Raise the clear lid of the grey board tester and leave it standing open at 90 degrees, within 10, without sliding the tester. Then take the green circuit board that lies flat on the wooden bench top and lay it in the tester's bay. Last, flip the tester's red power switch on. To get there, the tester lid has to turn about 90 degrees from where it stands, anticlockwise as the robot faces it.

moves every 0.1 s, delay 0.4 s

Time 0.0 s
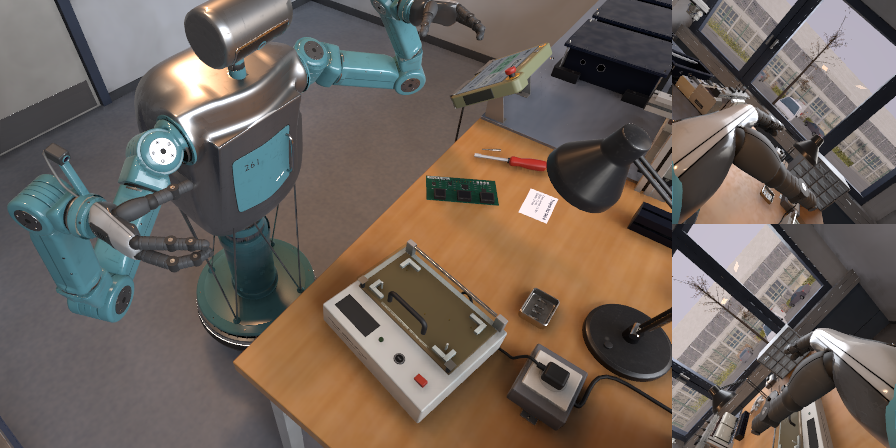C549 R451620359593501537536507407096t515488623i521606624m504606625e388691372 L560614481504503400400501496096t515512623i521394624m504394625e552679551

hold
Rm500498500
Ri498500500m500481499
Ri496500500m500456485
Ri495500500m501446462
Rm502461457
Ri498500500m502484470
Rm501496488
Rm500499493
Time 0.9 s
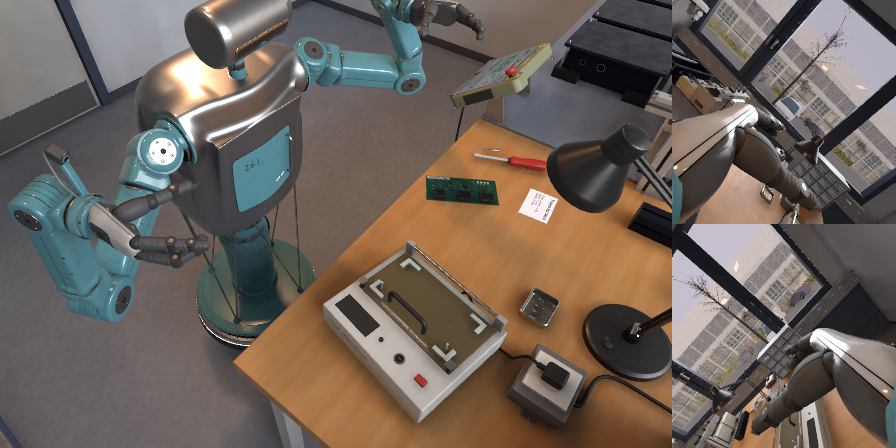C549 R451620359593501537536507407085t515488623i518605624m504571616e388691372 L560614481504503400400501496096t515512623i521394624m504394625e552679551

hold
R503500500506499499500m500500497
R508501500515497498500
R514501499525494496500
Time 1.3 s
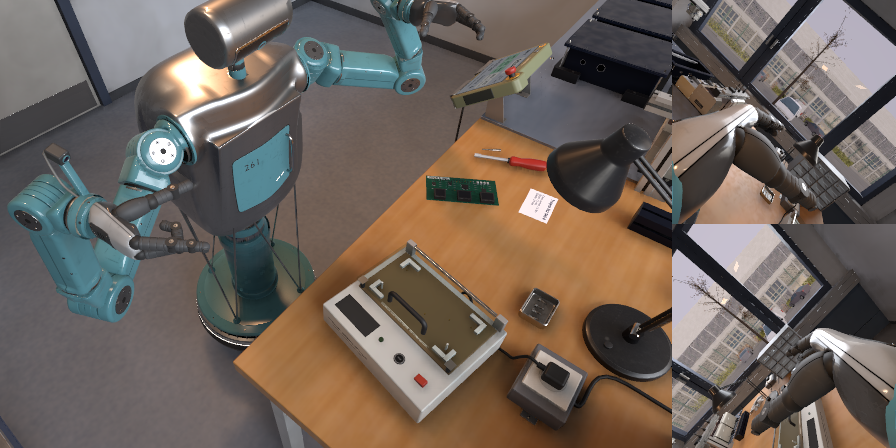C549 R451620359593501537536507407072t515488623i516605624m506544578e388691372 L560614481504503400400501496096t515512623i521394624m504394625e552679551

R519502498535492495500
R522504498541491496500
R523506497544491497500e513503499
R523507497544492499500e514504499
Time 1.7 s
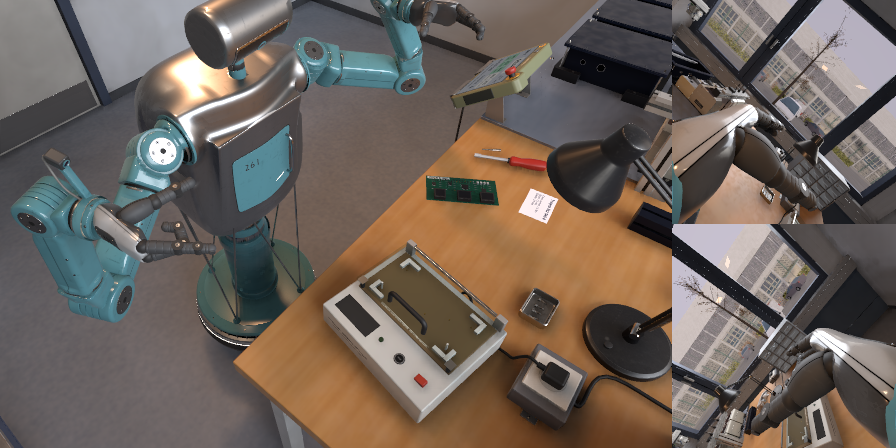C549 R453620359592494539540520410072t515488623i516606624m506544575e388691372 L560614481504503400400501496096t515512623i521394624m504394625e552679551

R523509496544493500500e513504500
R522511496545494502500e512504501
R522513497545493503500
R522515497544494505500
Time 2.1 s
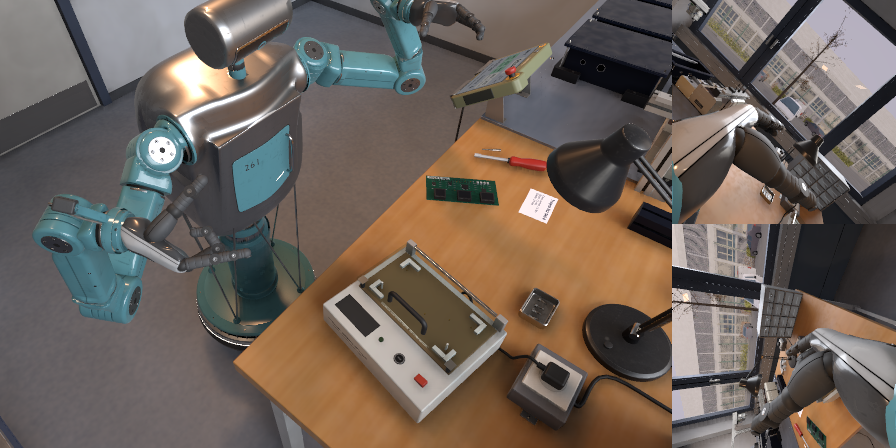C549 R463621358585461536553568449072t515488623i515606624m506544574e394692372 L560614481504503400400501496096t515512623i521394624m504394625e552679551

R522518497544494506500
R522519498544495507500
R522521498544495509500
R521521500544495510500
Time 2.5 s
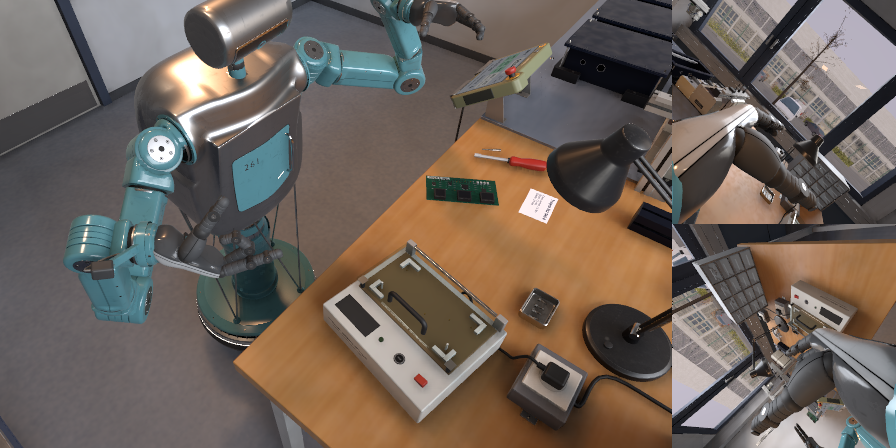C549 R472625356584448516553585500072t515488623i515606624m506544574e398693372 L560614481504503400400501496096t515512623i521394624m504394625e552679552

R520523501544495510500e511506503
R520524502543495511500t500506501i500495501e511508503
R519525503543495512500t500511501i500489501e509506503
R518525504543496514500t500512501i500488501e507505503
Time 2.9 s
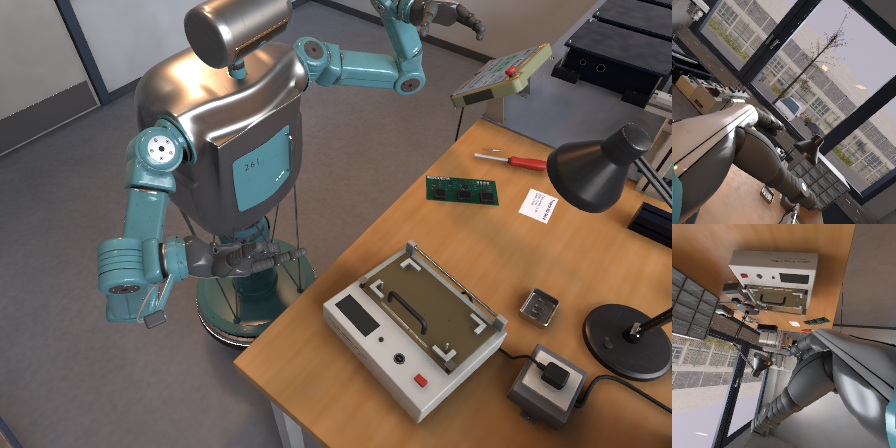C549 R482635354590458487540567563072t515488623i515606624m506544574e403695373 L560614481504503400400501496096t515512623i521394624m504394625e552679552

R517525506543496514500t500509500i500495500
R517525507542496515500t500513501i500487501m500500498
R516526506542496515500t500502500i500496500m500499500
R515526507542497516500t500508500i500492500
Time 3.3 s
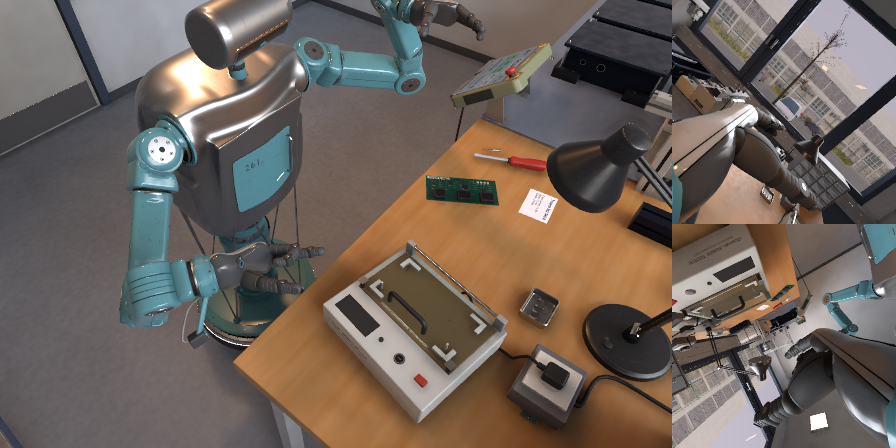C549 R491647354596488475527520594056t515498624i516595625m506544574e407698374 L560614481504503400400501496096t515512623i521394624m504394625e552679551

R515526508542497516500t500499500i500502500m500500501e506508506
R514525507542497516500t500499500e507508506
R514526506542497517500e505508506
R514527506541498517500
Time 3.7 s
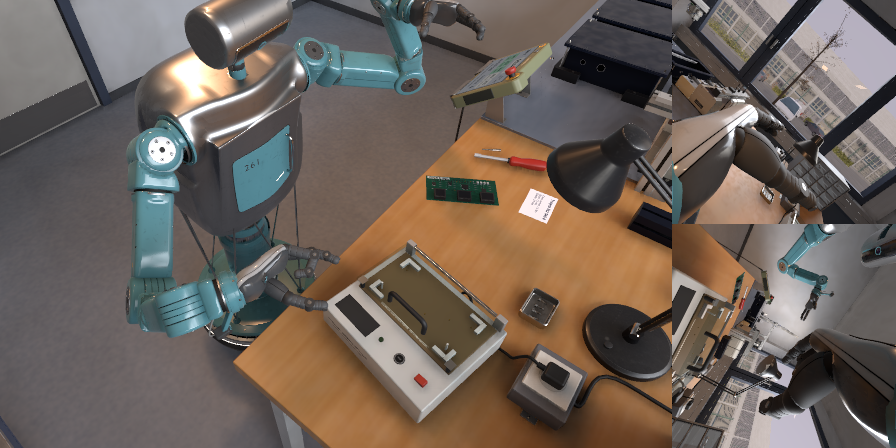C549 R497658357597519482523471593044t515506625i516587626m506543574e408700376 L560614481504503400400501496096t515512623i521394624m504394625e552679551

R514528505540499517500
R512525503535500515500
R509521502527500511500
R506514501517500507500
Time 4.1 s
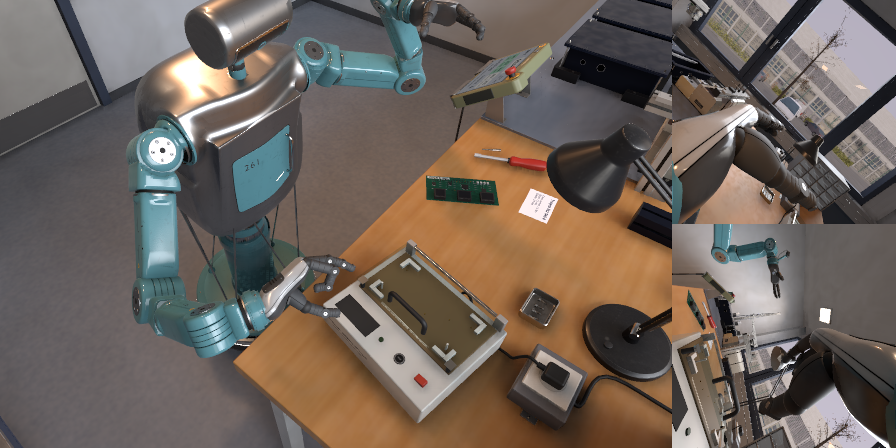C549 R503670361589546507533428561045t515506625i516588626m506543574e410703378 L560614481504503400400501496096t515512623i521394624m504394625e552679551

hold
hold
R501501501
R507508507
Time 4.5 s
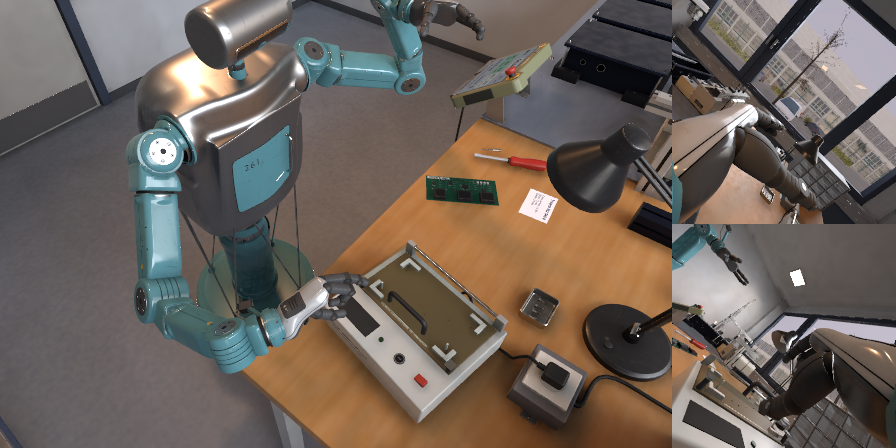C549 R508680363579553532548415523045t515506625i516588626m506543575e411706380 L560614481504503400400501496096t515512623i521394624m504394625e552679551

R515515513500500500500
R520519517
R521518518e513511513
R521513518
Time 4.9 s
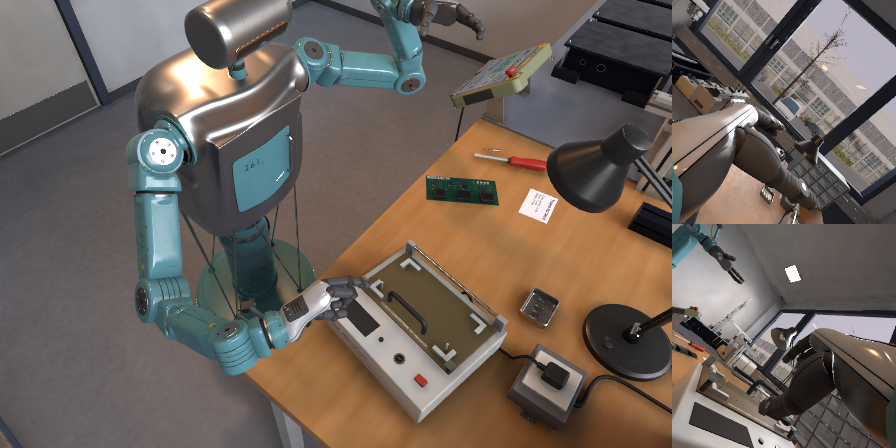C549 R508681364578553533549415521045t515506625i516588626m506543575e411707380 L560614481504503400400501496096t515512623i521394624m504394625e552679551

R520507517
R517500515
R515492512
R511481509
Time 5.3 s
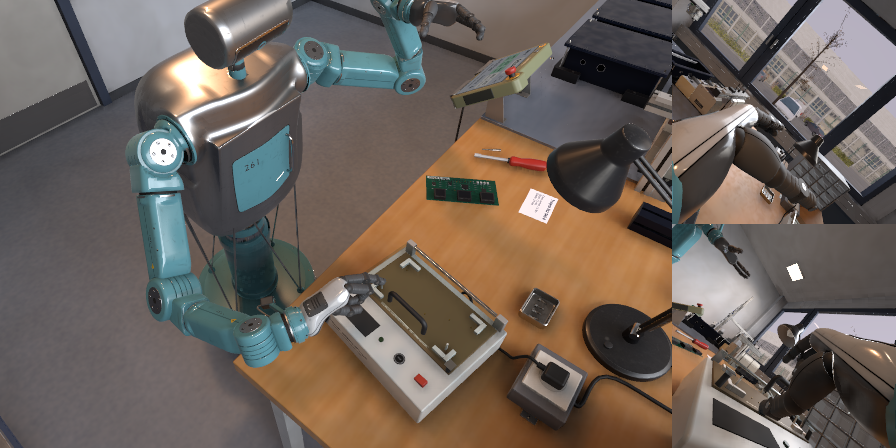C549 R517689371578553533549415521045t515506625i516588626m506543575e415711384 L560614481504503400400501496096t515512623i521394624m504394625e552679551

R507471506500500501500
R510461508499500502500
R515458512498500503500t501507500
R520457516498500505500t501507500e523473487
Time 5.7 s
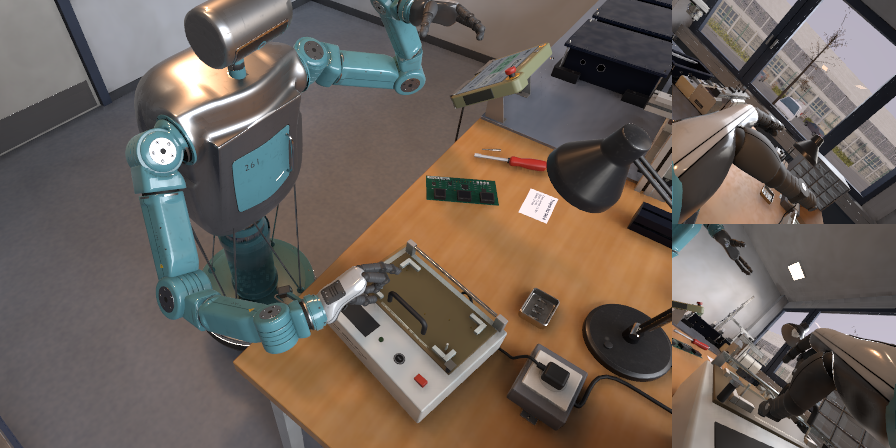C549 R524687377578554533549416521051t515499624i516588626m506543575e420710386 L560614481504503400400501496096t515512623i521394624m504394625e552679551

R524460519498500506500
R528465522497500507500t501504500
R530470524496501507500
R529477523497501507500
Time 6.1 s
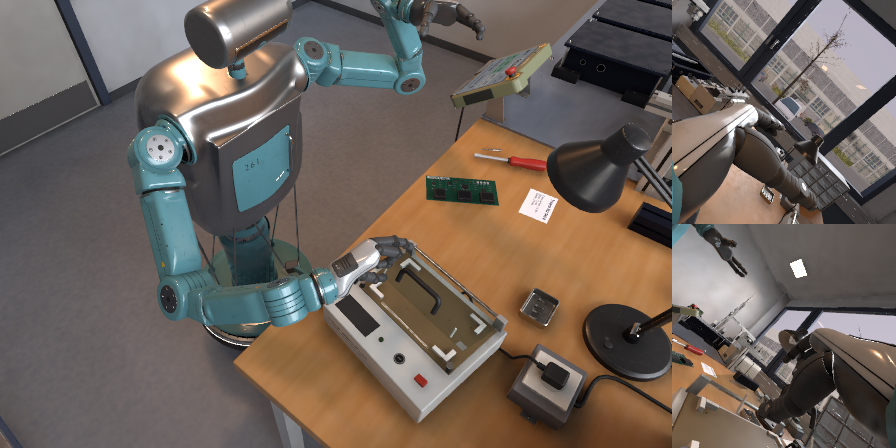C549 R529672381576557532553418523047t515504624i516588626m506543575e424703381 L560614481504503400400501496096t515512623i521394624m504394625e552679552

R527483522498500505500
R523489518498500503500
R518493515498500502500t500501500
R513496511t500499500
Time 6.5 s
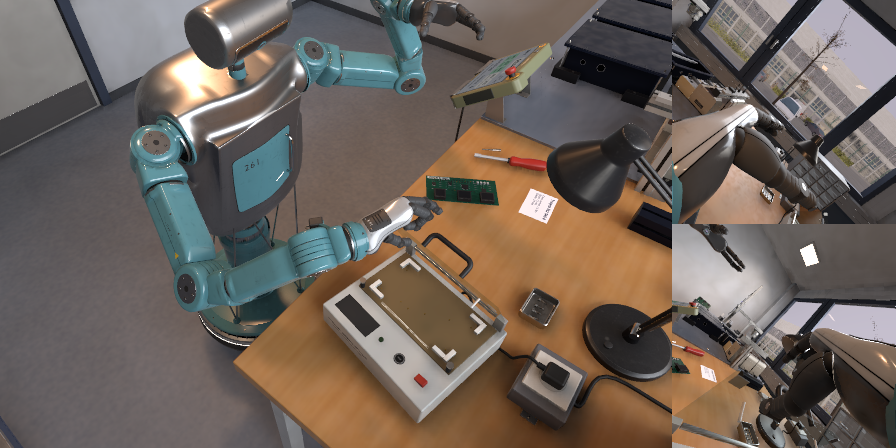C549 R541658390569566529561425526044t515507624i516588626m506543575e437690377 L560614481504503400400501496096t515512623i521394624m504394625e552679551

R510498508
R506499505t500498500
R504500503
hold
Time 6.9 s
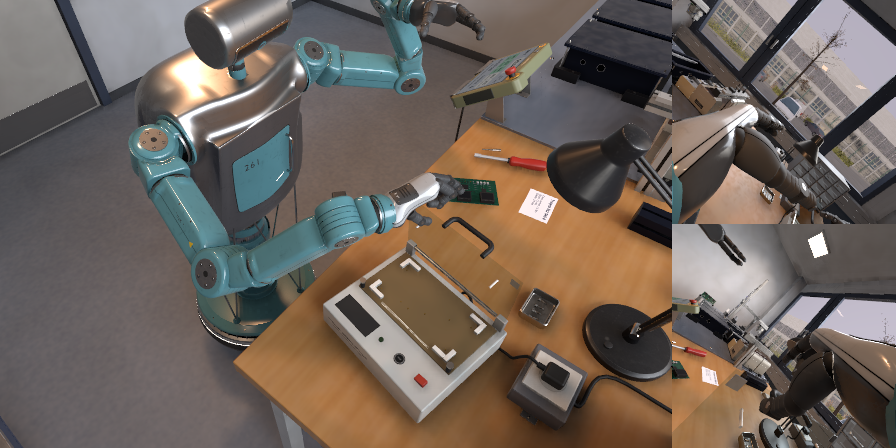C549 R550654397565571528565429528043t516507624i516588626m506543575e447681380 L560614481504503400400501496096t515512623i521394624m504394625e552679551

hold
R497499498
R495500496
R496500496
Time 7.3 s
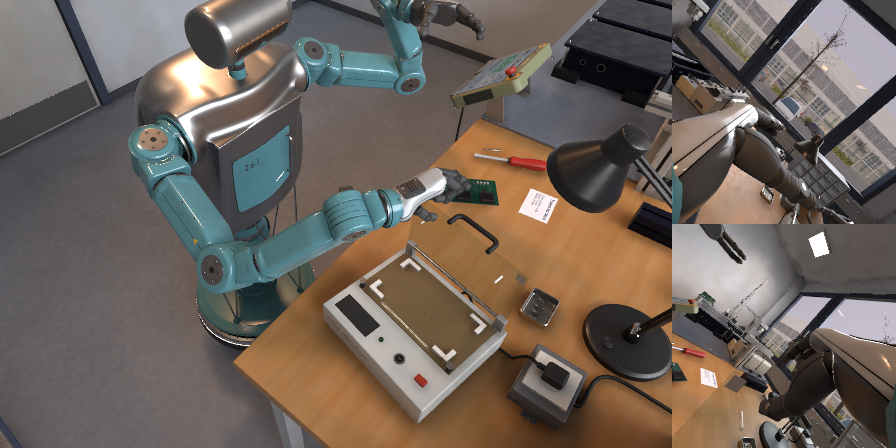C549 R553654399565571528565429528045t516506624i516588626m506543575e450680381 L560614481504503400400501496096t515512623i521394624m504394625e552679551

R498500498500500501500
hold
hold
hold
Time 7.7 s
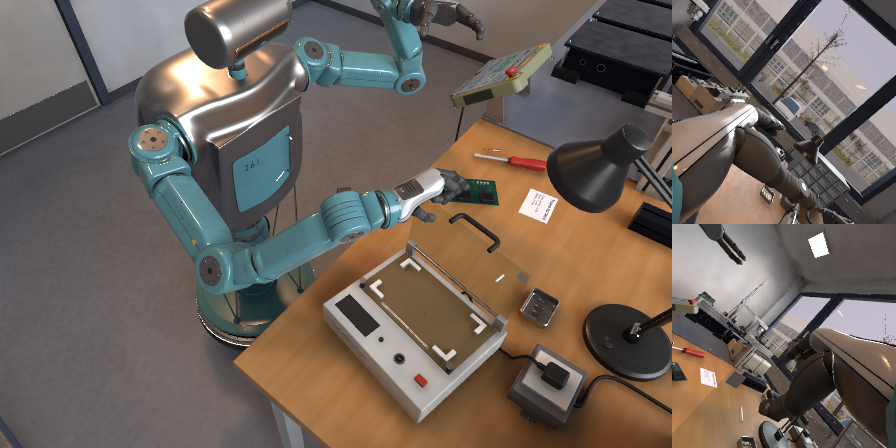C549 R551654398565570528565429528045t516506624i516588626m506543575e449680381 L560614481504503400400501496096t515512623i521394624m504394625e552679551

R497503501498500505500t500496500i500503499
R494506501495500511500t500491500i500509499
R492507501494501514500t500486500i500513500
R492510501494501514500t500486499i500513499
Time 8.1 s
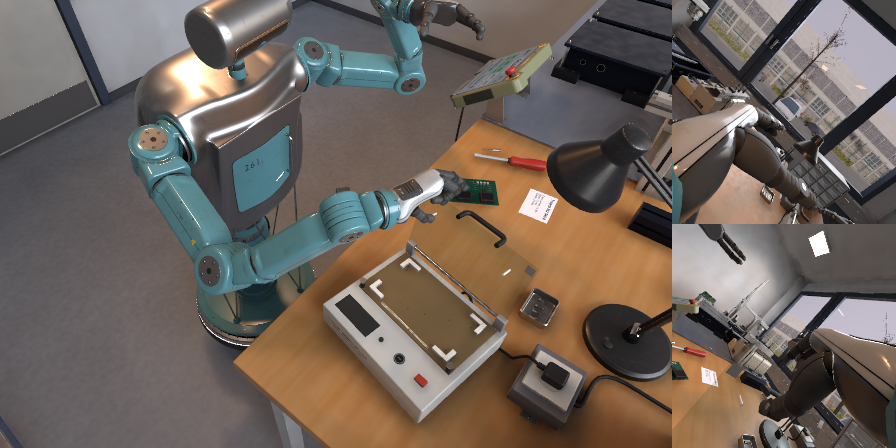C549 R551654398565571528565430528045t516506624i516588626m506543575e449680380 L560614481504503400400501496096t515512623i521394624m504394625e552679551

R494515501496500510500i500508499
R497518501
R499517501
R500513500
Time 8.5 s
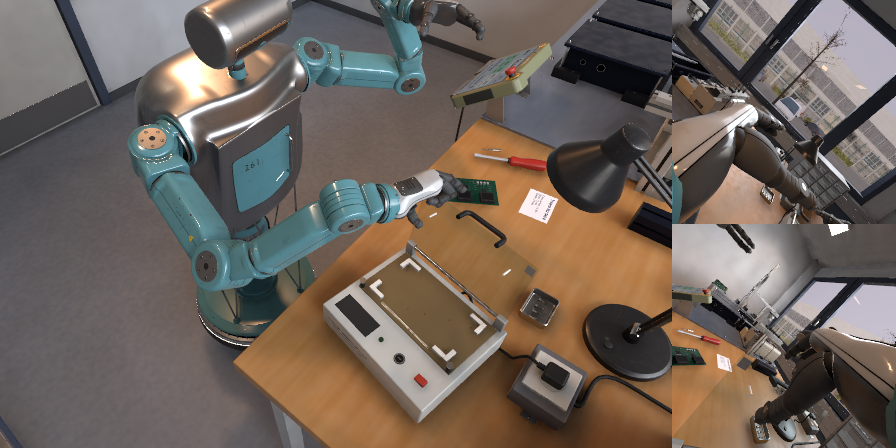C549 R547657398551583521577445532066t515491624i515602625m506543575e449674378 L560614481504503400400501496096t515512623i521394624m504394625e552679551

R500511500
R500510500
R500506500
hold
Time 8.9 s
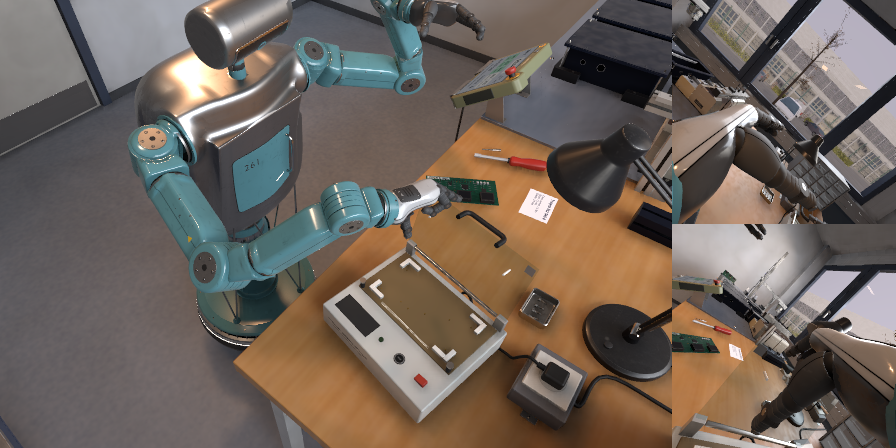C549 R547664398548585520579448533071t515488623i515604624m506543575e448676378 L560614481504503400400501496096t515512623i521394624m504394625e552679551

Ri500501500
hold
hold
R499500499
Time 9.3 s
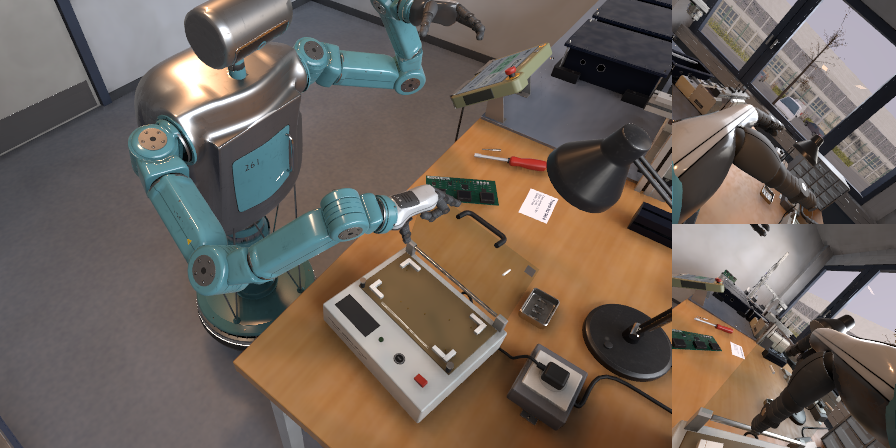C549 R547667399548585520579448533071t515488623i515605624m506543575e447678378 L560614481504503400400501496096t515512623i521394624m504394625e552679551

R497500497
R496500496
R495500496
R494500495
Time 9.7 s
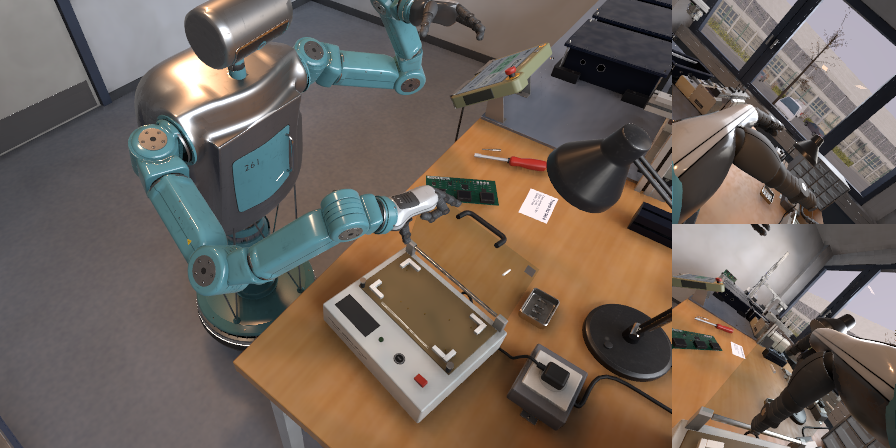C549 R546667398548585520579448533072t516488623i515606623m506543575e446679378 L560614481504503400400501496096t515512623i521394624m504394625e552679551

R494500495i500498501
R496500496
R497501497
R497501497
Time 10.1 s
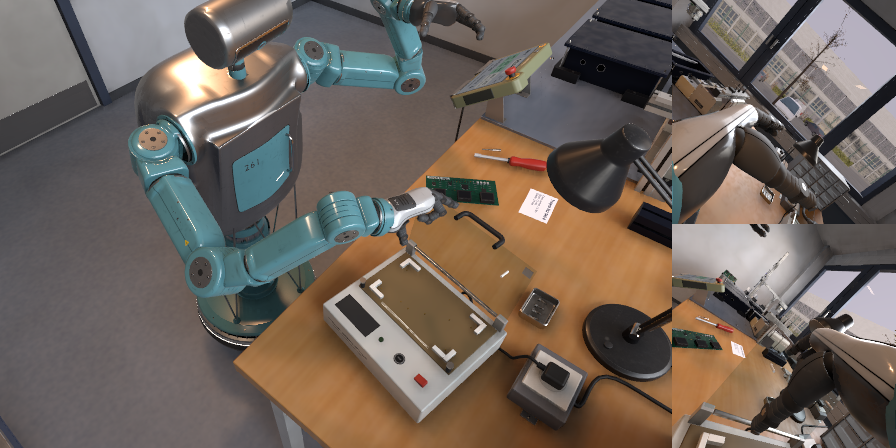C549 R545667397548585520579448533072t516488623i516607623m506543575e445679378 L560614481504503400400501496096t515512623i521394624m504394625e552679551

R498501498499500501500i499497501
R499501499
hold
Ri500497501
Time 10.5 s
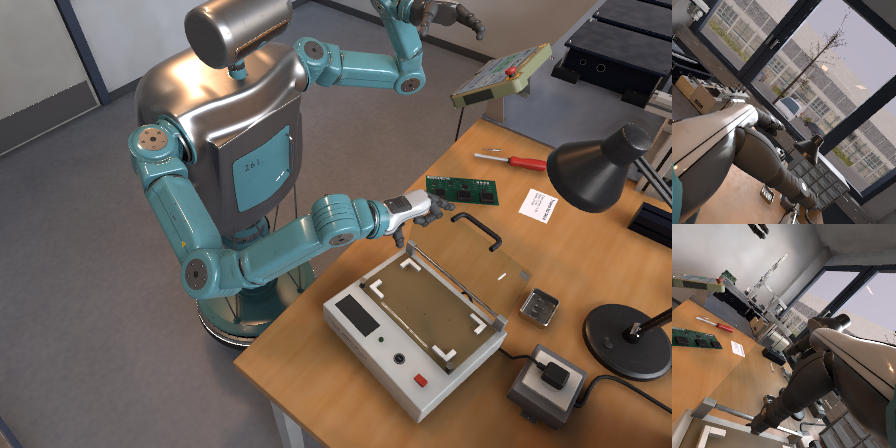C549 R543667395548585520579448533072t516488623i516607623m506543575e443679376 L560614481504503400400501496096t515512623i521394624m504394625e552679551

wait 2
R499502499
R498501498
R498501497
R498501498i501497501
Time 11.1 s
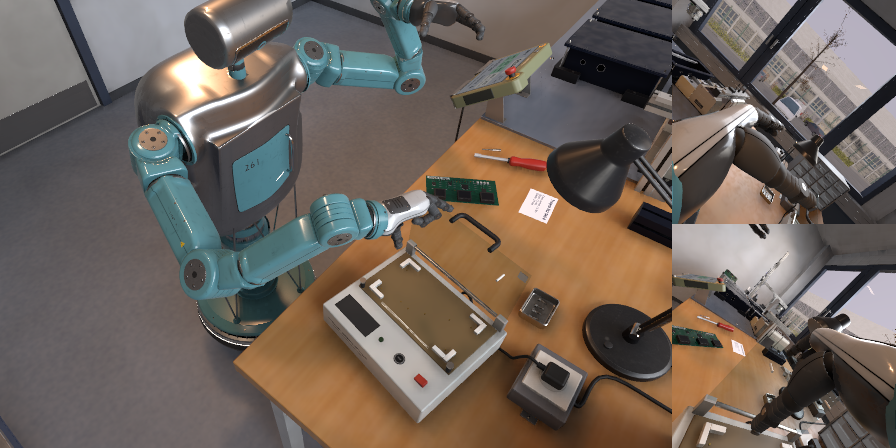C549 R542666395548586520579448533072t515488623i515606624m506543575e443679376 L560614481504503400400501496096t515512623i521394624m504394625e552679551

R498501498
hold
R500500500
R500499500
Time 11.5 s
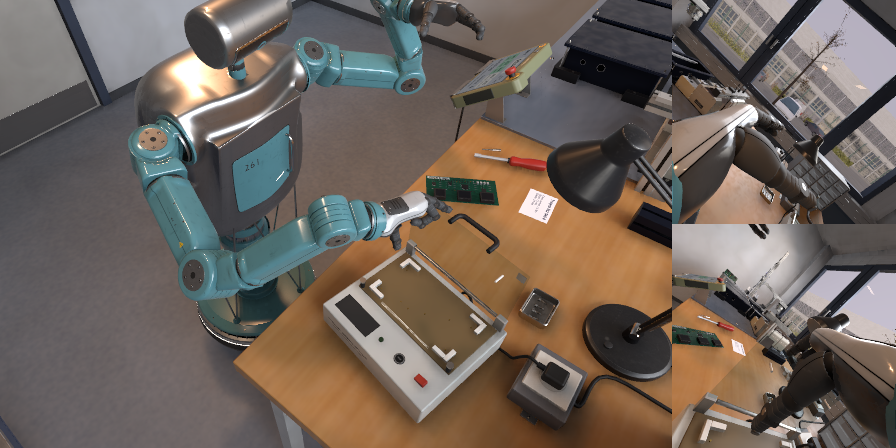C549 R541667394548586520579448533072t515488623i515606624m506543575e442679376 L560614481504503400400501496096t515512623i521394624m504394625e552679551

R501498501i500499500
R501498501
hold
Ri500502500
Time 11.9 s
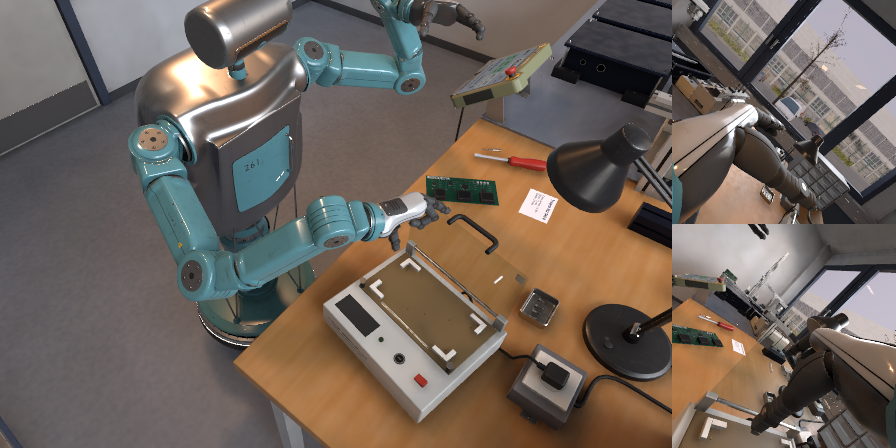C549 R541666394548586520579449533071t515488623i516605624m506543575e442679376 L560614481504503400400501496096t515512623i521394624m504394625e552679551

R500499500
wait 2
Li499500500m500507500
Li497500500m500533494
Li495500500m501555473
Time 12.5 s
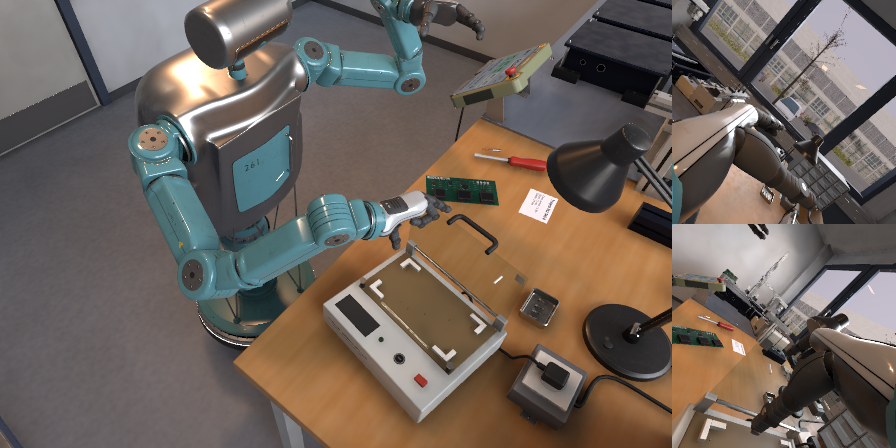C549 R541666394547586520579449533072t515488623i516606624m506543575e442678376 L560614481504503400400501496096t515512623i521394624m504394625e552679551

Li495500500m502549457
Lm502526462
Lm501508479
Lm500503492
Lm500500495
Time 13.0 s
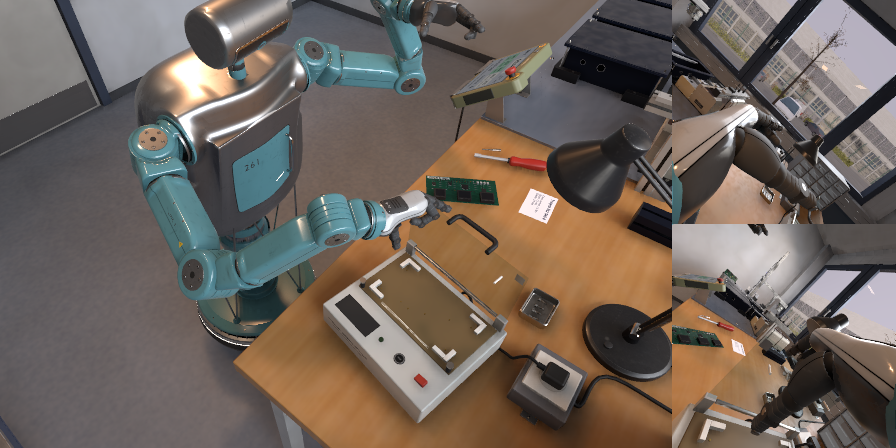C549 R541666394547586520579449533072t515488623i516605624m506543575e442678376 L560614481504503400400501496079t515512623i517395624m504442608e552679551

hold
hold
hold
hold
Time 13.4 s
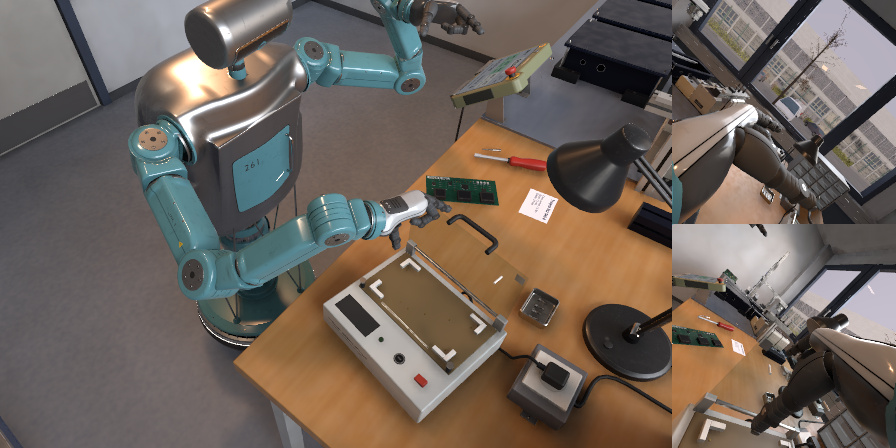C549 R541666394547586520579449533072t515488623i516605624m506543575e442678376 L560614481504503400400501496071t515512623i515395624m506457577e552679551

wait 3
R501498500
R501496501 L501502500501501499500t500497501i500508502
R500491501 L504511499504506496500t500492502i500514502
R500486500 L508522497507511493500t500489501i500516501
R498480498 L512530496509514490500t500489501i500511500
R494477495499500500500 L513534496510516489500t500490500i500510500
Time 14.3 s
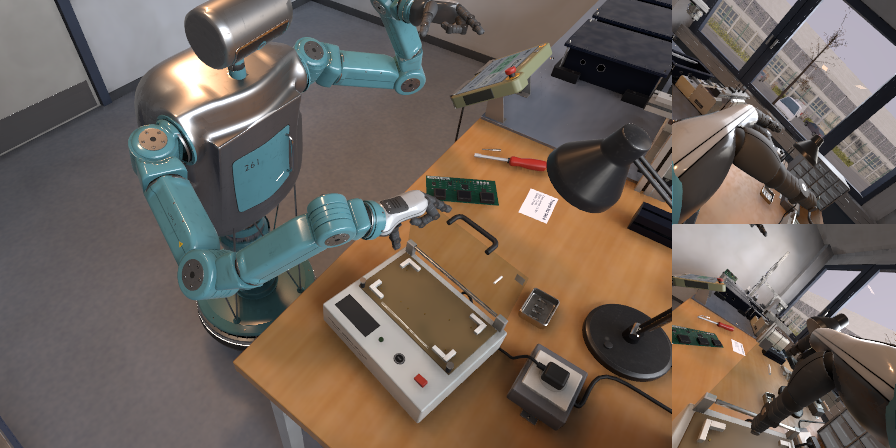C549 R541665394547586520579449533072t515488623i516605624m506543575e443678376 L560614481504503400400501496072t515512623i515395624m506456575e552679551

R486483489496499501500 L513535496511517488500t500490500i500511500
R478492484493498503500 L512535496511517488500t500491500i500504500
R472501486490497504500 L512535495511517488500t500491500i500504500
R469507492488497504500t500502501i500498501 L512535494511517488500t500500499i500501500e497508496
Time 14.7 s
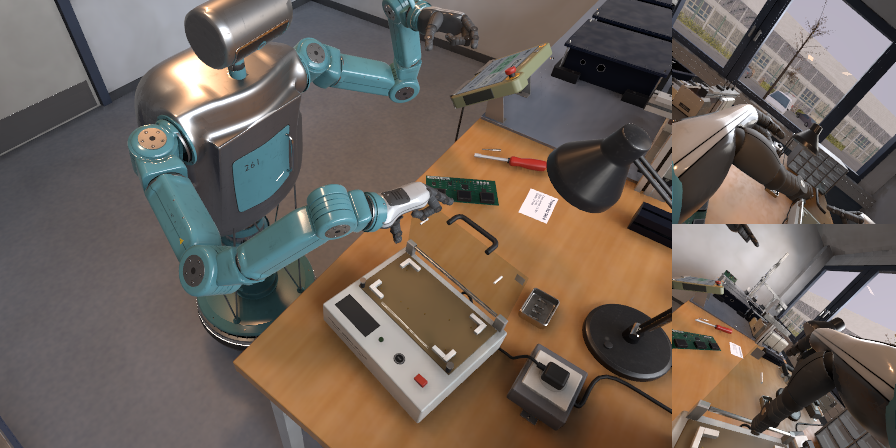C549 R541660394547586520579449533072t515488623i516605624m506543575e444674375 L562622480491513401401511511052t515501625i515412625m506456575e548689553

R469512499486496505500t500508501i500492501 L512535494511517487500t500493499i501512498m500500498e500503494
R470514504484496506500t500512501i500488501 L512535494512518487500t500500499i500502500m500500499e502499494
R470515507484496506500t500513501i500489500 L512534495512517488500t500495500
R470516508484496506500i500493499 L511535494511517488500
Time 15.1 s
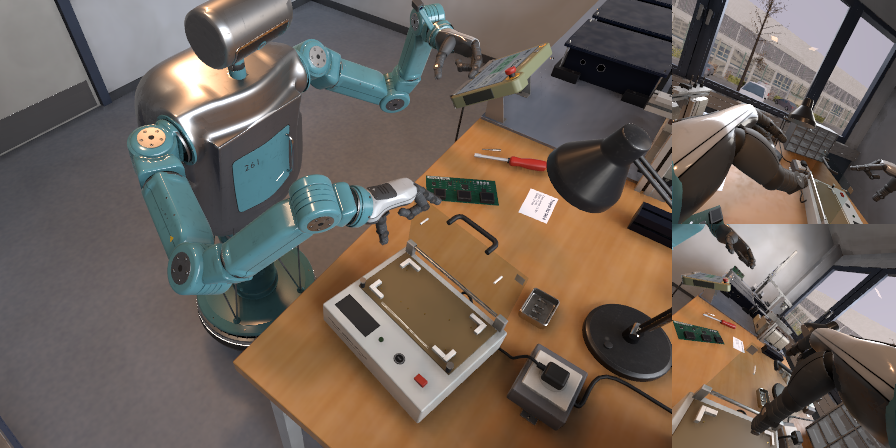C549 R532655388544589512580455540072t515488623i516605624m506543575e439670372 L567638478470531410410523538036t515490625i515420626m506456575e543697554

R470516507484495506500i500492499 L511535493511517487500
R471515507485495505500t499503498i499488500 L511535493512517487500
R473514507486496505500t499508499i499489500 L511534494512517487500
R477513506488497505500t500510500i500495500 L511534494511517488500
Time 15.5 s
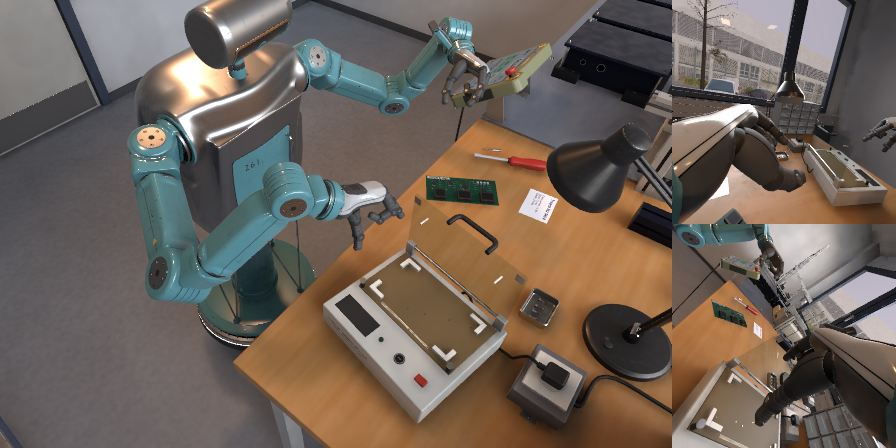C549 R519661389537593494580471553053t515499626i516592626m506543575e430670368 L572654477456551426429530563031t515486624i515425625m506456574e544697551

R487508503493498503500t500503500i500496500 L511536494511517488500
Rt501515499i502482497m500500498 L510536493511517488500
R500500500t500503500i500499500m500500499 L510537492511517487500
Rt500499500i500503500m500500501 L510538491511516487500
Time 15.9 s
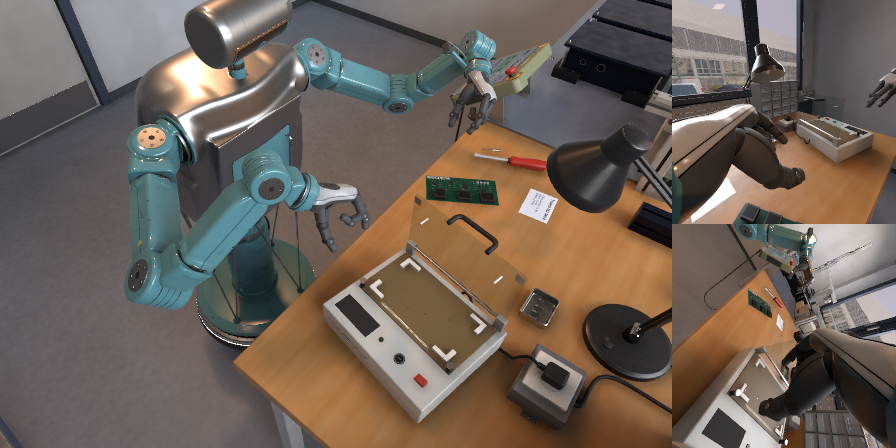C549 R506668391531591475578491562040t515507624i515580625m506543575e423670366 L576669474451570448453529584029t515484624i515423626m506456574e547694547

Rt500498500i499509501m500500501 L511539490511516488500
L510539489510515489500
R500500500t500501500 L509534490509513490500
L507527493507510492500
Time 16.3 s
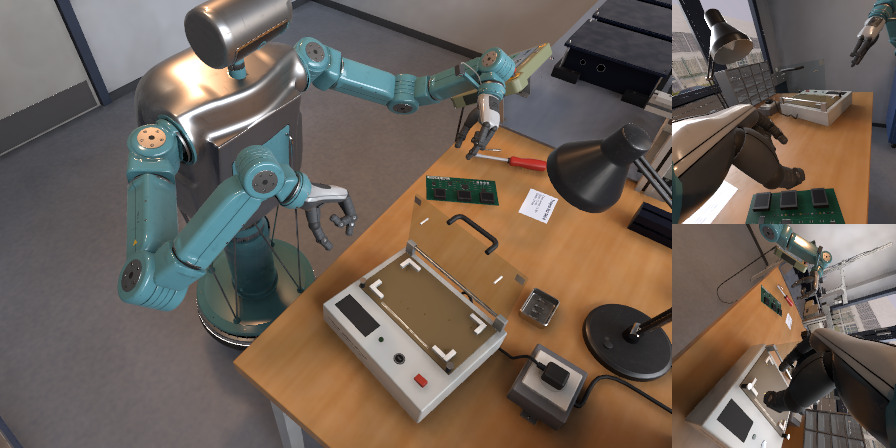C549 R503670392530590469577497564022t515519624i516568624m506543573e421670366 L581686472454585473481520596029t515484624i515423626m506456574e550689540

L504515496504505495500
hold
hold
L500499500500500500500
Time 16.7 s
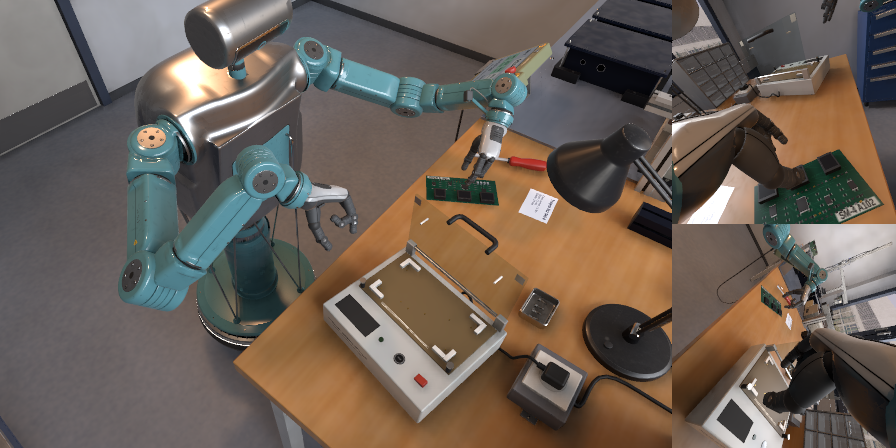C549 R503670392529591469577497564029t515516624i515577625m506543574e421669366 L586704469466594497508506600029t515484624i515423626m506456574e552686530

L500500500
L500502500
L500509501
L500517501
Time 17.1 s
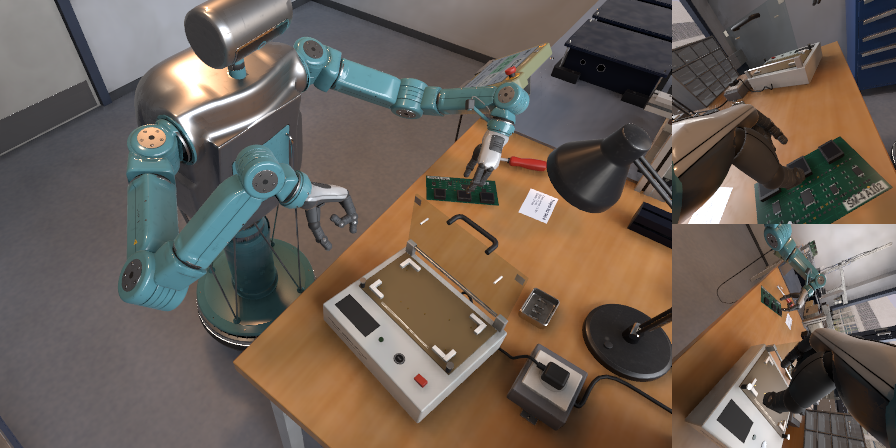C549 R503670392529591470577497564029t515516624i515577625m506543574e421669366 L586706468469595500510503599029t515484624i515423626m506456574e552685529

L500521501
L500521500
L499518500
L500514500
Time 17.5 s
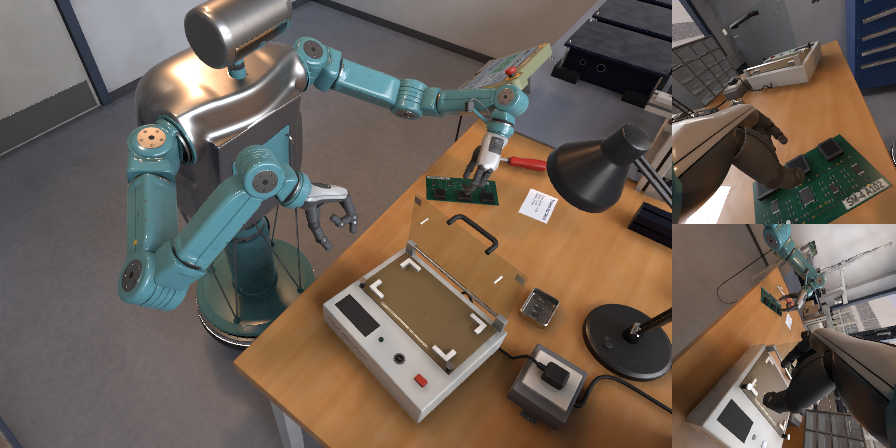C549 R503670392529591470577497564029t515516624i515577625m506543574e421669366 L586709468469595500510503599029t515484624i515423626m506456574e552686529

L500507501
hold
L500503500t500498500i500503500
Lt500493500i500509500
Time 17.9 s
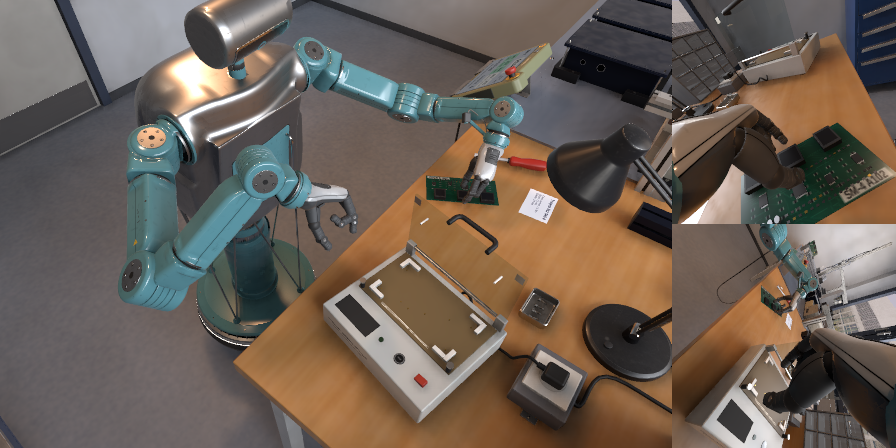C549 R503670392529591470577497564029t515516624i515577625m506543574e421670366 L586717469469595500510503599029t515484624i515423626m506456574e551690530

Lt499489500i500513500
Lt499489500i500506500
Lt499498500i500503499
Lt499494498i501512496m500500499
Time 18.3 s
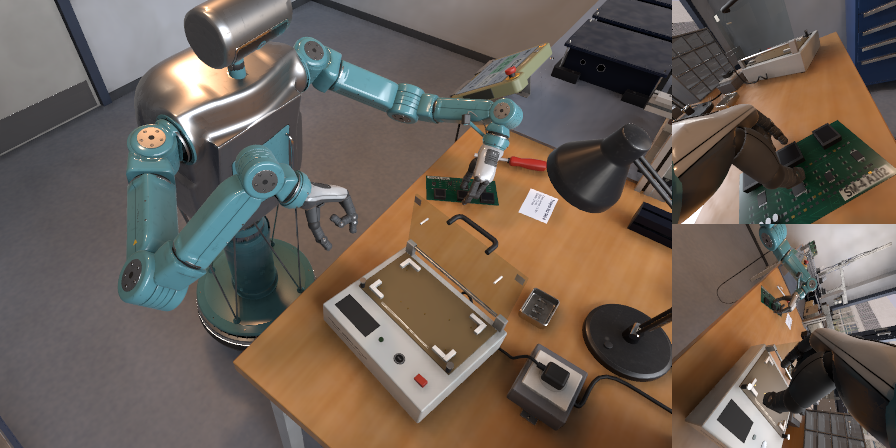C549 R503670392530591470577497564029t515516624i515577625m506543574e421670366 L586718469469595500510503599027t516483624i515425626m506456574e550690530

Lt500485495i503521493m500500497
Lt501478493i504526491
Lm500500497
Lt501478493i504525491m500500497
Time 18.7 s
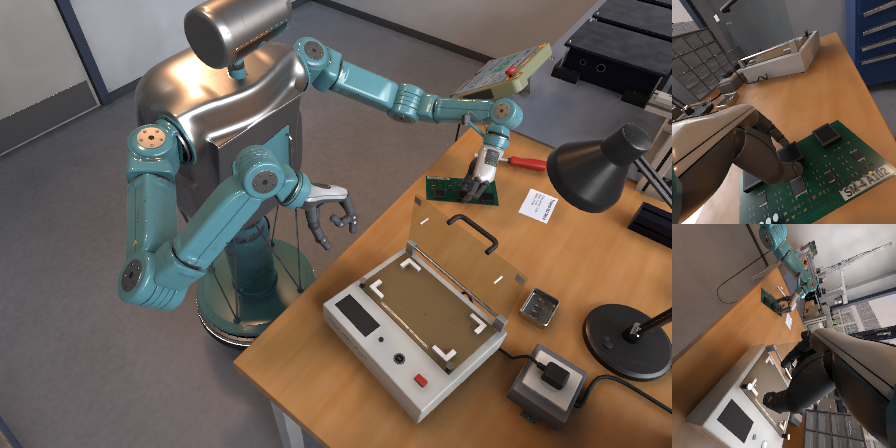C549 R503670392529591470577496564029t515516624i515577625m506543574e421670366 L586718468469595500510503599017t516476624i515431626m506456574e550690530

Li503525491m500500497
Lm500500497
R500500500
L500500501m500500497
L500495501
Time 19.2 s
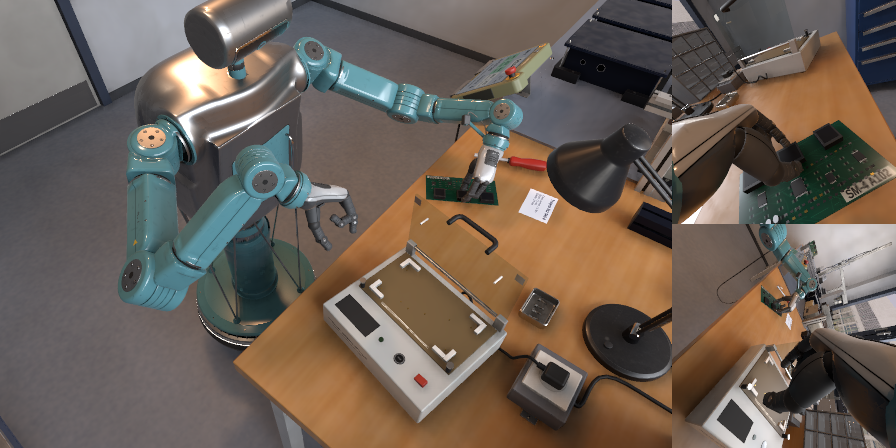C549 R503670392529591470577497564029t515516624i515577625m506543574e421670366 L586718469469595500510503599014t517474623i517434625m506456569e550690530

L499488500499499500500m500500497
L497479496499495500500t501484496i503518495m500499498
L496475493500490500500t500492499i502511498m500499498
L495479492500486500500t500489498i502514497
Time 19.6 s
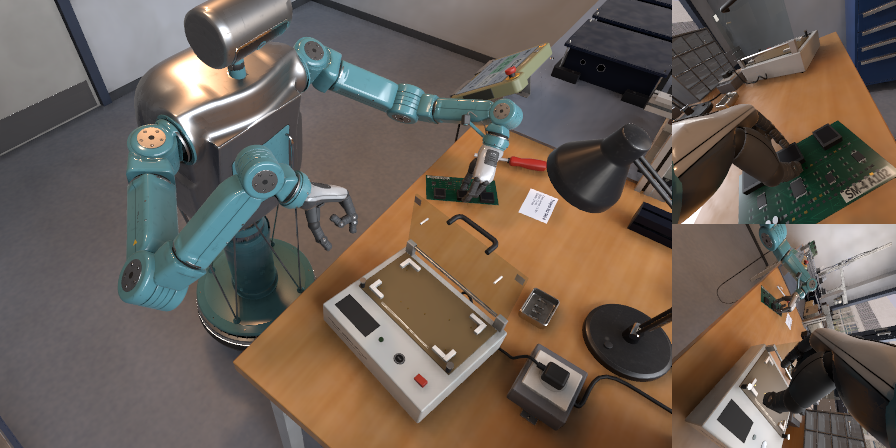C549 R503670392529591470577497564029t515516624i515577625m506543574e421670366 L586718469469595500511503599015t516475624i515434625m506456566e550690530

L495487492500484500500t501485496i503516495
L495492492500483500500t502481495i503517494
L495494491499483500500t502478494i503519493
L495496492499484500500t502476493i503521492
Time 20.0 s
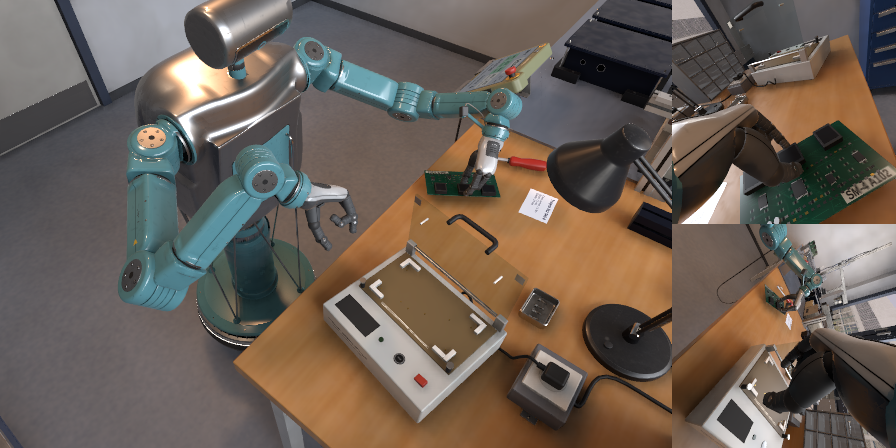C549 R503670392529591470577497564029t515516624i515577625m506543574e421669366 L585709466469595496498503600017t516477624i515435625m506455563e550690533

L495496493500486501500t502475492i503522492
L497497496500491501500
L499499498
hold
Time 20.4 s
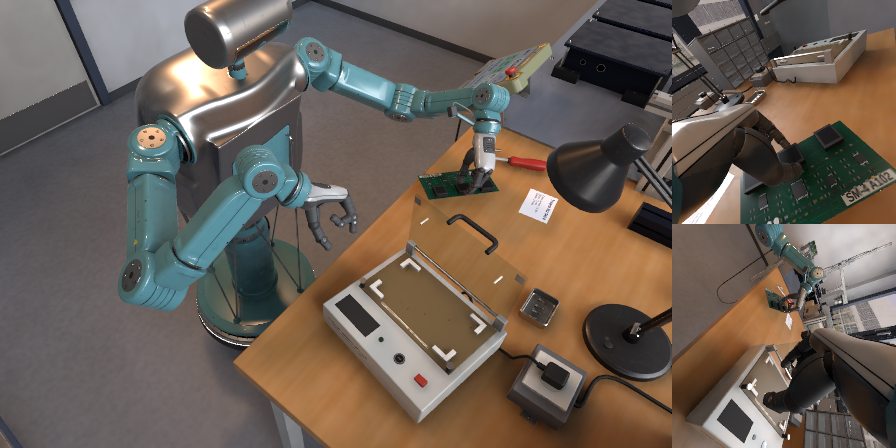C549 R503670392529591470577497564029t515516624i515577625m506543574e421670366 L583706463471595489476504597016t516476624i516435625m506455562e549693536

hold
L497500498500492500500
L493500496500482500500
L491500494501474500500
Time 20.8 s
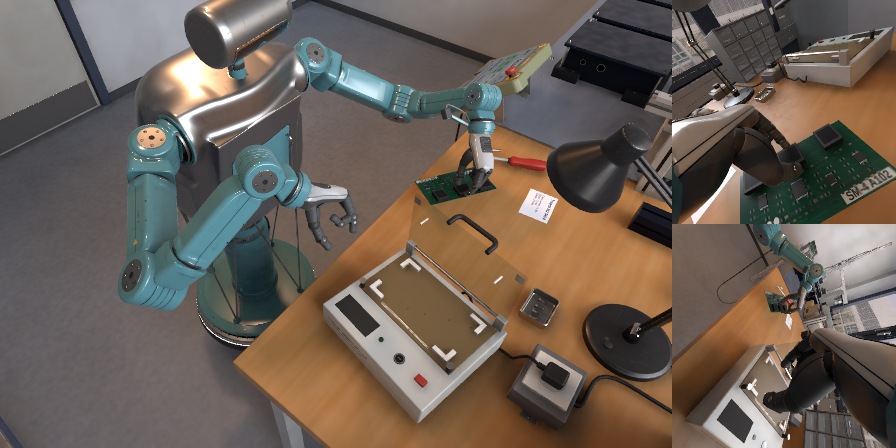C549 R503670392529591470577497564029t515516624i515577625m506543574e421670366 L582705461472595486465503594016t516476624i515435625m506455562e548695537

L489499492501471500500
L488500491500469500500
L488500491500469500500
L488500491500469500500
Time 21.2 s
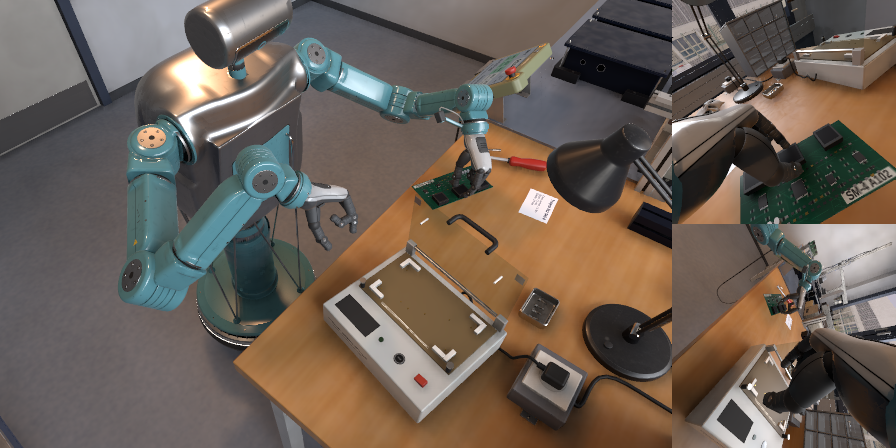C549 R503670392529591470577497564029t515516624i515577625m506543574e421670366 L580705460475595482449503586016t516476624i515435625m506455562e546697539

L487499490500468500500
L486500489500468500500
L486501489501469501500
L486502490501473501500
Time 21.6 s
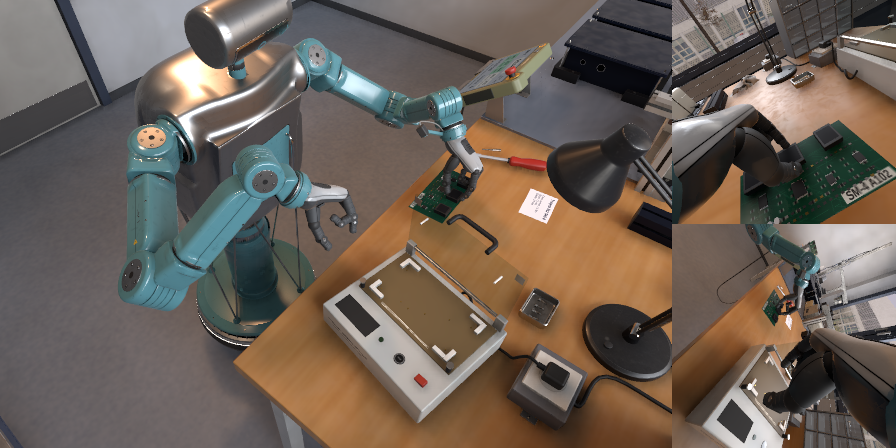C549 R503670392529591470577497564029t515516624i515577625m506543574e421670366 L576705456485595473417503555016t516476624i515435625m506455562e543702540

L486501489500476500500
L486501487500479500500e514477484
L486502488500482500500e535447500
L489504493501484500500e535436502
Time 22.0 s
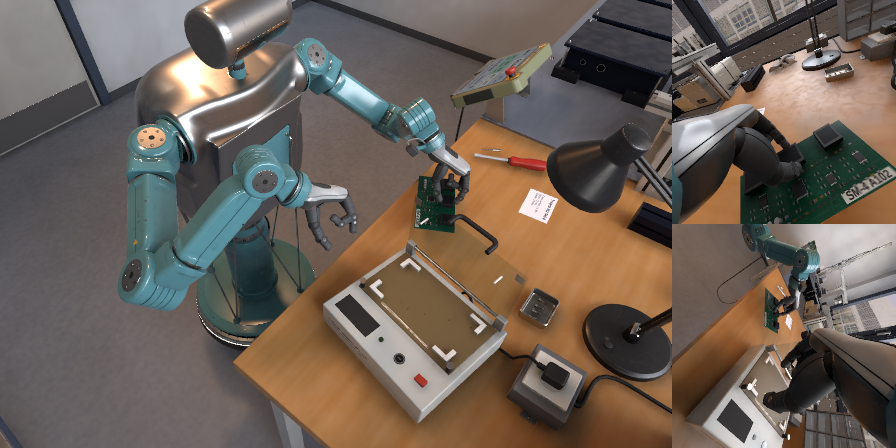C549 R503670392529591469577497564029t515516624i515577625m506543574e421669366 L570706451498595470401502512016t516476624i515435625m506455562e541705528

L490504495501484501500e524441492
L488503492500483502500e515445482
L481507487500478502500e506443465
L477510483500474501500e495446452
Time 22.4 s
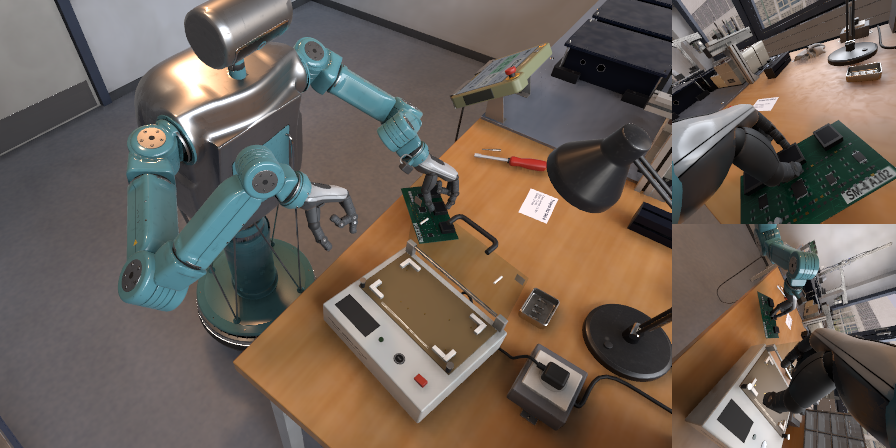C549 R503670392529591469577497564029t515516624i515577625m506543574e421670366 L564707446508595470402503483016t516476624i515435625m506455562e547696521

L482515487500479500500e490467460
L490520493500488500500e491489476
L496519498500495501500e496499490
L499512499t503476492e498499496
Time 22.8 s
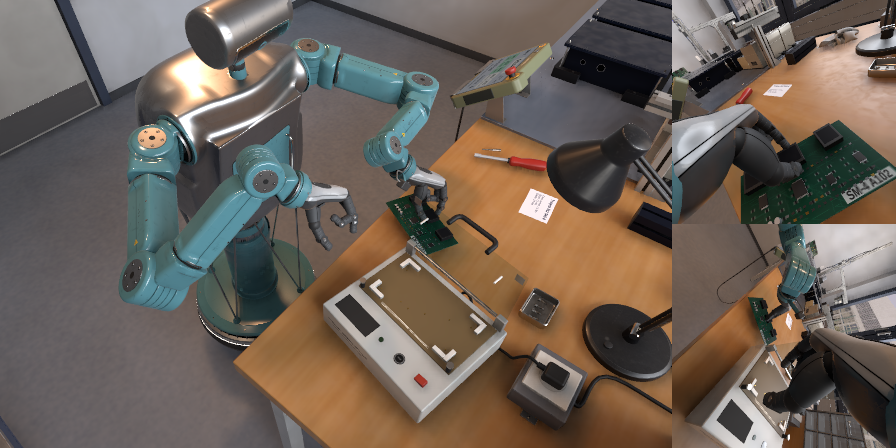C549 R503670392529591469577497564029t515516624i515577625m506543574e421670366 L558710442515595474411502455016t516476624i515435625m506455562e554671512

L499505500
hold
L500501500
hold
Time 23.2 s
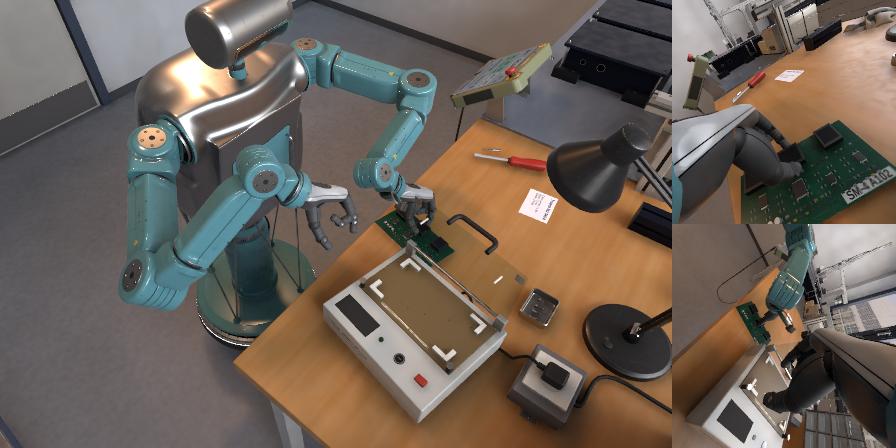C549 R503670392529591470577497564029t515516624i515577625m506543574e421670366 L554717439519595477419502441016t516476624i515435625m506455562e550663501

Lt502482495i503518494
Lt501494499i501506499
L500499500t500501500i500499500
Lt500501500i500499500
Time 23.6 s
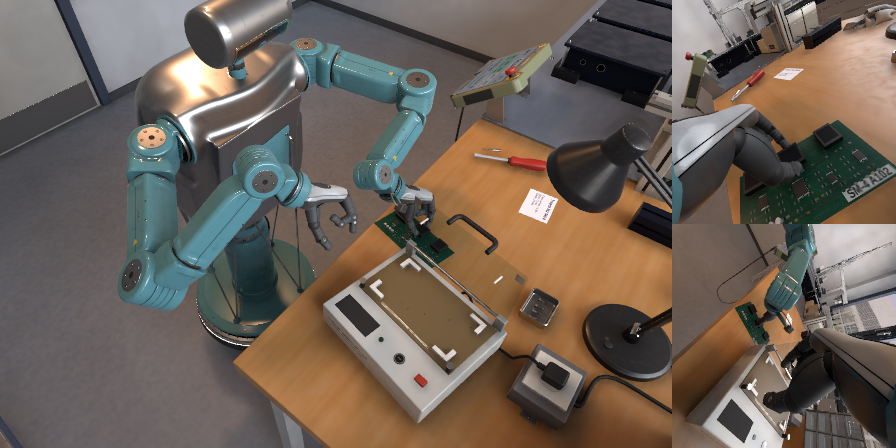C549 R503670392529591470577497564029t515516624i515577625m506543574e421669366 L554718439519595477419502441015t517475624i515435625m506455562e550663501

L500500500t500501500i500499500
Lt500502500i500498500
Lt500505500i500493500m500501502
Lt499505500i500492500m500501506
Lt499502500i500495500
Lt499500500m500500506
Lm500500506
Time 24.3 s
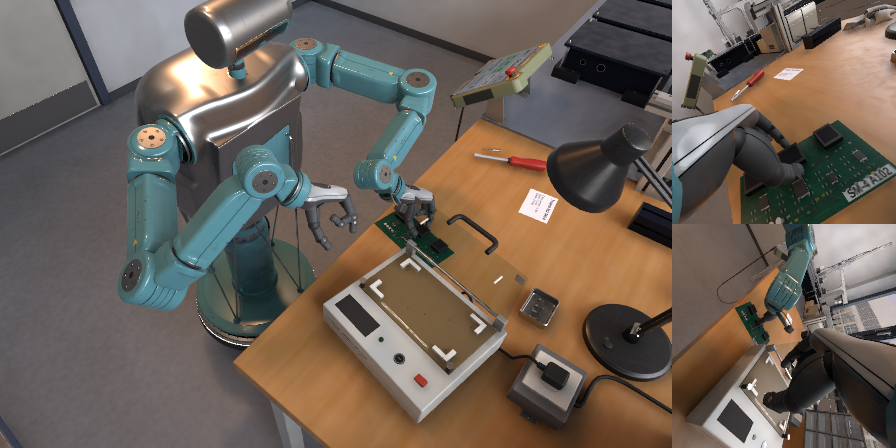C549 R503670392529591470577497564029t515516624i515577625m506543574e421669366 L554718439519595477419502441020t517478624i515432626m506455562e550663501

L500499500t499500500
L500496500m500500503
L500486500e500483499
L501476502500501499500t500502500i500497500e500468500
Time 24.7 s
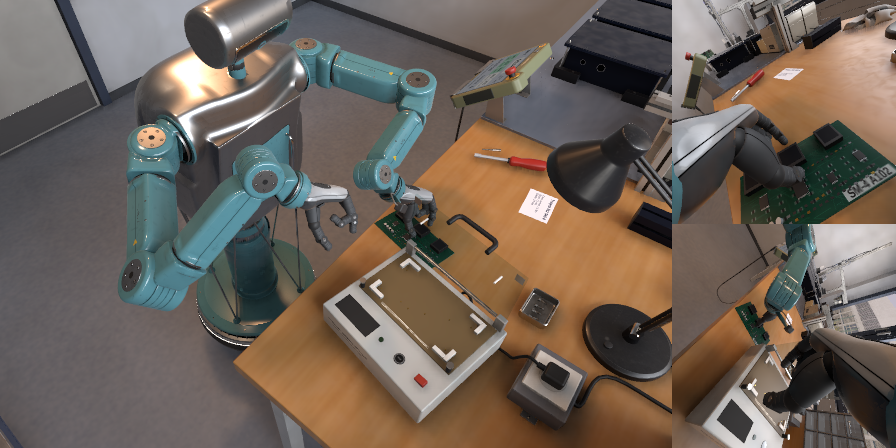C549 R503670392529591470577497564029t515516624i515577625m506543574e421669366 L554718439519595477419502441027t516482624i515425626m506456569e550663501

L506470511502505497500t500508500i500491500e502456511
R501500502 L513470522505509494500t500513500i500487500e503453522
R507503511 L517473530507512493500t500516500i500485500e504462530
R514508522500501500500 L518478533507514492500e506476537
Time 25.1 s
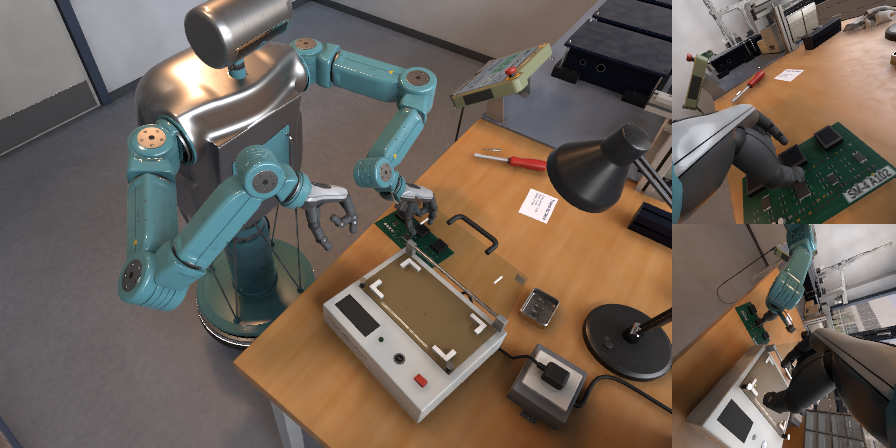C549 R503670392529591470577497564029t515516624i515577625m506543574e421670366 L554715439519595477419502441026t515482624i515425626m506456574e550660501

R521512534 L520482533507515492500e506485541
R526513542500502500500 L520483532507515491500e504486542
R528514545e544512521 L520483530507514491500i500499500
R530517544500501500500e552528533 L520484529507514491500
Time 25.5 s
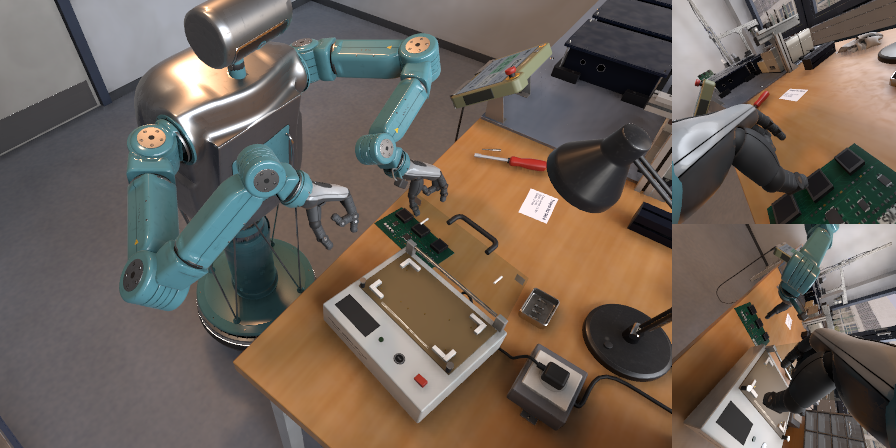C549 R504671395529591470577496564029t515516624i515577625m506543574e425670367 L560702449525595480412513454049t515497624i515409626m506456574e552640513

R532518542500501500500e549533540 L521484527507515491500
R533519540500502500500e541527541 L521485526507515491500e497506549
R535521536e531518535 L521486525507514491500e495510550
R538524532e525511530 L522488524507514491500
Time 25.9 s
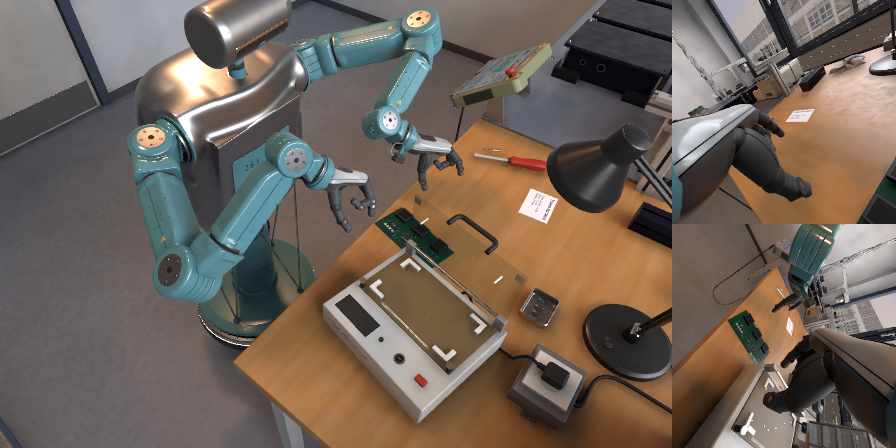C549 R516677412528591469578497562029t515516624i515577625m506543574e443676376 L569694462533593483407529477055t515501624i515406626m506456574e553635532

R540526527 L522487523507515491500e489519552
R540527524 L521487523506515492500
R538529520 L520488522506513492500
R534531514e510499514 L517490517505511493500
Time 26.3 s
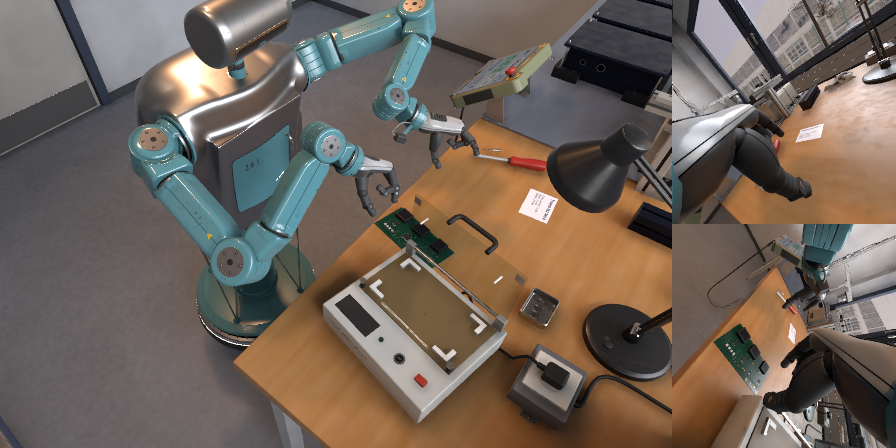C549 R529684427527591469580497560029t515516624i515577625m506543574e456683388 L577689472541590484409541498055t515501624i515406626m506456574e552637548

R525531506e504496504 L510494510503507495500
R517527500 L504498504
R508516497
R503506498
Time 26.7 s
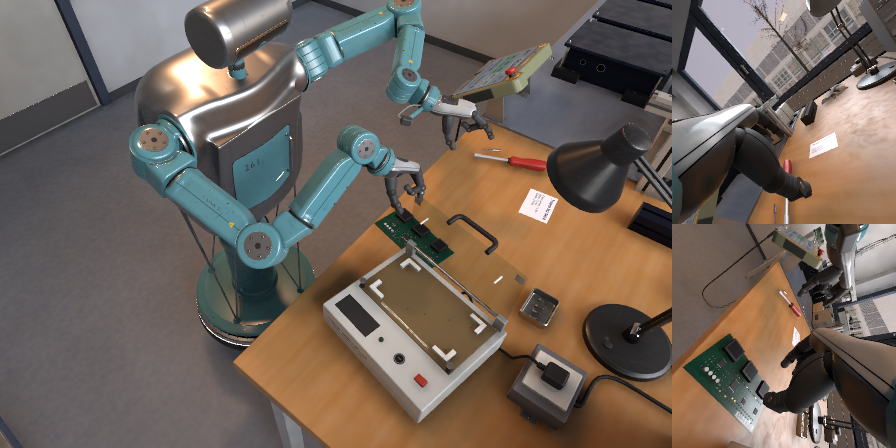C549 R547697439527591468580498560029t515516624i515577625m506543574e466685401 L587682483549586483418552523055t515501624i515406626m506456574e545647571

hold
hold
R499509499e497503496
R499519498e495507497
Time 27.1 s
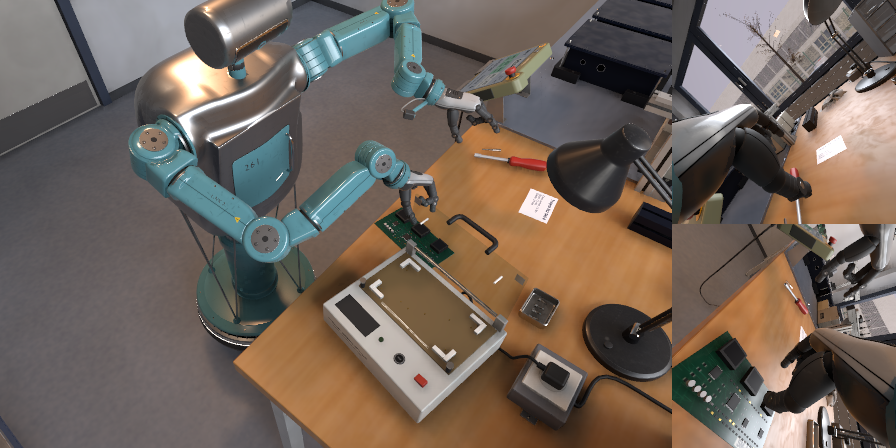C549 R554706439527591468580497560029t515516624i515577625m506543574e466686402 L589681484551584482420554528055t515501624i515406626m506456574e544648573

R500522498
R500520499
R500518500
R500514500
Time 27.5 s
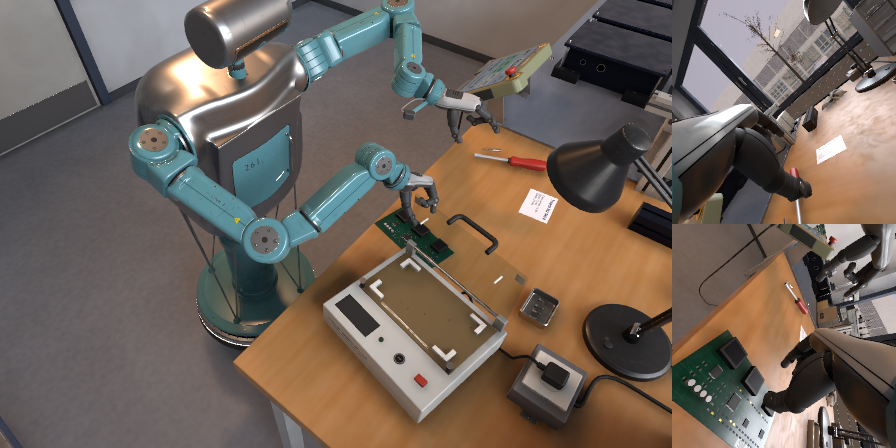C549 R553708439528591468580497560029t515516624i515577625m506543574e465686401 L589681484551584482420554528055t515501624i515406626m506456574e544648573

R500508500
hold
hold
Rt502503500i500497500
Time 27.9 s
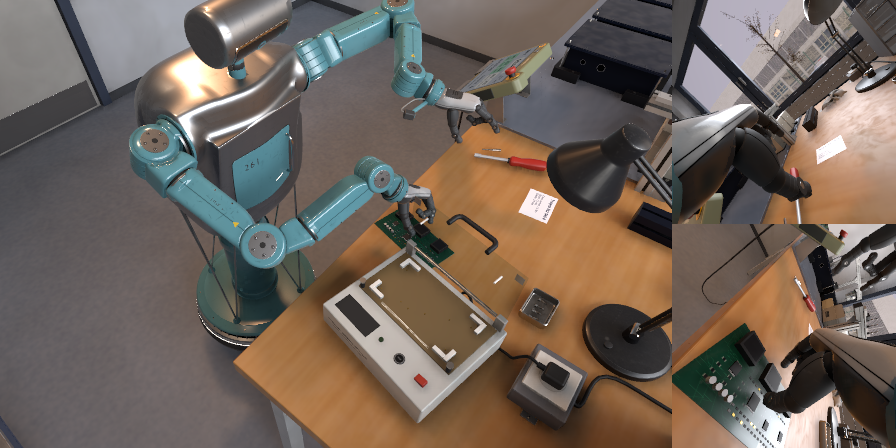C549 R553716439528591468580497560029t515516624i515577625m506543574e463690402 L589681484551584482420554528055t515501624i515406626m506456574e544648573

Rt501509500i500492500
Rt501512500i500488500
Rt502512500i500489500
Rt503503499i501496499
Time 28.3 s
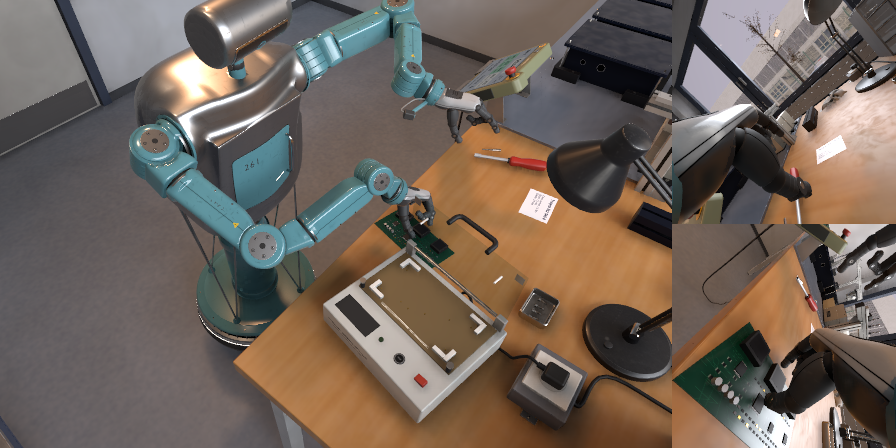C549 R553718439528591468580497561029t514516624i515577625m506543574e463691402 L589681484551584482420554528055t515501624i515406626m506456574e544648573

Rt503509497i502488496m500500498
Rt504518494i503479493m500500497
Rt504522493i503478492m500500497
Rt504523493i503476492m500500497
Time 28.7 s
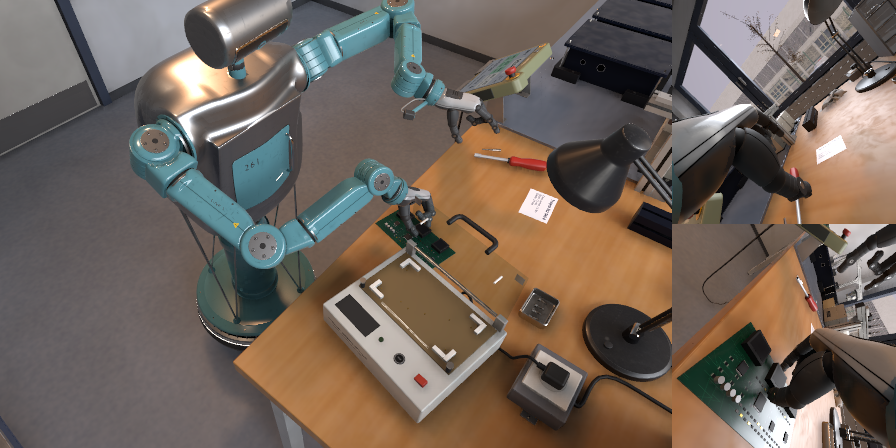C549 R554718439528591468579497561016t513525624i515569626m506543574e463691402 L589681484551584482420554528055t515501624i515406626m506456574e544648573

Rm500500497
Rm500500497
Rm500500497
hold
R500500499m500500497
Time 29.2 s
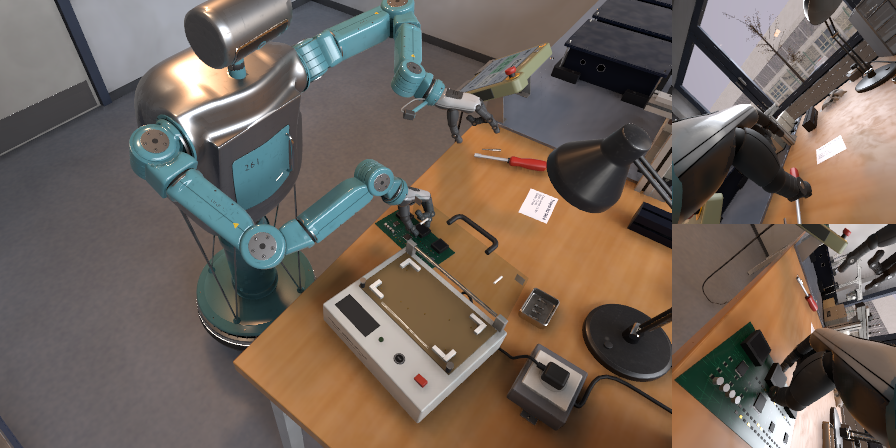C549 R553718439528591468580497561014t513526623i515567625m506544570e463691402 L589681484551584482420554528055t515501624i515406626m506456574e544648573

R500495499
R499487500m500500497
R498476504t503516496i503483495m500501498
R495467509t501509498i502491498m500501498
R490463513t500512497i502488497m500501499e507490504
R484462515t500515496i502485496e506498509
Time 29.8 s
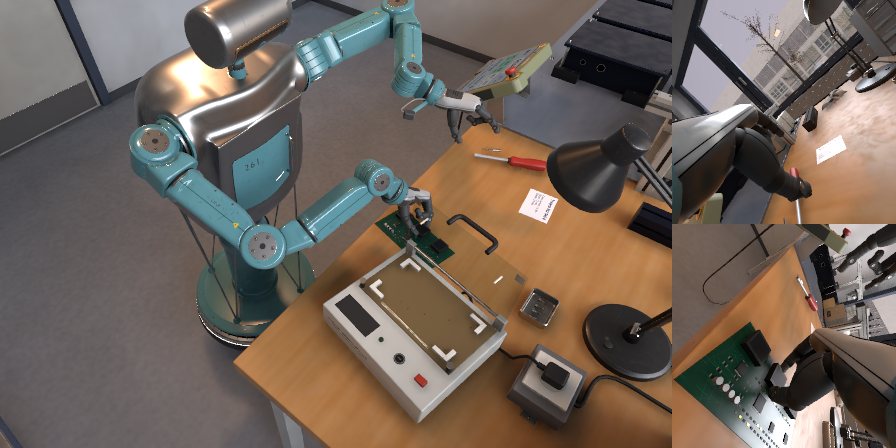C549 R553718439527591468580497561014t514526623i515567625m506544565e463691402 L589682484551584482420554528055t515501624i515406626m506456574e544648573

R477464516t501518495i502483495e505505513
R474468515t502520495i503480494e505508515
R477475513t502523493i504478492e505506515
R483481510t502524493i504477492e504504512
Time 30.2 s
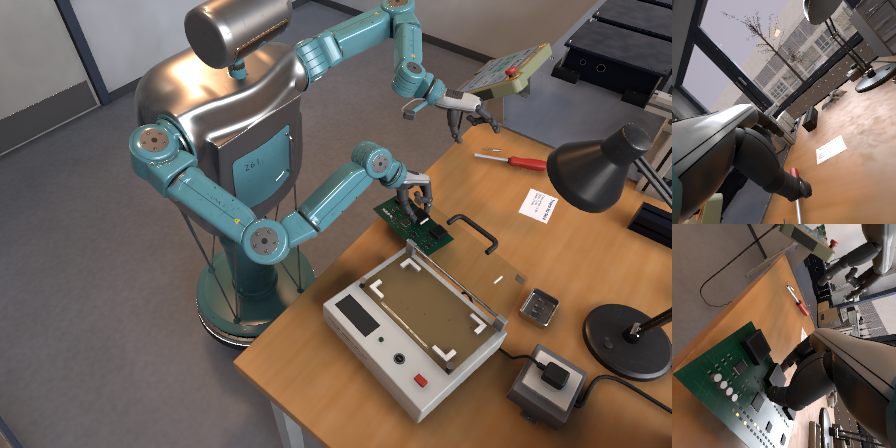C549 R551705442528591468580497561016t515525624i515567625m506545563e466687402 L589681484551584482420554528055t515501624i515406626m506456574e544648573

R490490505e503501507
hold
R500500500
hold
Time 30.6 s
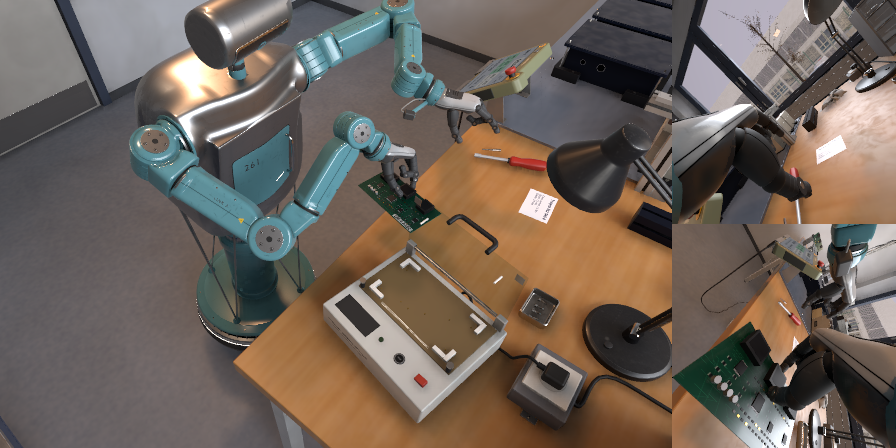C549 R540690449528591469579496561015t514526624i516567625m506545563e468690409 L589681484551584482420554528055t515501624i515406626m506456574e544648573

hold
hold
R490499491
R478498481
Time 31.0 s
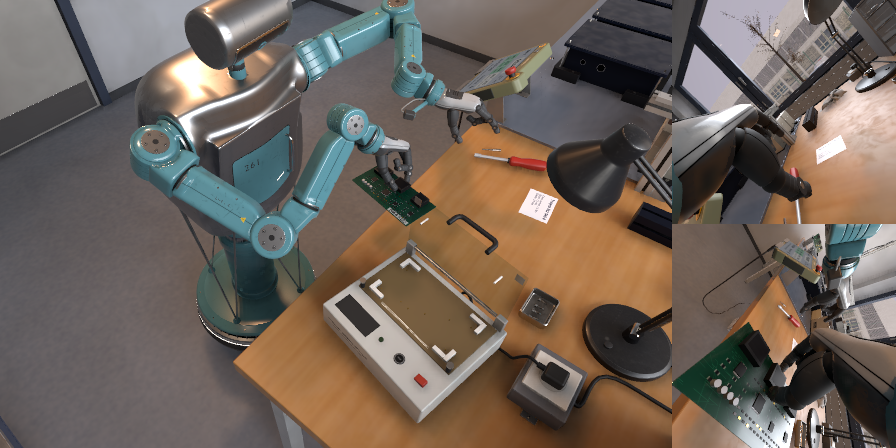C549 R539689449528591468580497561015t514526624i516567625m506545563e468690410 L589681484551584482420554528055t515501624i515406626m506456574e544648573

R467497472500499500500
R462497467
R460497462499499501500e471505465
R463497458e467498460
R473497452e466495461
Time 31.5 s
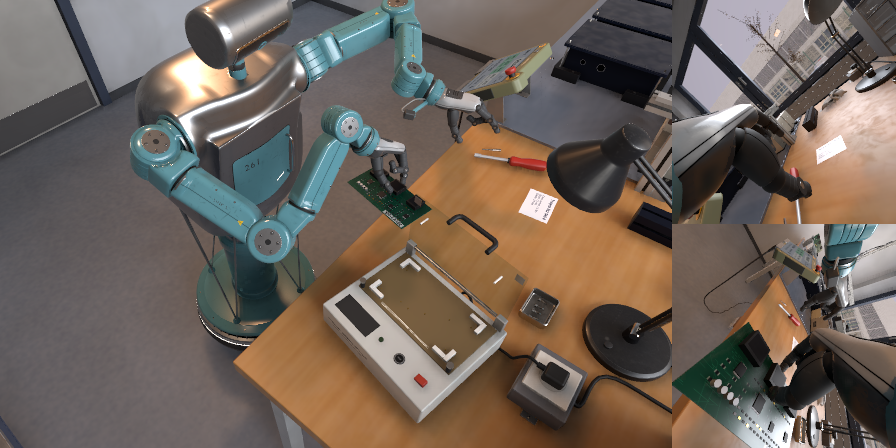C549 R533688444528591468579497561015t514526624i516567625m506545563e464693404 L589681484551584482420554528055t515501624i515406626m506456574e544648573

R485498448500500502500e468497468
R502499447
R516499448
R525500450
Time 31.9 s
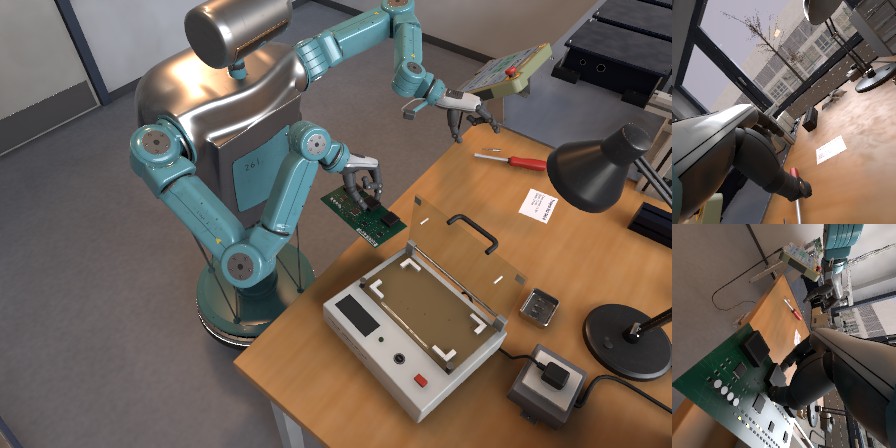C549 R518687430529590468579497562015t514526624i516567625m506545563e454694392 L589681484551584482420554528055t515501624i515406626m506456574e544648573

R530500452
R532500454
R533501457
R533504463
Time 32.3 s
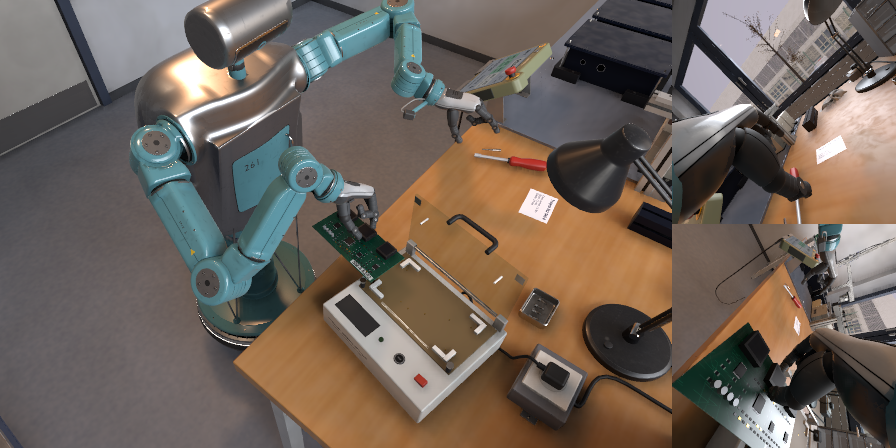C549 R518687408527591469578498562015t514526624i516567625m506545563e443692382 L589681484551584482420554528055t515501624i515406626m506456574e544648573

R533507471
R531511482e514487505
R528513490
R525513495
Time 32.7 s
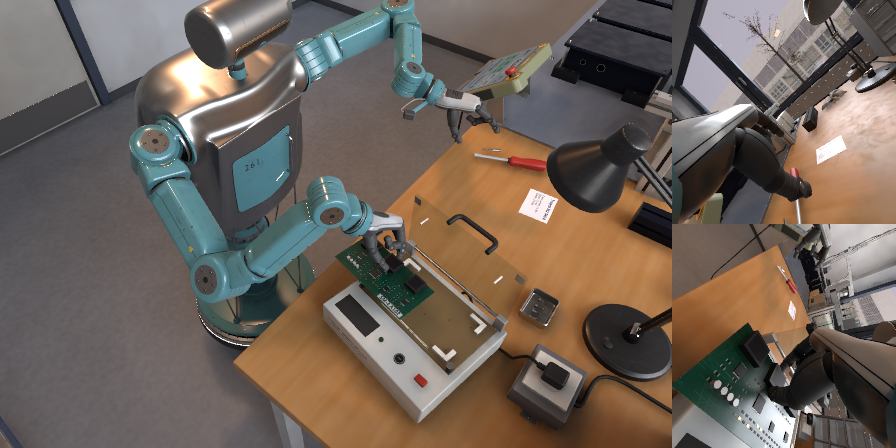C549 R531687388527591469578498562015t514526624i516567625m506545563e446686381 L589681484551584482420554528055t515501624i515406626m506456574e544648573

R522512499
R514508500
hold
hold
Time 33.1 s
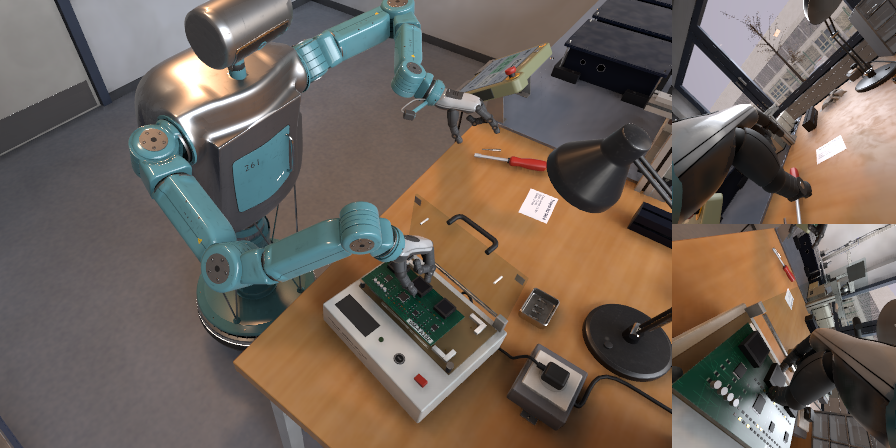C549 R545692378527591469579498562015t513526624i516567625m506545563e454680384 L589681484551584482420554528055t515501624i515406626m506456574e544648573

hold
R502501502501500499500
R503503503t504524492
R502505503501500499500
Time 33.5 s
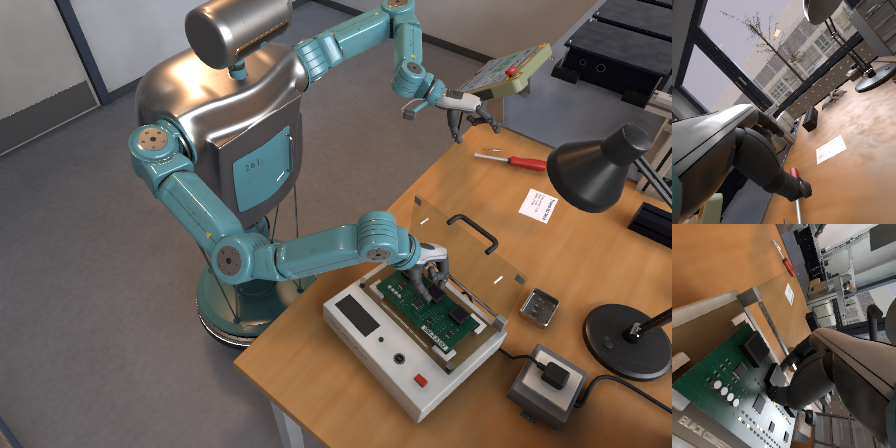C549 R550695378527591468579498562015t513526624i516567625m506545563e456679386 L589681484551584482420554528055t515501624i515406626m506456574e544648573

R500507502
R500508500
R500507500
R500505500
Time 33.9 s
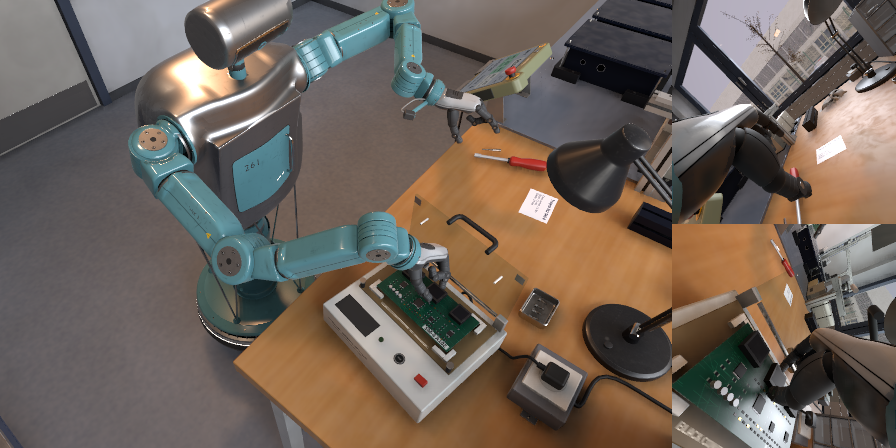C549 R550696378528591469579497562015t514526624i516567625m506545563e456680386 L589681484551584482420554528055t515501624i515406626m506456574e544648573

hold
hold
R500504500
R500502500
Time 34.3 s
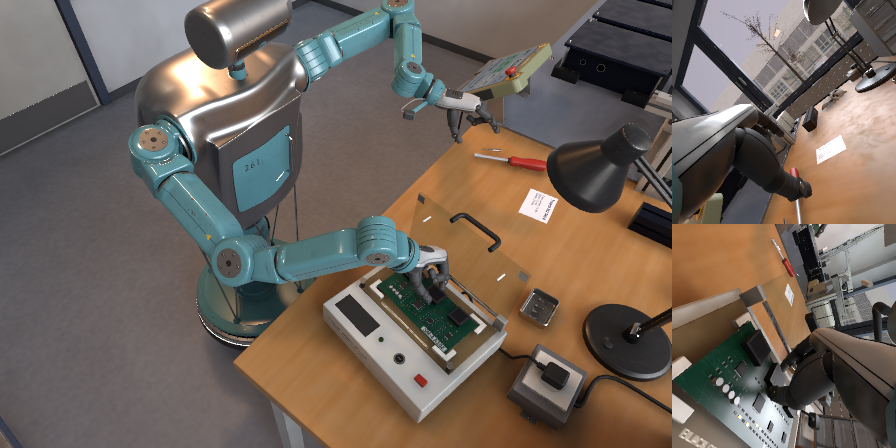C549 R550698379529591469579496562015t514526624i516567625m506545563e455682386 L589681484551584482420554528055t515501624i515406626m506456574e544648573

R500499499
R499498499
R499498499500499500500
R499499499
R500502499500499500500
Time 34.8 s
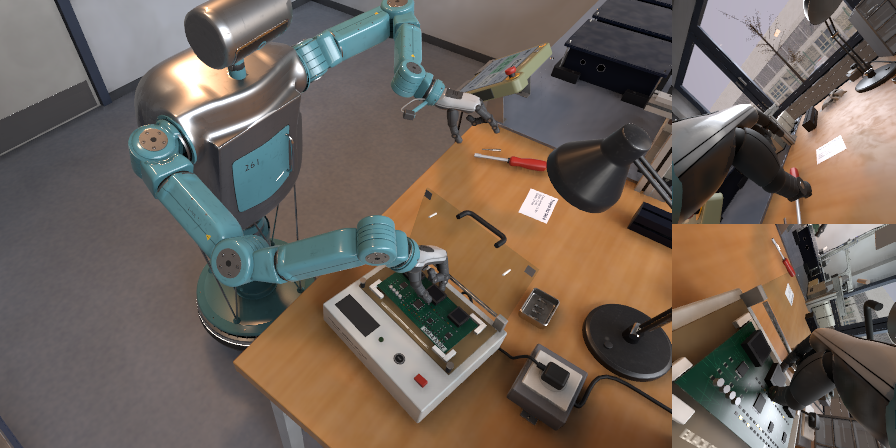C549 R550698379528591469579496562014t514526624i516567625m506545563e455682386 L589682484551584482420554528055t515501624i515406626m506456574e544648573

R500504500
R500503500
R500502500
hold
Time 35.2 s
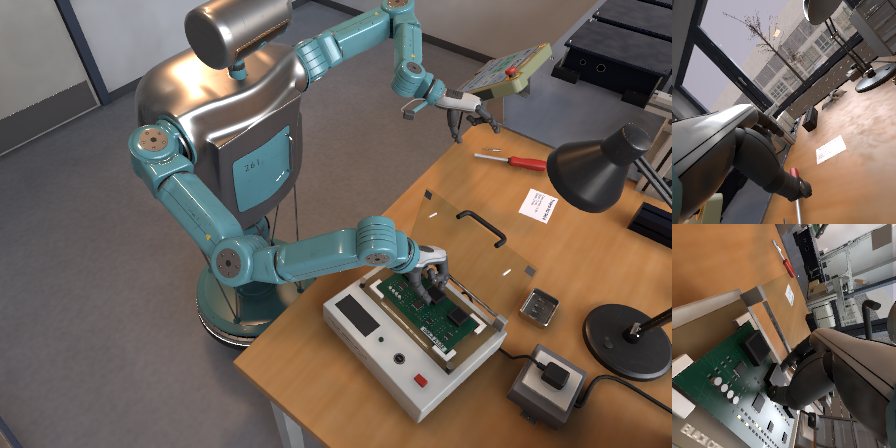C549 R550698378529591470578496562015t514526624i516567625m506545563e455681386 L589681484551584482420554528055t515501624i515406626m506456574e544648573

R500501500
hold
hold
Rt501512497i501488497
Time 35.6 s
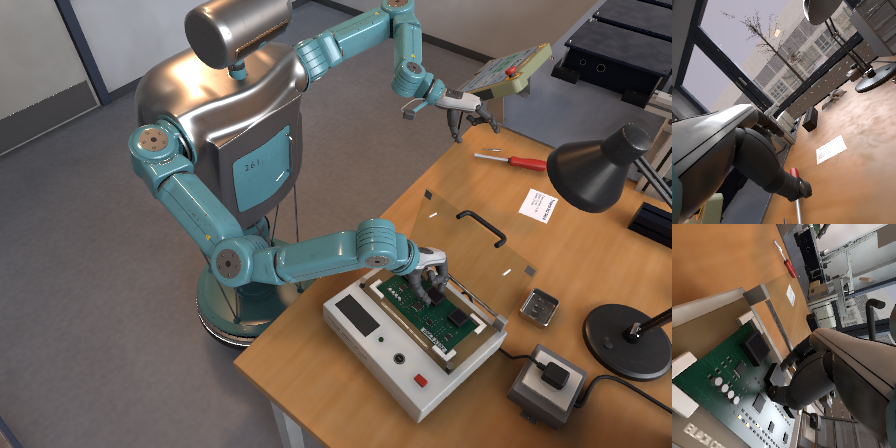C549 R550699378529591470578497563014t514526624i516567625m506545563e455682386 L589681484551584482420554528055t515501624i515406626m506456574e544648573

R500500500t501500500i500499500
R500498499t500499500i500501500
R499495499t500499500i500501500
R498485499501500500500t500499500i500502500
R495475498503501499500t500500499i500499500
R487468496508502497500t500495500i500504500m500499504
R480464494514503495500t501495501m500498507
R480464497518504494500i500504500m500498507
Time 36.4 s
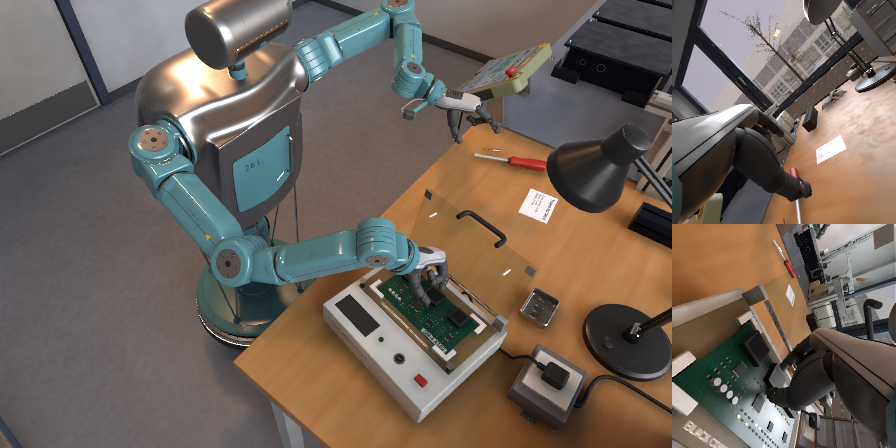C549 R550696378529591470578496563018t514524624i516569625m506545563e455680386 L589681484551584482420554528055t515501624i515406626m506456574e544648573

R485466502519505494500i500503500m500500506
R490467508518505494500t501493500i500508500m500501505
R493466511518504494500t500488500i499512500
R495464518518504494500t500484500i499516500
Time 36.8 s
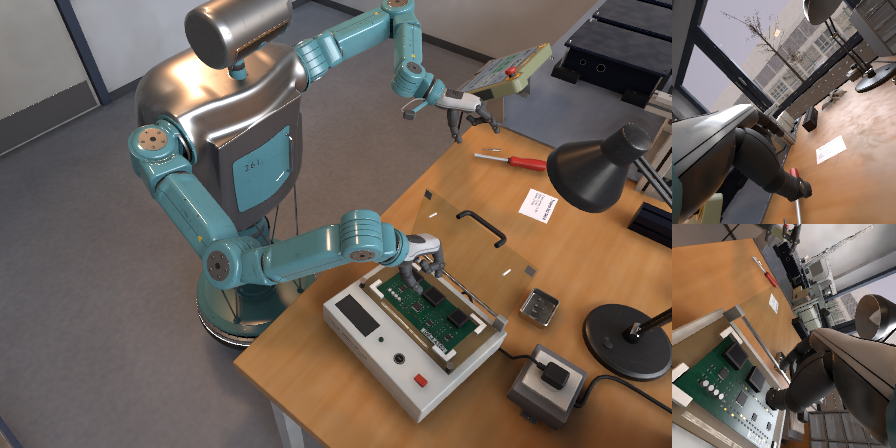C549 R543681377534593485580480557023t514519624i516573625m506543569e451678382 L589681484551584482420554528055t515501624i515406626m506456574e544648573

R498463525518504494500t500483500i500517500
R505469531514503495500t500482499i500515499
R512479533510502497500t500485498i500513498
R516497528i500508498
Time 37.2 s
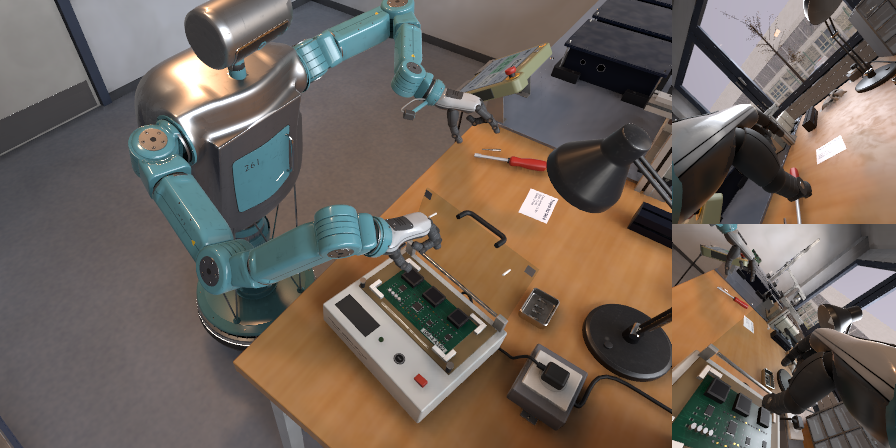C549 R540668382541591505580461545038t515511625i515583626m506544574e450679380 L589681484551584482420554528055t515501624i515406626m506456574e544648573

R516512518502500499500e510510513
R510519508
R504519502
R500516500
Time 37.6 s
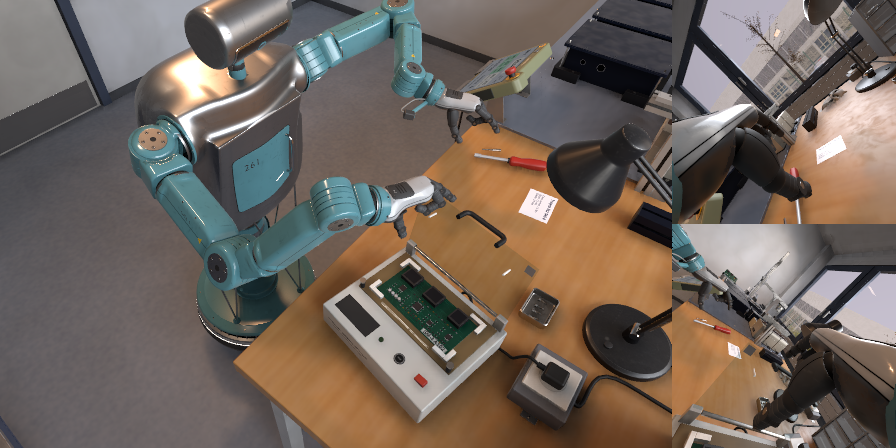C549 R544657396547586520579449533070t515489623i515604624m506544574e454679384 L589681484551584482420554528055t515501624i515406626m506456574e544648573

R499513500
R499508499
R497504497
R496501496
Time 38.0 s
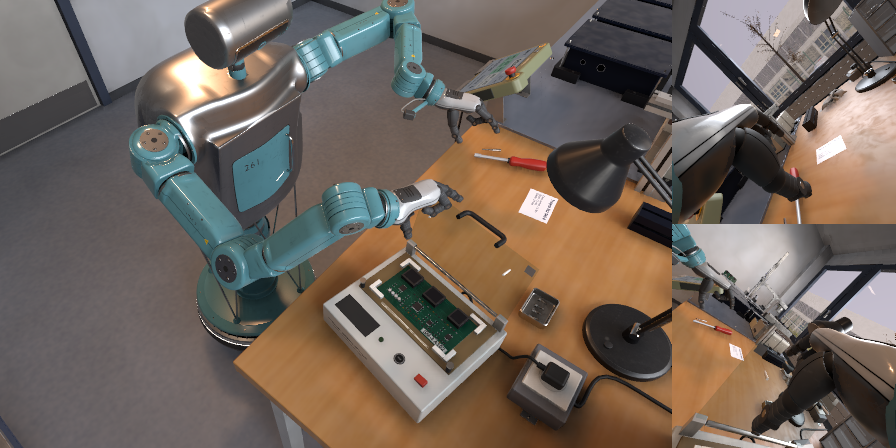C549 R547665398547586520579448533072t515488623i515605623m506544574e454684387 L589681484551584482420554528055t515501624i515406626m506456574e544648573

R495500495
R494500495
R494500495
R496500496
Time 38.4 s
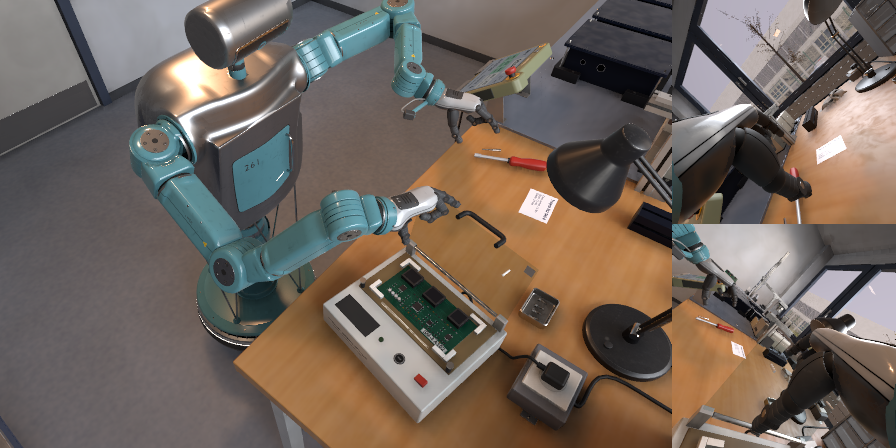C549 R546667398548586520579448533072t515488623i515606623m506544574e453686387 L589681484551584482420554528055t515501624i515406626m506456574e544648573

R497500497i501499500
R497501498
R497501498i500498500
hold
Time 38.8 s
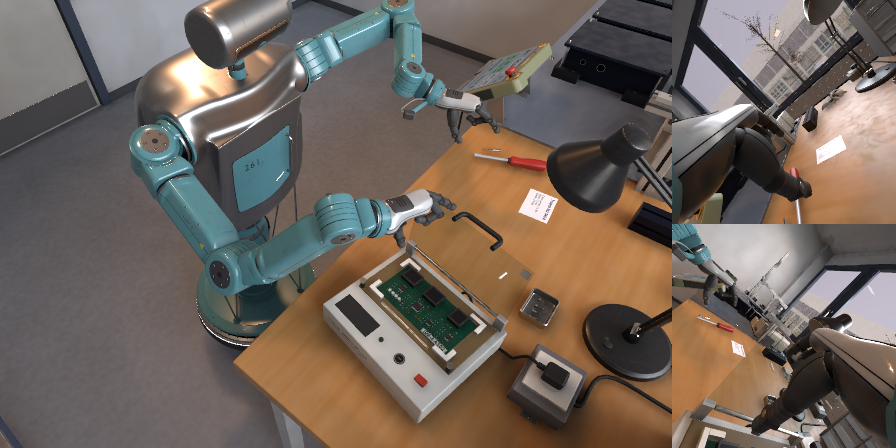C549 R543667396548586520579448533072t515488623i515606623m506544574e451686385 L589681484551584482420554528055t515501624i515406626m506456574e544648573

Ri500497501
Ri500495502
Ri500494502
Ri500493502
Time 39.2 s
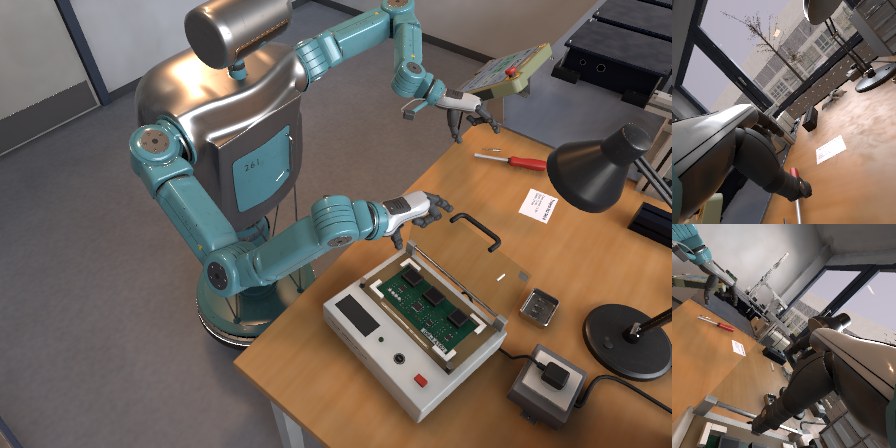C549 R542667395548586520579448533072t515488623i516605623m506544574e451687385 L589681484551584482420554528055t515501624i515406626m506456574e544648573

Ri501493502
Ri501493502
Ri500497501
Ri499507499
Ri499510498
hold
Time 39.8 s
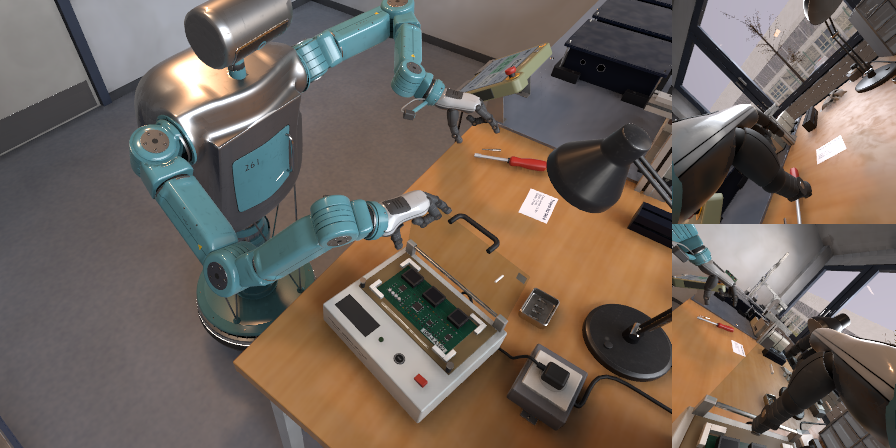C549 R542667395548586520579448533069t515488623i515599625m506544574e451687385 L589681484551584482420554528055t515501624i515406626m506456574e544648573

Ri500503499
hold
hold
hold
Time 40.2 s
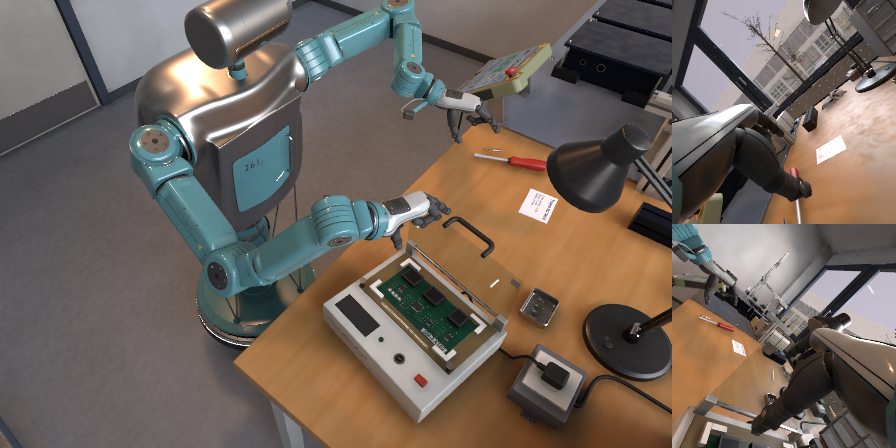C549 R542667395547586520579448533071t515487623i515603625m506544574e451687385 L589681484551584482420554528055t515501624i515406626m506456574e544648573

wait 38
R502500501
R504499503
R504499504
R504500503
R503500502
R503500502
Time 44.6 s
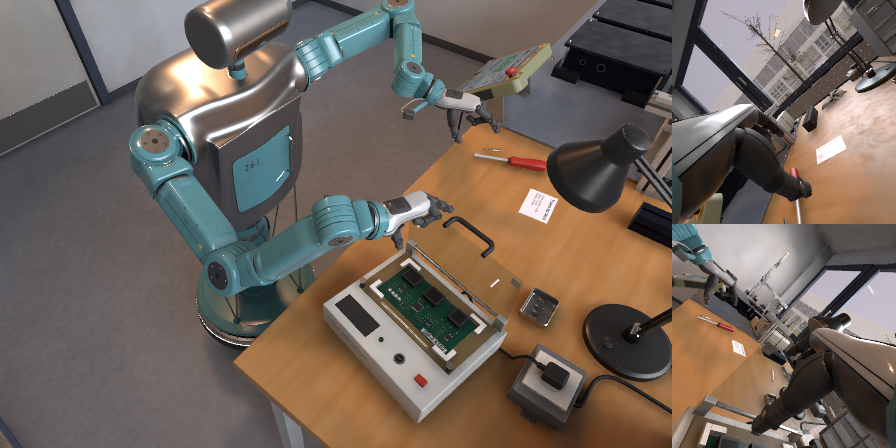C549 R543667396547586520579448533072t515488623i515605624m506544574e451686385 L589681484551584482420554528055t515501624i515406626m506456574e544648573

R503499502m500500501
hold
R501500501
hold
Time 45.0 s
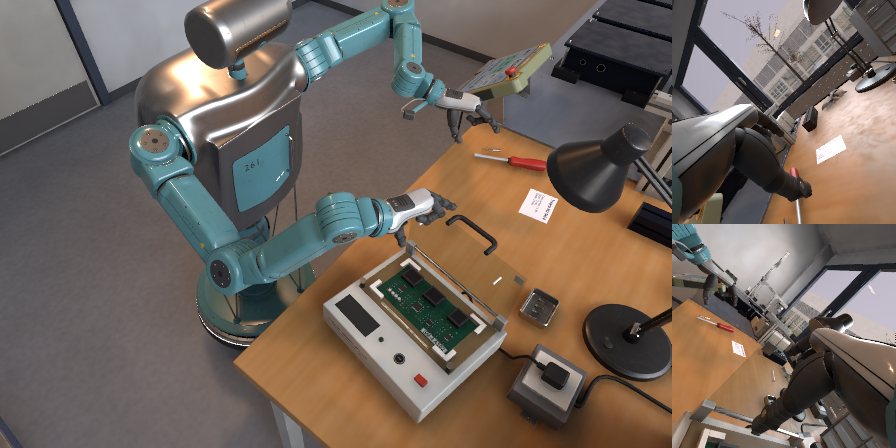C549 R544667397547586520579448533072t515488623i515605624m506544574e452686386 L589681484551584482420554528055t515501624i515406626m506456574e544648573

R499500499
R497500498
hold
hold
hold
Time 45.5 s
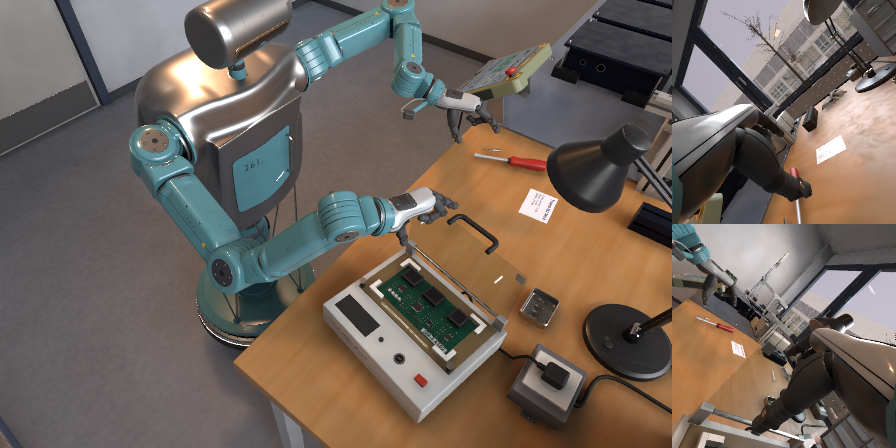C549 R545667397547586520579448533072t515488623i515605624m506544575e452686386 L589681484551584482420554528055t515501624i515406626m506456574e544648573

hold
hold
hold
hold
hold
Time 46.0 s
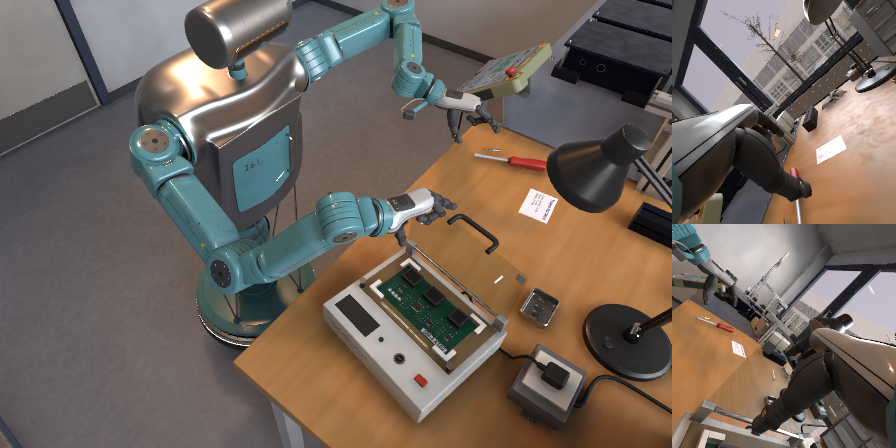C549 R544667397547586520579448533072t515488623i515605624m506544575e452686386 L589681484551584482420554528055t515501624i515406626m506456574e544648573

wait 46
R499492499
R497484497
R492478492500502500500
R487478484500503500500
R480487472500506499500
R477499462500508499500t500508502i500497501
R484508455500509499500t500514502i500492502
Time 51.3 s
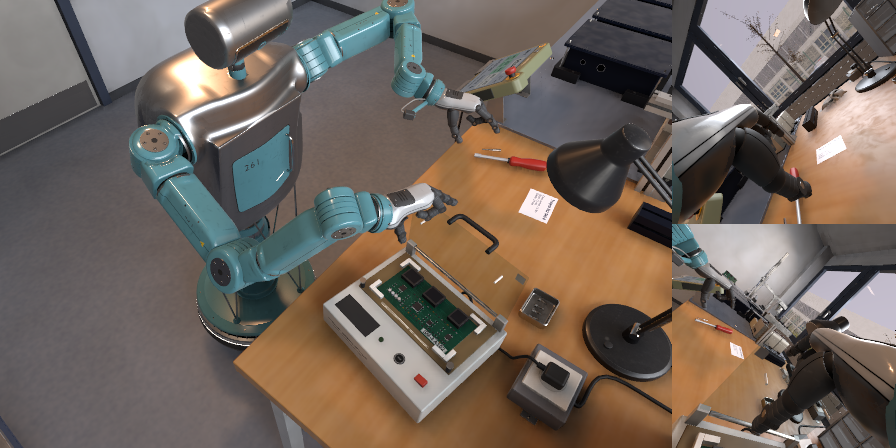C549 R543661395548586520579448532072t515488623i515605624m506544575e452683384 L589681484551584482420554528055t515501624i515406626m506456574e544648573

R495513452500509498500t500516501i500488501
R505516452500510498500t500511500i500489500
R510518452501510499500t500508500i500493499
R512518453500509499500t500504500i500498499
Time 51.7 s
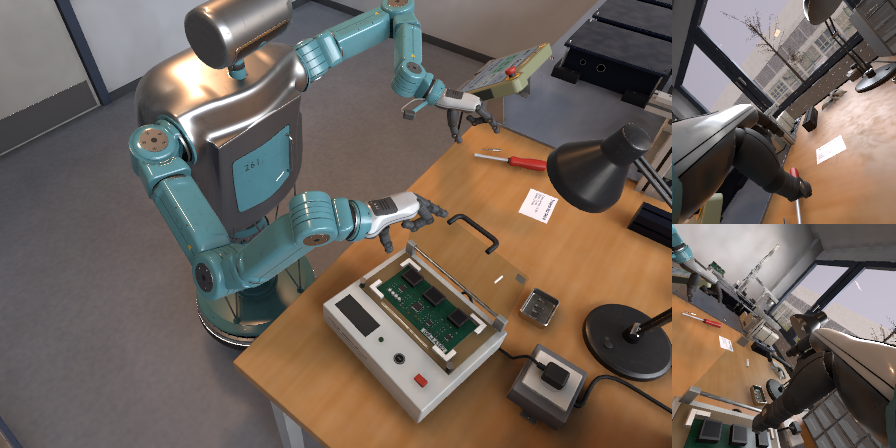C549 R535658382550585515581447525067t515492624i515603625m506544575e447682380 L589681484551584482420554528055t515501624i515406626m506456574e544648573

R513518453500509498500t500508500i500495501m500500499
R514519454500509498500t500501500i500498500
R514522457500509499500t500502500i500495500
R514528463499508499500t501512499i501486499m500500497
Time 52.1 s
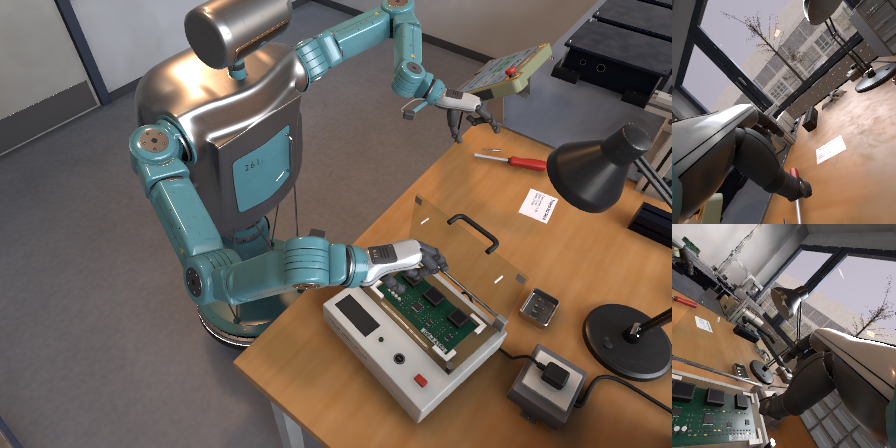C549 R538666359554584508583445512044t515507625i515589625m506544575e443682377 L589681484551584482420554528055t515501624i515406626m506456574e544648573

R513534470499507499500t500499500i500501500m500500501
R512533480500505499500t500495500i500504500m500500501
R509527489
R505515495499501499500
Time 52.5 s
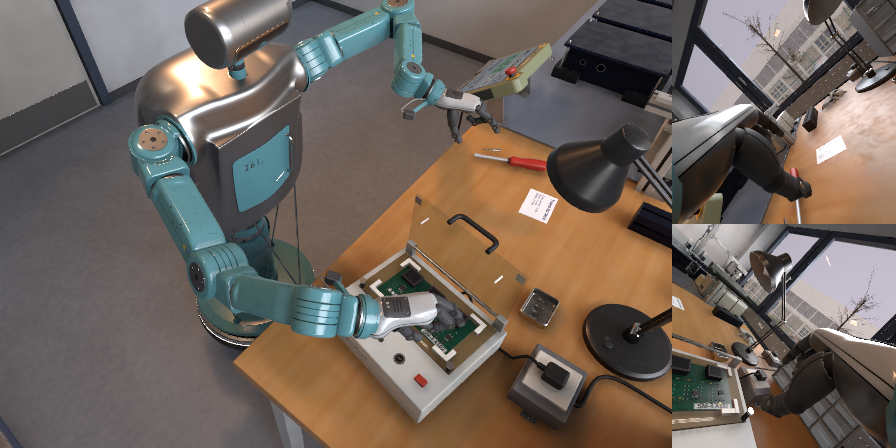C549 R543676340556583502583444502034t515513625i515581626m506544573e446677378 L589681484551584482420554528055t515501624i515406626m506456574e544648573

hold
hold
hold
R500511500
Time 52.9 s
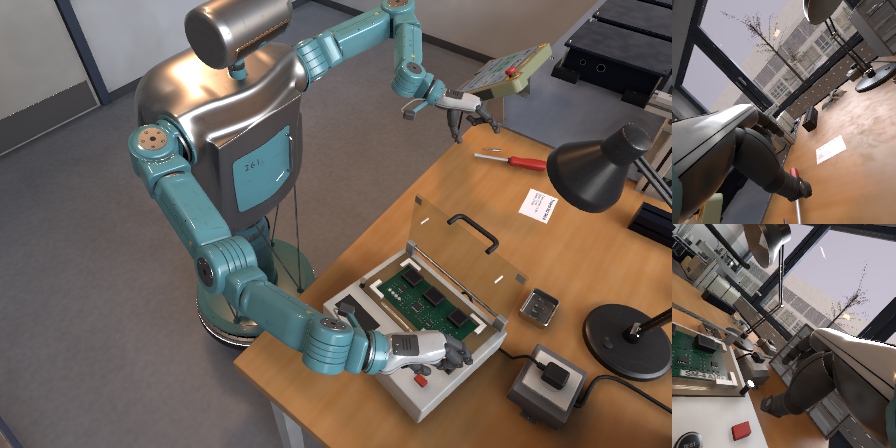C549 R547687334557582500582443498040t515509625i515585626m506544574e449676379 L589681484551584482420554528055t515501624i515406626m506456574e544648573

R500521501
R500521501
R500514500
R500508500
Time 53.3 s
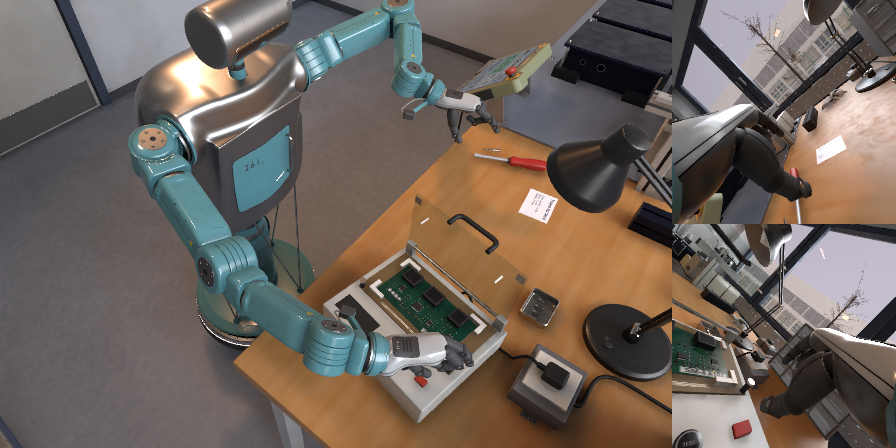C549 R547687334558582499582442499041t515509625i515585626m506544574e449676380 L589681484551584482420554528055t515501624i515406626m506456574e544648573

hold
Rt501496500
hold
R500502501t501495500
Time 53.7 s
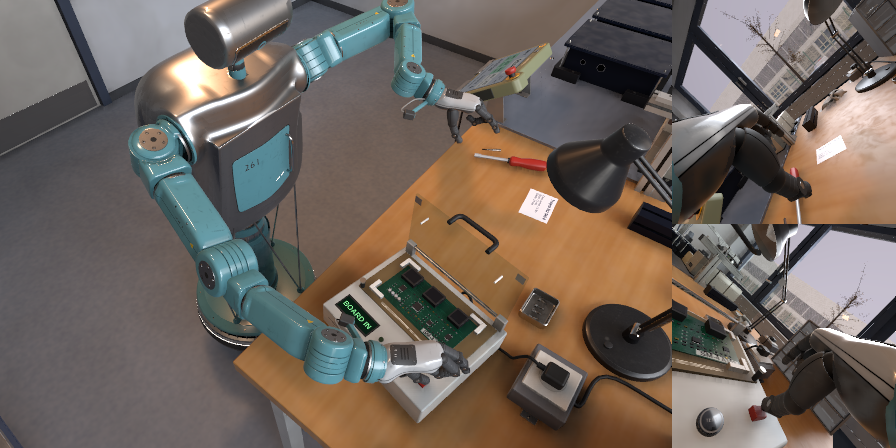C549 R547694334558582499582442499038t514511624i515585626m506544574e449680380 L589681484551584482420554528055t515501624i515406626m506456574e544648573

R500493501t502494500
R498482501t502491500i500502500
R488472504t501489500i500508500e490507496
R477469509t500488500i500513500
R468470512t500487499i500515499
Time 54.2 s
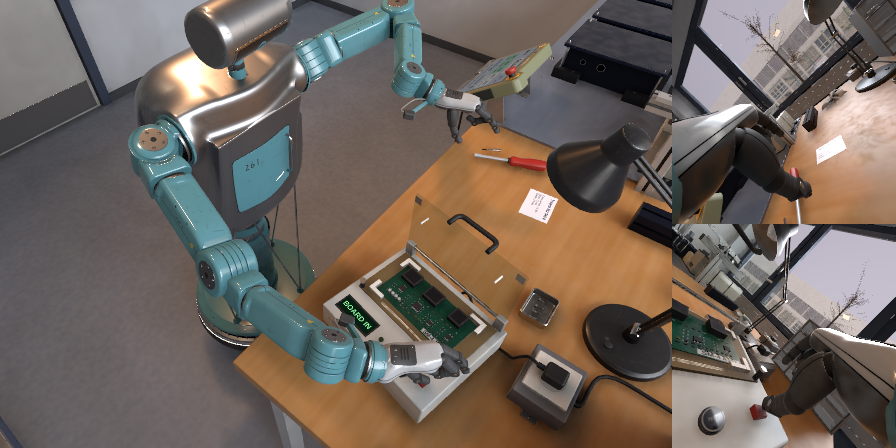C549 R547694334557582499582443499038t514511624i515585626m506544574e449680380 L589682484551584482420554528055t515501624i515406626m506456574e544648573

R464472514t500489499i500512498
R462473515
R464474514
R469478512
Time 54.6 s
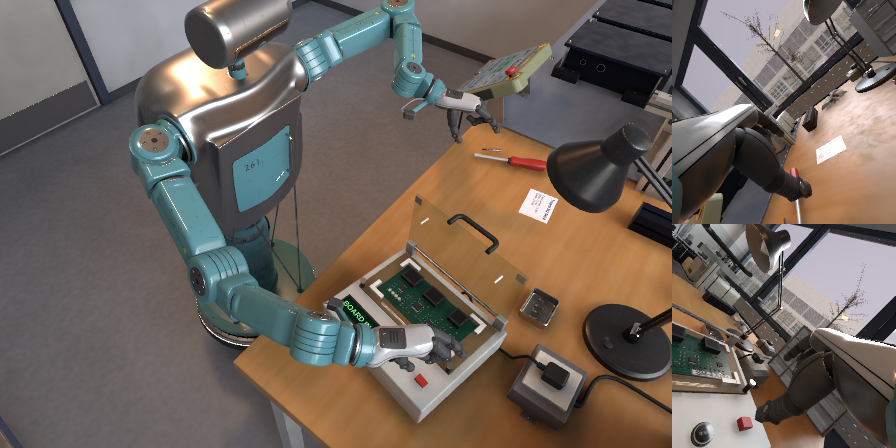C549 R540683337558582499582442498059t516496624i515597626m506544574e445683379 L589681484551584482420554528055t515501624i515406626m506456574e544648573

R477483509
R487491505
hold
hold
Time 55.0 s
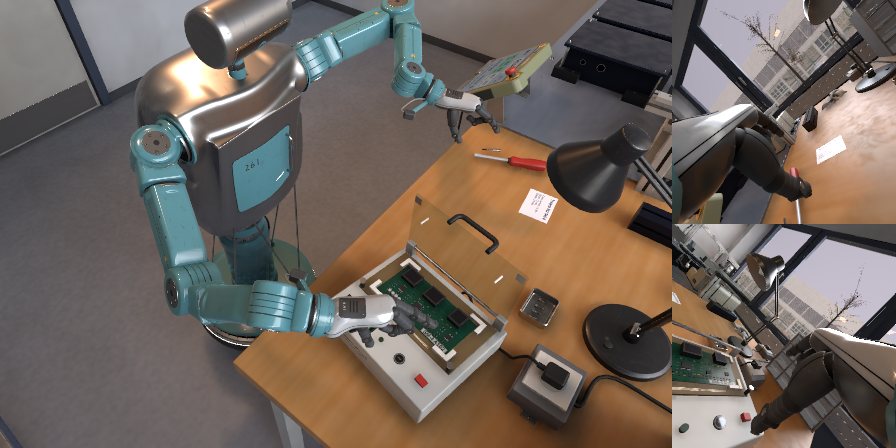C549 R525671343558582498582442498072t516488623i515605624m506544574e432689375 L589681484551584482420554528055t515501624i515406626m506456574e544648573

hold
hold
hold
hold
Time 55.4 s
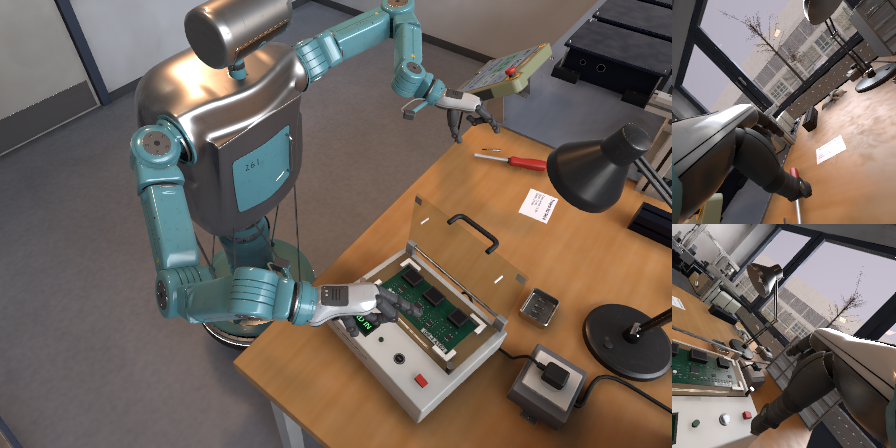C549 R520668345558582499582442499072t516488623i515605624m506544574e428689373 L589681484551584482420554528055t515501624i515406626m506456574e544648573

hold
hold
hold
hold
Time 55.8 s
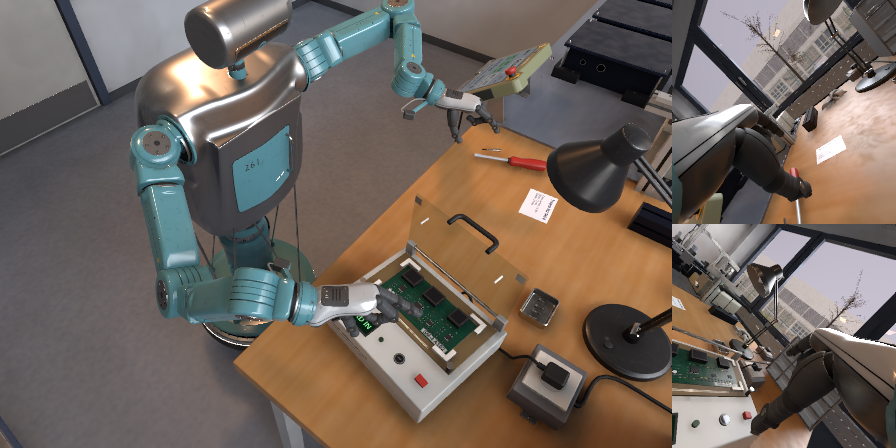C549 R520668345558582499582442499072t516488623i515605624m506544574e428689373 L589681484551584482420554528055t515501624i515406626m506456574e544648573

hold
hold
hold
hold
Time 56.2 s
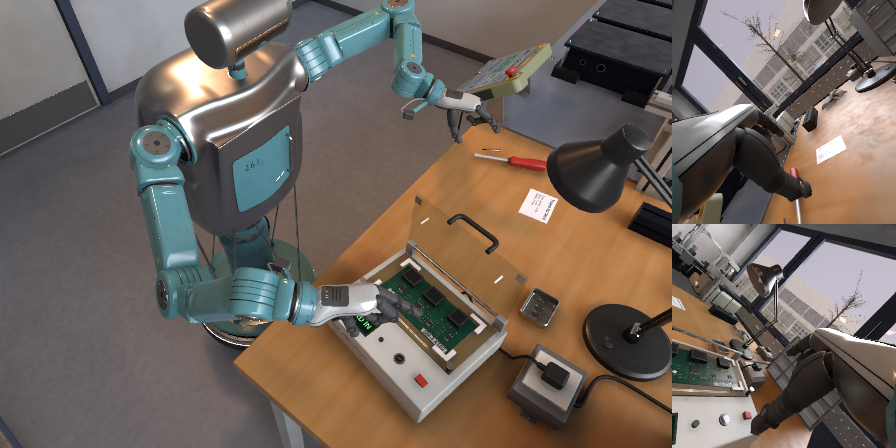C549 R520668345558582499582442499072t516488623i515605624m506544574e428689373 L589681484551584482420554528055t515501624i515406626m506456574e544648573

done
